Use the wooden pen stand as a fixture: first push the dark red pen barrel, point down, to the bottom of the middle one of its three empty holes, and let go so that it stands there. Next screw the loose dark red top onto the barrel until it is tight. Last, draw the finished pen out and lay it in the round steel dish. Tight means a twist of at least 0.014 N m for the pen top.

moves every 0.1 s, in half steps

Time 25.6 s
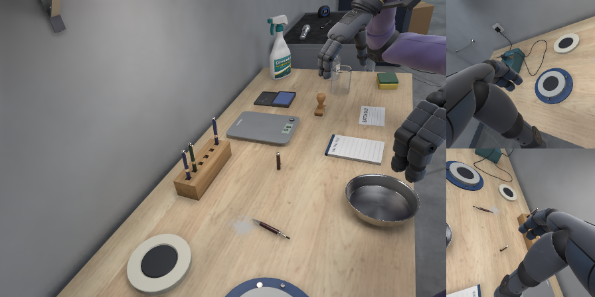C535 R561568414500600500406500467083t517489604i526592607m507592607e608577467 L555555316500600500595500532083t517511604i526408607m507408607e603547261

R503496498 L503498498
hold
R502498499
R497502499497500499500
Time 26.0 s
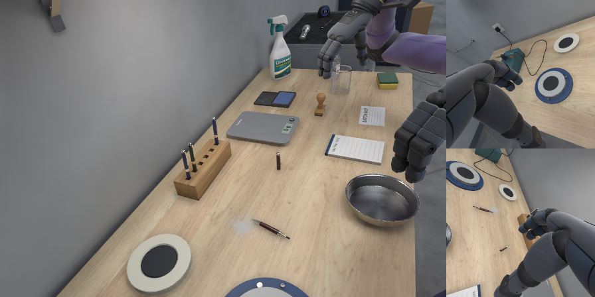C535 R561568414500600500406500467083t517489604i526592607m507592607e608577467 L555555316500600500595500532083t517511604i526408607m507408607e603547261

R492504498
R488506496494498499500e495512496
R483508497493496497500e491516494
R481512496492498498500e494518495
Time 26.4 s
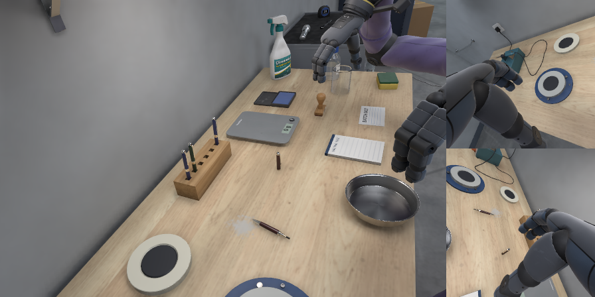C535 R557570413502600495406500465083t517489604i526592607m507592607e607580466 L555555316500600500595500532083t517511604i526408607m507408607e603547261

R477516494492498498500e490522492
R473518492491496497500e490522492
R469520490491494497500e485522489
R464526486491494497500e484524487
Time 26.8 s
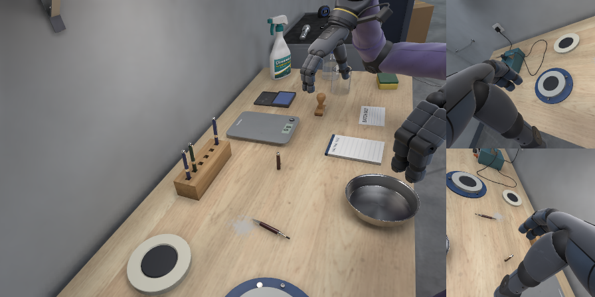C535 R552574412505599489407500463083t517489604i526592607m507592607e605584464 L555555316500600500595500532083t517511604i526408607m507408607e603547261

R461528483491494497500e479526483
R460532477489494498500e480526482
R459534472490492500500e475524478
R456536467492490498500e471524476
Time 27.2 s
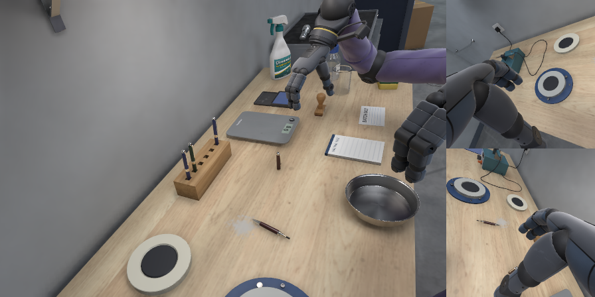C535 R541583406508598481410499457083t517489604i526592607m507592607e601590460 L555555316500600500595500532083t517511604i526408607m507408607e603547261

R457538462493490497500e469524473
R458538456494490499500e468522471
R457540452496488501500
R458540446497486502500
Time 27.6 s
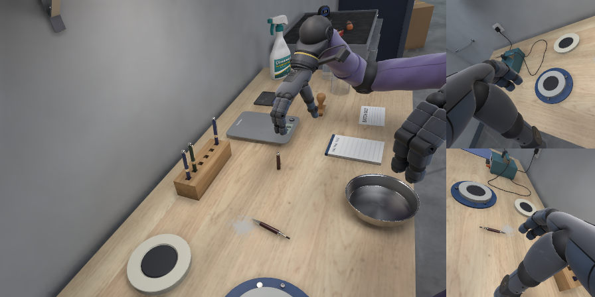C535 R532591398511597478413499450083t517489604i526592607m507592607e594594454 L555555316500600500595500532083t517511604i526408607m507408607e603547261

R460538442499486503500e463514465
R464538437502486503500e463510465
R466536436503486505500e462506463
R468534437503486505500e464504462
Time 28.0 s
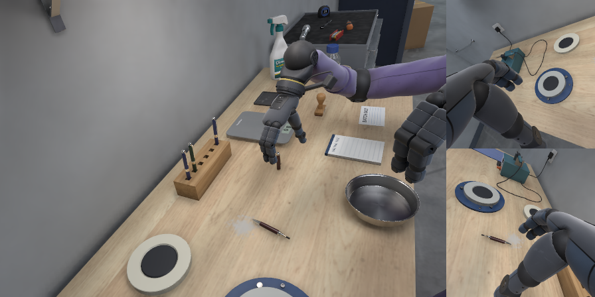C535 R523601383511598481420498440083t517489604i526592607m507592607e586597447 L555555316500600500595500532083t517511604i526408607m507408607e603547261

R472530439506486505500e465498463
R476528441507486507500e468498464
R480526443508486509500e469498463
R481524445508486509500e471494464
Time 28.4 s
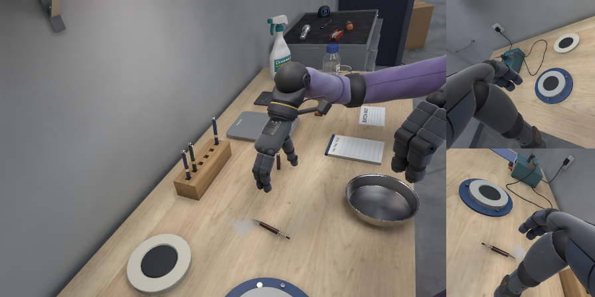C535 R517608370508599488427498432083t517489604i526592607m507592607e579596439 L555555316500600500595500532083t517511604i526408607m507408607e603547261

R483520451510488508500e473492468
R486518459510490508500e475492471
R488514462507490507500e480492475
R492510467507490507500e482490478 L504496499
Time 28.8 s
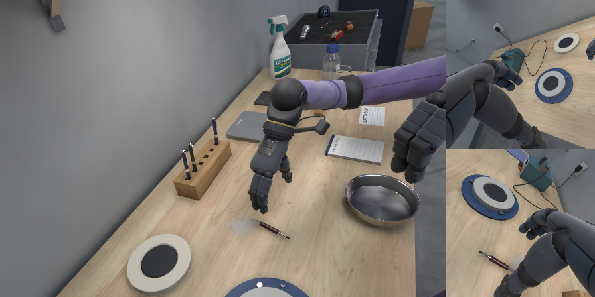C535 R513612362504600495433499426083t517489604i526592607m507592607e574594433 L555555316500600500595500532083t517511604i526408607m507408607e603547261

R493508473507492507500e485492479
R495506479506494505500e487494482
R497504485505496504500e491494487
R498502489e493496490
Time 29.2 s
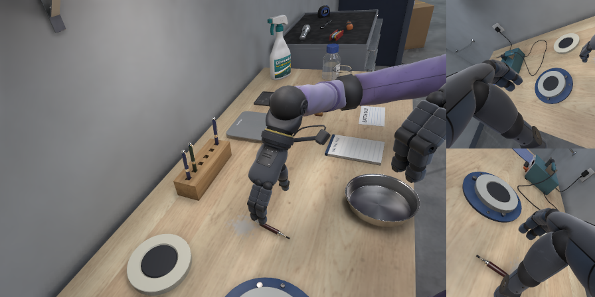C535 R512614358501600500436500423083t517489604i526592607m507592607e571592430 L555555316500600500595500532083t517511604i526408607m507408607e603547261

R500500493501498502500
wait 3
R504496499
Ri500499500m500499500
R504498499
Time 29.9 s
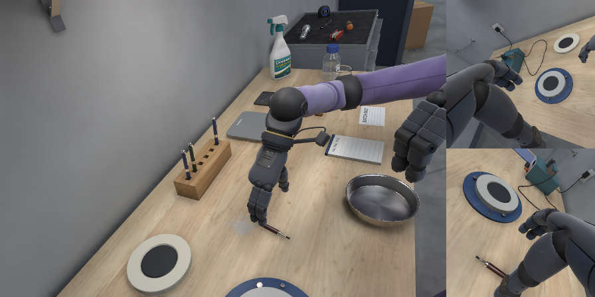C535 R511614358500600500437500422083t517489604i526591607m507591607e571592430 L555555316500600500595500532083t517511604i526408607m507408607e603547261

R503502498t500502500
R502506499t500510503i500493501m500496501
R503508498t500505501i500495500m500495500
R504510499500502500500t500510502i500494500m500497500
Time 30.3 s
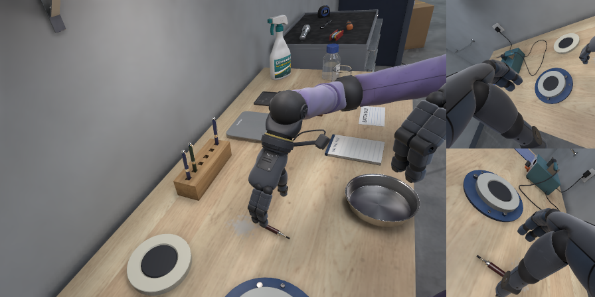C535 R511616357500600500437500423076t517495606i526587607m507587607e571593430 L555555316500600500595500532083t517511604i526408607m507408607e603547261

R504510499t500500499i500499500
R504510499t500504501i500496500m500499500
R503510498t500512502i500489500m500495500
R503510498t500500499i500496500m500496500
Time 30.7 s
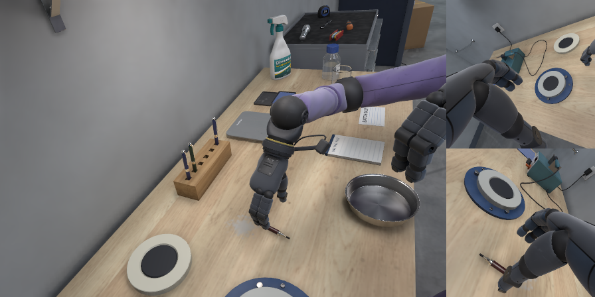C535 R512619357500600500436500423067t517501607i526583607m507583607e572594430 L555555316500600500595500532083t517511604i526408607m507408607e603547261

R503510498t500502499i500496500m500496500
R504510499t500496499i500498500m500499500
R504510499t500506501i500490500m500494500
R502508499501502502500t500501499i500496500m500496500
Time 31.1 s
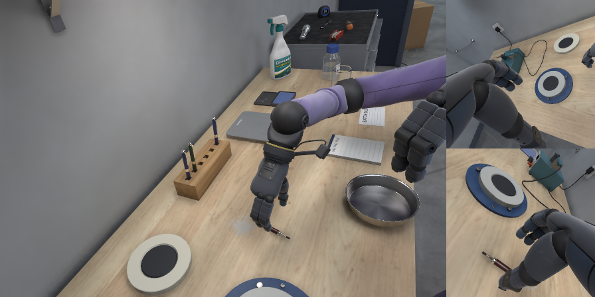C535 R512622358500600500436500423057t517504607i526576607m507577607e573595431 L555555316500600500595500532083t517511604i526408607m507408607e603547261

R503508498t500506499i500496500m500496500
R503508498t500498499i500497499
R504510499t500508500i500489498m500493499
R504512499t500502500i500495500m500495500
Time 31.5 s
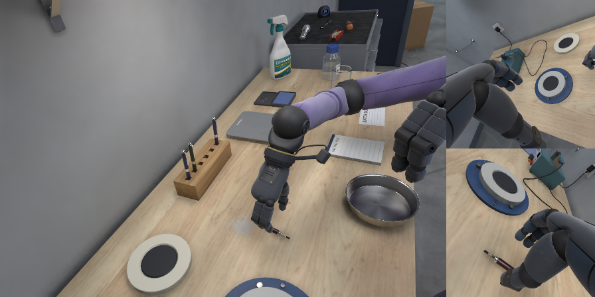C535 R512625357500600500436500424047t517508606i526570606m507570606e573596431 L555555316500600500595500532083t517511604i526408607m507408607e603547261

R504510499t500508499i500495500m500495500
R502510499t500502499i500496500
R502512499t500500499i500498500m500498500
R503516498t500504500i500495500m500495500
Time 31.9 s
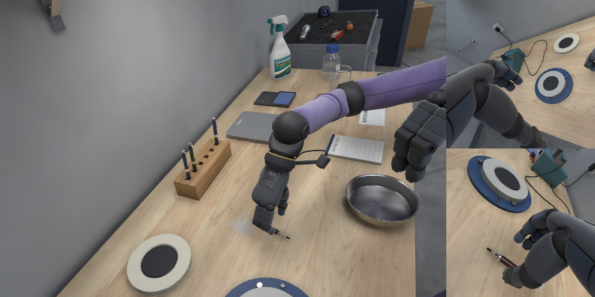C535 R512628357500600500435500424040t517511605i526567606m507567606e574597431 L555555316500600500595500532083t517511604i526408607m507408607e603547261

R504520499i500495500m500495500
R504522499i500495500m500495500
R502518499t500504500i500495500m500495500
R502514499t500504500i500496500m500496500
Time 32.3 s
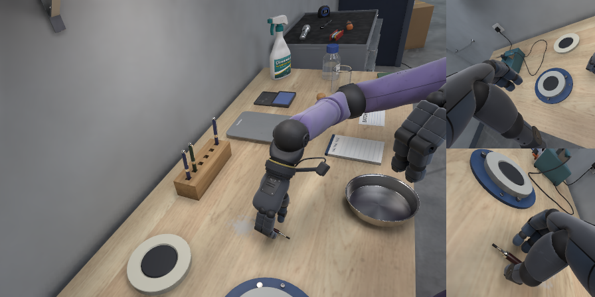C535 R512633357500600500435500424028t517516606i526561606m507561606e575599431 L555555316500600500595500532083t517511604i526408607m507408607e603547261

R502508499t500504500
Rt500504500
Rt500504499i500497499m500498499
R504496499t500502500i500499500m500499500
Rt500504500i500497500m500499500
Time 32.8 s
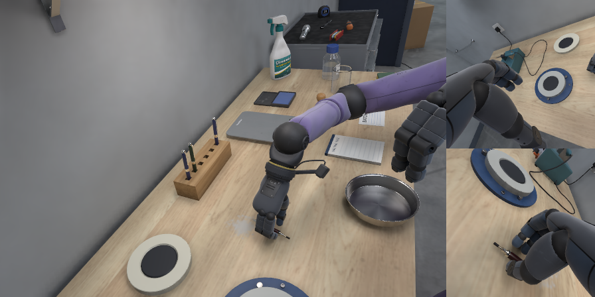C535 R512634357500600500435500424021t517521605i526558606m507558606e575600431 L555555316500600500595500532083t517511604i526408607m507408607e603547261

Rt500500501i500501501m500501501
R502498499
R502502499
R503504498i500501500m500501500
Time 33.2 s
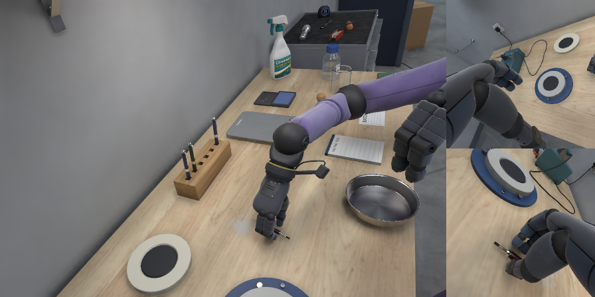C535 R512634357500600500435500424021t517521606i526558607m507558607e575600431 L555555316500600500595500532083t517511604i526408607m507408607e603547261

R503506498
R503508501
R503508501
R504496499
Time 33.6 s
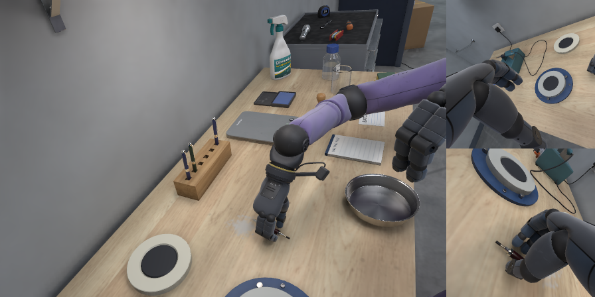C535 R512635357500600500435500424022t517522606i526559607m507559607e575601431 L555554316500600500595500532083t517511604i526408607m507408607e603547261

Rt499500500
R502496499
hold
Rt500500499
hold
Rt500506500i500494500m500494500
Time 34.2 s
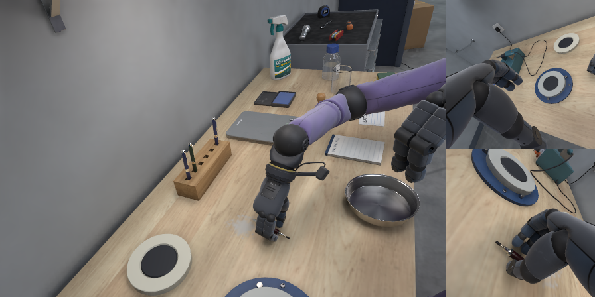C535 R512635357500600500435500424021t517522605i526559607m507559607e575600431 L555555316500600500595500532083t517511604i526408607m507408607e603547261

Rt500504500
Rt500504500i500494500m500494500
Rt500505500i500494500m500494500
Ri500494500m500494500
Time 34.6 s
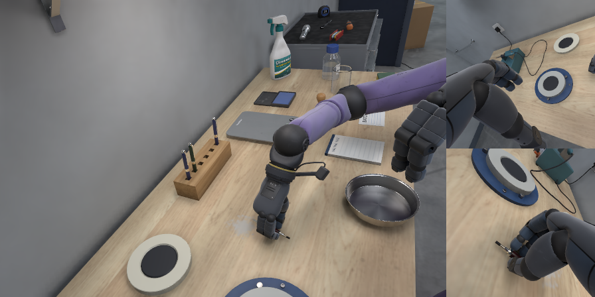C535 R512635357500600500435500424010t517527606i526552607m507552607e575600431 L555555316500600500595500532083t517511604i526408607m507408607e603547261

Rt500504500i500494500m500494500
Rt500502499i500498499m500499499
Rt501507498i500497498m500499499
hold
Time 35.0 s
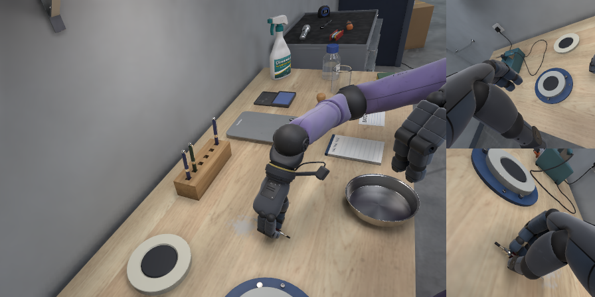C535 R512635357500600500435500424006t517527606i526549607m507549607e575600431 L555555316500600500595500532083t517511604i526408607m507408607e603547261

Rt501508498i500495498m500497499
hold
Rt500507498
hold
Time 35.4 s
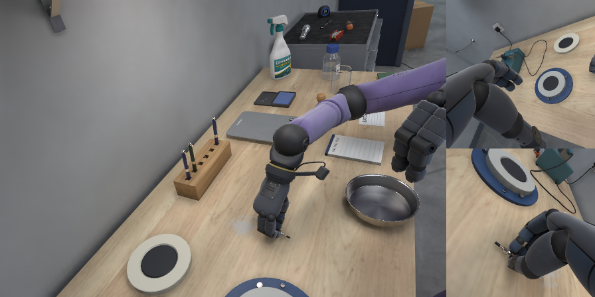C535 R512635357500600500435500424005t517528606i526549607m507549607e575600431 L555555316500600500595500532083t517511604i526408607m507408607e603547261

hold
L503498498
R504490499e504506492 L503500498e501498497
R504478499e507502485 Le502494496
R503470498e509494484 Le504490495
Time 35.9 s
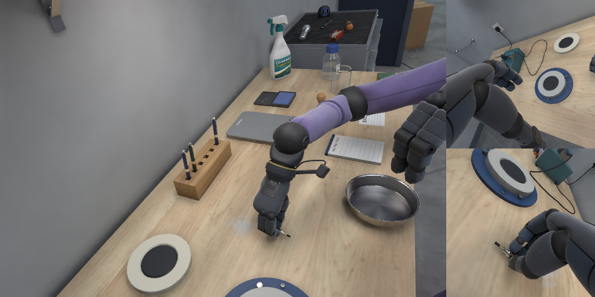C535 R512633357500600500435500424004t517529605i526548607m507548607e576601430 L555555315500600500595500532083t517511604i526408607m507408607e603546260

R503468498e507490483 Le504490495
R502472499e507490483 L503498498e502492496
R502480499e506496484 Le503494498
Re504504488
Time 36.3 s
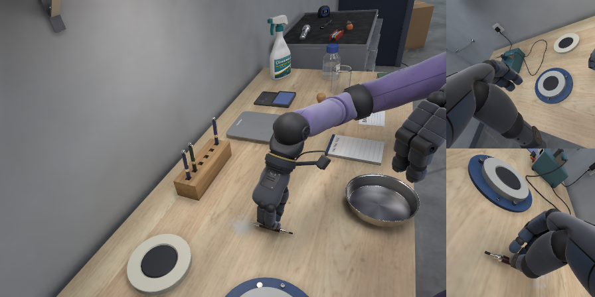C535 R512628357500600500435500424000t517533604i526546606m507546606e578599427 L555555316500600500595500532083t517511604i526408607m507408607e604544259

hold
Rt500498502i500498501m500498501
Rt500500502
Rt500501501
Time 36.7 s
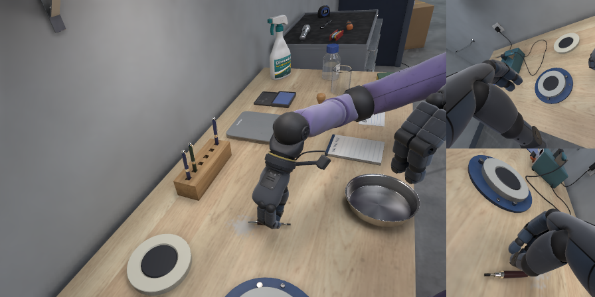C535 R512628357500600500435500424000t517533605i526545606m507545606e578599426 L555555315500600500595500532083t517511604i526408607m507408607e604544259

Rt500501500
Rt500505498i500496498m500498499
Rt500506498
Rt500505498
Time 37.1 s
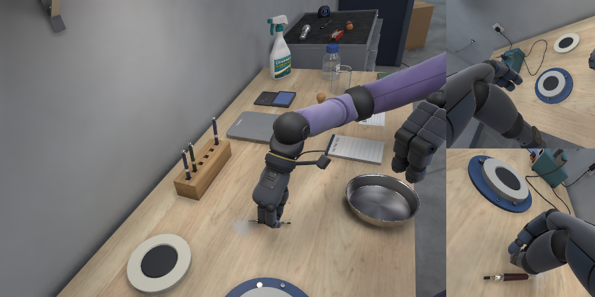C535 R512628357500600500435500424000t517535605i526543606m507543606e578599426 L555555315500600500595500532083t517511604i526408607m507408607e604544259

R503496501500496500500
R503496501500492500500
R502496503500484500500t500503499i500498499m500500499
R503498508500476500500t500501500i500501500m500502500
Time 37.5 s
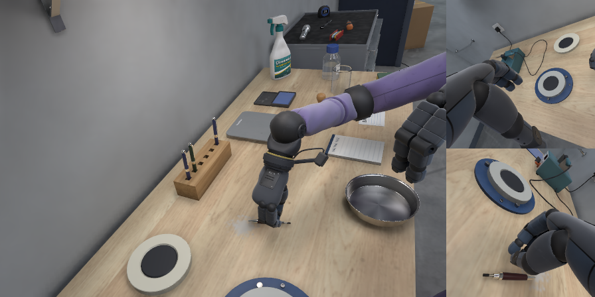C535 R512628358500600500443500418000t517535605i526544606m507544606e578599426 L555555315500600500595500532083t517511604i526408607m507408607e604544259

R502498511500472500500t500494500i500509500m500509500
R504496509500472500500t500496500i500505500m500505500
R504496509500470500500t500491500i500509500m500509500
R502496511500468500500t500496500i500503500m500503500
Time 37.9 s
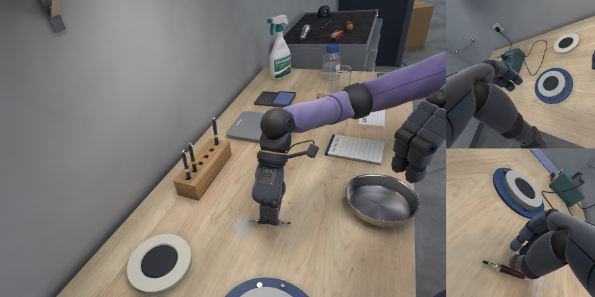C535 R512628361500600500462500408008t517529605i526552606m507552606e577597426 L555555316500600500595500532083t517511604i526408607m507408607e604544259

R502498511500468500500t500492500i500507500m500507500
R504498509500470500500t500497500i500503500m500503500
R505504507500476500500t500495500i500505500m500505500
R503510505500484500500
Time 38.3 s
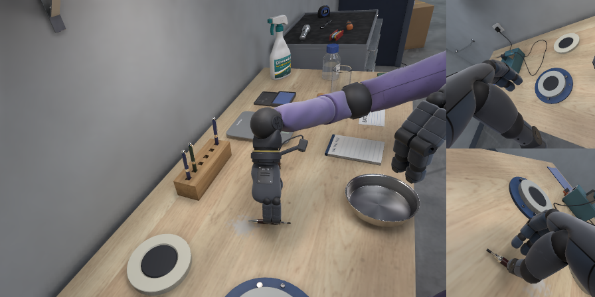C535 R512629363500600500481500402018t516523605i526557606m507557606e575596424 L555555315500600500595500532083t517511604i526408607m507408607e604544259

R504518502500492500500
R503522501
R502520499
R503512498
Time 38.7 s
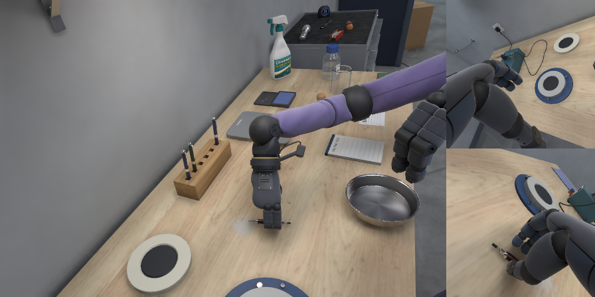C535 R512633363500600500483499401021t516522605i526559606m507559606e576598423 L555555315500600500595500532083t517511604i526408607m507408607e604544259

R504506499
hold
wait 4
R503494498
R506492498
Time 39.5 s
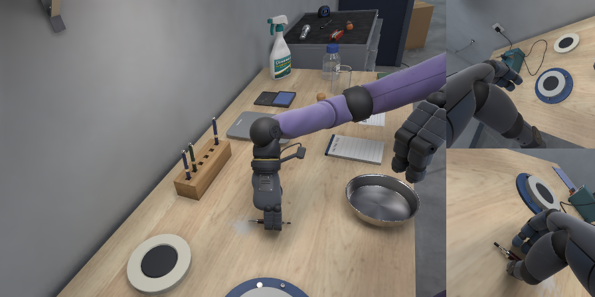C535 R512634363500600500483500401021t516522605i526559606m507559606e576598423 L555555315500600500595500532083t517511604i526408607m507408607e604544259

hold
hold
R502498499
hold
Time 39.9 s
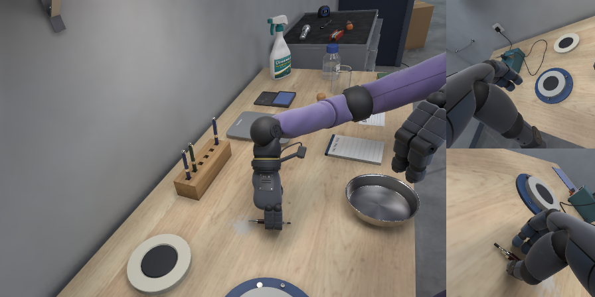C535 R512634363500600500483500401021t516522605i526559606m507559606e576598424 L555555315500600500595500532083t517511604i526408607m507408607e604544259

hold
R503498498
R503500498
R502502499
R502504499
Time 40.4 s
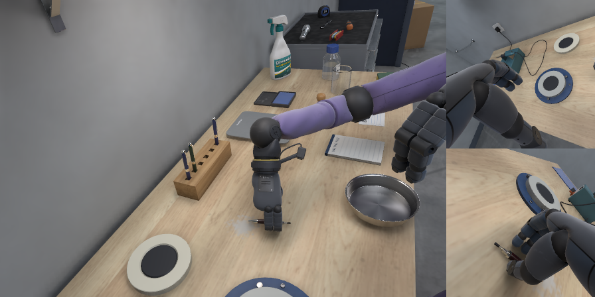C535 R512634363500600500483500401021t516522605i526559606m507559606e576598423 L555555315500600500595500532083t517511604i526408607m507408607e604544259

R502504499500498500500
R503504501
R503504501
R504496499t500500501
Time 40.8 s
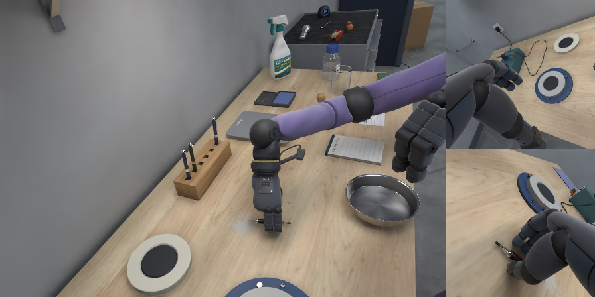C535 R512635363500600499484499401021t516522605i526559606m507559606e576598423 L555555315500600500595500532083t517511604i526408607m507408607e604544259

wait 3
R502498499
hold
hold
R500498500
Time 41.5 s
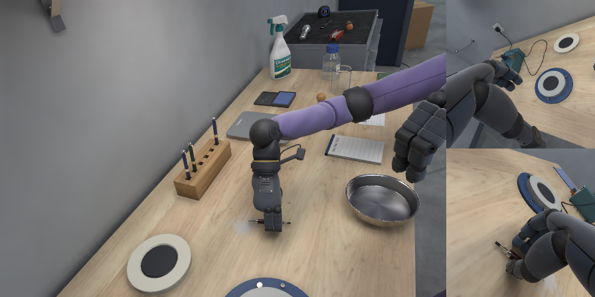C535 R512635363500600500484500401021t517522606i526559606m507559606e576598423 L555555315500600500595500532083t517511604i526408607m507408607e604544259

Rt500506499i500496500m500496500
hold
R502498499i500496500m500496500
Rt500504500i500496500m500496500
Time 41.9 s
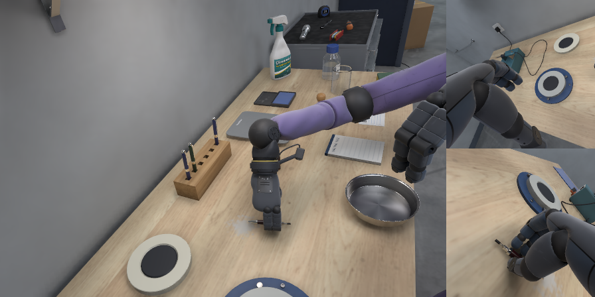C535 R512635363500600500484500401013t517526605i526555606m507555606e576598423 L555555316500600500595500532083t517511604i526408607m507408607e604544259

Ri500496500m500496500
Rt500503500i500496500m500496500
Rt500504500i500496500m500496500
Rt500501500i500501500m500499500
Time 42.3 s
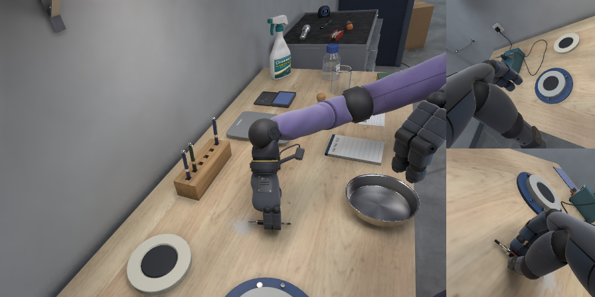C535 R512635363500600500484500401008t517527606i526551606m507551606e576598423 L555555315500600500595500532083t517511604i526408607m507408607e604544259

Rt500504499i500498499
Rt500505498
Rt500506498i500496498m500498499
Ri500496499
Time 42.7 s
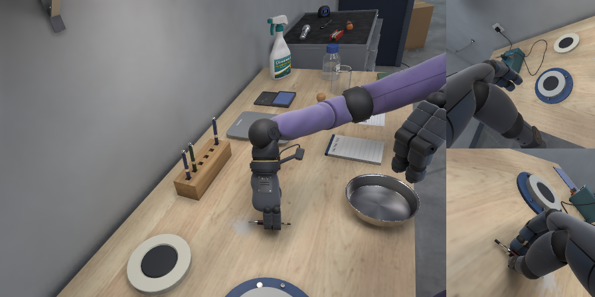C535 R512635363500600500484500401007t517528605i526551606m507551606e576598423 L555555315500600500595500532083t517511604i526408607m507408607e604544259

hold
hold
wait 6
R503494498
R503492498
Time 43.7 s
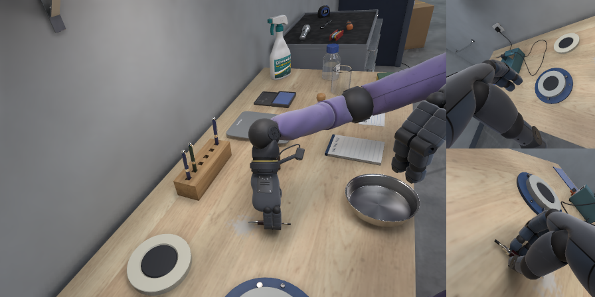C535 R512635363500600500484500401007t517528605i526551606m507551606e576598423 L555555315500600500595500532083t517511604i526408607m507408607e604544259

R502488499
R503484501
R503480501
R503480498
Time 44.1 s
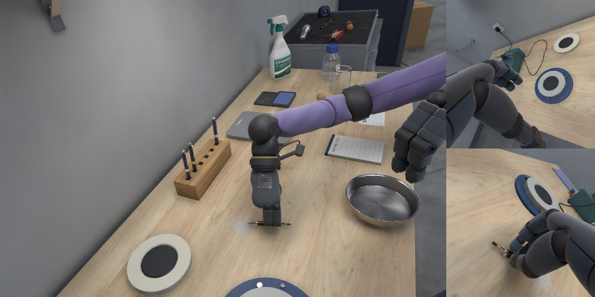C535 R512632363500600500484500401001t517533604i526549606m507549606e575597423 L555555315500600500595500532083t517511604i526408607m507408607e604544259

R503482498
R502488499t500500502i500497501m500497501
hold
Rt500502501i500496501m500496501
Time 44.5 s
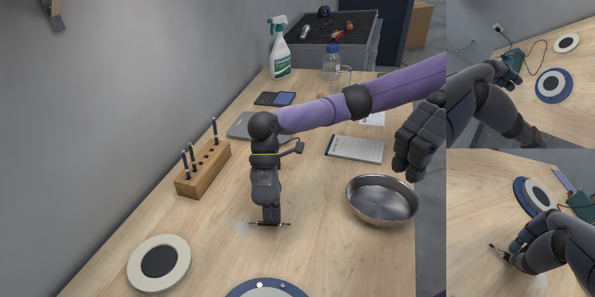C535 R512631363500600500484500401000t517533606i526546607m507546607e575597423 L555555315500600500595500532083t517511604i526408607m507408607e604544259

Rt500501500i500499500m500499500
Rt500506498i500496498m500498499
Rm500498499
Rt500504499i500498499m500499500
Rt500500499i500501500m500502500
R503498498500498500500t500492500i500508500m500508500
R502498496t500495500i500504500m500504500
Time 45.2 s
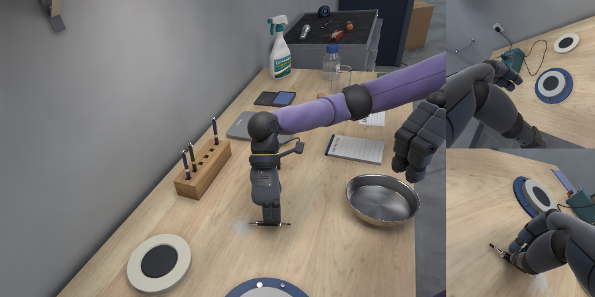C535 R512631363500600500484500401000t517535605i526546606m507546606e575597423 L555555315500600500595500532083t517511604i526408607m507408607e604544259

Rt500490500i500510500m500510500
Rt500497500i500503500m500503500
R503500498501498502500t500493500i500507500m500507500
R503504498
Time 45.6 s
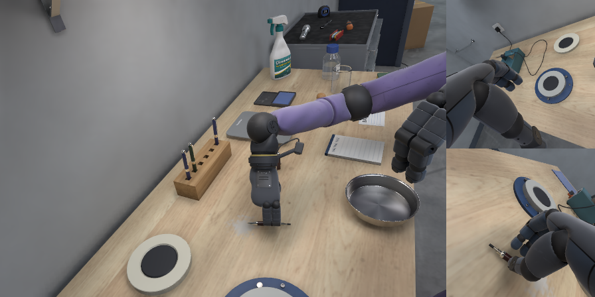C535 R512631362500600500485500401012t517526605i526554606m507554606e575597422 L555555315500600500595500532083t517511604i526408607m507408607e604544259

R502508499
R502512499
R503510498
R503506498
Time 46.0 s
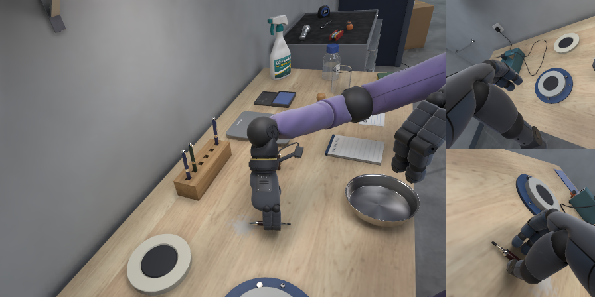C535 R511634362500600500486500401020t517522605i526558606m507558606e575597422 L555555315500600500595500532083t517511604i526408607m507408607e604544259

hold
hold
R503498501
hold
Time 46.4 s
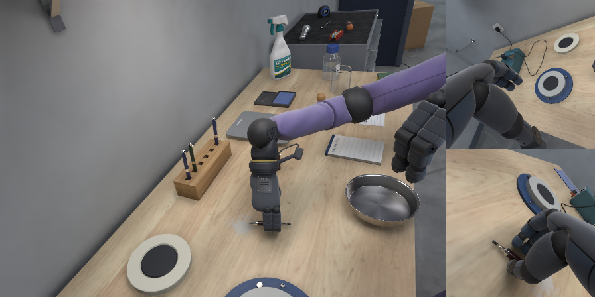C535 R511634362500600500486500401020t517522605i526558606m507558606e575598422 L555555315500600500595500532083t517511604i526408607m507408607e604544259

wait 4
R503498498
R503500498
R503502498
R504502499
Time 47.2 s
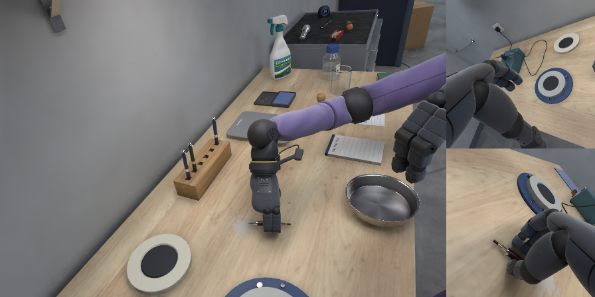C535 R511635362500600500486500401020t517522605i526558606m507558606e575598422 L555555315500600500595500532083t517511604i526408607m507408607e604544259

R504502499
R503504501501500497500
R503496501500500500500
hold
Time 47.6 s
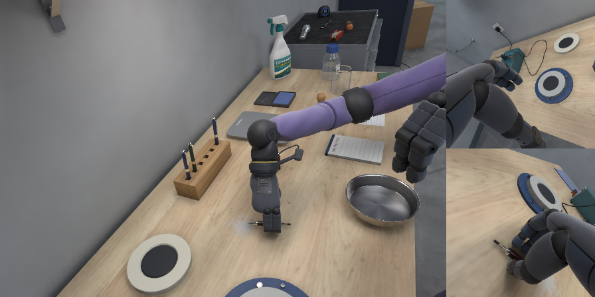C535 R511635362500600500486500401020t517522605i526558606m507558606e575598422 L555555315500600500595500532083t517511604i526408607m507408607e604544259

hold
R503496498
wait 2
R502496499502500499500t500504500i500496500m500496500
hold
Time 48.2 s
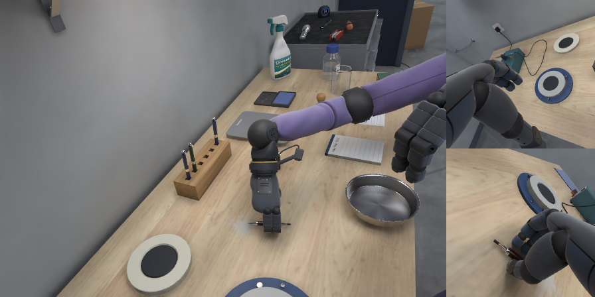C535 R511635362500600500486500401019t517523605i526557606m507557606e575598422 L555555316500600500595500532083t517511604i526408607m507408607e604544259

Rt500504500i500496500m500496500
Rt500503500i500496500m500496500
Rt500503500i500496500m500496500
Ri500496500m500496500
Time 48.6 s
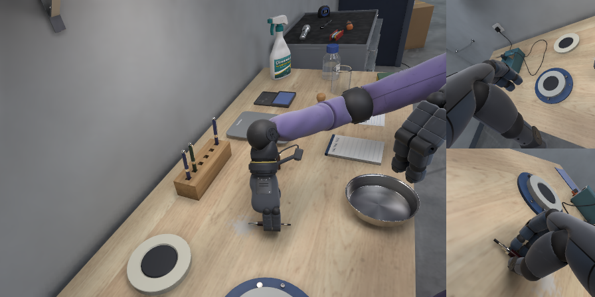C535 R511635362500600500486500401009t517527605i526552606m507552606e575598421 L555555315500600500595500532083t517511604i526408607m507408607e604544259

Rt500498500i500495500m500495500
R504498499t500501500i500499500m500500499
Rt501506498i500498498m500500499
Ri500499499
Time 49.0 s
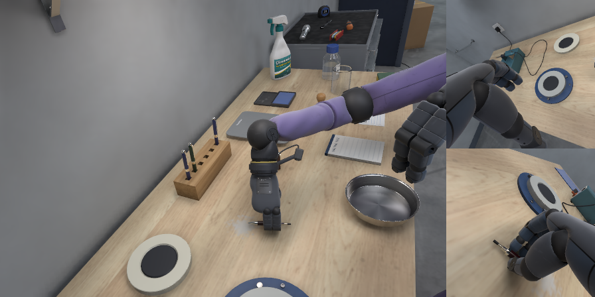C535 R511635362500600500486500401008t517527605i526550606m507550606e575598422 L555555315500600500595500532083t517511604i526408607m507408607e604544259

Rt500507499i500497499m500499500
Rt500505499
hold
hold
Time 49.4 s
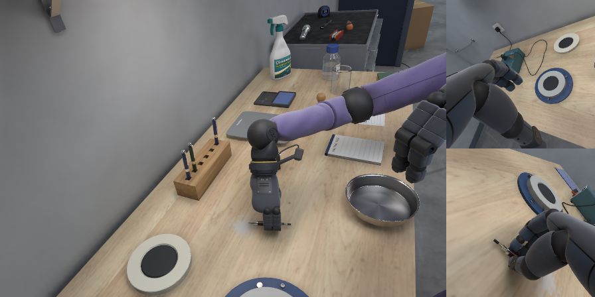C535 R512635362500600500486500401007t517528605i526550606m507550606e575598422 L555555315500600500595500532083t517511604i526408607m507408607e604544259

hold
R502500499
hold
hold
R503502498
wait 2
R503504501
hold
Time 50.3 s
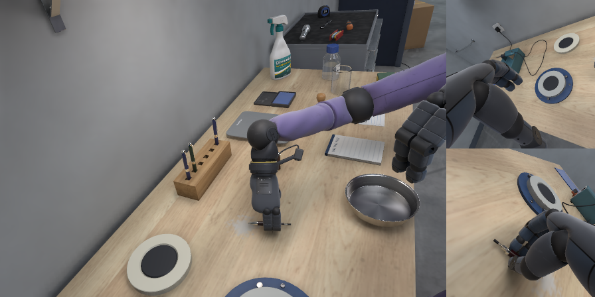C535 R511635362500600500486500401007t517528605i526550606m507550606e575598421 L555555315500600500595500532083t517511604i526408607m507408607e604544259

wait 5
R504502499
hold
R503500501
hold
R503498498
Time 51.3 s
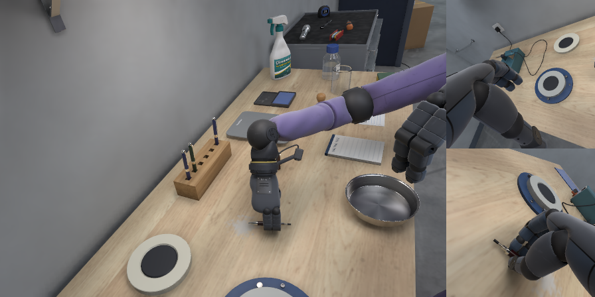C535 R511635362500600500486500401007t517528605i526550606m507550606e575598421 L555555315500600500595500532083t517511604i526408607m507408607e604544259

hold
hold
R503496501
hold
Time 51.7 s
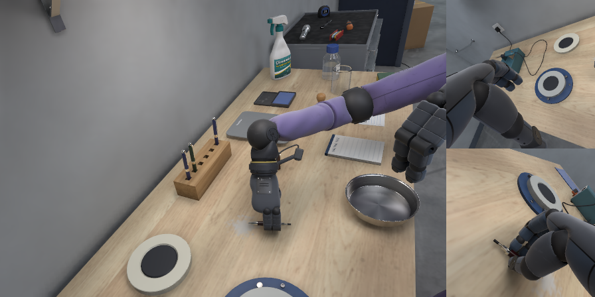C535 R511635362500600500486500401007t517528605i526550606m507550606e575598421 L555555315500600500595500532083t517511604i526408607m507408607e604544259

hold
R503496498
R503494498
hold
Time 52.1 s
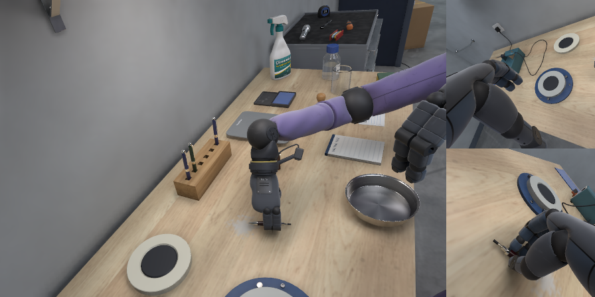C535 R511635362500600500486500401006t517529605i526550606m507550606e575598421 L555555315500600500595500532083t517511604i526408607m507408607e604544259

R502492499
R503492501
R503492501m500498499
hold
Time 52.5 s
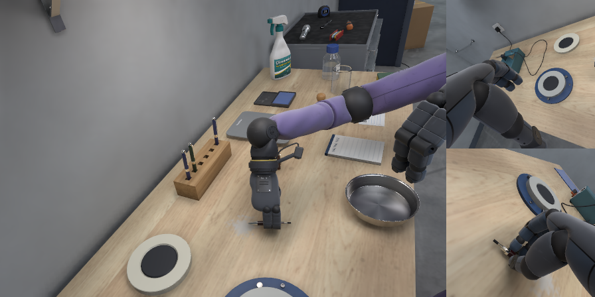C535 R511634362500600500486500401005t517529605i526550606m507550606e575598422 L555555315500600500595500532083t517511604i526408607m507408607e604544259

hold
R503496498i500497499
hold
hold
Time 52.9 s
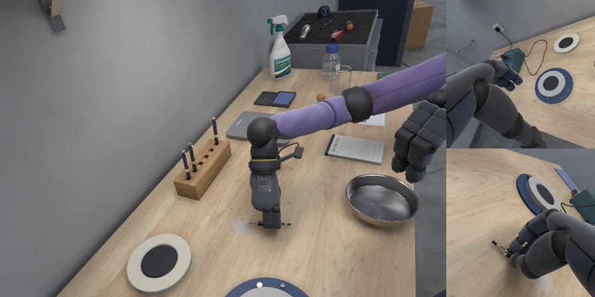C535 R511634362500600500486500401000t517532604i526548605m507548605e575597422 L555555315500600500595500532083t517511604i526408607m507408607e604544259

hold
R503494498t500501500
R503492498
R503492501
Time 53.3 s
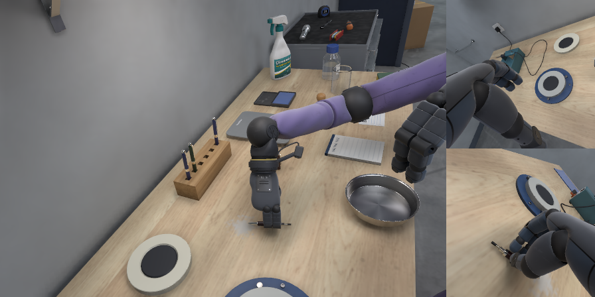C535 R511633362500600500486500401000t517533604i526548605m507548605e575597422 L555555315500600500595500532083t517511604i526408607m507408607e604544259

R503492501t500501500i500498499
R502490499t500500501i500497501m500497501
R503492498
Rt500501501
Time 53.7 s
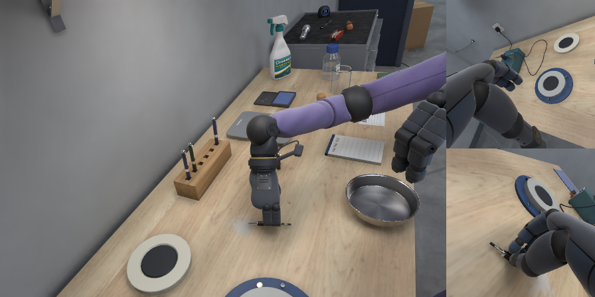C535 R511632362500600500486500401000t517533605i526545606m507545606e574597422 L555555315500600500595500532083t517511604i526408607m507408607e604544259

Rt500502501
Rt500503500i500499500m500499500
Rt500501499i500498499
Rt500505498i500495498m500497499
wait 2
Rt500503499i500498499m500500499
R503494498t500501500i500501500m500502500
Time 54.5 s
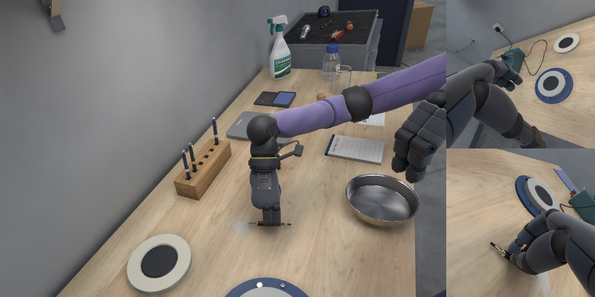C535 R511632362500600500486500401000t517535605i526543606m507543606e575597422 L555555315500600500595500532083t517511604i526408607m507408607e604544259

Rt500493500i500510500m500509500
Rt500496501i500506501m500505501
R502496499t500490500i500511500m500511500
R502494499t500497500i500503500m500503500
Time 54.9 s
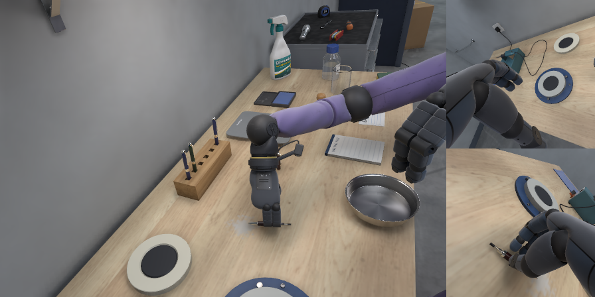C535 R511632362500600500486500401006t517529606i526551607m507551607e574597422 L555555315500600500595500532083t517511604i526408607m507408607e604544259

R503496498t500492500i500507500m500507500
R503500498i500505500m500505500
R503506501
R503508501t500498500
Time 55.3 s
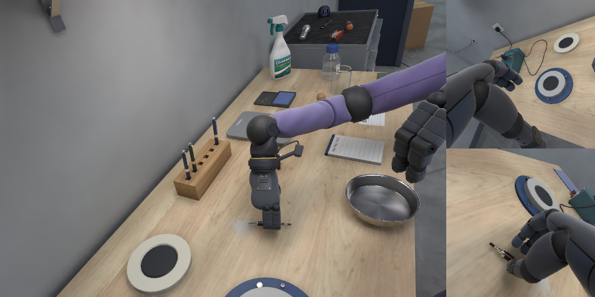C535 R511632362500600500486500401019t517523606i526558607m507558607e574597422 L555555315500600500595500532083t517511604i526408607m507408607e604544259

R503508498
R503504498
R503502501
R503498501
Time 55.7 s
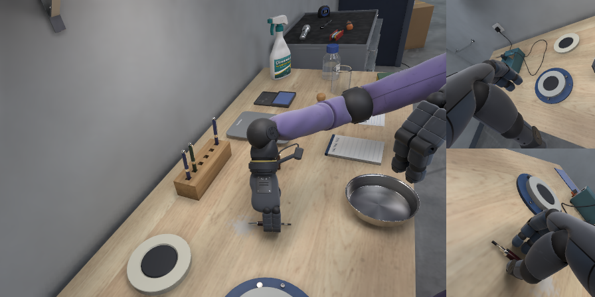C535 R511634362500600500486500401021t517522605i526559606m507559606e575598421 L555555315500600500595500532083t517511604i526408607m507408607e604544259

hold
hold
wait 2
R502500499
R502502499
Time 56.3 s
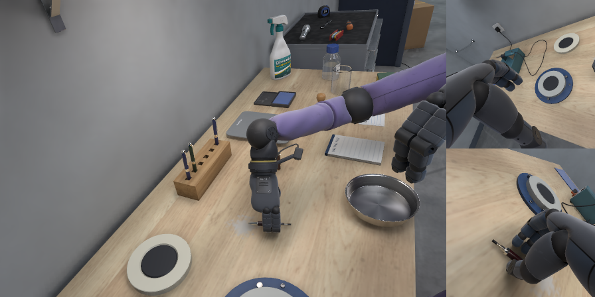C535 R511635362500600500486500401021t517522605i526559606m507559606e575598421 L555555315500600500595500532083t517511604i526408607m507408607e604544259

R503504498
R504506499498500501500
R504496499500500500500
hold
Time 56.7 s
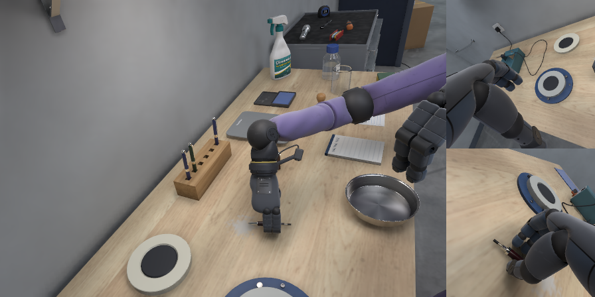C535 R511635362500600500486500401021t517522605i526559606m507559606e575598421 L555555315500600500595500532083t517511604i526408607m507408607e604544259

hold
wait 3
Rt500502500i500498500m500498500
Rt500505500i500495500m500495500
hold
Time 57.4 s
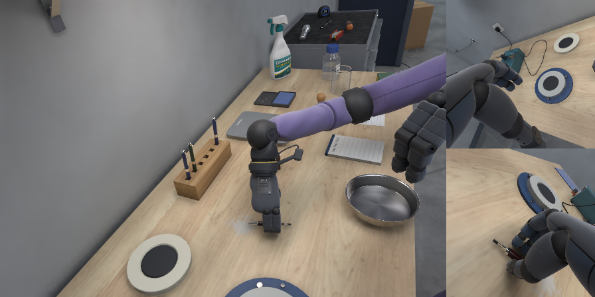C535 R511635362500600500486500401018t517524605i526557606m507557606e575598421 L555555315500600500595500532083t517511604i526408607m507408607e604544259

Rt500504500i500495500m500495500
Rt500504500i500495500m500495500
Rt500504500i500495500m500495500
Rt500504500i500495500m500495500
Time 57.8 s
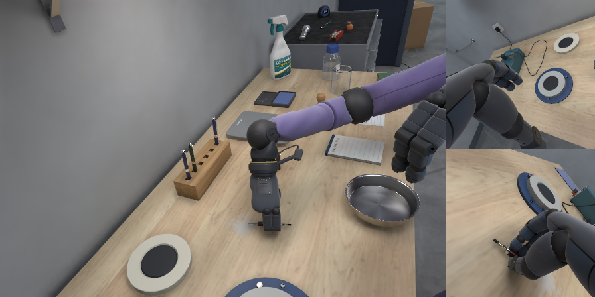C535 R511635362500600500486500401008t517528606i526551607m507551607e575598421 L555555315500600500595500532083t517511604i526408607m507408607e604544259

Rt500502499i500499499m500500499
Rt501506498i500498498m500499499
Rm500500499
Rt500507499i500496499m500497500
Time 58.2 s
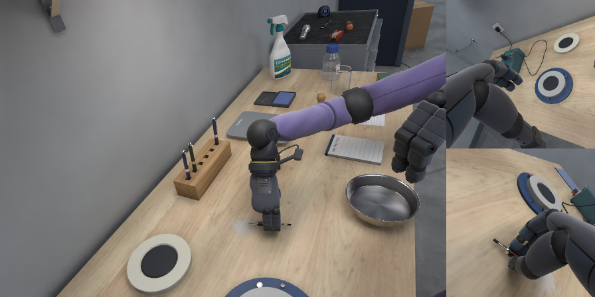C535 R511635362500600500486500401007t517528605i526551606m507551606e575598421 L555555315500600500595500532083t517511604i526408607m507408607e604544259

Rt500506499
hold
Rm500498499
hold
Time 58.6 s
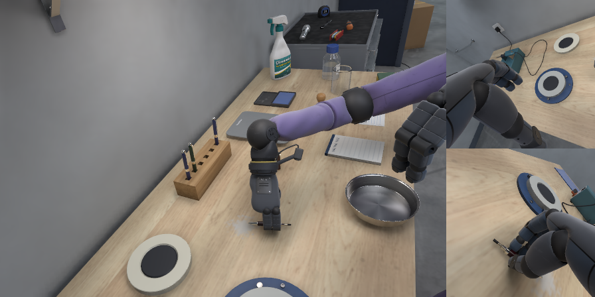C535 R511635362500600500486500401006t517529606i526550607m507550607e575598421 L555555315500600500595500532083t517511604i526408607m507408607e604544259

hold
hold
hold
R503494498
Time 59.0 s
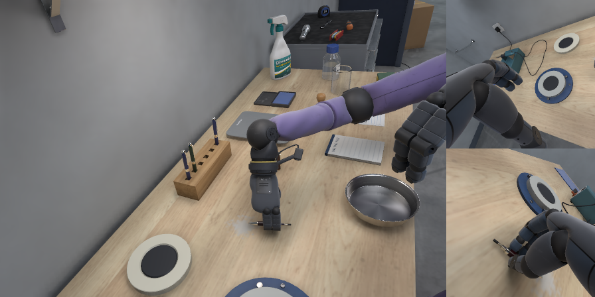C535 R511635362500600500486500401006t517528606i526550606m507550606e575598421 L555555315500600500595500532083t517511604i526408607m507408607e604544259

R503492498
R502490499
R503490501498500501500
R503488501
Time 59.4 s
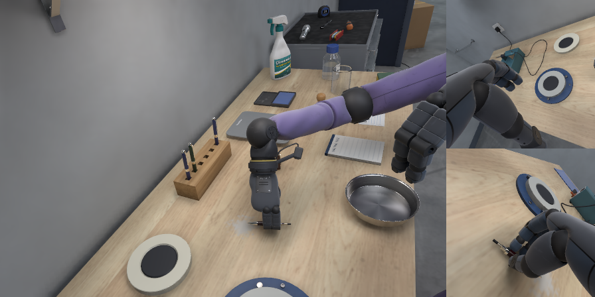C535 R511634362500600500486500401005t517529606i526550606m507550606e575598421 L555555315500600500595500532083t517511604i526408607m507408607e604544259

R504488499
R503488498
hold
R502494499
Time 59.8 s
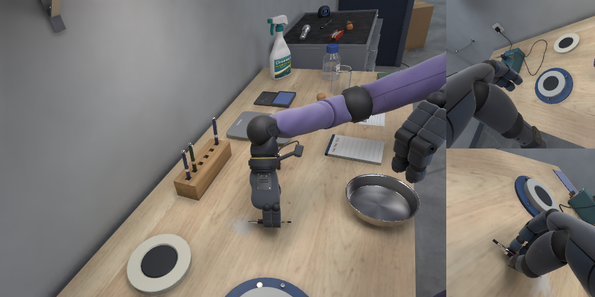C535 R511632362500600500486500401005t517529606i526550606m507550606e575597422 L555555315500600500595500532083t517511604i526408607m507408607e604544259

hold
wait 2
R504494499
R504490499
R503486498
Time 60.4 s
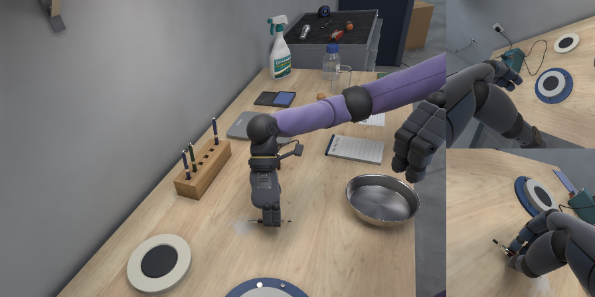C535 R511632362500600500486500401005t517529606i526550606m507550606e575597422 L555555315500600500595500532083t517511604i526408607m507408607e604544259

R503480498
R502478499
R502480499
R503486498
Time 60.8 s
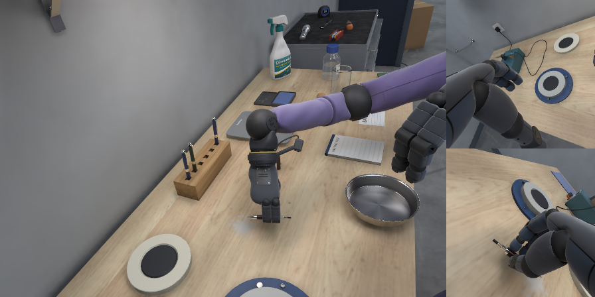C535 R511628362500600500486500401005t517529606i526550606m507550606e574596422 L555555315500600500595500532083t517511604i526408607m507408607e604544259

R504490499
R503492501
hold
hold
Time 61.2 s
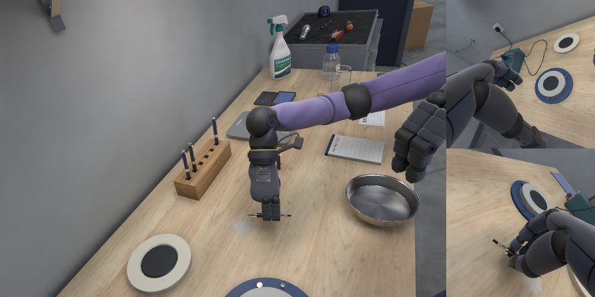C535 R511627362500600500486500401005t517529606i526550606m507550606e574595422 L555555315500600500595500532083t517511604i526408607m507408607e604544259

hold
R503492498
R502484496
R497476492497502502500
R491470487492504506500
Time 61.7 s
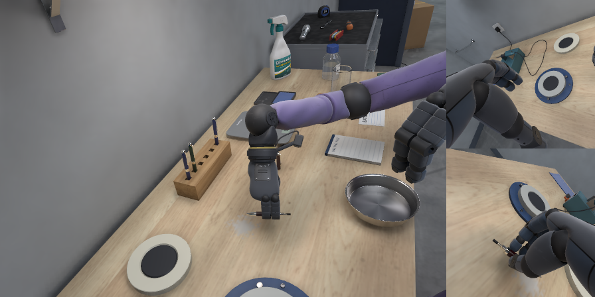C535 R511625361500600499485499401005t517530606i526550606m507550606e573595422 L555555315500600500595500532083t517511604i526408607m507408607e604544259

R484468480488508508500
R479466476484510509500
R476466473482512510500
R475468474482512510500
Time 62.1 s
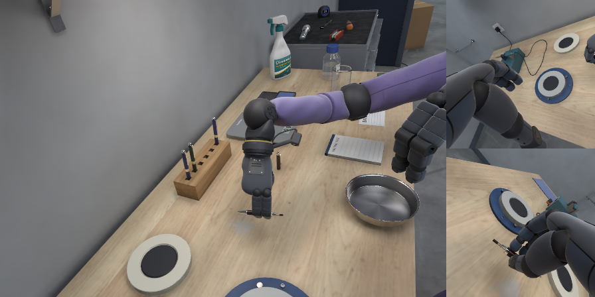C535 R506618356493599488479487403005t517530606i526550606m507550606e573595420 L555555315500600500595500532083t517511604i526408607m507408607e604544259

R476468475482512510500t501506498i500496499m500498500
R477466477481512511500
R478464479481512511500
R478462479482512510500
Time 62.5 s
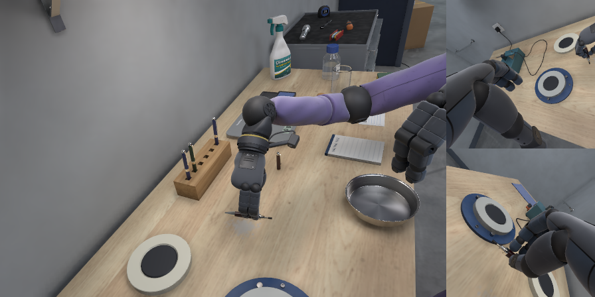C535 R500611351484596475472472408000t517533605i526548606m507548606e572595418 L555555315500600500595500532083t517511604i526408607m507408607e604544259

R478462482481510508500i500497498m500498499
R479462483481512508500
R484468487486510507500t499499502i500497501m500497501
hold
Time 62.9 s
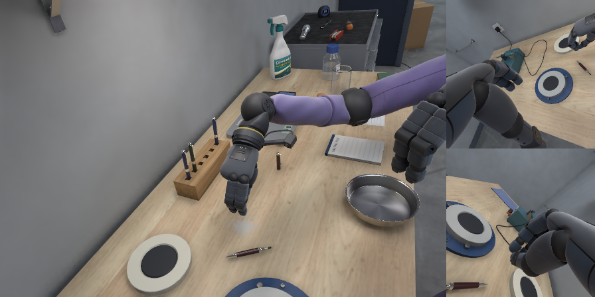C535 R495605348477591466467460415000t518535604i526546605m507546605e572596416 L555555315500600500595500532083t517511604i526408607m507408607e604544259

R501494497t499501501i500498501m500498501
R502498499498500501500i500498499
Rt500506498i500495498m500497499
hold
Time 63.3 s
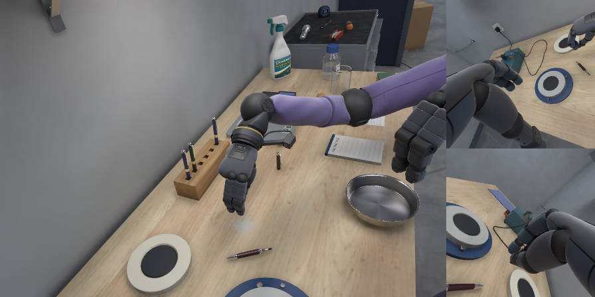C535 R494604348476590464466457416000t517534606i526545607m507545607e572596416 L555555315500600500595500532083t517511604i526408607m507408607e604544259

Ri500496498
R503504498e499510491 L503496498e498502501
R503514498e496522488 Le498506504
R503524498e496534488 L504496499e496510505
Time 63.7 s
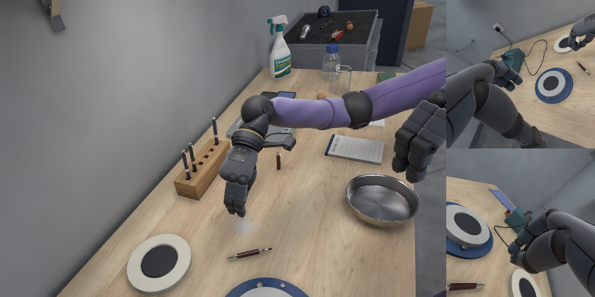C535 R494606347476590464466457416000t517535605i526543606m507543606e572598415 L555555315500600500595500532083t517511604i526408607m507408607e604544260

R502526499e494540492 L504494499e495512506
R502530499e493544493 Le495512506
R503532501e494544495 Le496508505
R504530499e494542495 Le499506503
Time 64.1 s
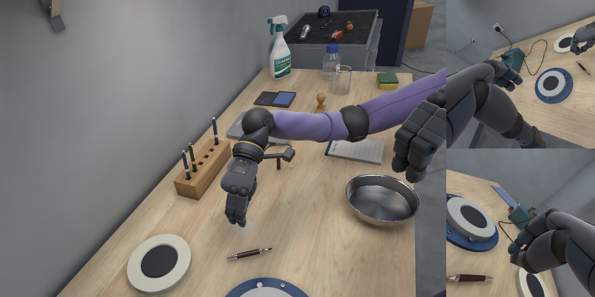C535 R493613347476590464466457416000t517535605i526543606m507543606e571608414 L555554315500600500595500532083t517511604i526408607m507408607e603547261

R504528499e494540495 Le499504503
R503522498e494534495 L503498498e498506501
R503514498e494524495 L503500498
R504504499e497512495
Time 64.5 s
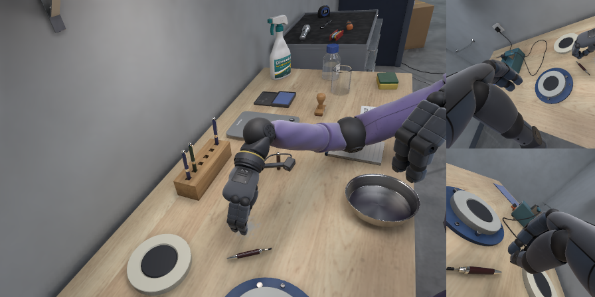C535 R493619347476590464466457416000t517535605i526543606m507543606e570616414 L555555315500600500595500532083t517511604i526408607m507408607e603548261

hold
hold
hold
hold
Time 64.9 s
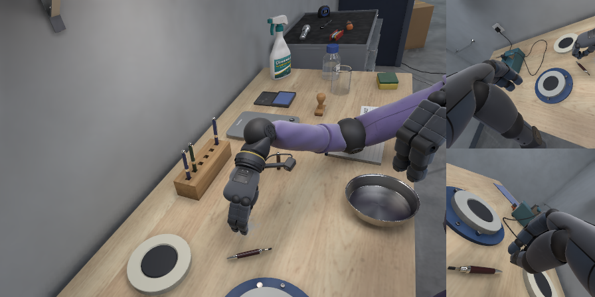C535 R494619348476590464466457416000t517535605i526543606m507543606e570616414 L555555316500600500595500532083t517511604i526408607m507408607e603548261

R503498498503496501500
R505498497506492498500
R505502494511486495500t500502499i500499499m500501499
R504506492515480494500t500498500i500504500m500505500
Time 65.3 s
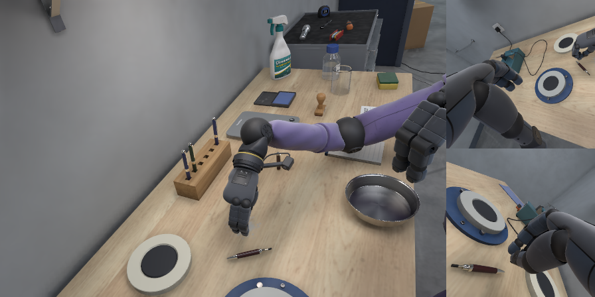C535 R494619347480592467471462412000t517535605i526544606m507544606e569614412 L555555315500600500595500532083t517511604i526408607m507408607e603548261

R504506492518476495500t500494500i500508500m500508500
R506506491521476495500
R508506490520474494500t500493500i500507500m500507500
R507506493522474492500t500494500i500505500m500505500
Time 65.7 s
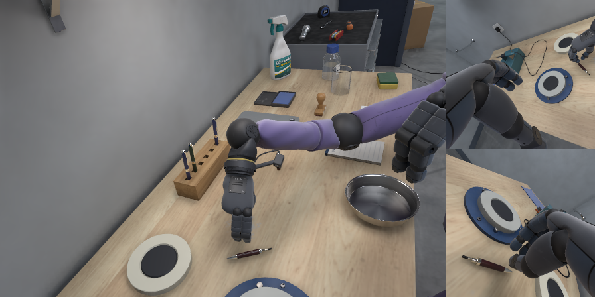C535 R495622346489597477487476404007t517529605i526552606m507552606e563606406 L555555315500600500595500532083t517511604i526408607m507408607e603548261

R506506491522474492500t500495500i500504500m500504500
R508506490523474494500t500495500i500504500m500504500
R508508490520474494500
R509510492518476495500t500497500i500503500m500503500
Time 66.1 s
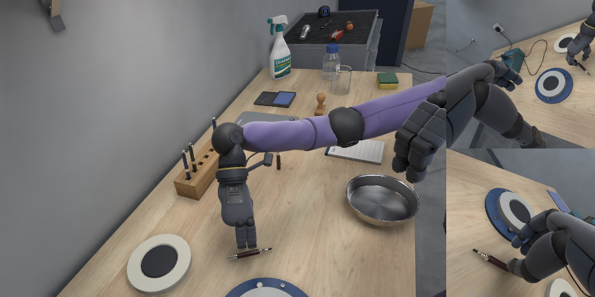C535 R496624344497600492505492400018t517523605i526557606m507557606e559596397 L555555315500600500595500532083t517511604i526408607m507408607e603548261

R507514493517480496500
R507518495512486496500
R506516498
R507512500
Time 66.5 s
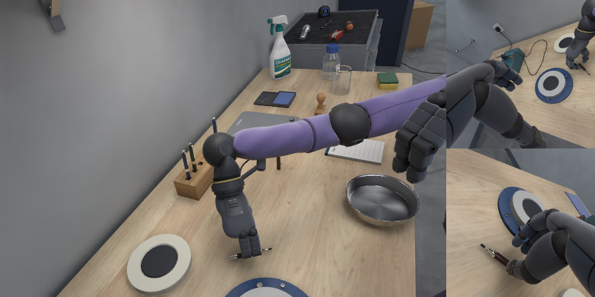C535 R496628343500600500516500401021t516522605i526559606m507559606e558590389 L555555315500600500595500532083t517511604i526408607m507408607e603548261

hold
R504500499
hold
hold
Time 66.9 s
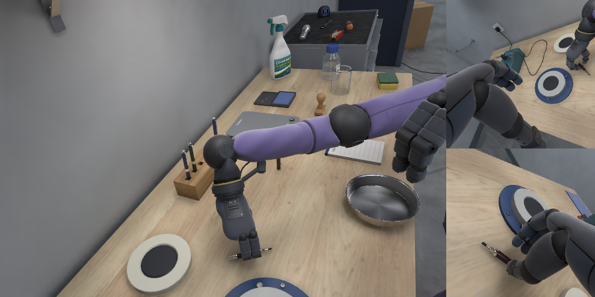C535 R496629344500600500516500401021t516522605i526559606m507559606e558591389 L555555315500600500595500532083t517511604i526408607m507408607e603548261

hold
hold
R507496500
R510496500
hold
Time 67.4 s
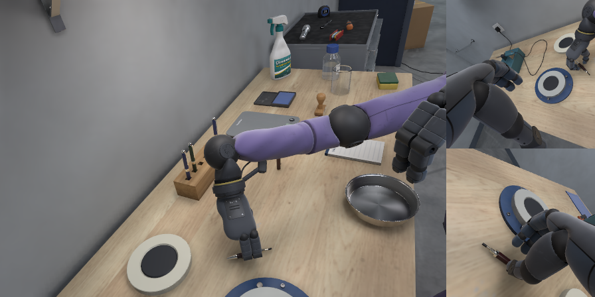C535 R496629343500600500516500401021t516522605i526559606m507559606e558592390 L555555315500600500595500532083t517511604i526408607m507408607e603548261

hold
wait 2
R504498499
R503502501
R503504501
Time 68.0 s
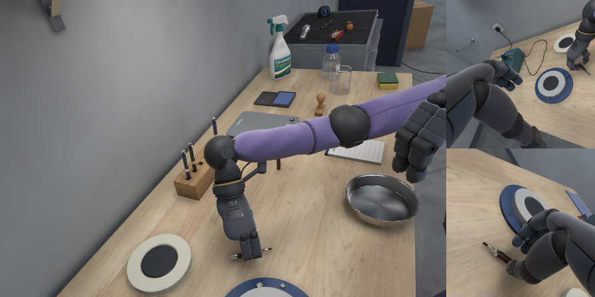C535 R496630344500600500516500401021t516522605i526559606m507559606e558592389 L555555315500600500595500532083t517511604i526408607m507408607e603548261

R503506501
R504508499
R504508499
R504508499
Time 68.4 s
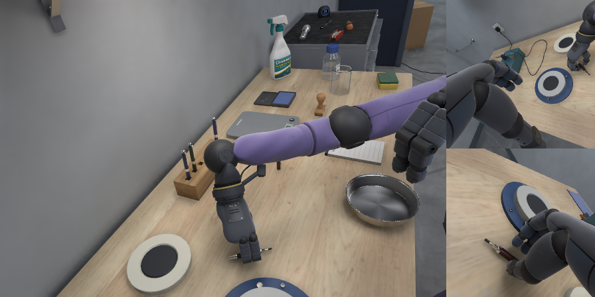C535 R496633344500600500516500401021t516522605i526559606m507559606e558592389 L555555315500600500595500532083t517511604i526408607m507408607e603548261

R504508499
R506508501
R506508501
R507508500
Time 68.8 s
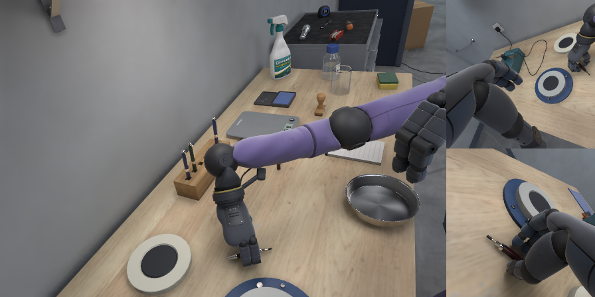C535 R495635344500600500516500401021t516522605i526559606m507559606e558592388 L555555315500600500595500532083t517511604i526408607m507408607e603548261

R507508500
R506508501
R506496501
hold
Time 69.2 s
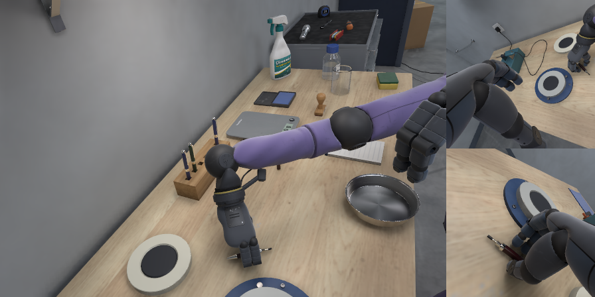C535 R496635344500600500516500401021t516522605i526559606m507559606e558592387 L555555315500600500595500532083t517511604i526408607m507408607e603548261

hold
hold
hold
hold
R508496502
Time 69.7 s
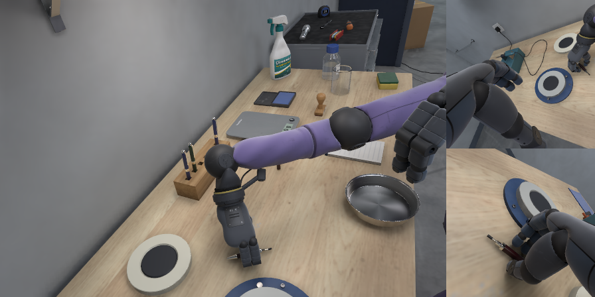C535 R496635344500600500516500401021t516522605i526559606m507559606e558592388 L555555315500600500595500532083t517511604i526408607m507408607e603548261

R510496500t500505500i500495500m500495500
hold
R507496500i500495500m500495500
Rt500503500i500495500m500495500
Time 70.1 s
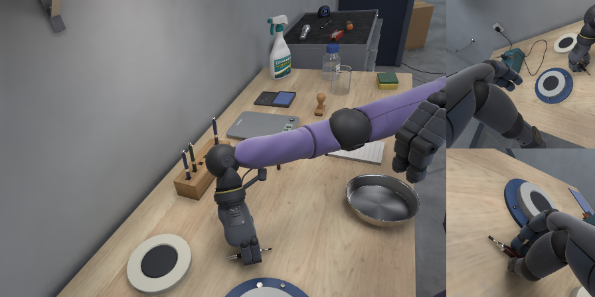C535 R496635344500600500516500401011t517526605i526553606m507553606e558593389 L555555315500600500595500532083t517511604i526408607m507408607e603548261

Rt500503500i500495500m500495500
Rt500503500i500495500m500495500
Rt500499500i500499500m500499500
Rt501503499i500498499
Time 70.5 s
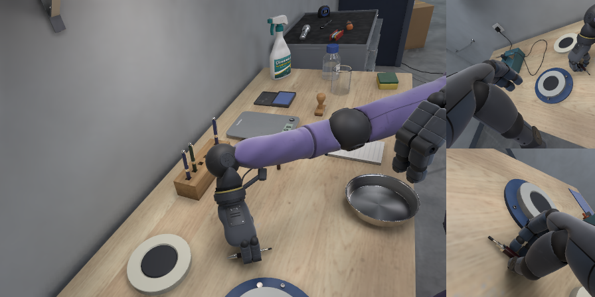C535 R496635344500600500516500401008t517526606i526550607m507550607e558593389 L555555315500600500595500532083t517511604i526408607m507408607e603548261

Rt501506498i500498498m500499499
Rt501507498i500496498m500498499
Rt500506499
hold
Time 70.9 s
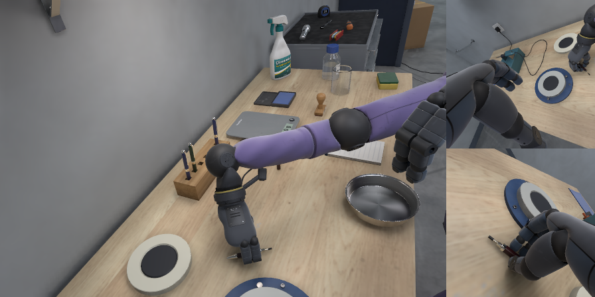C535 R496635344500600500516500401006t517528605i526550606m507550606e558593389 L555555315500600500595500532083t517511604i526408607m507408607e603548261

hold
Rt501507498
Ri500496498
Ri500495498m500498499
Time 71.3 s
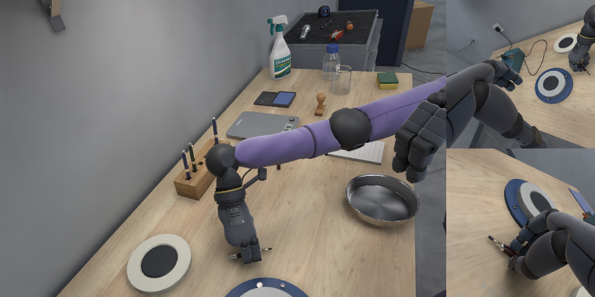C535 R496635344500600500516500401006t517528605i526550606m507550606e558593389 L555555315500600500595500532083t517511604i526408607m507408607e603548261

hold
hold
hold
R506496498
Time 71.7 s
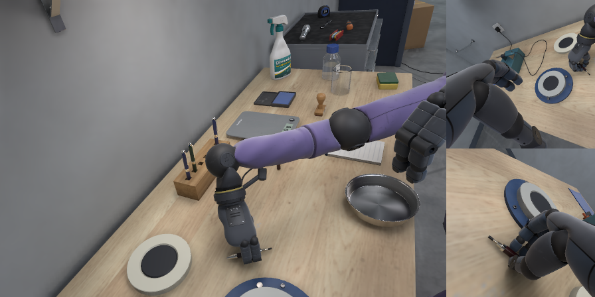C535 R496635344500600500516500401006t517528605i526549606m507549606e558593389 L555555315500600500595500532083t517511604i526408607m507408607e603548261

R506494498
R506492498
R506490501
R506486501
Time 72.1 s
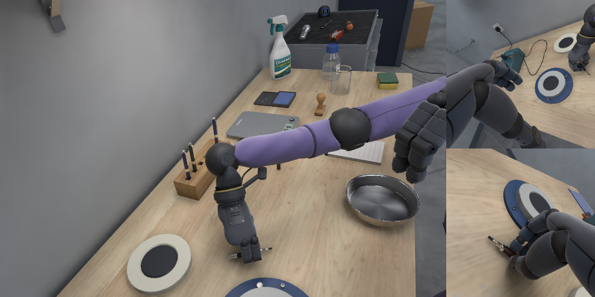C535 R496634344500600500516500401005t517529605i526549606m507549606e558593389 L555555315500600500595500532083t517511604i526408607m507408607e603548261

R506484501
R506484498
R506488498
R504490499
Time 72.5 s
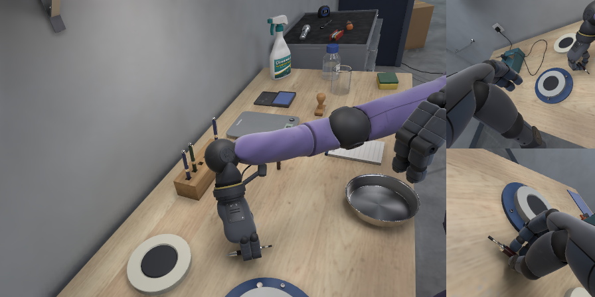C535 R496632344500600500516500401004t517529605i526549606m507549606e558593389 L555555315500600500595500532083t517511604i526408607m507408607e603548261

hold
hold
hold
R507494500499502498500
R507492503496504498500
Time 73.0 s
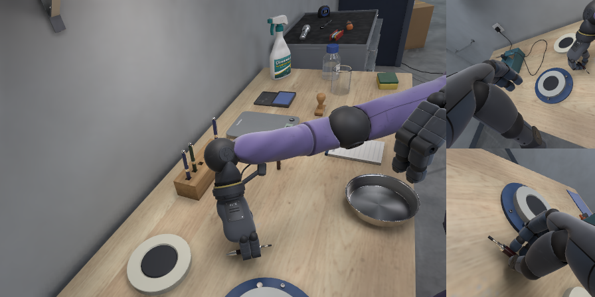C535 R496631344501600500515499401004t517529605i526549606m507549606e558592389 L555555315500600500595500532083t517511604i526408607m507408607e603548261

R505488504491510494500
R503486505487514492500
R505484507483516490500
R505484507483518490500
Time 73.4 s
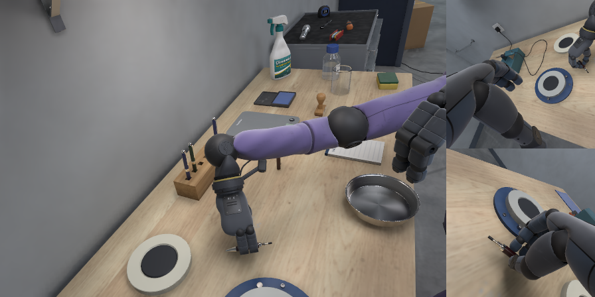C535 R496630345505600492508492401004t517529605i526549606m507549606e558594393 L555555315500600500595500532083t517511604i526408607m507408607e603548261

R503482508483518490500t499506499i500496499m500498500
R501482512483518490500
R499480513482518488500
R497480517482518488500t500507498i500495498m500497499
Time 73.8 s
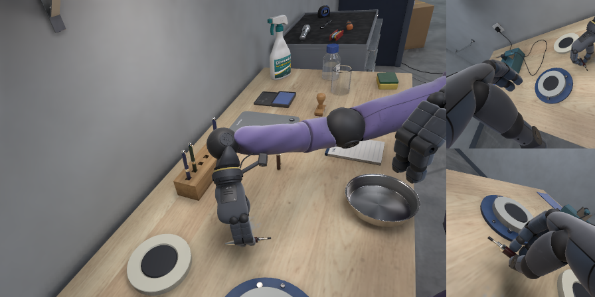C535 R496626347512596476491477403004t516529605i526549606m507549606e559598397 L555555315500600500595500532083t517511604i526408607m507408607e603548261

R496480515483518490500
R497482514485518489500
R497482514485518489500
R497482514483516490500
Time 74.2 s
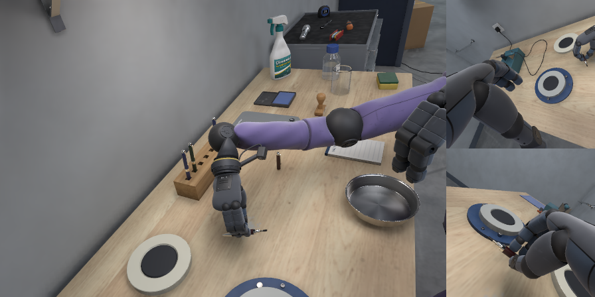C535 R494622350516592463476467409004t516530605i526549606m507549606e560600401 L555555315500600500595500532083t517511604i526408607m507408607e603548261

R497482514483516490500
R497482517483518490500
R497480517483520490500
R499482516482518488500
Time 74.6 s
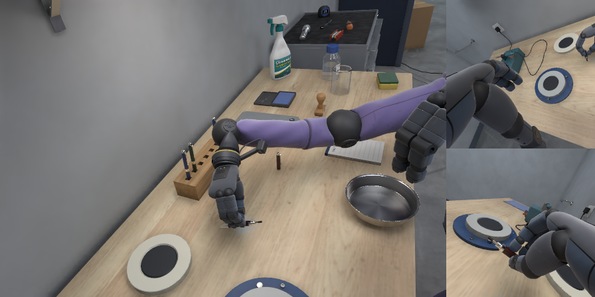C535 R492619353517585449461459418004t516530605i526549606m507549606e562604406 L555555315500600500595500532083t517511604i526408607m507408607e603548261

R497482514482518488500
R496482515483518490500
R497482514483518490500
R497482514483516490500
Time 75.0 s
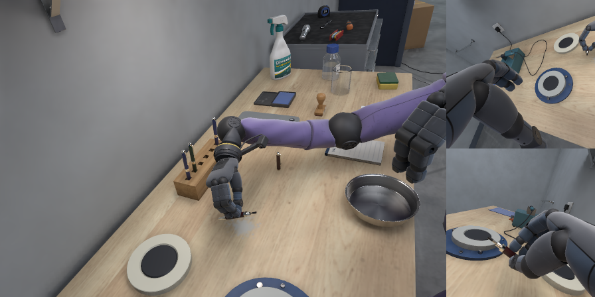C535 R491615356517575437447453430004t516530605i526549606m507549606e565608409 L555555315500600500595500532083t517511604i526408607m507408607e603548261

R497482514483516490500
R497482514485518489500
R497482514485518489500
R496482512484516491500
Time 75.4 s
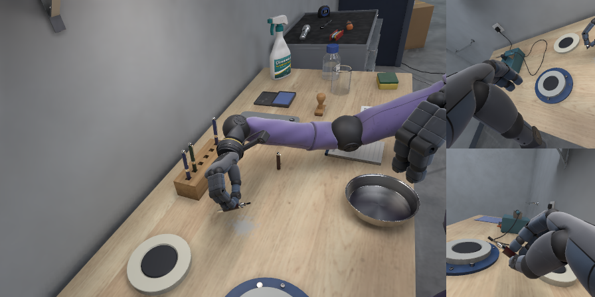C535 R490612359514567427436450442004t516530605i526549606m507549606e568612412 L555555315500600500595500532083t517511604i526408607m507408607e603548261

R498488508488512494500
R502490503492508496500
hold
hold
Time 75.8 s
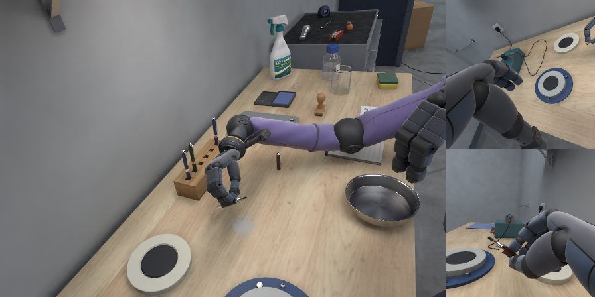C535 R489610361511560421429449451004t516530605i526549606m507549606e569615413 L555555315500600500595500532083t517511604i526408607m507408607e603548261

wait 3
R502496499t501507498
R501496497
hold
hold
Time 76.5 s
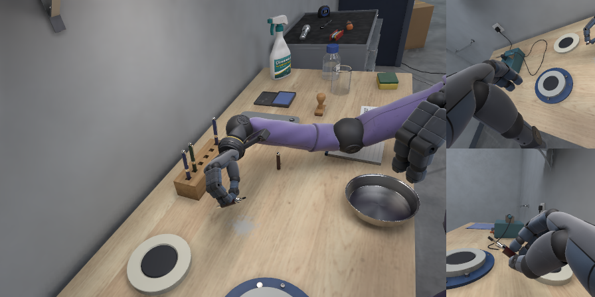C535 R488610361511560421429449451004t516530605i526549606m507549606e569614412 L555555315500600500595500532083t517511604i526408607m507408607e603548261

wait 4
R504498499t501506498 L503498498
Re500486500 L503500498e502496496
R503498498e501476497 Le503492493
Re502468492 Le503490493
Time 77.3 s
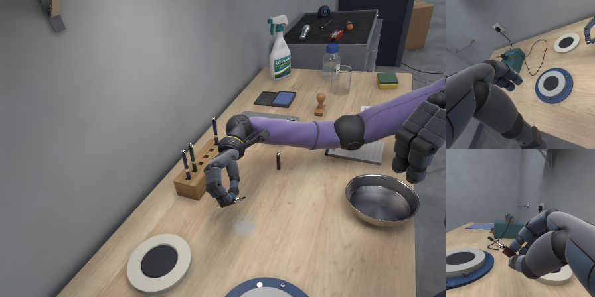C535 R488610361511561421429449451004t517529605i526549606m507549606e569612413 L555555315500600500595500532083t517511604i526408607m507408607e604547260

Re503464486 Le503490493
Re503458486 Le503488493
Re503456486 Le503488493
R504498499502500499500e500456486 Le504488495
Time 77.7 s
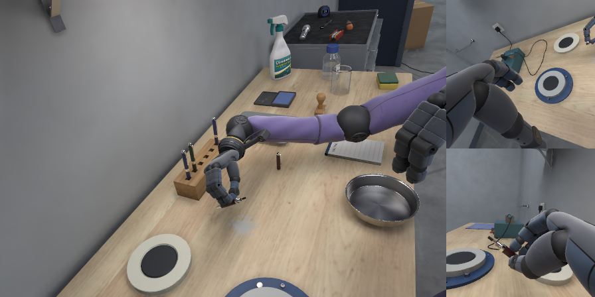C535 R488610360511560421429449451004t517529605i526549606m507549606e571605411 L555555315500600500595500532083t517511604i526408607m507408607e604544259

Re498458487 Le504488495
R504494499e498464489 L503496498e503490498
Re497474492 Le502494499
hold
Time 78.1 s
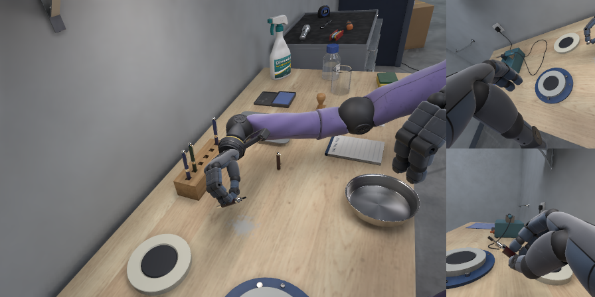C535 R488610361512561421429450451004t517529605i526549606m507549606e571598409 L555555315500600500595500532083t517511604i526408607m507408607e605542258

hold
hold
L504496499
hold
hold
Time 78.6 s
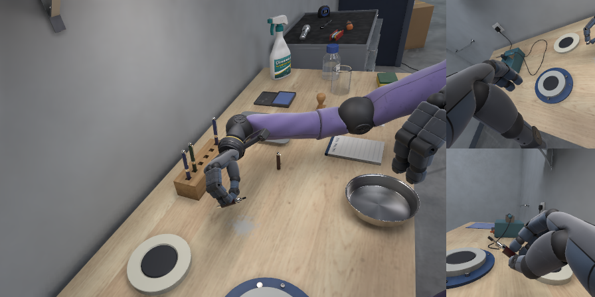C535 R488610360512561422429450451004t517529605i526549606m507549606e571598409 L555555315500600500595500532083t517511604i526408607m507408607e605542258

R498492497498504501500
R489486495496510501500
R477478491492516503500
R467472491491524504500
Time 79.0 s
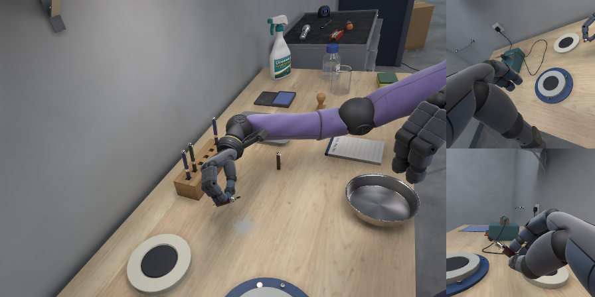C535 R485608360506558419426448457004t517529605i526549606m507549606e571598408 L555555315500600500595500532083t517511604i526408607m507408607e605542258

R461466493488528504500
R459464494486528505500
R459462497486528505500
R462464502488530504500
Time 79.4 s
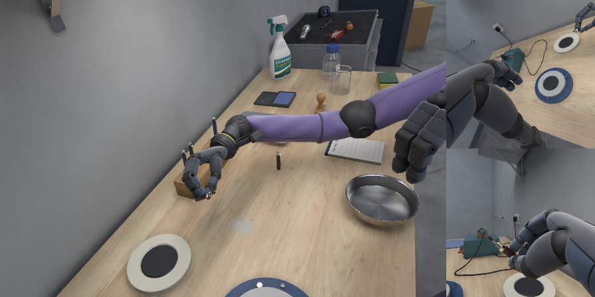C535 R475601359487550415421443478004t517529605i526549606m507549606e570598405 L555555315500600500595500532083t517511604i526408607m507408607e605542258

R465464505485530503500
R467466508485530503500
R466466511485530503500
R470468513485528503500
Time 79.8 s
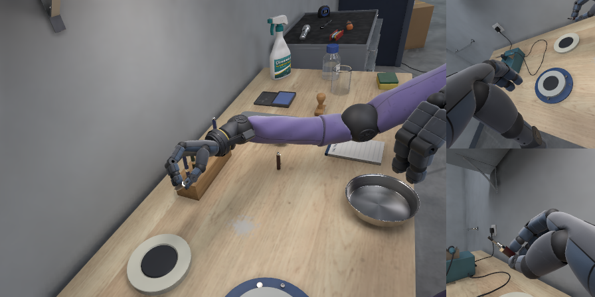C535 R466594361467541415420440503004t517529605i526549606m507549606e571599402 L555555315500600500595500532083t517511604i526408607m507408607e605542258

R474468515482528503500
R475468520482528503500
R477472523484528501500
R481472525484528501500
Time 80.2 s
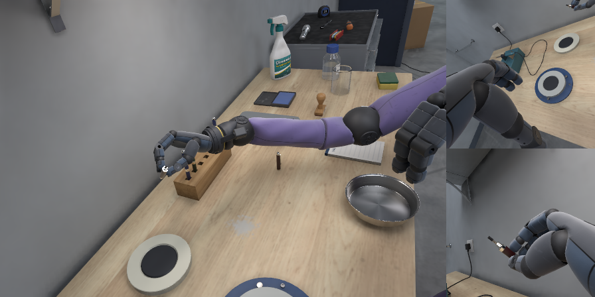C535 R459588365449529419424441527004t517529605i526549606m507549606e571600399 L555555315500600500595500532083t517511604i526408607m507408607e605542258

R485476527482528503500
R486476529482528503500
R487476531484528501500
R488478532482530503500
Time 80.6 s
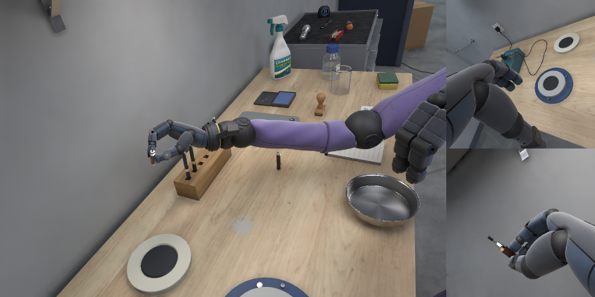C535 R454584372433519428432445549004t517529605i526549606m507549606e571601397 L555555315500600500595500532083t517511604i526408607m507408607e605542258

R494482533482528503500
R497484534484528501500
R501484536484528501500e503500454
R504486534481528501500
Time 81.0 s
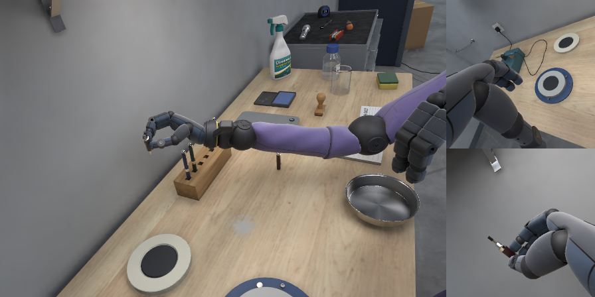C535 R451581381419509443446452569004t517529605i526549606m507549606e572601390 L555555315500600500595500532083t517511604i526408607m507408607e605541258

R507490534483526500500
R508494536484526501500
R509496538484526501500
R511498541483528500500
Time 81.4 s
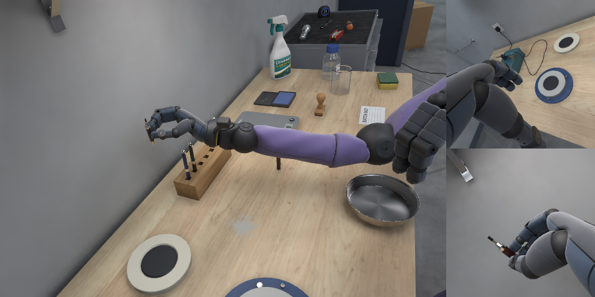C535 R451581390409503459461462584004t517529605i526549606m507549606e572600381 L555555315500600500595500532083t517511604i526408607m507408607e605541258

R516498537481528501500
R519502538482530503500
R522506538484530501500
R524508539486528500500
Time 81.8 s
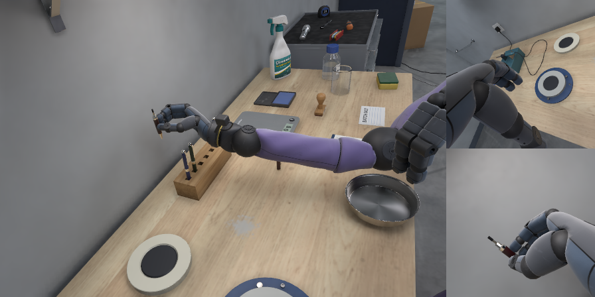C535 R454582399402498480481473594004t517529605i526549606m507549606e573600376 L555555315500600500595500532083t517511604i526408607m507408607e605541258

R528508537486528500500e504504495
R529512536484530501500e504508502
R531514534484530501500e504508502
R536516534486530500500e504508502
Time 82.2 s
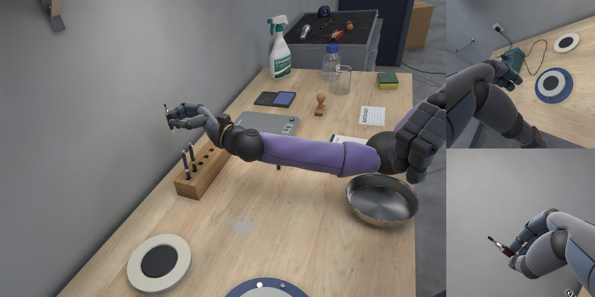C535 R459585407400496499499483599004t517529605i526549606m507549606e575602374 L555555315500600500595500532083t517511604i526408607m507408607e605542258

R539516532486528500500e505508504
R540518530486530500500e505510507
R543520526488530501500e504510509
R543524524490530500500e505512511
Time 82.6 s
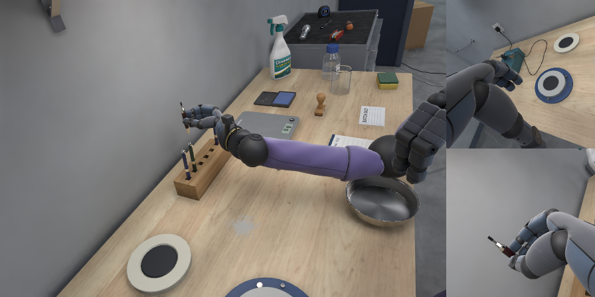C535 R468591415403498524524495597004t517529605i526549606m507549606e577605375 L555555315500600500595500532083t517511604i526408607m507408607e605542258

R538524520490526500500e504508509
R533530516492520498500e502508511
R520534508496512501500e503508518
R511538502e501508519
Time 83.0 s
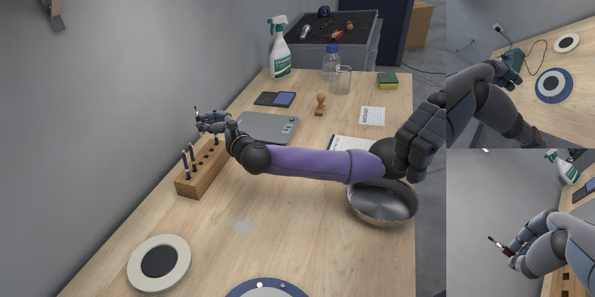C535 R474598419408500538538500592004t517529605i526549606m507549606e578607377 L555555315500600500595500532083t517511604i526408607m507408607e605541258

R506542501e500504517
R503536501e497500514
R502528499
R503518498
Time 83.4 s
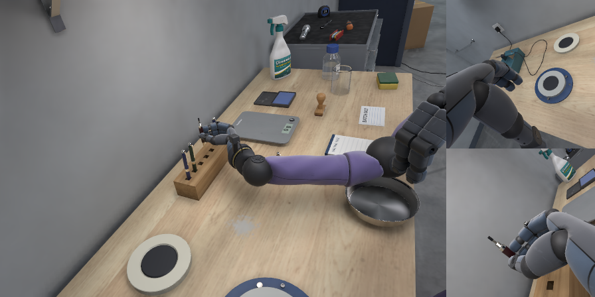C535 R474606419408500538538500592004t517529605i526549606m507549606e579609380 L555555315500600500595500532083t517511604i526408607m507408607e605542258

hold
hold
R504496499
hold
hold
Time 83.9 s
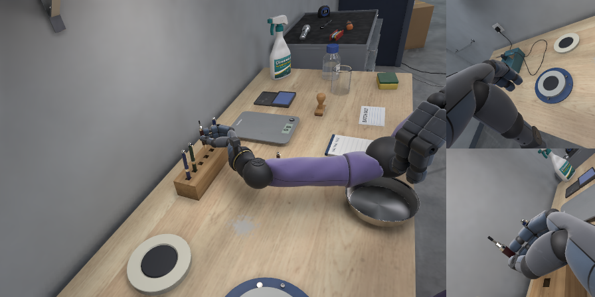C535 R475608419408500538538500592004t517529605i526549606m507549606e579609380 L555555315500600500595500532083t517511604i526408607m507408607e605541258

R502498499
R502500499
R503506501
R504510499
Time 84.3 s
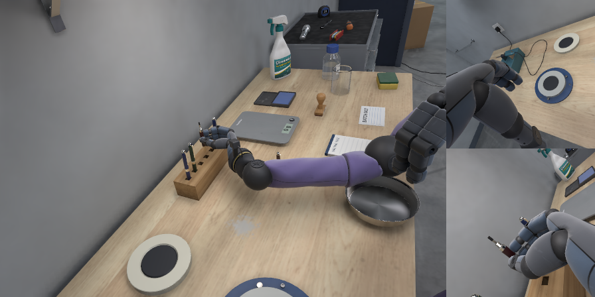C535 R474609419408500538538500592004t517529605i526549606m507549606e578609380 L555555315500600500595500532083t517511604i526408607m507408607e605541258

R504514499
R503516501
R503516501
R504516499
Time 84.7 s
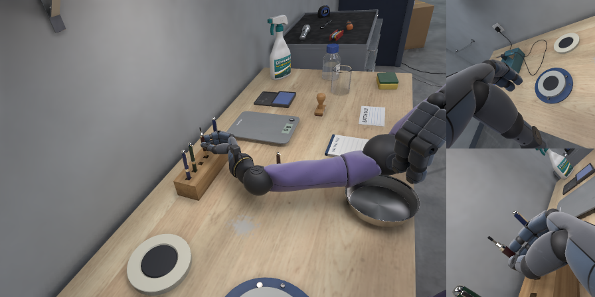C535 R474613419408500538538500592004t517529605i526549606m507549606e578608382 L555555315500600500595500532083t517511604i526408607m507408607e605542258

R504516499
R504516499t500506499i500496499
R504514499
R504512499
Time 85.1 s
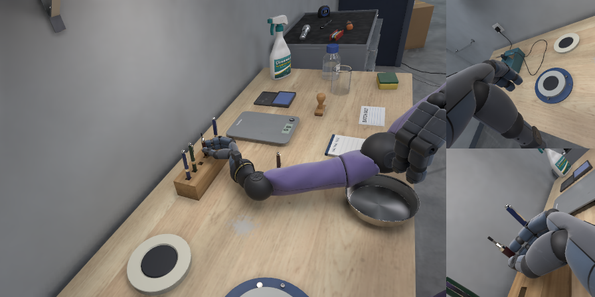C535 R474618419408500538538500592004t517529606i526549607m507549607e577608383 L555555315500600500595500532083t517511604i526408607m507408607e605542258

R504508499
R504504499
Ri500496499m500498500
Rt501502499i500497499m500499500
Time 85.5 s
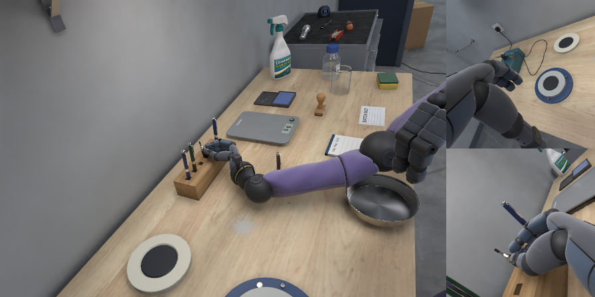C535 R474620419408500538538500592000t517534604i526545606m507545606e577607384 L555555315500600500595500532083t517511604i526408607m507408607e605542258

Rm500499500
Rt500502499
Ri500498499
Rt500501500
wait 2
Rt500499500i500501500m500502500
Rt500496501i500505501m500505501
Rt500494501i500507501m500507501
hold
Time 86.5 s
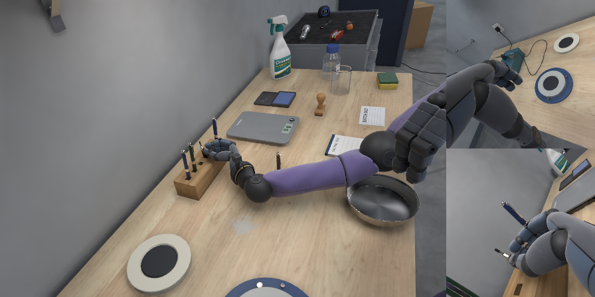C535 R474620419408500538538500592002t517531605i526549606m507549606e577607384 L555555315500600500595500532083t517511604i526408607m507408607e605542258

hold
Rt500495500i500505500m500505500
R505496497
hold
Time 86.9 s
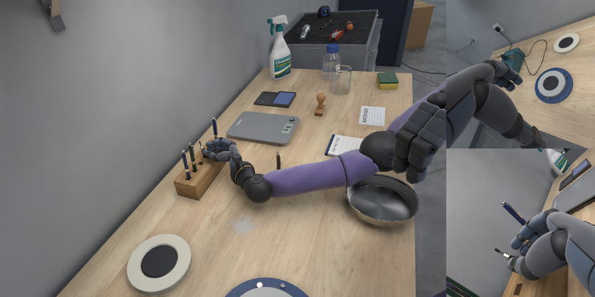C535 R474620419408500538538500592011t517527605i526554607m507554607e577607383 L555555315500600500595500532083t517511604i526408607m507408607e605542258

hold
R504494499t500497500i500503500m500503500
R501494502
R498494501
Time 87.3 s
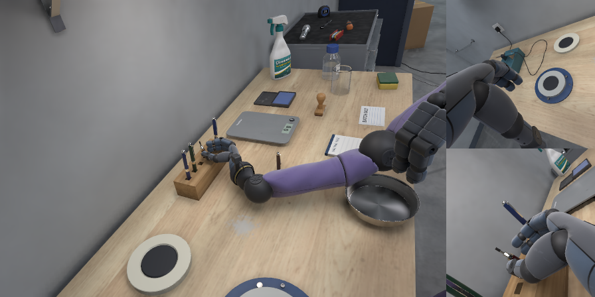C535 R474620419408500538538500592019t517523605i526558607m507558607e576607384 L555555315500600500595500532083t517511604i526408607m507408607e605542258

R495496503
R493496505
R495494503
hold
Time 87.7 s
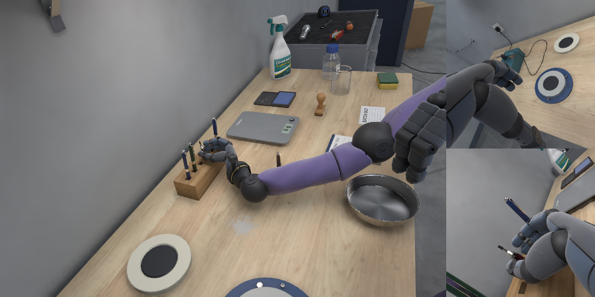C535 R472620420408499538538500592020t516522605i526558607m507558607e573602386 L555555315500600500595500532083t517511604i526408607m507408607e605542258

R503494501
R504496499
hold
hold
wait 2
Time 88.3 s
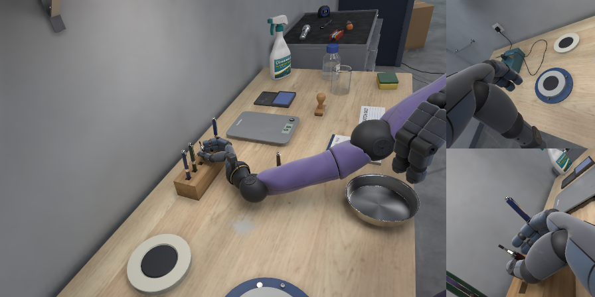C535 R471620420408499538538500592020t516522605i526558607m507558607e572601386 L555555315500600500595500532083t517511604i526408607m507408607e605542258

R507492500
hold
hold
hold
R507496500
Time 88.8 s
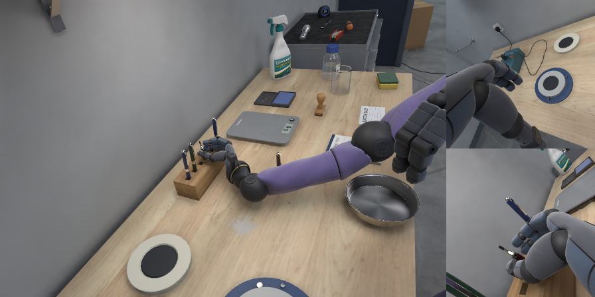C535 R471620420408500538538500592020t516522605i526558607m507558607e572601386 L555555315500600500595500532083t517511604i526408607m507408607e605541258

R507498500t500505500i500495500m500495500
R506498498
Ri500495500m500495500
Rt500504500i500495500m500495500
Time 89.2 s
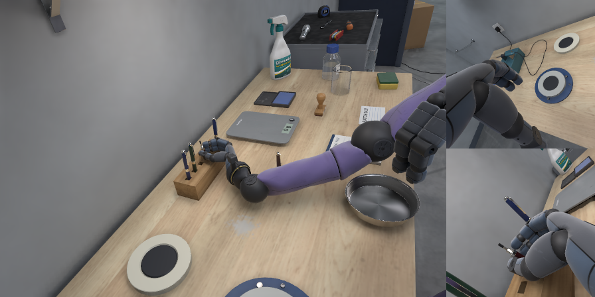C535 R472620420408500538538500592012t517526605i526554607m507554607e572601386 L555555315500600500595500532083t517511604i526408607m507408607e605541258

Rt500503500i500495500m500495500
Rt500501500i500495500m500497500
Ri500499499m500499499
Rt501506498i500497498m500499499
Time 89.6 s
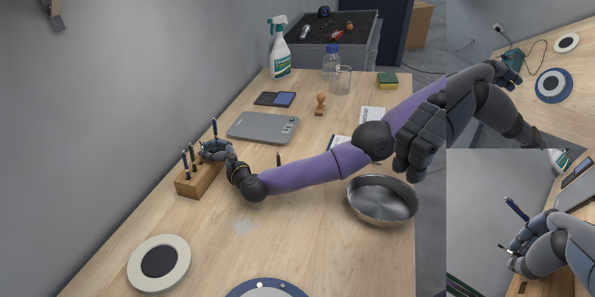C535 R472620420408500538538500592008t516527606i526551607m507551607e572601386 L555555315500600500595500532083t517511604i526408607m507408607e605542258

Rt501509498i500496498m500498499
Rt501508498
Ri500495498m500497499
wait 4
R507496500
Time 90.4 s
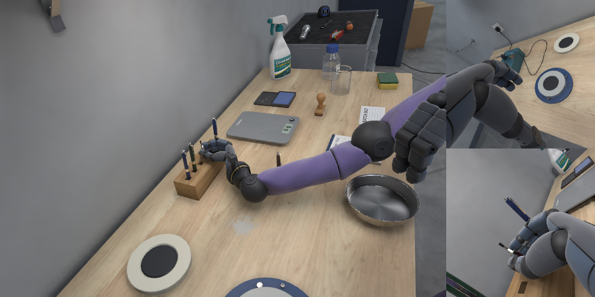C535 R472620420408500538538500592007t517528605i526551607m507551607e572601386 L555555315500600500595500532083t517511604i526408607m507408607e605541258

R507498500
hold
R506500498
hold
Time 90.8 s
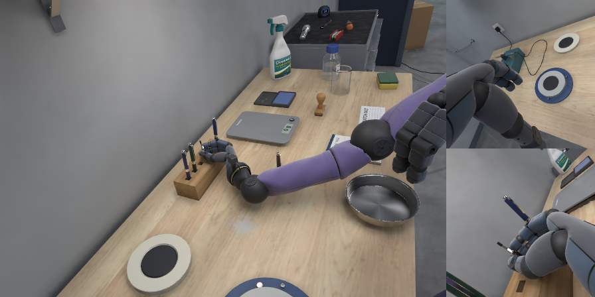C535 R472621420408499538538500592007t517528605i526551607m507551607e572601386 L555555315500600500595500532083t517511604i526408607m507408607e605541258

R506498501
R506500501
hold
hold
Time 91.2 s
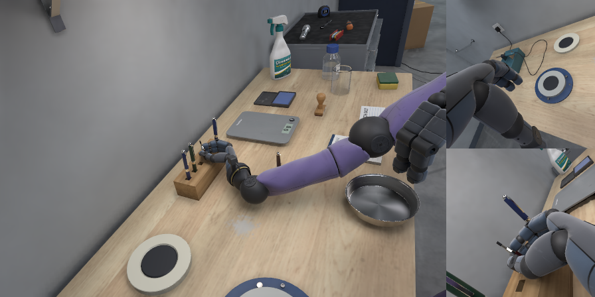C535 R472621420408499538538500592007t518528605i526551606m507551607e571599387 L555555315500600500595500532083t517511604i526408607m507408607e605542258

R506494501
Rt498507498
hold
R507496500
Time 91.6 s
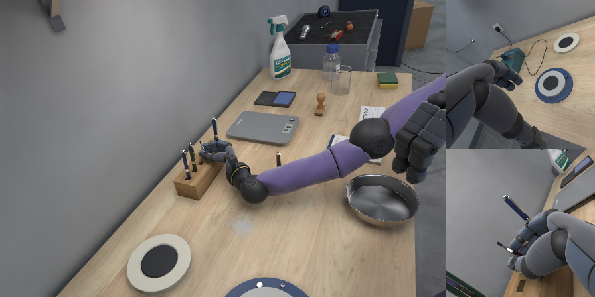C535 R472621420408499538538500592007t517528605i526551606m507551606e571600386 L555555315500600500595500532083t517511604i526408607m507408607e605542258

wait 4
Rt499504499i500497499m500498500
Rt500501500i500499500m500499500
Rt500498500i500502500m500502500
R506494501t500497500i500503500m500503500
hold
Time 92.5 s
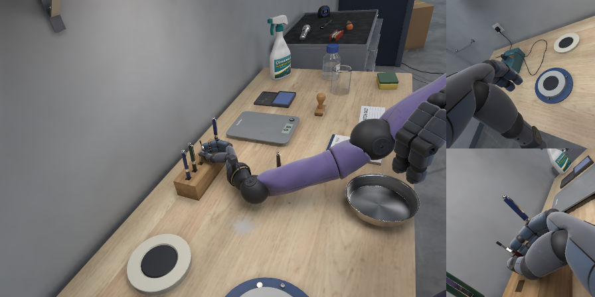C535 R472621420408500538538500592010t517527606i526552607m507552607e572600386 L555555315500600500595500532083t517511604i526408607m507408607e605542258

hold
R506492498t500497500i500504500m500504500
R508490497
R512486496t500496500i500505500m500505500
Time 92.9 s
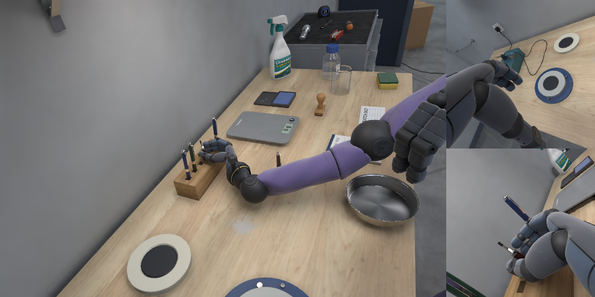C535 R472621420408500538538500592017t517524606i526556607m507556607e572601386 L555555315500600500595500532083t517511604i526408607m507408607e605541258

R517482493
R522478492t500497500i500503500m500503500
R526474492
R525474490t500498500i500502500m500502500
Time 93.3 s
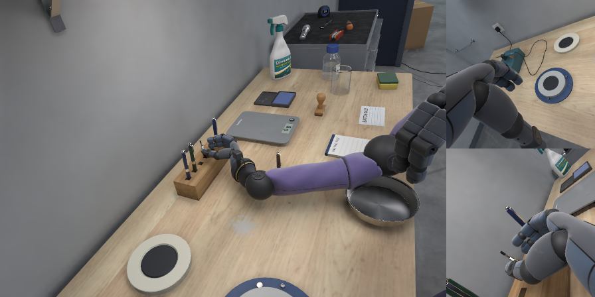C535 R475617419408500538538500592024t517520606i526560607m507560607e578609382 L555555315500600500595500532083t517511604i526408607m507408607e605541258

R519480492
R513490494
hold
R505500497
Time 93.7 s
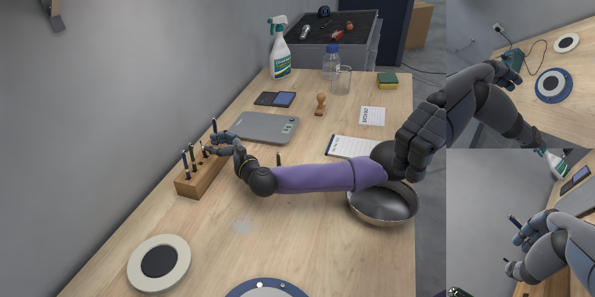C535 R477614418408499538538500592026t517519606i526562607m507562607e581612380 L555555316500600500595500532083t517511604i526408607m507408607e605542258

hold
hold
hold
R504494495e498486497 L503500498e502500499
R504482495e495472493 Le502496496
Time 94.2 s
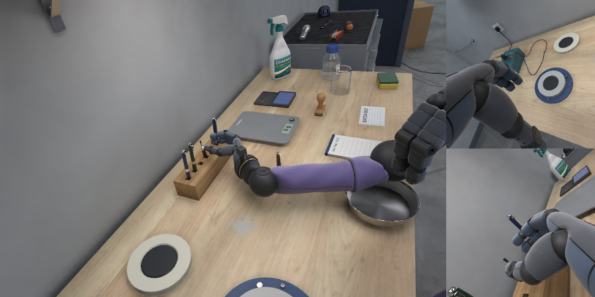C535 R478614418408500538538500592027t517519606i526562607m507562607e581611379 L555555315500600500595500532083t517511604i526408607m507408607e605541258

R504470495e495458493 Le502490496
R504464499e493450497 Le504488495
R503462501e493446500 Le504488495
R503462501e494448502 Le504488495
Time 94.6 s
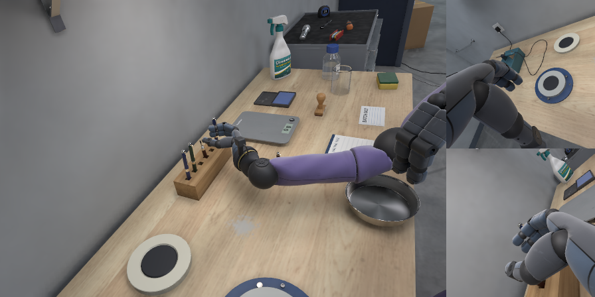C535 R477606418408500538538500592027t517519606i526562607m507562607e581602378 L555555315500600500595500532083t517511604i526408607m507408607e606539257

R503468498e494452502 Le505488497
R503474498e494460502 L504496499e503490498
R504482499e494472502 Le502494499
Re496486501
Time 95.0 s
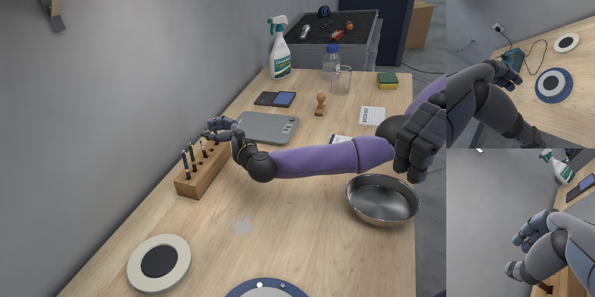C535 R478602418408500538538500592027t517519606i526562607m507562607e581594378 L555555315500600500595500532083t517511604i526408607m507408607e607536256

L502498499
R502496499
hold
hold
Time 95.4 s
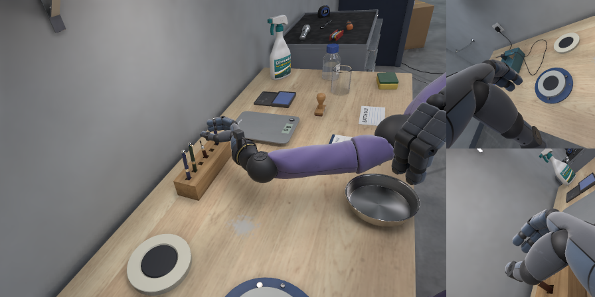C535 R477602418408500538538500592027t517519606i526562607m507562607e580594378 L555555315500600500595500532083t517511604i526408607m507408607e607536256

R500486507502496503500
R497474517506492505500
R490460528511486509500
R485448537516480513500
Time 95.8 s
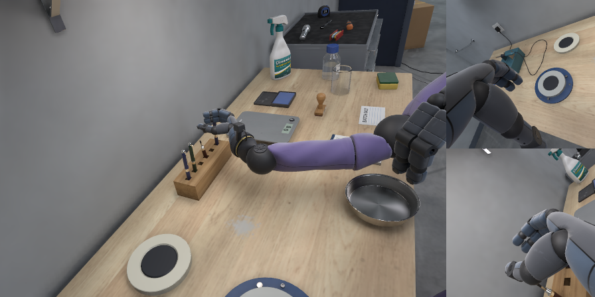C535 R475596422405493531531496595027t517519606i526562607m507562607e581596380 L555555315500600500595500532083t517511604i526408607m507408607e607536256

R482436541519476514500
R485432537521474512500
R488434528522472511500
R490436521523472509500
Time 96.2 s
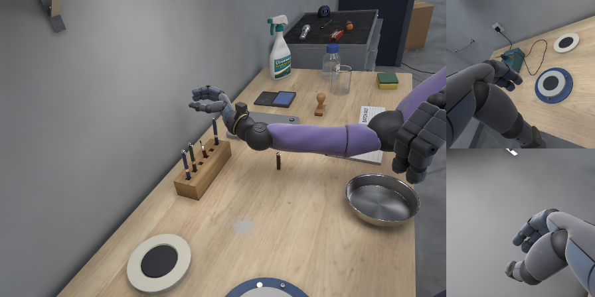C535 R471583429402481509513483598027t517519606i526562607m507562607e582599390 L555555315500600500595500532083t517511604i526408607m507408607e607536256

R493438515523472506500
R496444505522472504500
R499448496522472500500
R502452492524472496500
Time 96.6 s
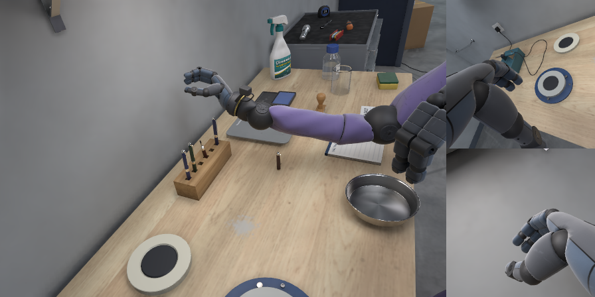C535 R469571429403480485493467594027t517519606i526562607m507562607e583601400 L555555315500600500595500532083t517511604i526408607m507408607e607536256

R504456485524472496500
R506464481524472493500
R509468477523474491500
R510474476522476490500
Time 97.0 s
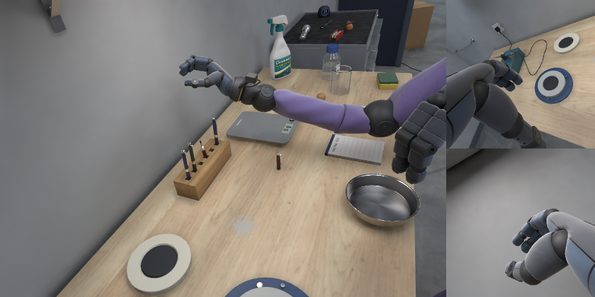C535 R470565425407490464472452583027t517519606i526562607m507562607e585602408 L555555315500600500595500532083t517511604i526408607m507408607e607536256

R511480470524476489500
R514486468524476486500
R519494468525476483500
R519498468524478481500
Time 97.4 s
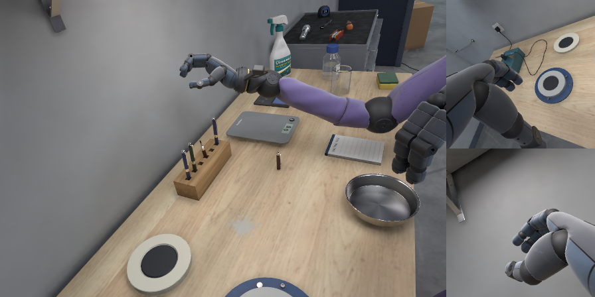C535 R472564418415509448453443567027t517519606i526562607m507562607e587602413 L555555315500600500595500532083t517511604i526408607m507408607e607536256

R521504466524480481500
R523508470522482480500
R526514470524484479500
R528518471523484477500
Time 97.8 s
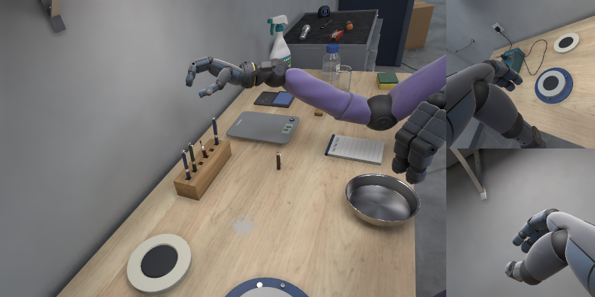C535 R477568411426532441436441549027t517519606i526562607m507562607e589603417 L555555315500600500595500532083t517511604i526408607m507408607e607536256

R530522472523486477500
R530524477523488477500
R533530477522488475500
R535532481523490474500
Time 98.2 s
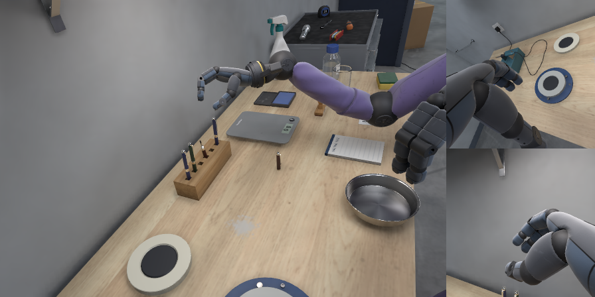C535 R484575406439554442422448533027t517519606i526562607m507562607e592603421 L555555315500600500595500532083t517511604i526408607m507408607e607536256

R537534484525492473500
R540536487525492473500
R542538490525494473500
R544538494523494474500
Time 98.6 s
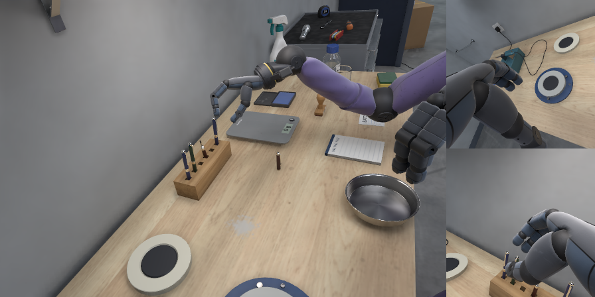C535 R492585404455575451411460521027t517519606i526562607m507562607e594603427 L555555315500600500595500532083t517511604i526408607m507408607e607536256

R547538497523496474500
R549538500526498475500
R549538505528500473500
R552538508526500475500
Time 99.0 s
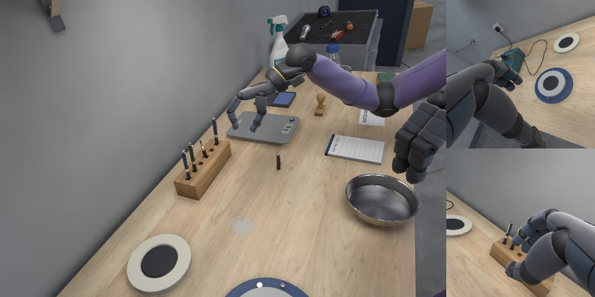C535 R503595405472590467404475513027t517519606i526562607m507562607e598602432 L555555315500600500595500532083t517511604i526408607m507408607e607536256

R554536511526502475500
R555534513526502475500
R556530517526504475500
R557532519527504476500
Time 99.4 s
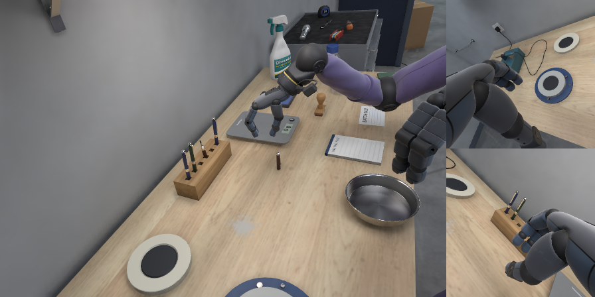C535 R515603409489598486401490512027t517519606i526562607m507562607e601601437 L555555315500600500595500532083t517511604i526408607m507408607e607536256

R552534520527504479500
R543536516522504482500
R528538510512502489500
R515540504505502494500
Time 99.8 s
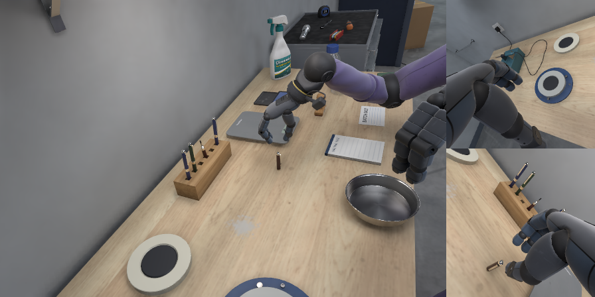C535 R523612413499600499401499513027t517519606i526562607m507562607e605601441 L555555315500600500595500532083t517511604i526408607m507408607e607536256

R507534500
R504522499
hold
R502500499
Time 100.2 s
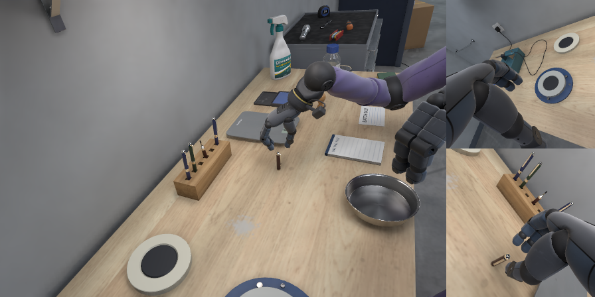C535 R523616413500600500401500514027t517519606i526562607m507562607e608603441 L555555315500600500595500532083t517511604i526408607m507408607e607536256

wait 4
R502496499
R499496498
hold
hold
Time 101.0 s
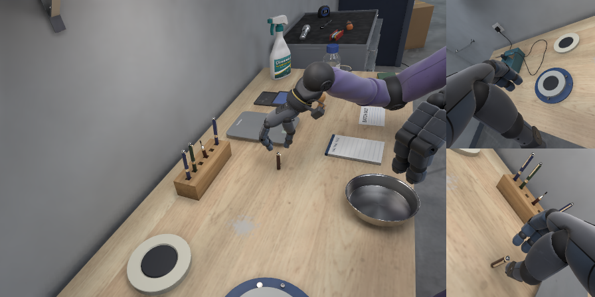C535 R522617413500600500401500514027t517519606i526562607m507562607e607603440 L555555315500600500595500532083t517511604i526408607m507408607e607536256

hold
R503502498
R502506496
R501514497
R501522497
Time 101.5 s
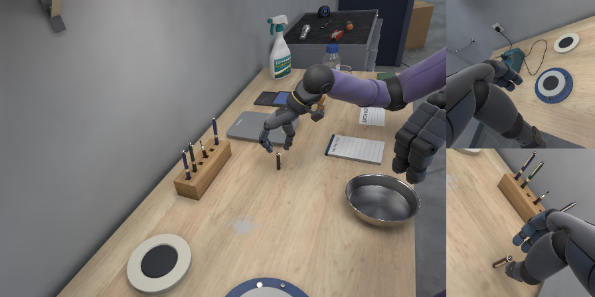C535 R522619412500600500401500514027t517519606i526562607m507562607e608603440 L555555315500600500595500532083t517511604i526408607m507408607e607536256

R501526497
R501526497
R503520498
R503510498
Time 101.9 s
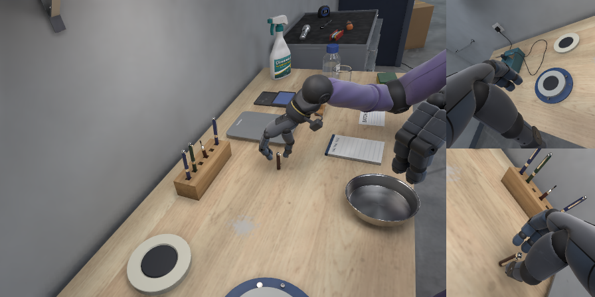C535 R522624412500600500401500514027t517519606i526562607m507562607e610605439 L555555315500600500595500532083t517511604i526408607m507408607e607536256

hold
R502498499
hold
hold
Rt500506500i500494500m500494500
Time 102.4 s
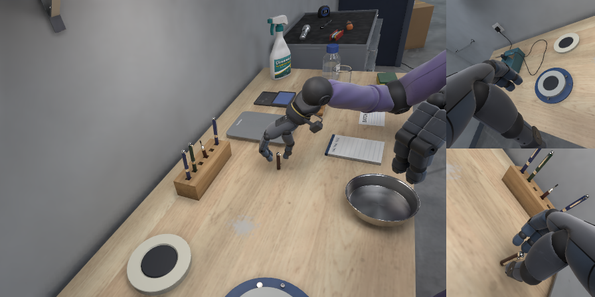C535 R522625412500600500401500514027t517519606i526562607m507562607e610605439 L555555315500600500595500532083t517511604i526408607m507408607e607536256

hold
Ri500494500m500494500
Rt500504500i500494500m500494500
Rt500504500i500494500m500494500
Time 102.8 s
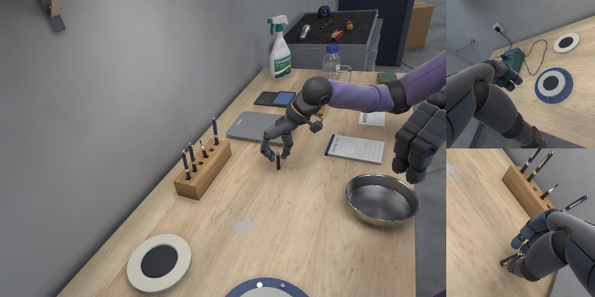C535 R522625412500600500401500514014t517525606i526554607m507554607e610605439 L555555315500600500595500532083t517511604i526408607m507408607e607536256

Rt500504500i500494500m500494500
Rt500504500i500494500m500494500
Rt500499500i500494500m500499500
Rt500503499i500498499m500499499
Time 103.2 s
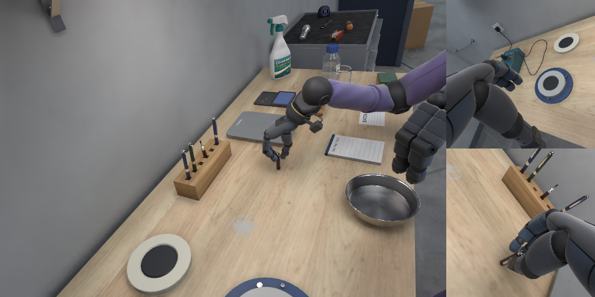C535 R522625412500600500401500514007t517527606i526549607m507549607e610605439 L555555315500600500595500532083t517511604i526408607m507408607e607536256

Rt500508497i500496497m500498498
Rt500512496i500494496m500497498
Rt500508498
Rt500505499i500496498
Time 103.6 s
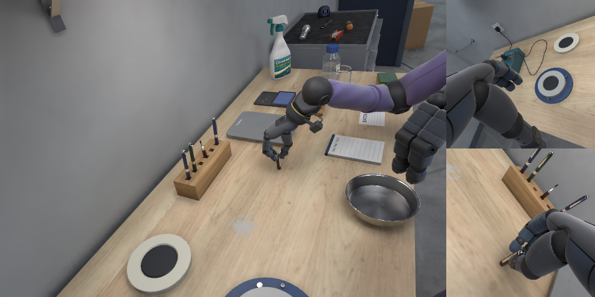C535 R522625412500600500401500514002t517530605i526548606m507548606e610605439 L555555315500600500595500532083t517511604i526408607m507408607e607536256

hold
Rt501505499
hold
hold
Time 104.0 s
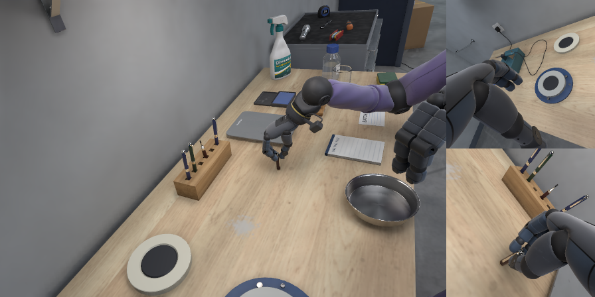C535 R522625412500600500401500514002t517530605i526547606m507547606e610605439 L555555315500600500595500532083t517511604i526408607m507408607e607536256

R504490499
R504480499
R500466500
R494456499
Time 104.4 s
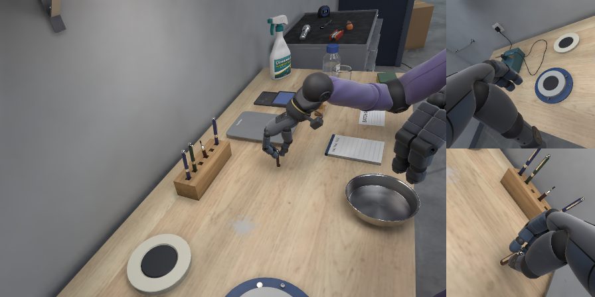C535 R522622412500600500401500514002t517530605i526547606m507547606e608604439 L555555315500600500595500532083t517511604i526408607m507408607e607536256

R481448496500498500500
R465444495
R451444495500498500500
R438444494500496500500
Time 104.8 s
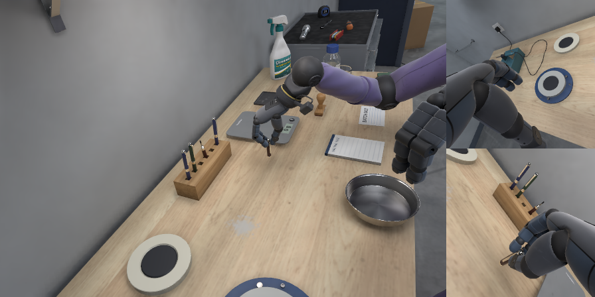C535 R516612411500600500401500513002t517530605i526547606m507547606e599599437 L555555315500600500595500532083t517511604i526408607m507408607e607536256

R433444495
R433444495501498502500
R434448497501498502500t501506498
R436452498501496502500
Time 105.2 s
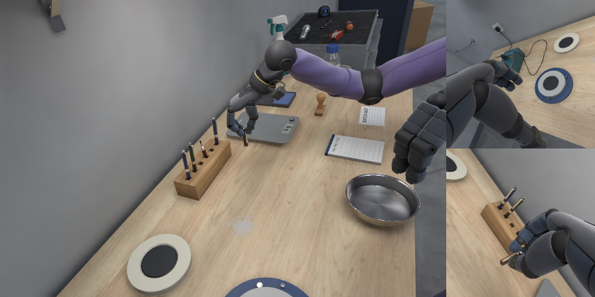C535 R499600411500600500401500510002t517530605i526547606m507547606e585590431 L555555315500600500595500532083t517511604i526408607m507408607e607536256

R439462506
R441476514t500507498
R448488519498500501500i500495498
R453494520t501508497
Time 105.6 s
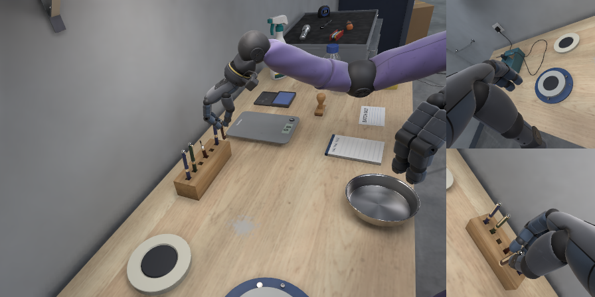C535 R485595413500600500400500509002t517530605i526548606m507548606e576580425 L555555315500600500595500532083t517511604i526408607m507408607e607536256

R467498516
R482498510
R493496505t500505499
Rt500504499i500496498
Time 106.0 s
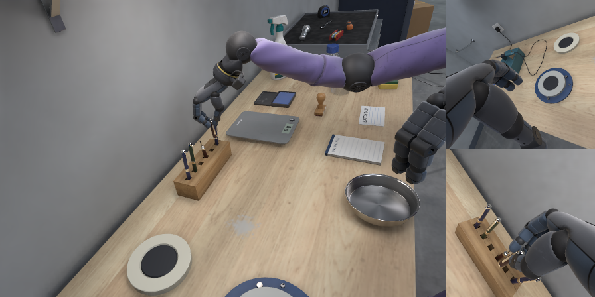C535 R479595416500600500400500509001t517531605i526548606m507548606e573575422 L555555315500600500595500532083t517511604i526408607m507408607e607536256

hold
hold
L503496498
hold
R503494498e494506495 Le499504503
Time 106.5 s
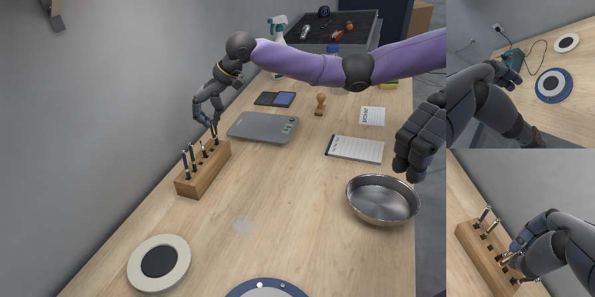C535 R479595416500600500400500509002t517530605i526548606m507548606e573575422 L555555315500600500595500532083t517511604i526408607m507408607e607536256

Re491512497 L504496499e498508504
Re491514497 Le496510505
Re492514498 Le496510505
R504492499e489516498 Le495514506
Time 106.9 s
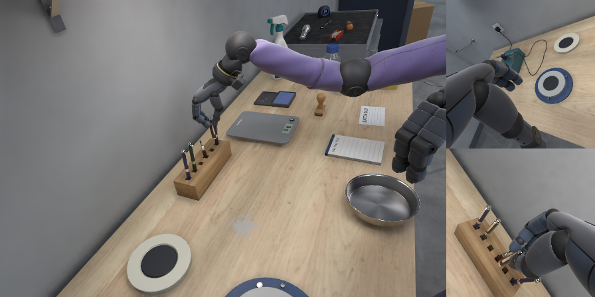C535 R479595416500600500400500509002t517530605i526548606m507548606e571579422 L555555315500600500595500532083t517511604i526408607m507408607e606538257

Re487520499 Le495516506
R504494499e486522497 L503494498e495516506
Re485522496 Le494518509
Re485520496 Le494516509
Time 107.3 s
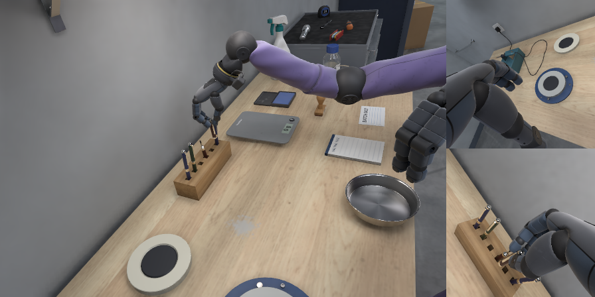C535 R479595416500600500400500509002t517530605i526548606m507548606e569584422 L555554315500600500595500532083t517511604i526408607m507408607e605542258

Re483520497 Le496516508
Re483522497 Le494518509
Re482522495 Le494518509
Re482522495 Le494518509
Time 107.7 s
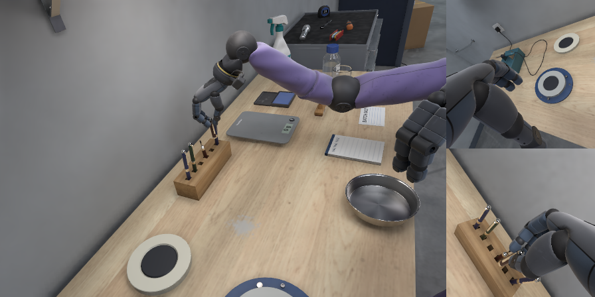C535 R479595416500600500400500509002t517530605i526548606m507548606e565589422 L555554315500600500595500532083t517511604i526408607m507408607e604545260

R504496499e482522495 Le496516508
Re482520495 Le497512507
Re485516496 L504498499e499508506
R503496498e487512495 Le499506503
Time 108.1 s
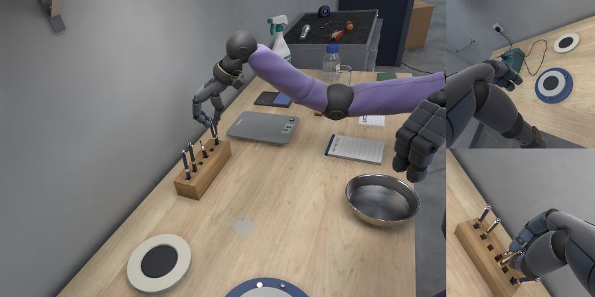C535 R479595416500600500400500509002t517530605i526548606m507548606e562594422 L555555315500600500595500532083t517511604i526408607m507408607e603548261

Re489510495 Le499506503
L502500499
R503498498e494506495 Le498506501
R504500499
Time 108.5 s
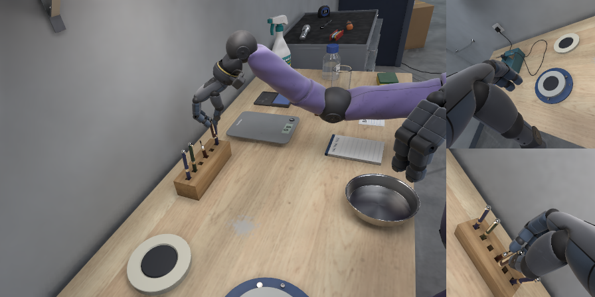C535 R479594416499600500400499509002t517530605i526548606m507548606e561596422 L555554316500600499595500532083t517511604i526408607m507408607e604548262

hold
R502496499
hold
R503498498
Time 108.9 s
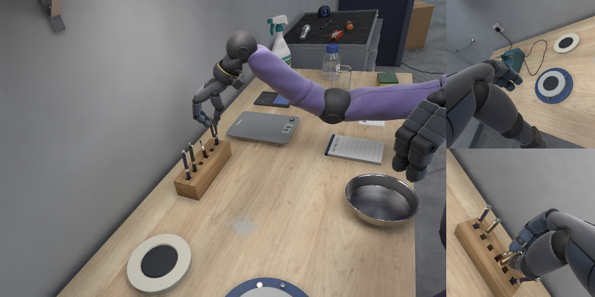C535 R479595416500600500400500509002t517530605i526548606m507548606e561596422 L555555316500600499595500532083t517511604i526408607m507408607e604548262

hold
R502498499 L503498498
R497498502499500498500
R486498505497500499500
R477498509494500499500
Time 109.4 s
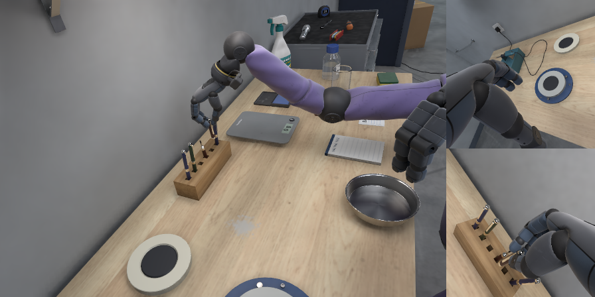C535 R477595417500600499400500509002t517530605i526548606m507548606e560595421 L555555315500600499595500532083t517511604i526408607m507408607e604548262

R472500512494500499500
R469502514496500498500
R472504512496500498500
R480502509
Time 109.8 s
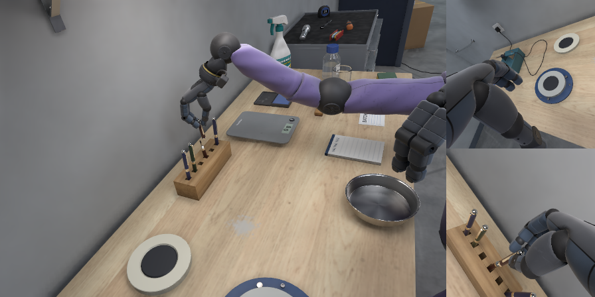C535 R471596420502600496400503509002t517530605i526548606m507548606e558586417 L555555316500600499595500532083t517511604i526408607m507408607e604548262

R487502506m500499500
R494502502
R500500500
hold
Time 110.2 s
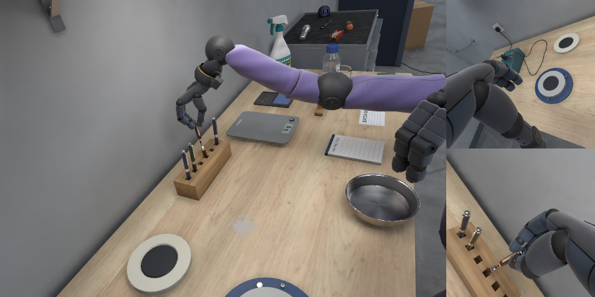C535 R468597421502600495400503509002t517530605i526548606m507548606e557582416 L555555315500600499595500532083t517511604i526408607m507408607e604548262

hold
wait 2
R506498498
hold
R506498498
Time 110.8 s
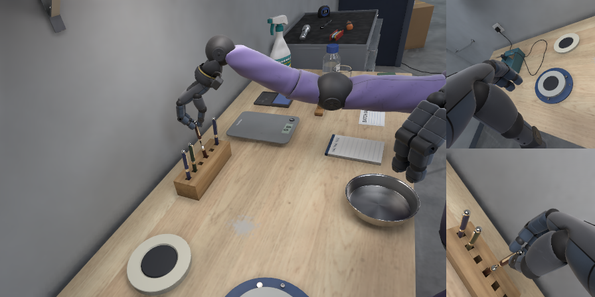C535 R468597421502600495400503509002t517530605i526548606m507548606e557583416 L555555315500600500595500532083t517511604i526408607m507408607e604548262

hold
hold
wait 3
R506500498
R506502498
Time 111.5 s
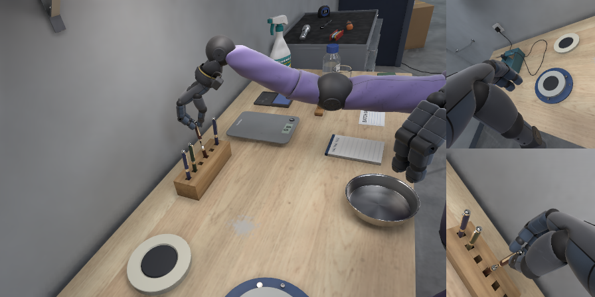C535 R468598421502600495400503509002t517530605i526548606m507548606e558583416 L555555315500600500595500532083t517511604i526408607m507408607e604548262

R503504498
R503506498
R505506497
R508506497
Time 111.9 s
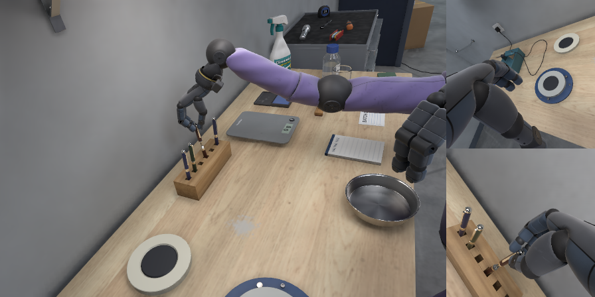C535 R468599421502600495400503509002t517530605i526548606m507548606e558585417 L555555315500600500595500532083t517511604i526408607m507408607e604548262

R508506497
R506506498
R506504498
hold
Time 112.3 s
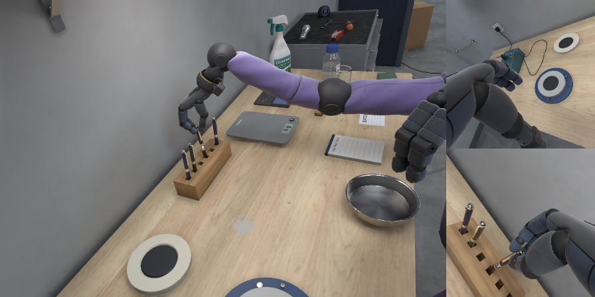C535 R468601421502600495400503509002t517530605i526548606m507548606e558587417 L555555315500600500595500532083t517511604i526408607m507408607e604548262

R506498498
hold
hold
hold
R503498498
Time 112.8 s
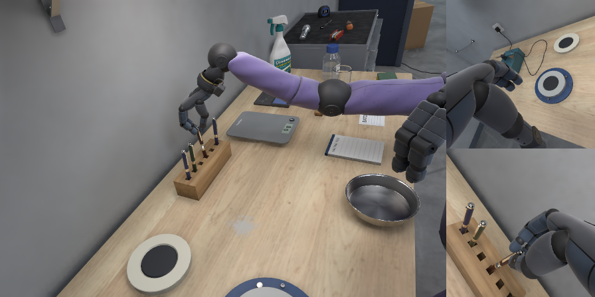C535 R468602421502600495400503509002t517530605i526548606m507548606e558588417 L555555315500600500595500532083t517511604i526408607m507408607e604548262

hold
R503498498
R503500498
R503502498
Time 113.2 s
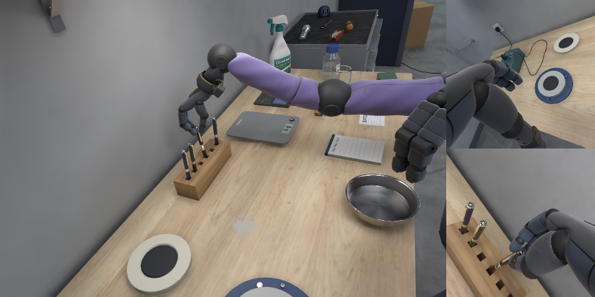C535 R468602421502600495400503509002t517530605i526548606m507548606e558588417 L555555315500600500595500532083t517511604i526408607m507408607e604548262

R506502498
R506502498
R504502499
R504504499
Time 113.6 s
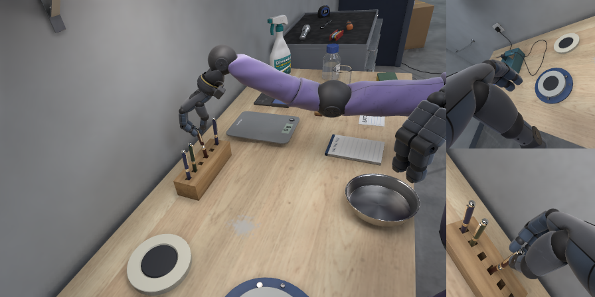C535 R468603421502600495400503509002t517530605i526548606m507548606e558589417 L555555315500600500595500532083t517511604i526408607m507408607e604548262

R503496498t501506498m500498499
hold
hold
R506496498
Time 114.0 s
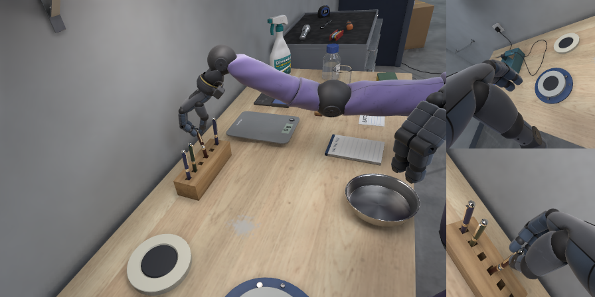C535 R468603421502600495400503509002t517530605i526548606m507548606e558588417 L555555315500600500595500532083t517511604i526408607m507408607e604548262

hold
hold
Rt501505499
R504496499498500501500
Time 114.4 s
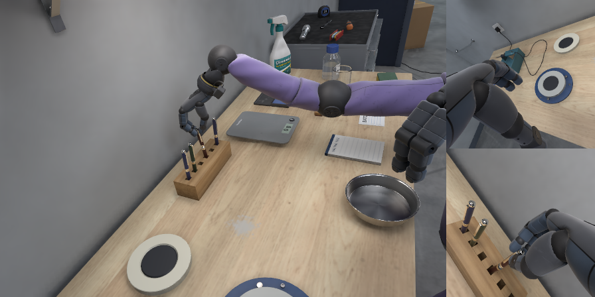C535 R468603421502600495400503509002t517530605i526548606m507548606e558589417 L555555316500600499595500532083t517511604i526408607m507408607e604548262

R504496499497500499500m500499500
R506496501496500501500
R506496501494502502500
R505498504492502503500
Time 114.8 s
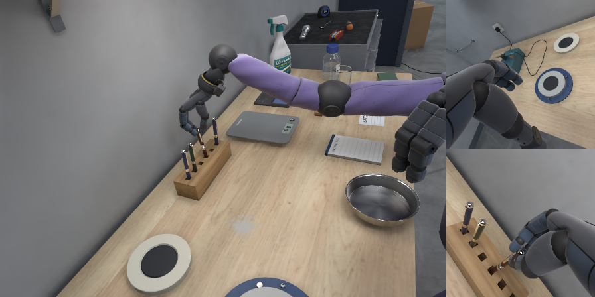C535 R468603421502600491401503510002t518530605i526548606m507548606e558589418 L555555315500600499595500532083t517511604i526408607m507408607e604548262

R505496504492500503500
R507498503494500502500
R506498501496500501500
R504500499
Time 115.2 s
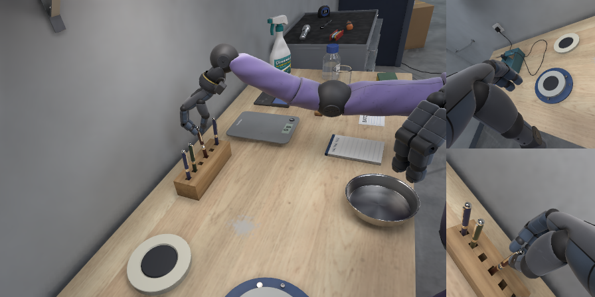C535 R468603422501599487400502510002t518530605i526548606m507548606e559589419 L555555315500600500595500532083t517511604i526408607m507408607e604548262

R506502498498500501500
R504496499500500500500
Rt500506498m500498499
hold
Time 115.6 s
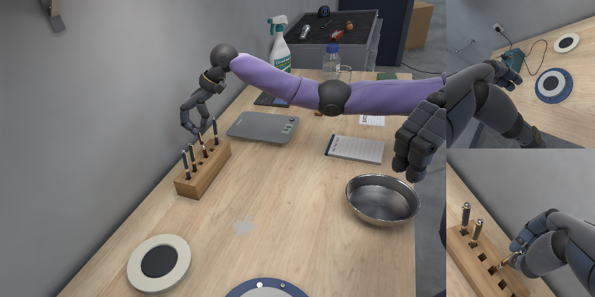C535 R468603422501599487400502510002t517531605i526548606m507548606e559589419 L555555315500600500595500532083t517511604i526408607m507408607e604548262

hold
hold
hold
Rt500505499
R506496498t500504499
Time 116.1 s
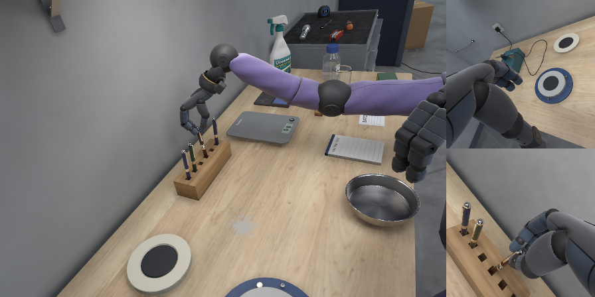C535 R468603422501599487400502509002t517530605i526548606m507548606e559589419 L555555315500600500595500532083t517511604i526408607m507408607e604548262

R509496499
R507496500m500499500
hold
R505498497
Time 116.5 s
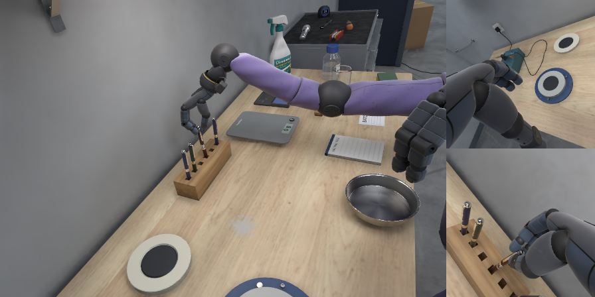C535 R469603422501599487400502510002t517530605i526548606m507548606e559590419 L555555315500600499595500532083t517511604i526408607m507408607e604548262

R505500497500506500500
R504500499499536496500
R504500499502566492500
R505500497502580489500t501507498m500498499
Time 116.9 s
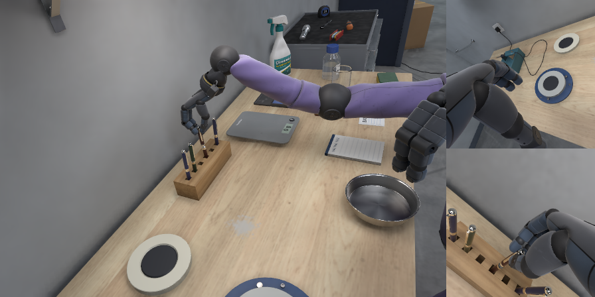C535 R469603422500599487409506541002t517530605i526548606m507548606e558591418 L555555315500600499595500532083t517511604i526408607m507408607e604548262

R503498498500574490500i500495498
R503496498500516500500t501508497
R504494499500452507500t500505499i500496499
R507498503500422510500t500505498
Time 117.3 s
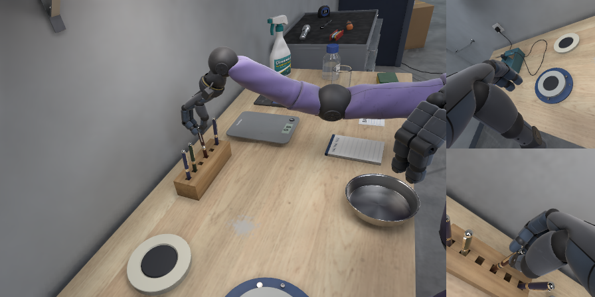C535 R469603422501599486408506539002t517530605i526548606m507548606e558591416 L555555316500600499595500532083t517511604i526408607m507408607e604548262

R504496499499422513500t500504499
R502496496500450510500t501505498i500496498
R503496498t501506498i500495498
R505496497500498500500t501505498i500496498
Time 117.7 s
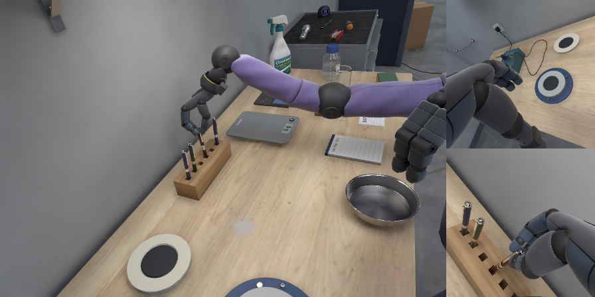C535 R469603422500599486400501510002t517530605i526548606m507548606e559591420 L555555315500600500595500532083t517511604i526408607m507408607e604548262

Ri500497499m500499500
R504496499t500505499
hold
hold
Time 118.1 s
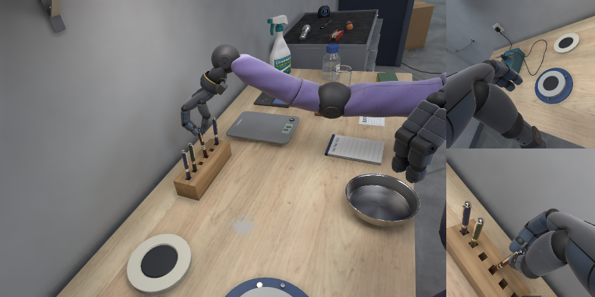C535 R469603422500599486401501510002t517530605i526548606m507548606e559591420 L555555315500600500595500532083t517511604i526408607m507408607e604548262

hold
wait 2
R505498497
R505500497
R505502497
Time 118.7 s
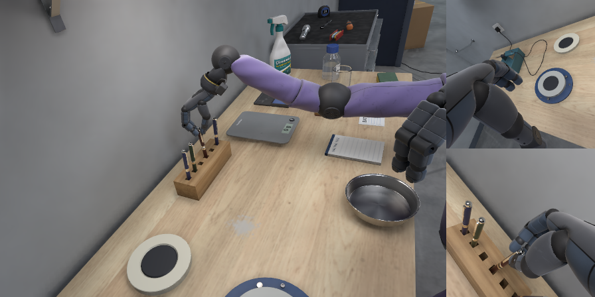C535 R469604422500599486401502510002t517530605i526548607m507548607e559591420 L555555316500600499595500532083t517511604i526408607m507408607e604548262

R504502499
R504502499
R506502498
R504496499
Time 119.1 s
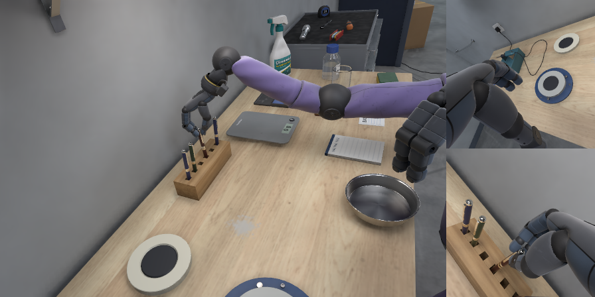C535 R469604422500599486401501510002t517531605i526548606m507548606e559592420 L555555315500600500595500532083t517511604i526408607m507408607e604548262

Rt501505498i500495498m500498499
R503496498
hold
hold
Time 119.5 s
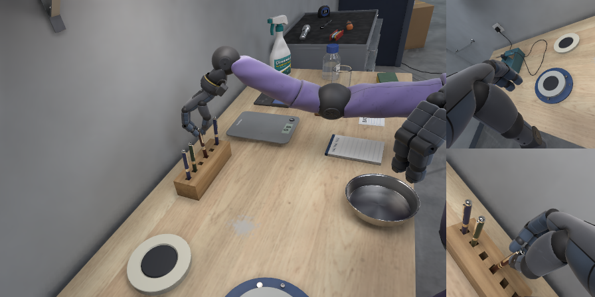C535 R469604422500599486401502510002t517530605i526548606m507548606e559592420 L555555315500600500595500532083t517511604i526408607m507408607e604549262

hold
R505498497
R505500497500506500500t500506498
R503500498500542493500m500498499
R503500498501580487500
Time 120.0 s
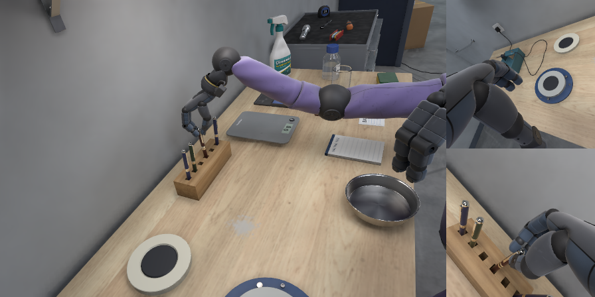C535 R469605422501599486403504523001t517530605i526548606m507548606e559592419 L555555316500600499595500532083t517511604i526408607m507408607e604548262

R503500498503598486500t501507498i500495498
R504500499501598487500t501509498i500494497m500497499
R506498498502562492500t501510497i500493497
R506498498
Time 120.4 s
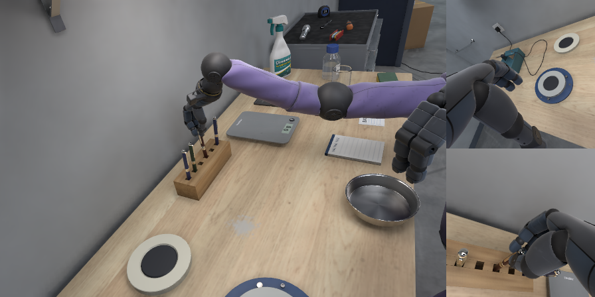C535 R469604422500599486432511573001t517531605i526547606m507547606e556586410 L555555315500600500595500532083t517511604i526408607m507408607e604548262

Rt501510497i500492497m500496499
R506498501501502502500
hold
R504500499500500500500
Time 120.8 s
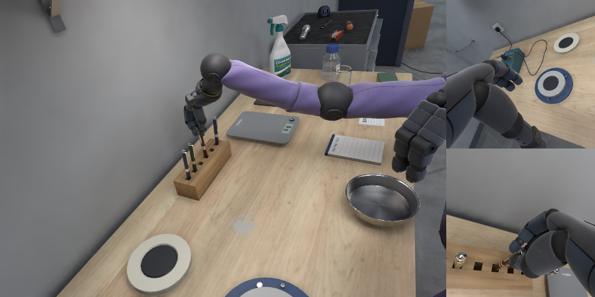C535 R469604422500599487436510576000t518531605i526547606m507547606e556586410 L555555316500600499595500532083t517511604i526408607m507408607e604548262

hold
hold
R503498498
R505496497
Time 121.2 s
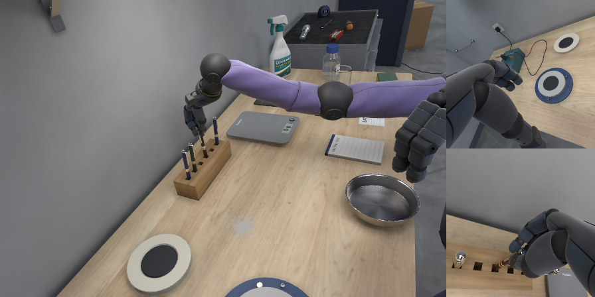C535 R469604422500599487436510576000t518531605i526547606m507547606e556586410 L555555315500600500595500532083t517511604i526408607m507408607e604548262

R505494494503500501500
R507492493505500504500t500509497i500494497m500498499
R509492489509500506500t500507498i500495498
R513494486512502506500
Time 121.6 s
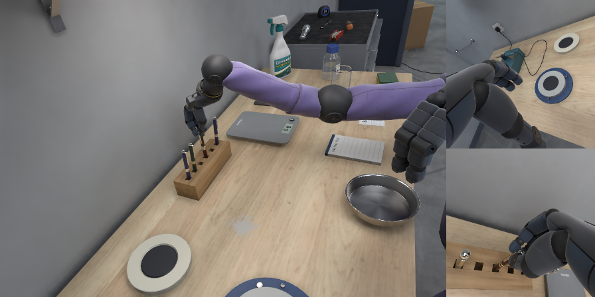C535 R470604421498600491435506576001t518531605i526547606m507547606e556589410 L555555315500600500595500532083t517511604i526408607m507408607e604548262

R513496486511502505500
R510496490507494503500
R507496495505462504500
R504496499503428505500
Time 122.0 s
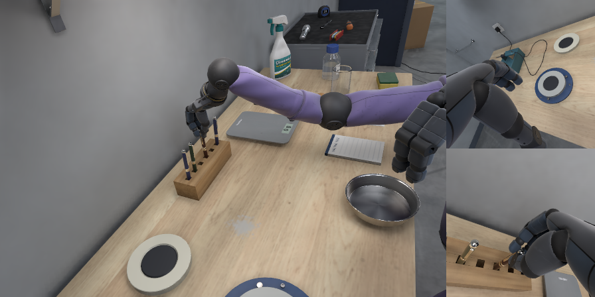C535 R471604419496600496427499569001t517530605i526547606m507547606e557595413 L555555315500600500595500532083t517511604i526408607m507408607e604548262

R503496501502412503500
R503496498502408503500
R503496498503408505500t500509497i500494497
R504496499503410505500t500511496m500497498
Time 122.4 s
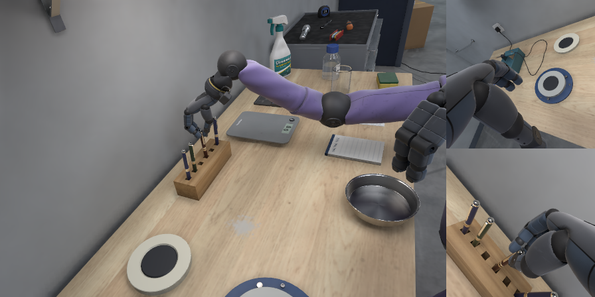C535 R471604419496600496400496508001t517530605i526547606m507547606e560598421 L555555315500600500595500532083t517511604i526408607m507408607e604548262

R504494499502422503500i500493496
R503496498502432503500t500511496i500492496m500496498
R505496497502442503500
R505496497502464503500
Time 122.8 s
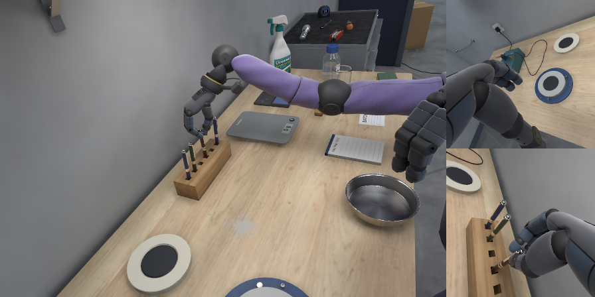C535 R471604419496600495410494457000t518531605i526547606m507547606e559588421 L555555315500600499595500532083t517511604i526408607m507408607e604548262

hold
Rt500509497i500493497m500496499
Rt500507498i500494498m500497499
hold
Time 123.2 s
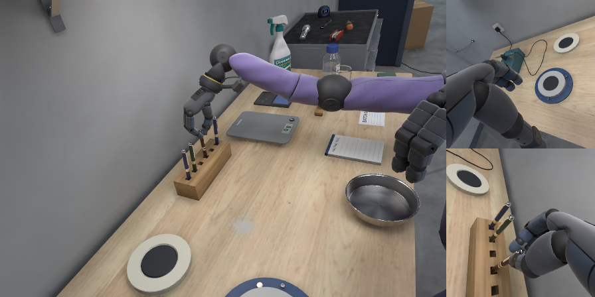C535 R471604419495600496412494452000t518531605i526547606m507547606e559586421 L555555315500600500595500532083t517511604i526408607m507408607e604548262

R506498498
hold
R504500499
R504502499
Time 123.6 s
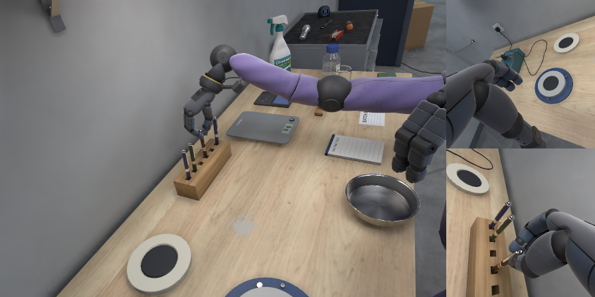C535 R471604419495600496412494452001t517531605i526547606m507547606e559587421 L555555315500600500595500532083t517511604i526408607m507408607e604548262

R505502497
R506496498
hold
hold
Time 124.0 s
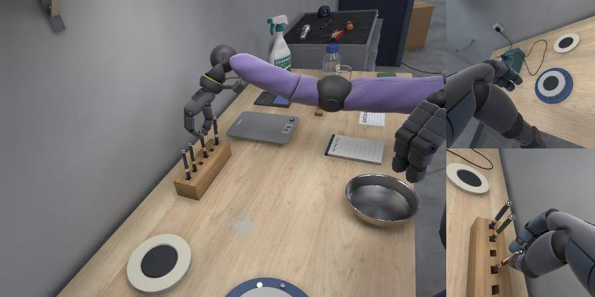C535 R471604419495600496412494452001t517531605i526547606m507547606e559587421 L555555315500600500595500532083t517511604i526408607m507408607e604549262

hold
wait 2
R505500497
R505502497500504500500
R503502498499528498500
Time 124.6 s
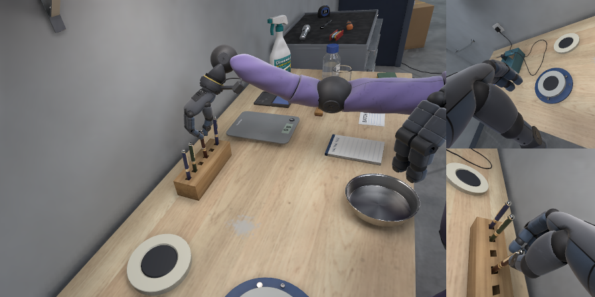C535 R471604419495600496411494456001t517531605i526547606m507547606e559588421 L555555315500600500595500532083t517511604i526408607m507408607e604548262

R503502498498554497500t500509497e504552495
R503502498498566497500t500511496i500493496m500496498e500556478
R503502498498580497500i500492496
R503502498497596495500
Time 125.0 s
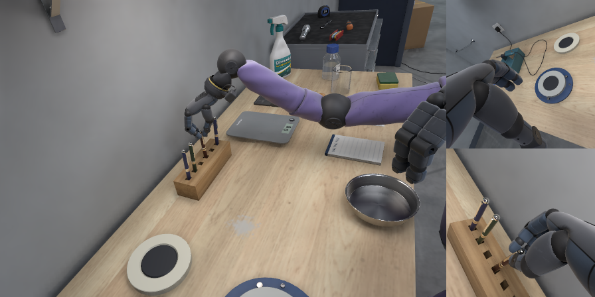C535 R471605419495600496400496508000t518531605i526546606m507546606e560598418 L555555315500600500595500532083t517511604i526408607m507408607e604549262

R503500498497606495500
R503500498495610496500
R505500497495600496500
R505500497498582497500
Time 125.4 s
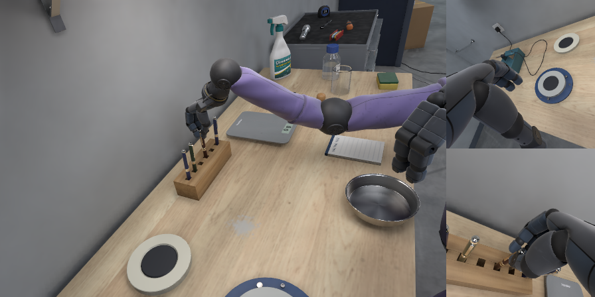C535 R471605419495600495432500573000t518531605i526546606m507546606e557597410 L555555315500600500595500532083t517511604i526408607m507408607e604549262

R505500497498570497500
R505500497498558497500
R506494498501536497500
R506492498502506499500
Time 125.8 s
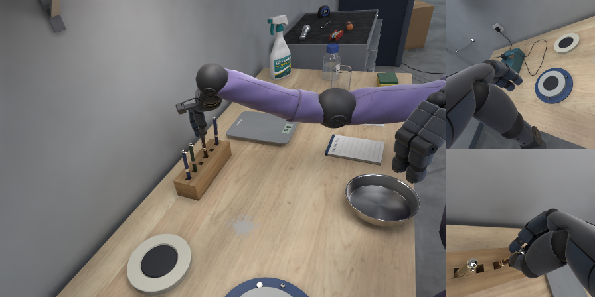C535 R471604419496600496460502592000t518531605i526546606m507546606e554586402 L555555315500600500595500532083t517511604i526408607m507408607e604549262

R504492499501470502500t499509497i500494497m500497499
R504494499502444503500t499507498i500495498m500498499
R504496499502434503500
R503496498502420503500
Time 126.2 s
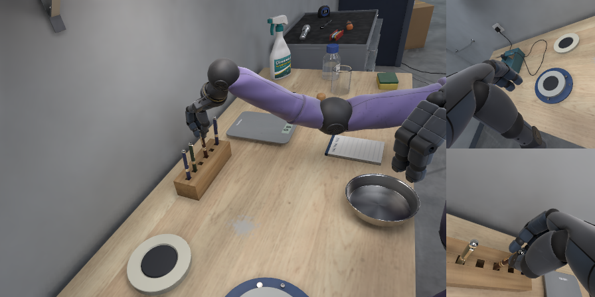C535 R471604419496600496432500573000t518531605i526546606m507546606e556595408 L555555316500600499595500532083t517511604i526408607m507408607e604549262

R503494498503400505500
R504496499503394505500t499509497
R504496499505394504500t499511496i500493497m500497499
R503496498503406505500t499512496
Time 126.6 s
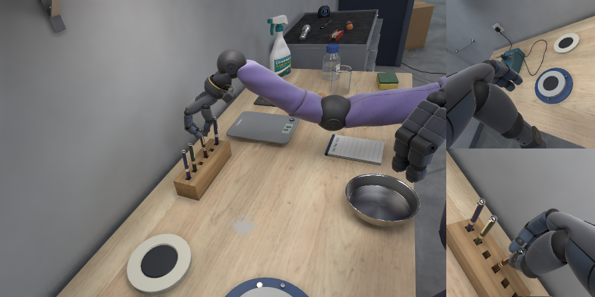C535 R471604419496600496400496497000t518531605i526547606m507547606e559599417 L555555316500600499595500532083t517511604i526408607m507408607e604549262

R503494498503424505500m500496499
R506496498502436503500m500496498
R506498498502444503500t499510497i500492496
R503502498501466502500
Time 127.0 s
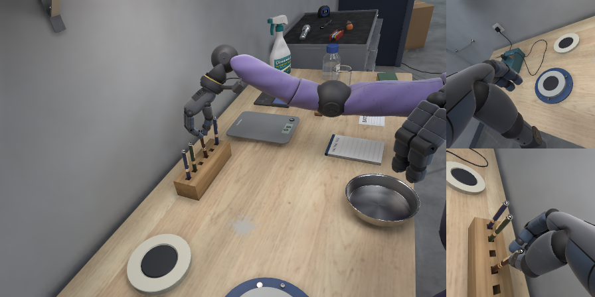C535 R471604419495600496411494454000t518532605i526547606m507547606e559589419 L555555315500600500595500532083t517511604i526408607m507408607e604549262

R503504498500494500500
R505502497499530498500t498509497i500493497
R506500498499558498500t498507498i500495498m500497499e503564486
R504500499498570497500t498509497i500494497
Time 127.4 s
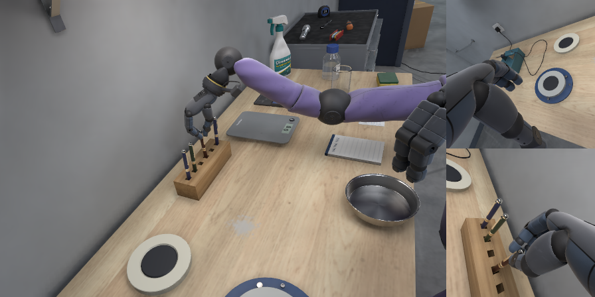C535 R471604419495600496402494479000t517531605i526547606m507547606e559595418 L555555316500600499595500532083t517511604i526408607m507408607e604548262

R503502498497584495500t499510496i500493496m500496498
R503502498497600495500t499511496i500492496
R503500498497608495500
R503500498497610495500i500493497m500497499
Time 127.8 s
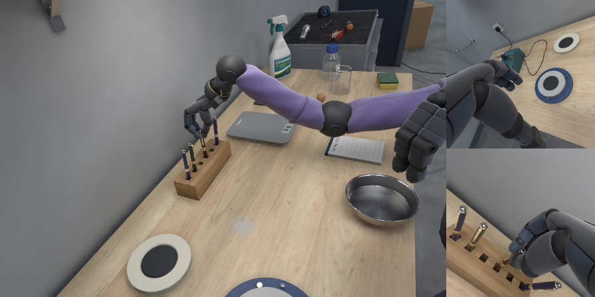C535 R471605419496600495413499549000t518531605i526546606m507546606e558600412 L555555315500600499595500532083t517511604i526408607m507408607e604549262

R504500499498598497500
R504500499498580497500
R504500499498570497500
R506498498499556498500
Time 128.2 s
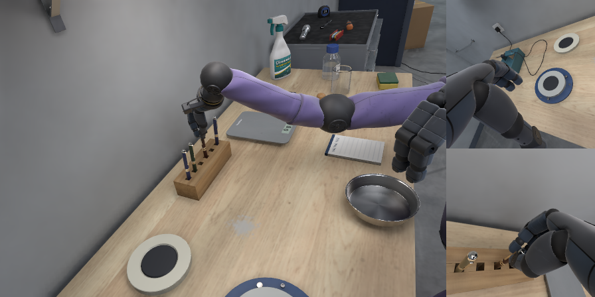C535 R470605419496600495449502586000t518532605i526546606m507546606e555591403 L555555315500600499595500532083t517511604i526408607m507408607e604548262

R506494498500530500500
R506492498500500500500
R504492499501466502500t498507498i500495498m500498500
R504494499502442503500m500498499
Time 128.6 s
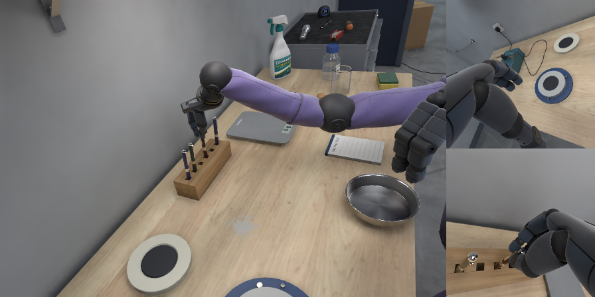C535 R471604419496600495450502587000t517531605i526547606m507547606e555590402 L555555315500600500595500532083t517511604i526408607m507408607e604548262

R504494499503430505500m500497499
R503496498503414505500
R504496499505400504500
R504496499505394504500
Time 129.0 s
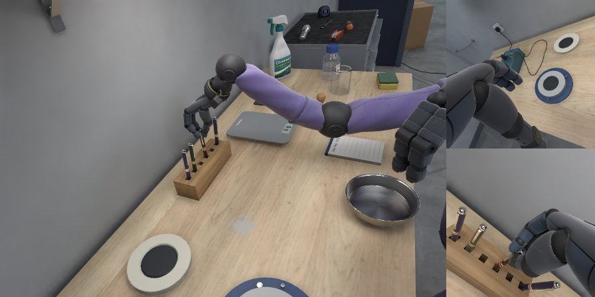C535 R471604419496600496405497531000t517531605i526547606m507547606e558600411 L555555316500600500595500532083t517511604i526408607m507408607e604548262

R504496499503396505500t499510496i500493496m500496498
R503496498503408505500t499511496i500492496
R503494498503422505500
R505496497502430503500
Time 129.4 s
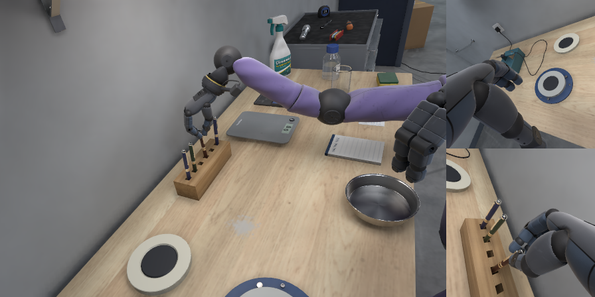C535 R470604419495600496406494467000t517532605i526546606m507547606e558594417 L555555315500600500595500532083t517511604i526408607m507408607e604548262

R506500498501450502500
R506504498
R504504499500516500500t498510497i500493497m500497499
R503500498499548498500t498507498i500495498m500498499
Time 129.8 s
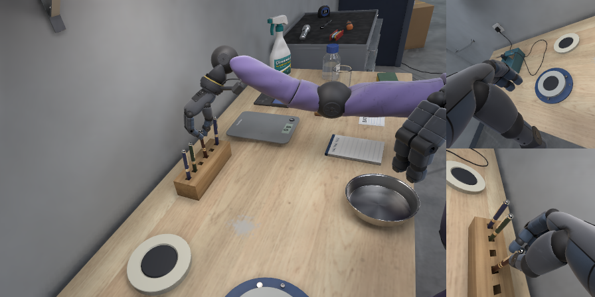C535 R471605419495600496408494462000t517531605i526547606m507547606e558589417 L555555315500600500595500532083t517511604i526408607m507408607e604548262

R505500497498566497500t498508497i500494497e501560477
R503500498498580497500t498509497i500493497m500496499
R503500498497594495500t499511496i500492496m500496498
R503500498497604495500
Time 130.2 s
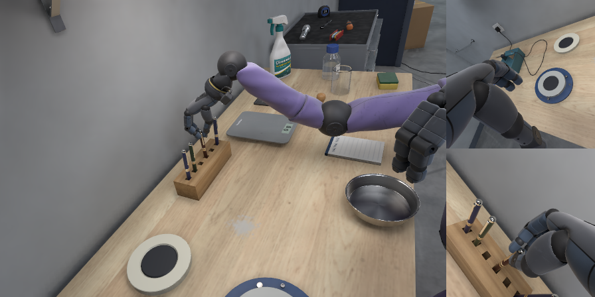C535 R471605419496600496403497523000t517531605i526546606m507546606e558600413 L555555315500600500595500532083t517511604i526408607m507408607e604548262

R503500498497612495500
R503500498495604496500i500493497m500497499
R506500498498586497500
R506500498499570498500
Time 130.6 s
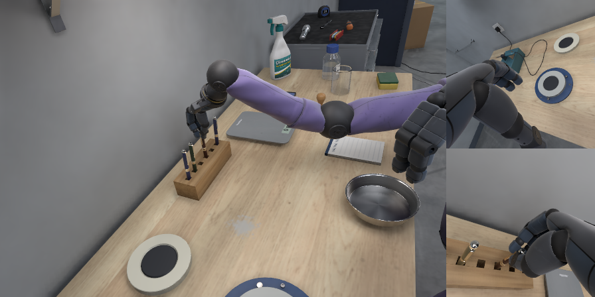C535 R471605419495600496440501580000t517531605i526546606m507546606e556596404 L555555315500600500595500532083t517511604i526408607m507408607e604548262

R503500498499564498500
R504500499499542498500
hold
hold
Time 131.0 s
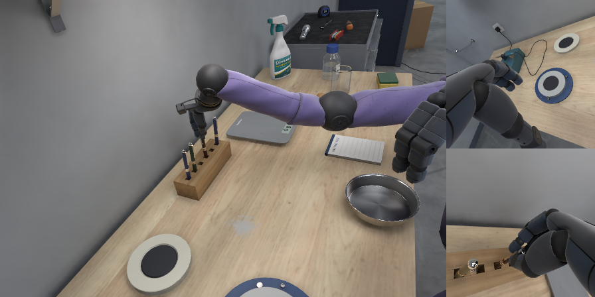C535 R471605419495600496461502592000t517531605i526546606m507546606e554587400 L555555315500600500595500532083t517511604i526408607m507408607e604548262

hold
R505494497
R505492497500496500500
R506492498501472502500t498509497i500494497m500497499
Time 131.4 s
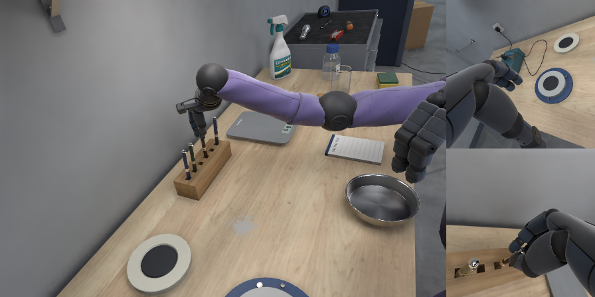C535 R470604419495600496459502591000t517531605i526546606m507547606e554587399 L555555315500600499595500532083t517511604i526408607m507408607e604548262

R506494501502448503500t498507498i500495498m500498499
R506494501502434503500
R503494498504420502500
R503496498505402504500
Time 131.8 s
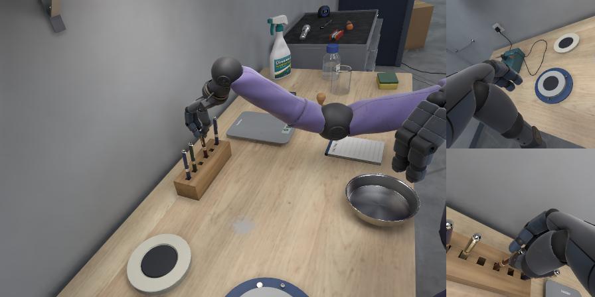C535 R471604419496600496416499555000t517531605i526547606m507547606e556598406 L555555315500600500595500532083t517511604i526408607m507408607e604548262

R503496498503392505500
R504496499503390505500t499509497m500497499
R504496499503400505500t499510496i500493497
R503496498503418505500t499511496m500496498
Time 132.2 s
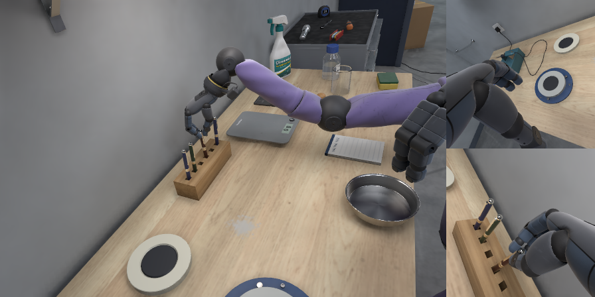C535 R471604419496600496402495482000t517532605i526547607m507547607e558597414 L555555316500600499595500532083t517511604i526408607m507408607e604548262

R503496498503426505500i500492496
R505500497502446503500
R506504498501474502500
R503506498500508500500
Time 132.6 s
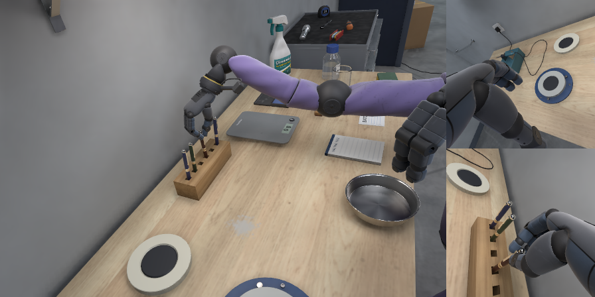C535 R471605419495600496412494453000t517532605i526546606m507546606e558588416 L555555315500600500595500532083t517511604i526408607m507408607e604548262

R503502498499542498500t498507498i500495498m500498499
R505502497498564497500t499508497i500494497e499560474
R504502499497578495500t499510497i500493497m500497499
R503502498497594495500t499511496m500496498
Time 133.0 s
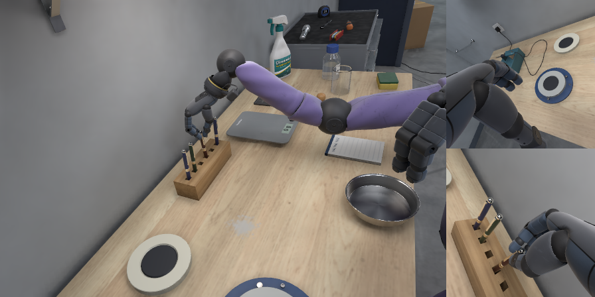C535 R471605419495600496400495500000t517531605i526547606m507547606e558598413 L555555315500600500595500532083t517511604i526408607m507408607e604548262

R503504498497608495500
R503502498495614496500
R504502499495606496500
R504502499497588495500
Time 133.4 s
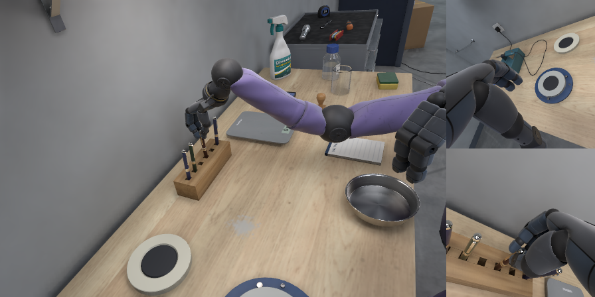C535 R471605419495600495429500570000t517532605i526546606m507546606e556599404 L555555315500600500595500532083t517511604i526408607m507408607e604548262

R503502498498572497500
R503502498498566497500
R506496498501544497500
R508490497
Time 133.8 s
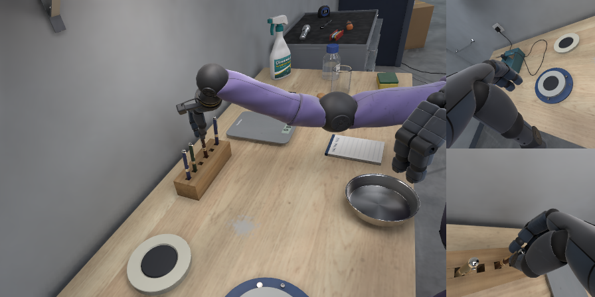C535 R471605419496600496460502592000t517531605i526546606m507546606e554587398 L555555315500600500595500532083t517511604i526408607m507408607e604548262

R506490498501482502500t499509497i500494497m500497499
R504490499502450503500t499507497i500495498m500498499
R506496501502434503500
R504496499502420503500
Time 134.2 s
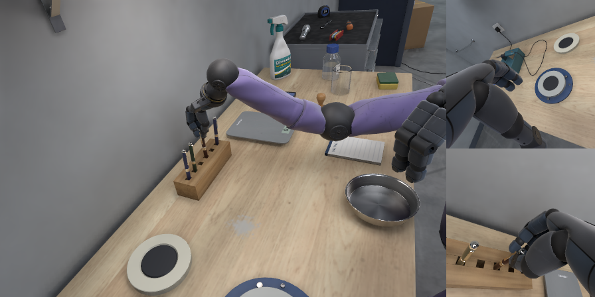C535 R471604419496600496429500570000t517531605i526546606m507546606e555596402 L555555316500600499595500532083t517511604i526408607m507408607e604548262

R503496498503404505500t499508498
R503496498503392505500t499509497
R504496499505388504500t499510497i500494497m500497499
R504496499503400505500t499512496i500493497
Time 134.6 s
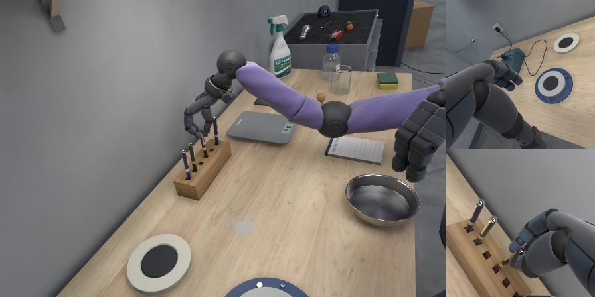C535 R471604419496600496400496499000t517531605i526546606m507546606e558599410 L555555316500600499595500532083t517511604i526408607m507408607e604548262

R504494499503416505500
R503496498503426505500t499511496m500496498
R505498497502442503500i500492496
R506504498501472502500
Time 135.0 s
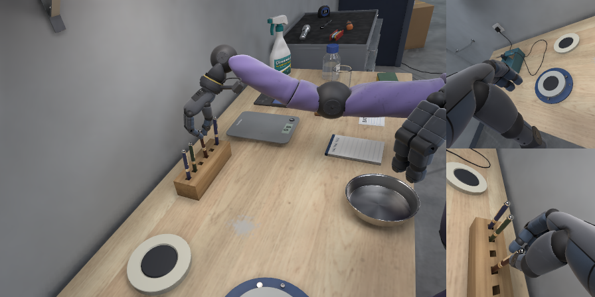C535 R471604419495600496412494453000t517532605i526547606m507547606e557588415 L555555315500600500595500532083t517511604i526408607m507408607e604548262

R503508498500506500500
R503504498499540498500t499507498i500495498m500498499
R505502497498562497500
R503502498498576497500t499509497i500494497m500497499
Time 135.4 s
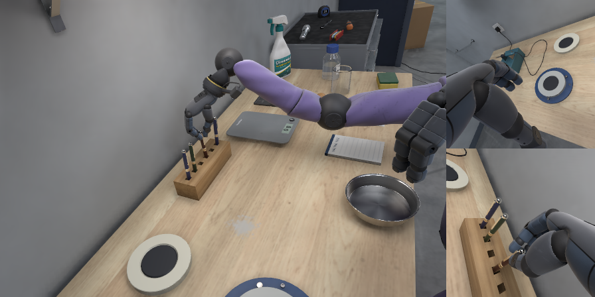C535 R471605419495600496402494483000t517531605i526547606m507547606e558596414 L555555315500600500595500532083t517511604i526408607m507408607e604548262

R504502499497592495500t499511496i500493497
R503502498495606493500m500496499
R503502498494612495500m500497499
R503502498497608495500
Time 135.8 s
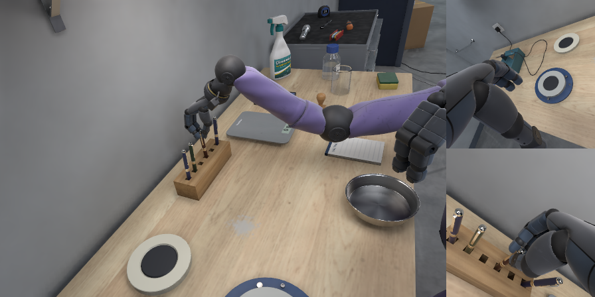C535 R471605419495600495417499555000t517532605i526546606m507546606e557600407 L555555315500600500595500532083t517511604i526408607m507408607e604548262

R504500499498590497500
R506500498499574498500
R504502499498568497500
R505496497498548497500
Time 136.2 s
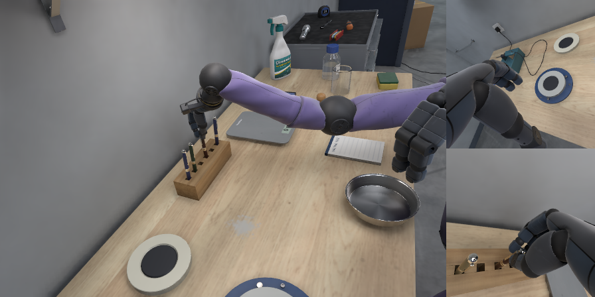C535 R470605419495600495453502588000t517531605i526546606m507546606e555590400 L555555316500600499595500532083t517511604i526408607m507408607e604548262

R506490498
R504490499501484502500t499508497i500494497
R504490499502452503500t500507498i500495498
R506494498505436504500
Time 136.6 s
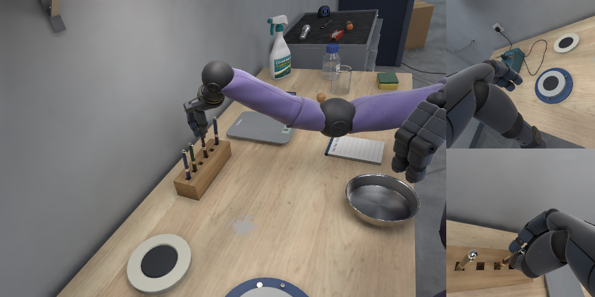C535 R471604419496600496440501580000t517531605i526546606m507547606e555592400 L555555316500600499595500532083t517511604i526408607m507408607e604548262

R506496498505422504500
R504496499502404503500
R503496501503394505500
R504496499505390507500t500510497i500494497
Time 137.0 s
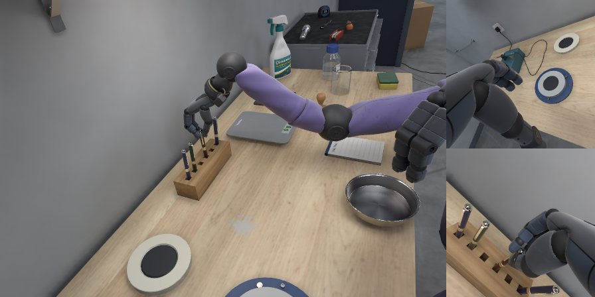C535 R471604419496600496402496521000t517531605i526546606m507546606e557600408 L555555316500600499595500532083t517511604i526408607m507408607e604548262

R503496498503398505500t500511496i500493496m500496498
R503494498503414505500i500492496
R505496497502426503500
R505498497502440503500t500511496
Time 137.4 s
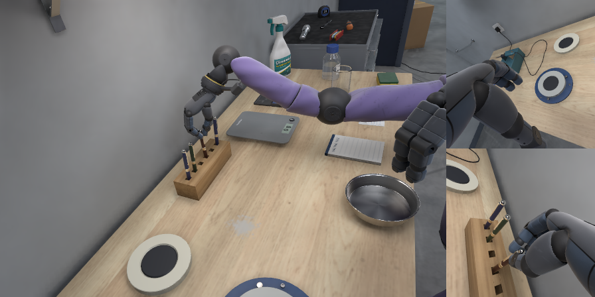C535 R471604419496600495408494460000t518531605i526546606m507546606e557592414 L555555315500600500595500532083t517511604i526408607m507408607e604548262

R506504498501468502500
R503508498500500500500
R503504498499536498500t500507498i500495498m500498499
R504502499499562498500
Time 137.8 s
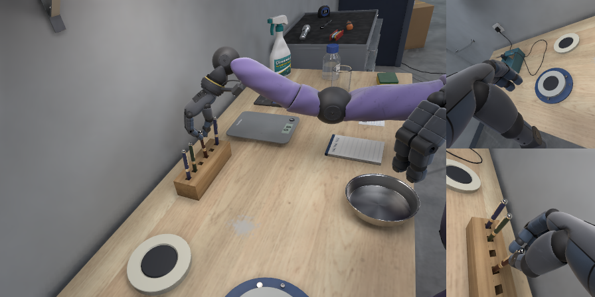C535 R471605419495600496405494468000t518531605i526546606m507546606e558592415 L555555315500600500595500532083t517511604i526408607m507408607e604548262

R504502499498574497500t500509497i500494497m500497499
R503502498497590495500t500510496i500493496
R503502498495604493500t500511496m500496498
R503500498495614493500
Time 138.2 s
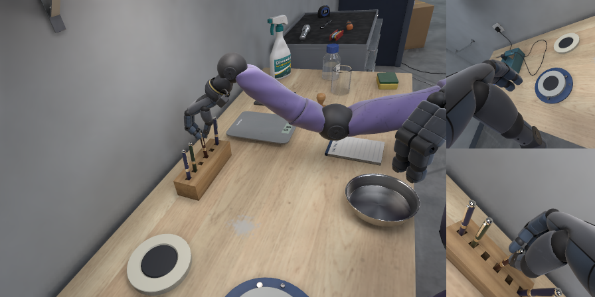C535 R471605419496600495407498536000t518531605i526546606m507546606e558601409 L555555315500600500595500532083t517511604i526408607m507408607e604548262

R503500498497610495500i500493497
R505500497498592497500
R506500498499576498500
R504500499499566498500
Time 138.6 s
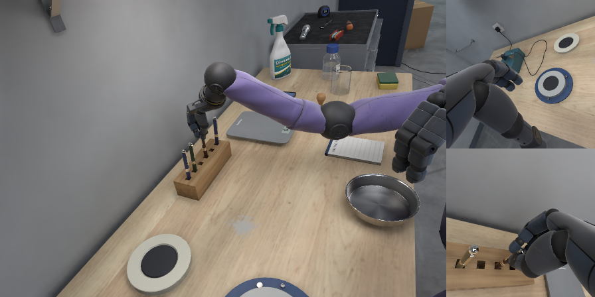C535 R471605419495600495446501584000t518531605i526546606m507546606e555594401 L555555315500600499595500532083t517511604i526408607m507408607e604548262

R503500498499548498500
R505500497499524498500
hold
hold
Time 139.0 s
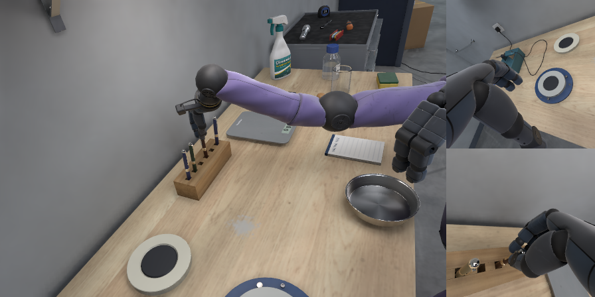C535 R470605419496600495461503592000t518531605i526546606m507546606e554587398 L555555315500600499595500532083t517511604i526408607m507408607e604548262

R506496498t500512496i500492497
R506492498501496502500t500513495i500492496
R504492499502472503500i500491496m500496498
R504494499502446503500t500509497i500494497m500497499
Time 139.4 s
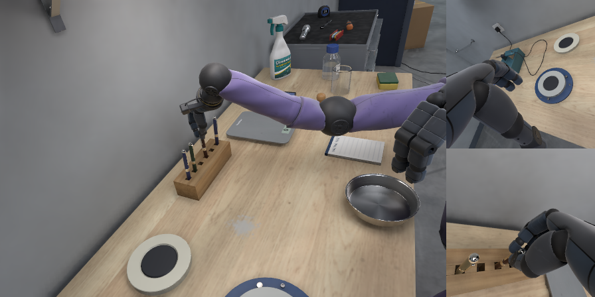C535 R471605419495600496448501585000t518532605i526546606m507546606e555590399 L555555315500600500595500532083t517511604i526408607m507408607e604548262

R504496499502432503500
R504496499504416502500
R504496499505400504500
R504496499503390505500
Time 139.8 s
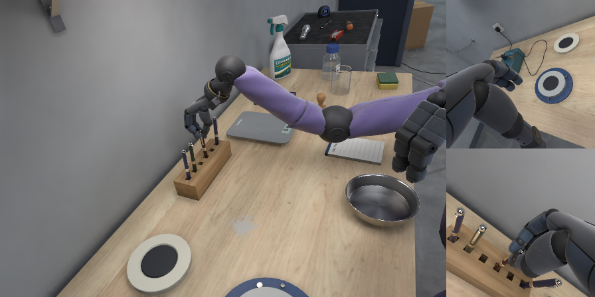C535 R471605419496600496411498545000t518531605i526546606m507546606e557600406 L555555315500600500595500532083t517511604i526408607m507408607e604548262

R504496499503390505500t500511496i500493496
R503496498503402505500t500513495i500492496m500496498
R503496498503418505500i500491496
R505496497503426505500
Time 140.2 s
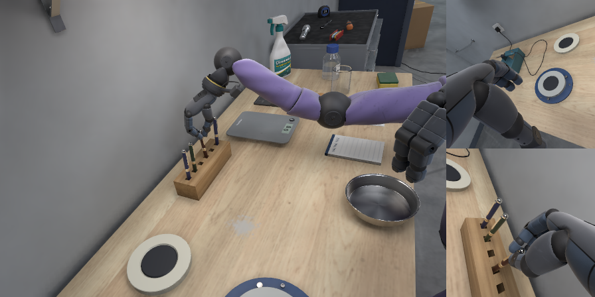C535 R471605419496600496404495474000t518532605i526546606m507546606e558595414 L555555316500600500595500532083t517511604i526408607m507408607e604548262

R505500497502450503500
R506508498501478502500
R503508498500516500500t500512496i500492496
R503506498498550497500
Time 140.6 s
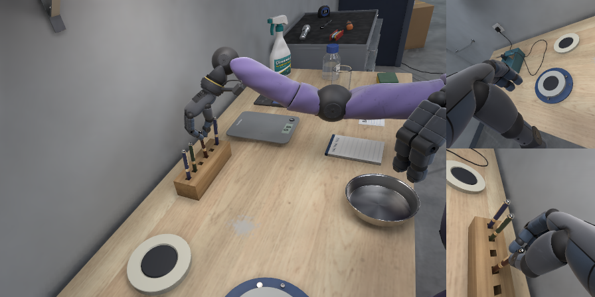C535 R471605419495600496408493462000t519532605i526546606m507546606e558591415 L555555315500600500595500532083t517511604i526408607m507408607e604548262

R503506498497566495500i500491496
R504506499497580495500t500513495
R504506499497598495500
R503506498495608493500
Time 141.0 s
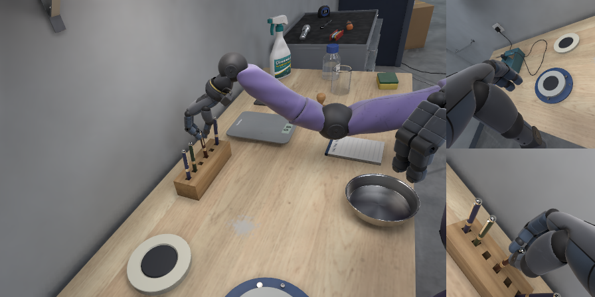C535 R471605419495600495403496524000t519532605i526546606m507546606e558601411 L555555315500600500595500532083t517511604i526408607m507408607e604548262

R503506498495612493500
R503504498497604495500
R505504497498586497500
R505504497498574497500
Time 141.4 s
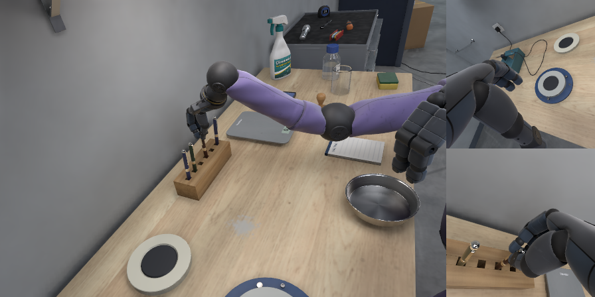C535 R471605419495600495441501581000t519532605i526546606m507546606e556596402 L555555315500600500595500532083t517511604i526408607m507408607e604548262

R505502497498562497500
R506496498499538498500
R504492499500508500500
R504492499501472502500
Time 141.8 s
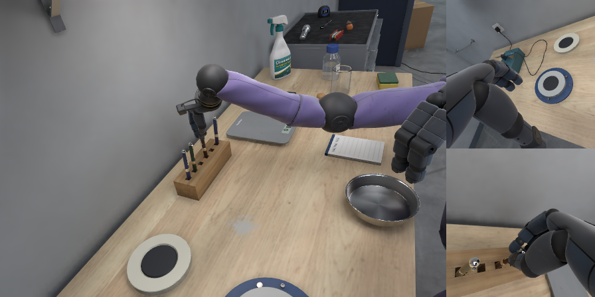C535 R470605419496600495456502590000t519532605i526546606m507546606e554587398 L555555315500600499595500532083t517511604i526408607m507408607e604548262

R504492499502444503500t499508497i500494497m500497499
R506494498505430504500
R504496499505416504500t499510497i500493497
R504496499503398505500t499509497i500494497
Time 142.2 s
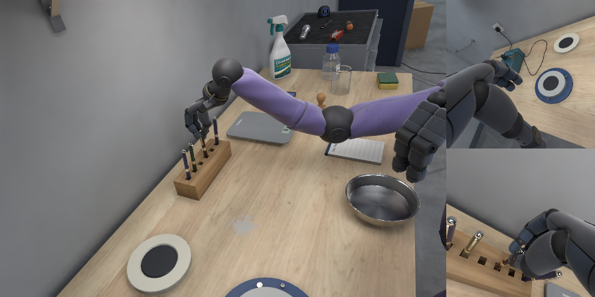C535 R471605419496600496420499560000t519531605i526546606m507546606e556599404 L555555315500600500595500532083t517511604i526408607m507408607e604548262

R504496499503390505500
R504496499503390505500t499511496i500493496
R503496498503404505500t500512496i500492496m500496498
R503494498503418505500t500513495i500491496
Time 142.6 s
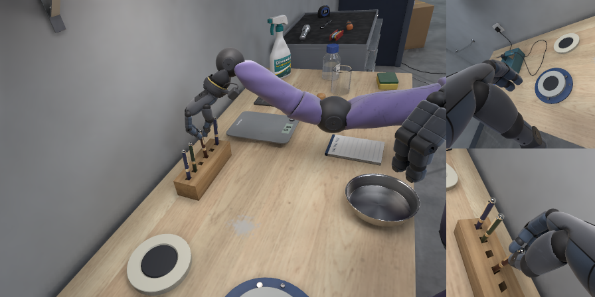C535 R471605419495600496402495479000t519532605i526546606m507546606e558597413 L555555316500600499595500532083t517511604i526408607m507408607e604548262

R505496497502428503500m500495498
R505502497502452503500
R505508497
R503508498500520500500t499511496i500492496m500496498
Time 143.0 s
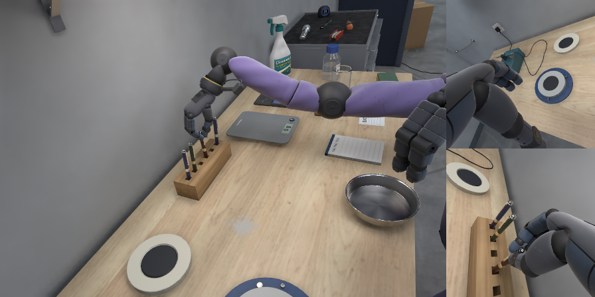C535 R470605419495600496411493454000t519532605i526546606m507546606e557589415 L555555315500600500595500532083t517511604i526408607m507408607e604548262

R504506499498552497500t499512496i500491496
R504504499497566495500m500495498
R503504498497582495500
R503506498495600493500t500513495
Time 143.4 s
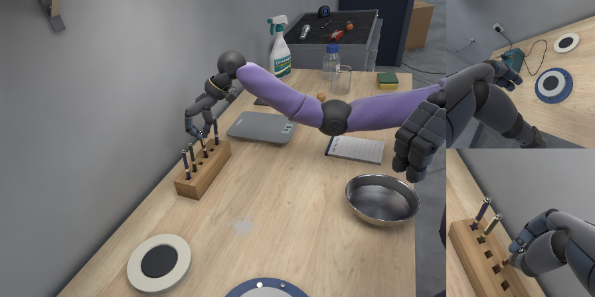C535 R471605419495600495400495506000t519532605i526546606m507546606e558600412 L555555316500600499595500532083t517511604i526408607m507408607e604548262

R503506498495610493500
R503506498495614493500
R503504498497602495500
R506504498498584497500
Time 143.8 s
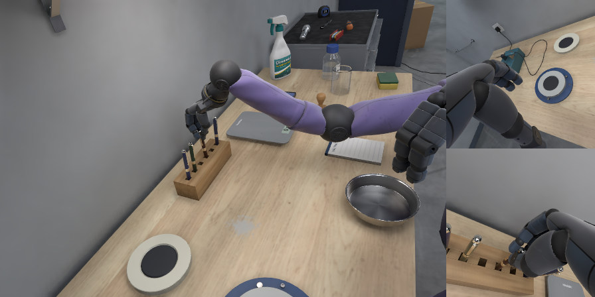C535 R470605419495600495427500568000t519532605i526546606m507546606e556598404 L555555315500600500595500532083t517511604i526408607m507408607e604548262

R506504498498572497500
R505504497498560497500
R505504497501536497500
hold
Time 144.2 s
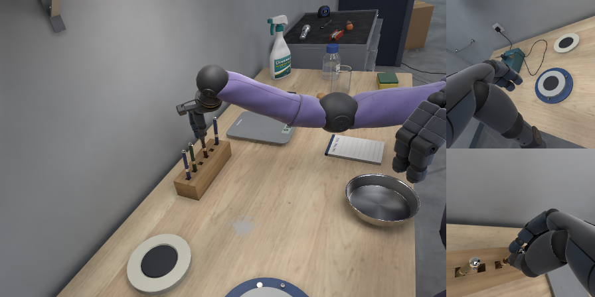C535 R471605419495600496460502592000t519532605i526546606m507546606e554588398 L555555315500600500595500532083t517511604i526408607m507408607e604548262

R504504499
hold
R506502498t500514495i500491495
R506496498
R504492499500492500500
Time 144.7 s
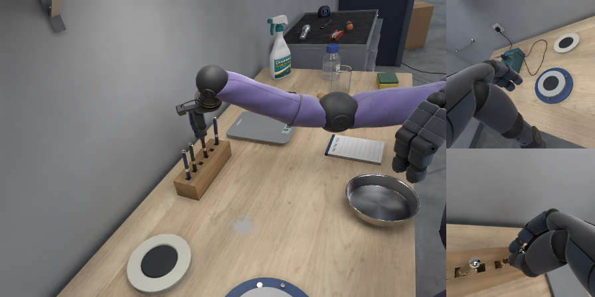C535 R471605419496600496460502592000t519532605i526546606m507546606e554587398 L555555315500600500595500532083t517511604i526408607m507408607e604548262

R504492499501468502500
R504494499502444503500t499509497i500494497m500497499
R506496498503430505500
R504496499503412505500
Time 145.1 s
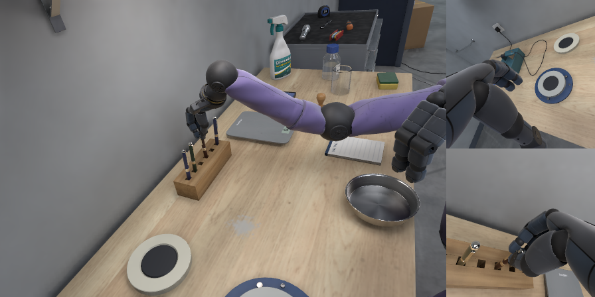C535 R471605419496600496430500571000t519532605i526546606m507546606e556597402 L555555316500600500595500532083t517511604i526408607m507408607e604548262

R504496499503406505500t499511496i500493496
R504504499502438503500t499512495i500492496m500496498
R503512498501484502500t500514495i500491495
R502510496498542497500t499512496i500492496
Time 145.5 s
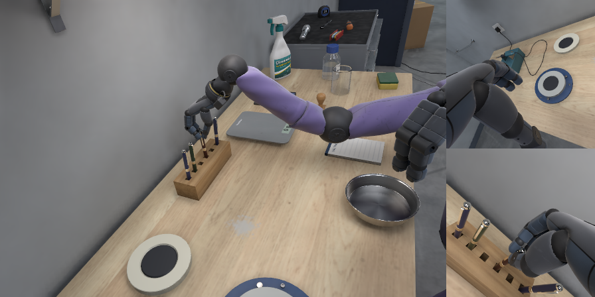C535 R471605419494600496406496535000t519532605i526546606m507546606e558602408 L555555316500600499595500532083t517511604i526408607m507408607e604548262

R502510496495584493500t499513495i500491496m500496498
R502508496497590495500t500514494i500491495
R503508498498578497500m500496498
R504508499497570495500
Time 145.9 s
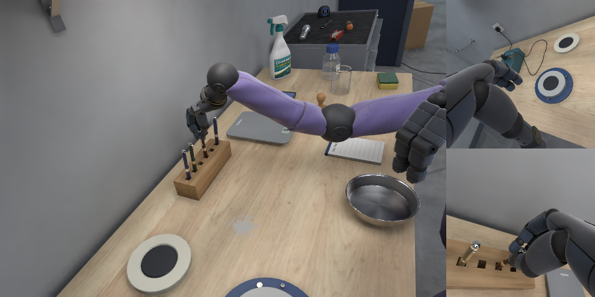C535 R470606419495600495441500581000t519532605i526545606m507545606e555595401 L555555315500600500595500532083t517511604i526408607m507408607e604548262

R506508498498550497500
R507508495501524497500
hold
hold
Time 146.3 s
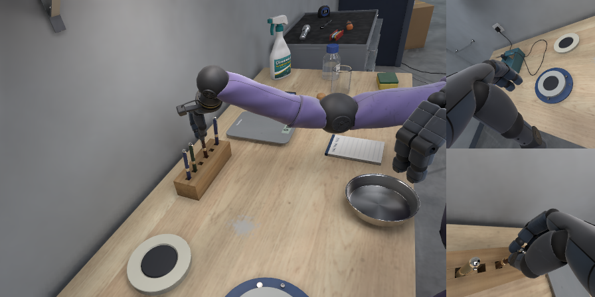C535 R471606419495600496460502592000t519532605i526545605m507545605e554588398 L555555315500600500595500532083t517511604i526408607m507408607e604548262

R504506499
R506496498
R506488498
R506488498
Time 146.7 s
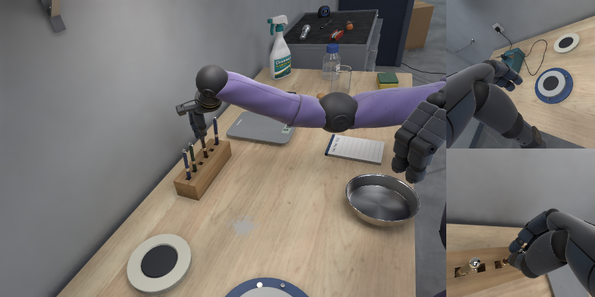C535 R470605419496600496460502592000t519532605i526545605m507546605e554587398 L555555315500600499595500532083t517511604i526408607m507408607e604549262

Rt499509497i500494497m500497499
hold
hold
Rt499510497
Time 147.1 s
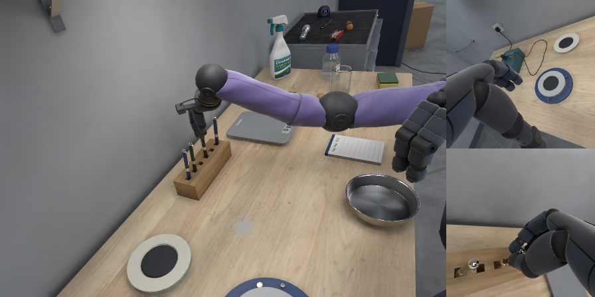C535 R471604419496600496461502592000t519531605i526546606m507546606e554586398 L555555315500600499595500532083t517511604i526408607m507408607e604548262

hold
hold
R504492499501496502500t499509497i500495498m500498499
R504488499501490502500t499508497
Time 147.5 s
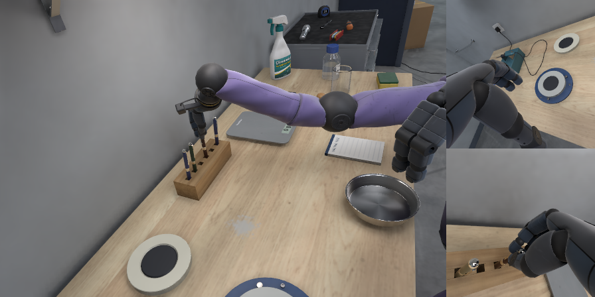C535 R471604419495600496460502591000t519531605i526546606m507546606e554587398 L555555315500600499595500532083t517511604i526408607m507408607e604548262

R504484499501480502500
R506478498501472502500t499507498i500495498
R506474498501466502500
R504472499501464502500
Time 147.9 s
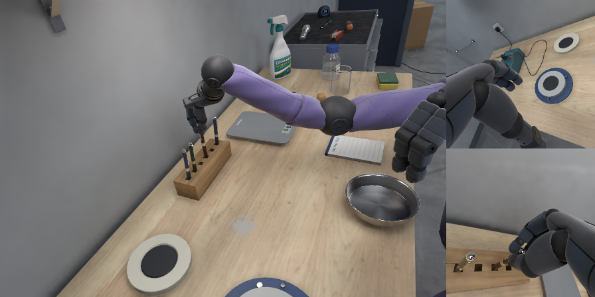C535 R471601419495600496446501584000t519531605i526546606m507546606e555591400 L555555315500600500595500532083t517511604i526408607m507408607e604548262

R504470499501464502500
R504468499501464502500
R504468499501464502500i500496498m500498499
R504468499501464502500
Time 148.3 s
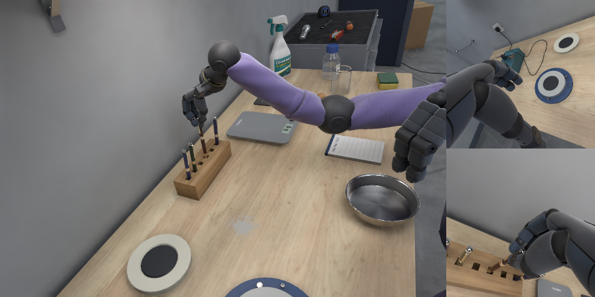C535 R471595419495600496425499566000t519531605i526546606m507546606e555591403 L555555315500600500595500532083t517511604i526408607m507408607e604548262

R503468498501464502500
R505468497501466502500
R513470494501468502500
R524474489501472502500
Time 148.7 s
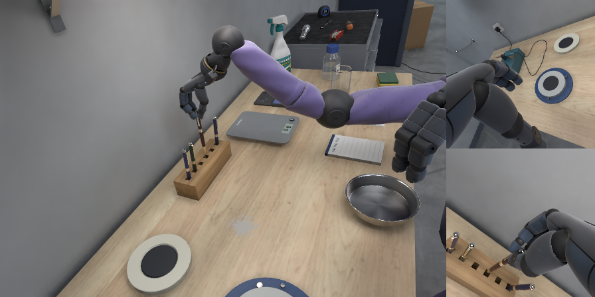C535 R471589419495600496410498544000t519531605i526546606m507546606e555589405 L555555315500600500595500532083t517511604i526408607m507408607e604548262

R544480479501482502500
R563488471500492500500
R571492466
R570494464t499508497i500494497m500497499
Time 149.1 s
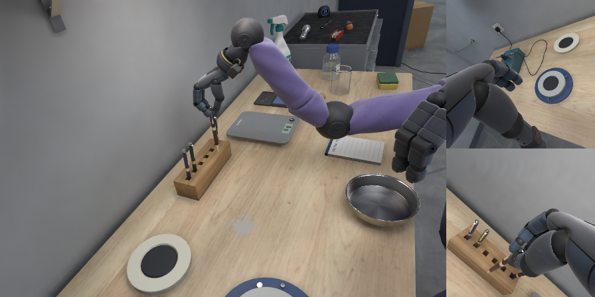C535 R483586413495600496406496533000t519531605i526546606m507546606e556598404 L555555315500600500595500532083t517511604i526408607m507408607e604548262

R554494472t499509497
R535496483t499510497i500493497
R519496492t499508498i500494498
Rt498506498i500495498m500498499
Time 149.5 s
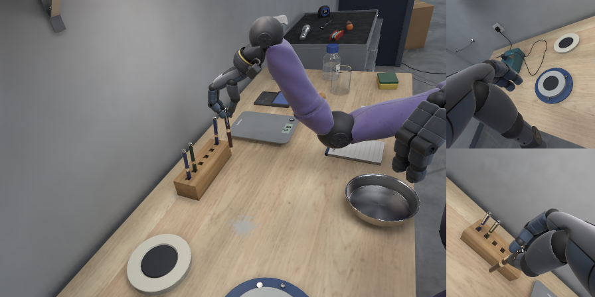C535 R491586410495600496406497533000t519532605i526546606m507546606e557603403 L555555315500600500595500532083t517511604i526408607m507408607e604548262

hold
R503496498
hold
hold
R502496499
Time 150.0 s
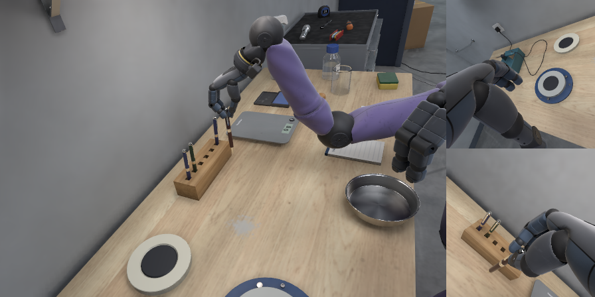C535 R491586409496600496406497533000t519531605i526546606m507546606e557602403 L555555315500600499595500532083t517511604i526408607m507408607e604548262

R501496497
hold
hold
hold
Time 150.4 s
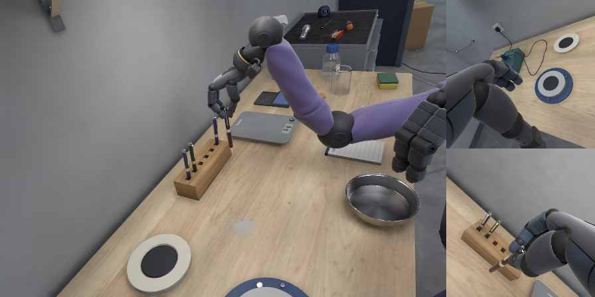C535 R490585409496600496406497533000t519531605i526546606m507546606e557602403 L555555315500600500595500532083t517511604i526408607m507408607e604548262

hold
hold
Re503498498 L503500498e501498497
R502498499e508496497 Le499496496
Re509494499 Le499496496
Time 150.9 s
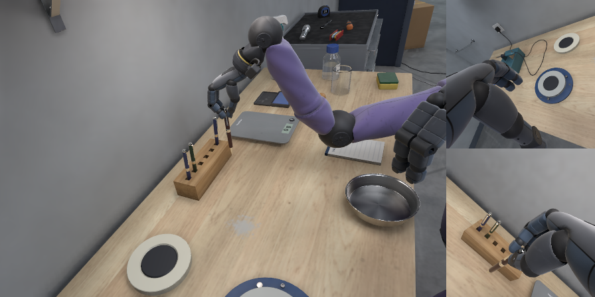C535 R490585409496600496406497533000t519531605i526546606m507546606e558602403 L555555315500600500595500532083t517511604i526408607m507408607e604548261

Re512492499 Le499494496
Re512492499 Le501492494
Re514490500 Le501490494
Re516490499 Le501490494
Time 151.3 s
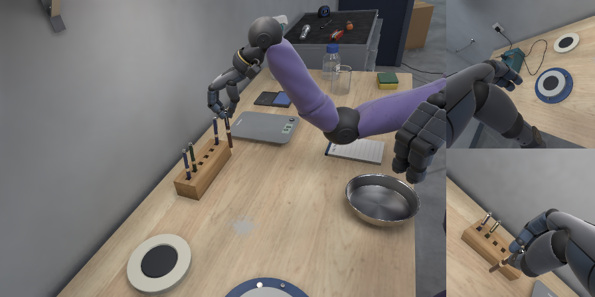C535 R490586409495600496406497533000t519531605i526546606m507546606e560600403 L555555315500600499595500532083t517511604i526408607m507408607e604546260

Re519486499 Le503488493
Re519486499 L503500498e503488493
Re519484499 L503500498e503486493
Re519484499 Le503486493
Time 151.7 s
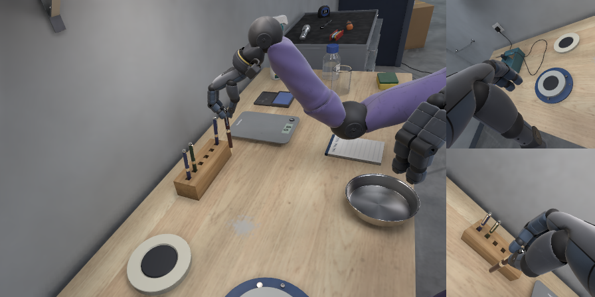C535 R490586409495600496406497533000t519531605i526546606m507546606e564597403 L555555315500600499595500532083t517511604i526408607m507408607e605542258

Re520482501 Le504486495
Re520480501 Le504484495
Re520480501 Le505482494
Re519480499 Le504484495
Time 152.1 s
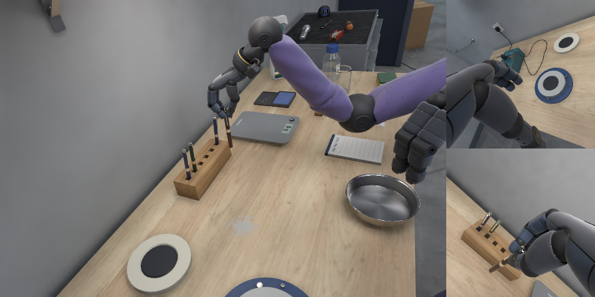C535 R490586409496600495406497534000t519531605i526546606m507546606e569593403 L555555315500600499595500532083t517511604i526408607m507408607e606539257

Re519478499 Le504486495
Re519476499 Le505482497
R504496499501498502500e519476499 Le505480497
Re519476499 Le505482497
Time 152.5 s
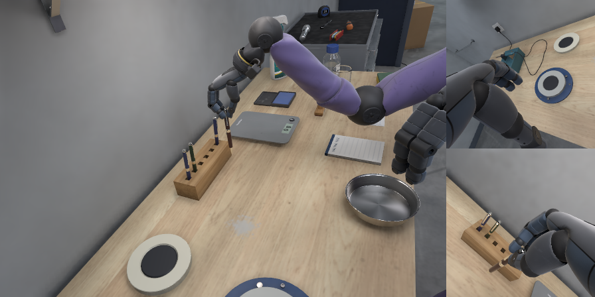C535 R490586409495600496406497533000t519531605i526546606m507546606e573588404 L555555316500600500595500532083t517511604i526408607m507408607e607535256

Re517472500 Le505482497
R502496499e517470500 Le505480497
Re514470500 Le505480497
Re512474499 Le503482498
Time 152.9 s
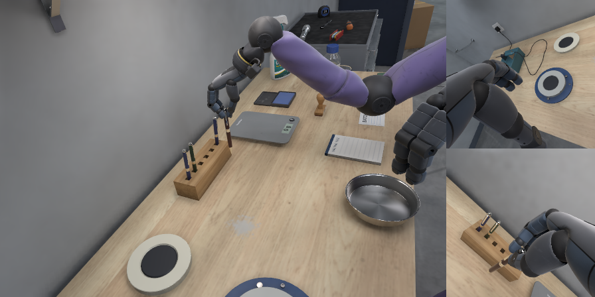C535 R490586409495600496406497533000t519531605i526546606m507546606e577583404 L555555315500600500595500532083t517511604i526408607m507408607e608530255

Re509480499 L504496499e503486498
Re507482500 Le503490501
R503494498e504484499 L503496498e503492501
Re504486499 Le502492499
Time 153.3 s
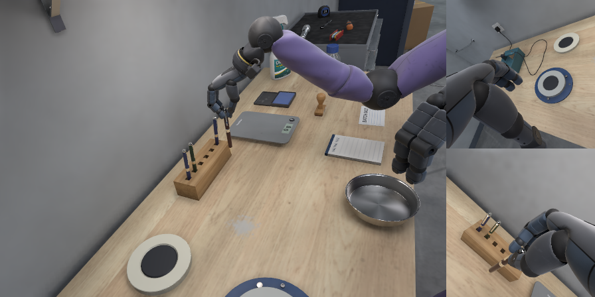C535 R490586409495600496406497533000t519531605i526546606m507546606e579579404 L555555315500600500595500532083t517511604i526408607m507408607e609528254

hold
hold
hold
hold
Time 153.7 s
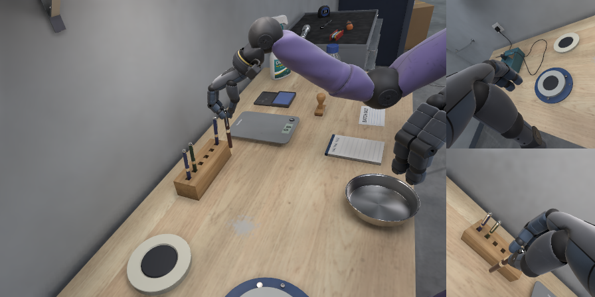C535 R490586409495600496406497533000t519531605i526546606m507546606e580579404 L555555315500600500595500532083t517511604i526408607m507408607e609527254

R511494498497498499500
R520498494492494498500
R535504488485486496500t499507498
R548506481478480493500
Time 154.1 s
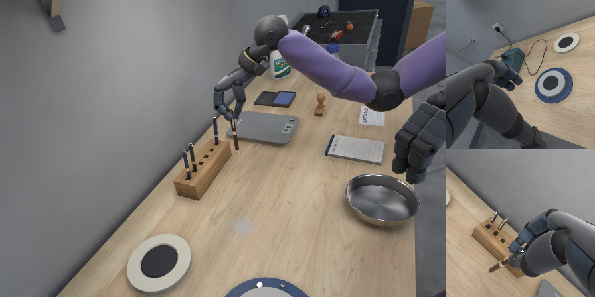C535 R495587407498599487403501526000t519531605i526546606m507546606e582581404 L555555315500600500595500532083t517511604i526408607m507408607e609527254

R554508480475478493500
R556508479474476494500t499508497i500494497m500497499
R557510477473474492500
R560510478473474492500
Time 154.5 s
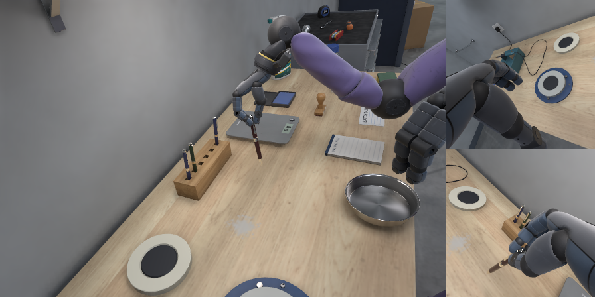C535 R507589402507595469401510507000t519531605i526546606m507546606e586587404 L555555315500600500595500532083t517511604i526408607m507408607e609527254

R558510479473476492500
R556510479473476492500
R555510477473476492500t499508497
R557512477473476492500t499507498i500495498e524516503
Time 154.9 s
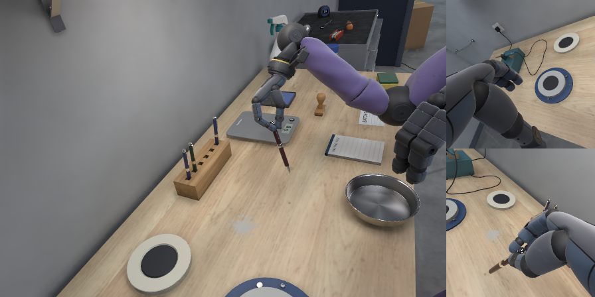C535 R519592397519586452402515486000t519532605i526546606m507546606e591591403 L555555315500600500595500532083t517511604i526408607m507408607e609527254

R557512477473476492500e531516520
R556510479473476492500t499508498e533518531
R556512479473476492500e533520533
R556512479473476492500t499509497i500493497e533520531
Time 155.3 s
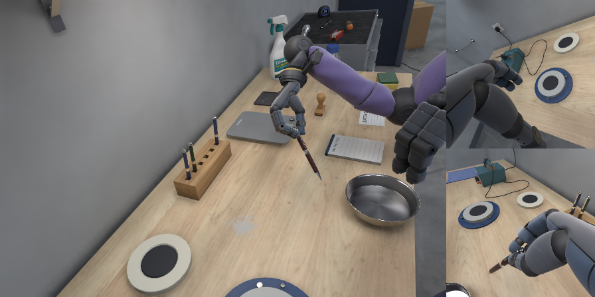C535 R530595393532575442406515468000t519532605i526546606m507546606e598596409 L555555316500600500595500532083t517511604i526408607m507408607e609527254

R556510476473476492500t499510496m500496498e535516529
R556510476474476494500t499507498i500495498m500497499e535514529
R555512477472476495500e535514529
R556514476471474493500e535512529
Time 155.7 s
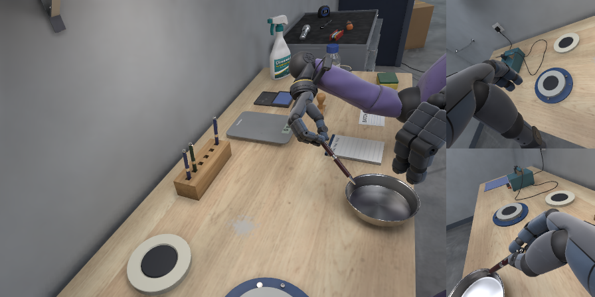C535 R542598388546561435415511449000t519532605i526546607m507546607e607599415 L555555315500600500595500532083t517511604i526408607m507408607e609527254

R556512476473476492500e534508528
R556512476473476492500e533506526
R555514477474478494500e530506526
R550518478475478493500e526504523
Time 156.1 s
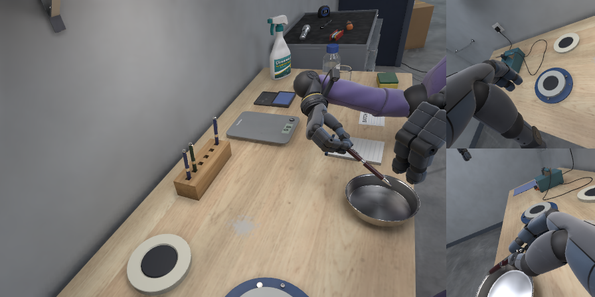C535 R556601382563543435427503432000t519532605i526546607m507546607e614601421 L555555315500600500595500532083t517511604i526408607m507408607e609527254

R539528483482484495500e519500521
R526536489489490498500e514498520
R514544493e507496517
R507546495499498498500e503498508
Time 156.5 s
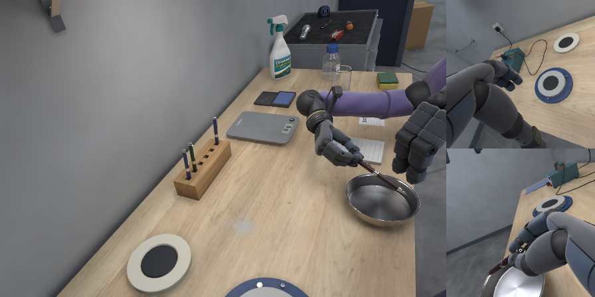C535 R560608380568536436432499427000t519532605i526546607m507546607e619601425 L555555315500600500595500532083t517511604i526408607m507408607e609527254

R503534498
R502520499
R502508499
hold
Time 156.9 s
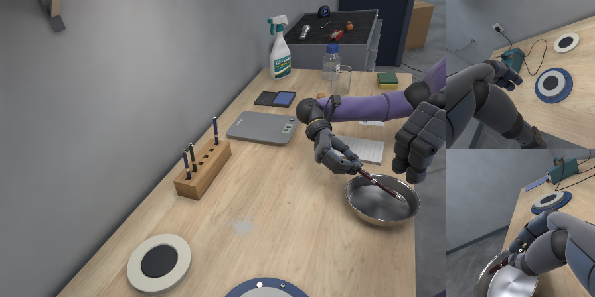C535 R560614380568536436432499427000t519532605i526546607m507546607e619601425 L555555315500600500595500532083t517511604i526408607m507408607e609527254

hold
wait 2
R503498498
R503502498
R505504497497502499500
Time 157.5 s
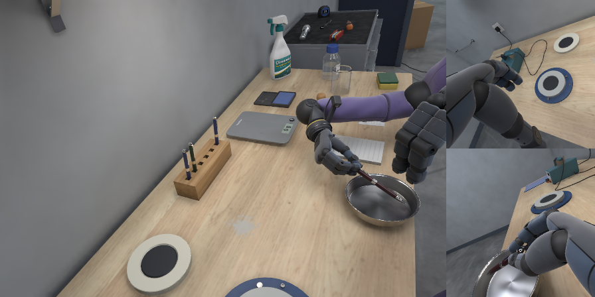C535 R560615380568536436432499427000t519532605i526546607m507546607e619601425 L555555315500600500595500532083t517511604i526408607m507408607e609527254

R505506497
R506508498
R506508498499500498500
R505508497
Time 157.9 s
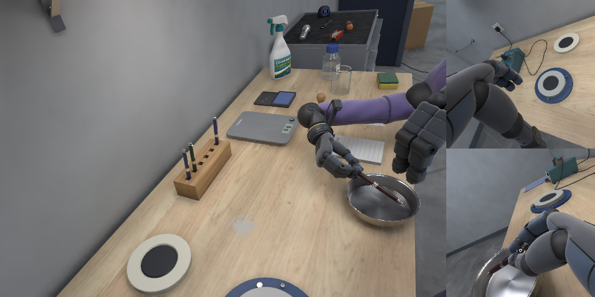C535 R561617380568534435431499427000t519532606i526546607m507546607e619602424 L555555315500600500595500532083t517511604i526408607m507408607e609527254

R505506497
R505506497497502499500
R505508497
R505508497
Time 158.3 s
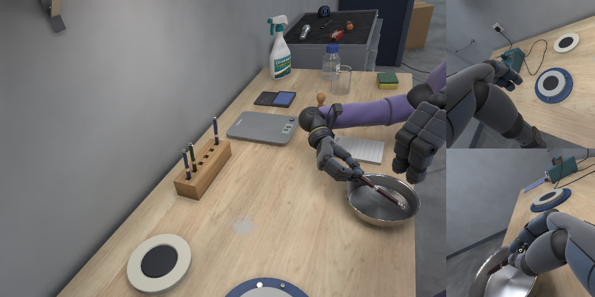C535 R561619379567533434431498428000t519532605i526546607m507546607e620602424 L555555315500600500595500532083t517511604i526408607m507408607e609527254

R505508497
R503508498
R503508498499500498500
R503506498
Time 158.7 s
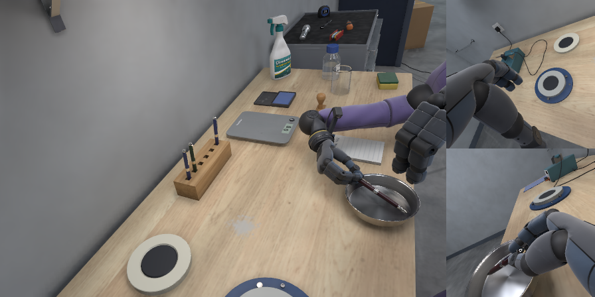C535 R562622379568532434430498428000t519532605i526546607m507546607e620602423 L555555315500600500595500532083t517511604i526408607m507408607e609527254

R504506499
R503506501
R502506499
R502504499
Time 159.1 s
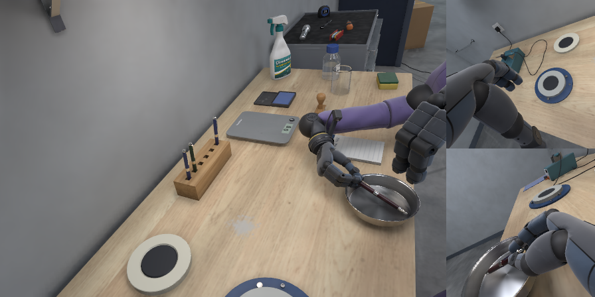C535 R562624379568532434431498428000t519532606i526546607m507546607e620603423 L555555315500600500595500532083t517511604i526408607m507408607e609527254

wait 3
Rt499505498i500496498m500499499
Rt498498499i500504499m500505500
Rt498491500i500512500m500512500
Rt498488500i500514500m500510500
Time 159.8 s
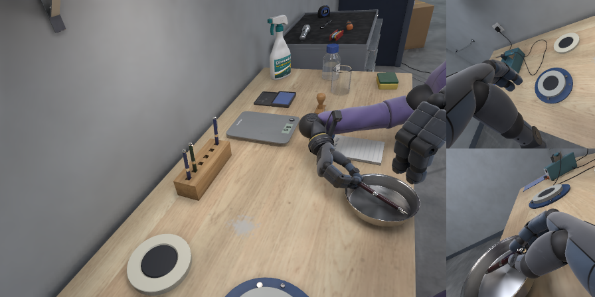C535 R562624379568532434431498428006t518529605i526551606m507551606e620603423 L555555315500600500595500532083t517511604i526408607m507408607e609527254

Ri500512500m500512500
Ri500509500m500509500
Ri500507500
Rm500504500
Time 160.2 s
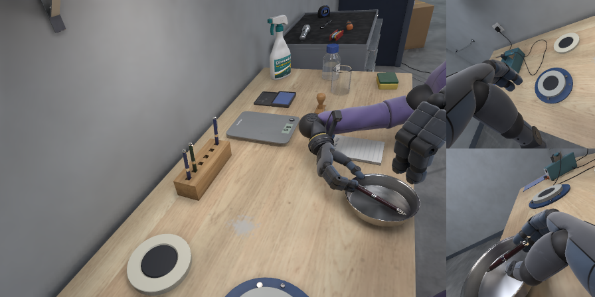C535 R562624379568532434431498428029t517520605i526564607m507564607e620603423 L555555315500600500595500532083t517511604i526408607m507408607e609527254

Ri500501500m500501500
hold
Ri500499500m500498500
Ri500498500
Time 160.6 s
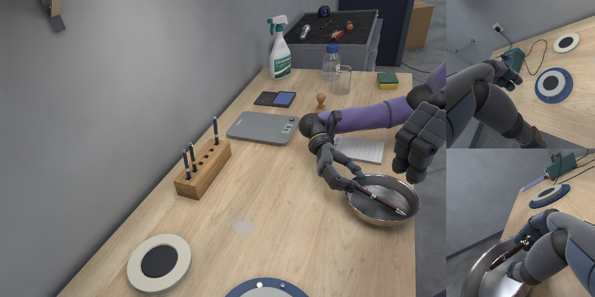C535 R562624379568532434431498428030t517519605i526565607m507565607e620603423 L555555315500600500595500532083t517511604i526408607m507408607e609527254

Ri500497500m500497500
hold
Ri500498500m500498500
Rm500498500
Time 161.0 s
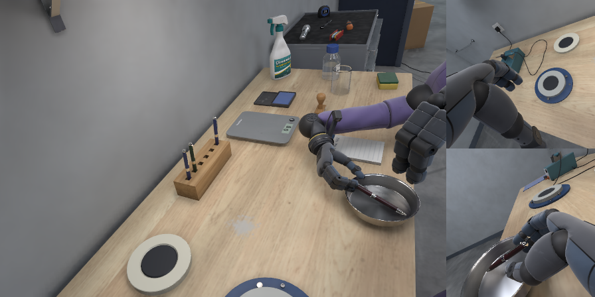C535 R562624379568532434431498428027t517519605i526562607m507562607e620603423 L555555315500600500595500532083t517511604i526408607m507408607e609527254

hold
R504496499i500499500
R506496501
R508494504
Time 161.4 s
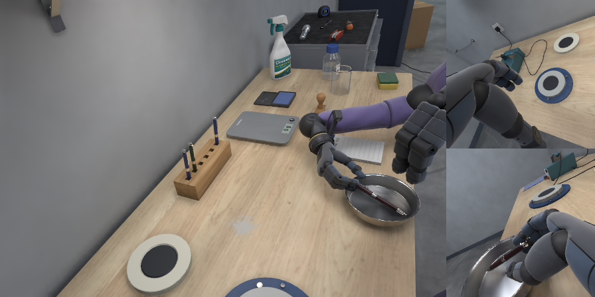C535 R562624379568532434431498428026t517519605i526561606m507561606e620603423 L555555315500600500595500532083t517511604i526408607m507408607e609527254

R510492508
R509492506
R508492504i500501500
R506494501
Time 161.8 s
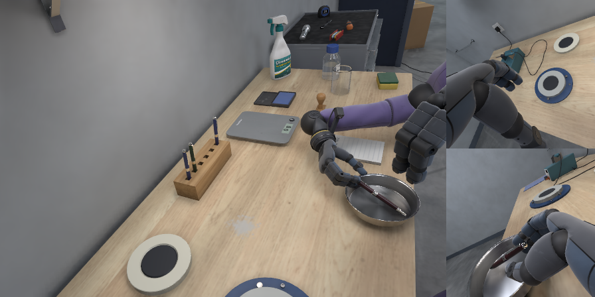C535 R563623381568532434430498428026t517519605i526561606m507561606e621603424 L555555315500600500595500532083t517511604i526408607m507408607e609527254

Rm500501500
hold
hold
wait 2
Rt500497501i500503501m500503501
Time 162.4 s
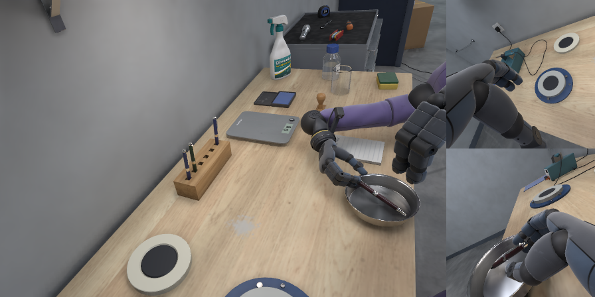C535 R563623381568532434431498428027t517519605i526561607m507561607e622603424 L555555315500600500595500532083t517511604i526408607m507408607e609527254

Rt500488502i500512502m500512502
Rt500478501i500522501m500522501
Rt501475498i500525499m500525499
Rt501481497i500519498m500519498
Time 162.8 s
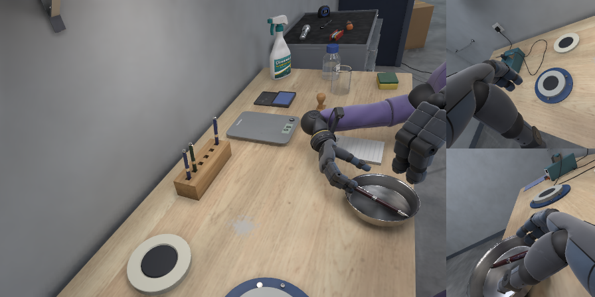C535 R563623381568532434431498428066t517499607i526581608m507581608e621603424 L555555315500600500595500532083t517511604i526408607m507408607e609527254

hold
hold
hold
R501494502i500501500m500501500
R498490504
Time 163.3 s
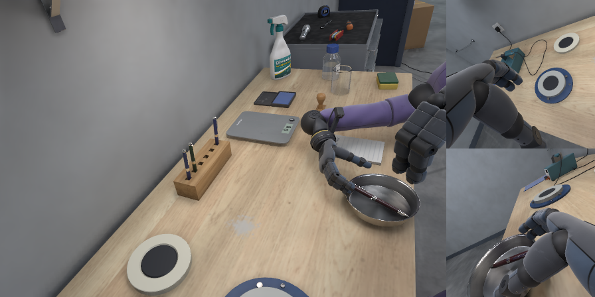C535 R563622381568532434431498428083t517489604i526592606m507592606e621603424 L555555315500600500595500532083t517511604i526408607m507408607e609527254

R493482507
R491476511
R487466514
R487458514
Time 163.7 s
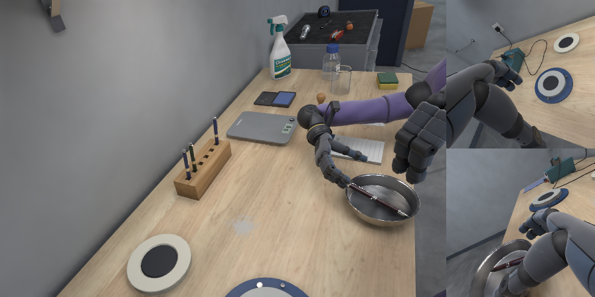C535 R561618384568532434431498428083t517489604i526592606m507592606e619601426 L555555315500600500595500532083t517511604i526408607m507408607e609527254

R491444511
R494432509e492482530
R495426506e489480534
R495430506
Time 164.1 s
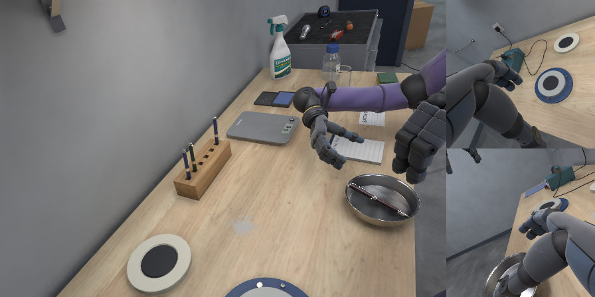C535 R559607386568532434431498428083t517489604i526592606m507592606e617598431 L555555315500600500595500532083t517511604i526408607m507408607e609527254

R498448504
R500468500
R502484499
hold
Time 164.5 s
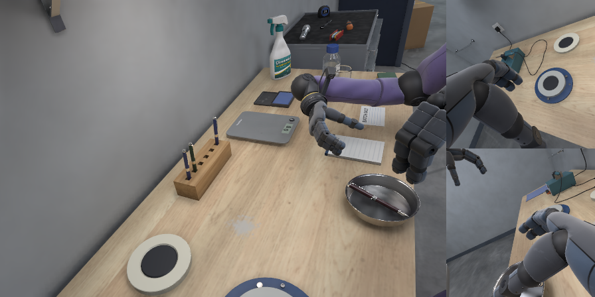C535 R558598387568532434431498428083t517489604i526592606m507592606e616597433 L555555315500600500595500532083t517511604i526408607m507408607e609527254

R503496501
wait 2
R503498498
hold
R503500498
hold
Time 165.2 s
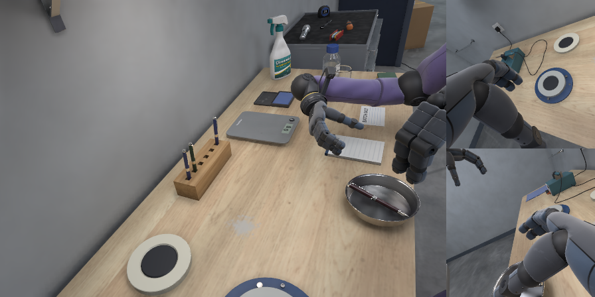C535 R558598387568532434431498428083t517489604i526592606m507592606e616597433 L555555315500600500595500532083t517511604i526408607m507408607e609527254

hold
hold
hold
hold
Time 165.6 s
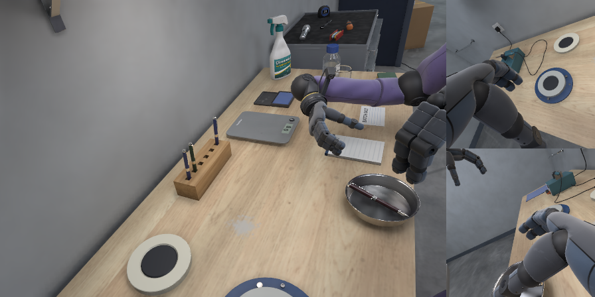C535 R558598387568532434431498428083t517489604i526592606m507592606e616597433 L555555315500600500595500532083t517511604i526408607m507408607e609527254

hold
hold
hold
hold
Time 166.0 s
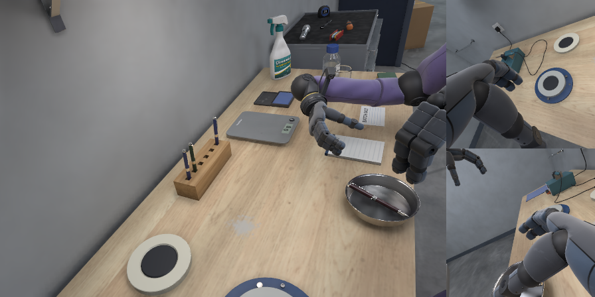C535 R558598387568532434431498428083t517489604i526592606m507592606e616597433 L555555315500600500595500532083t517511604i526408607m507408607e609527254

done
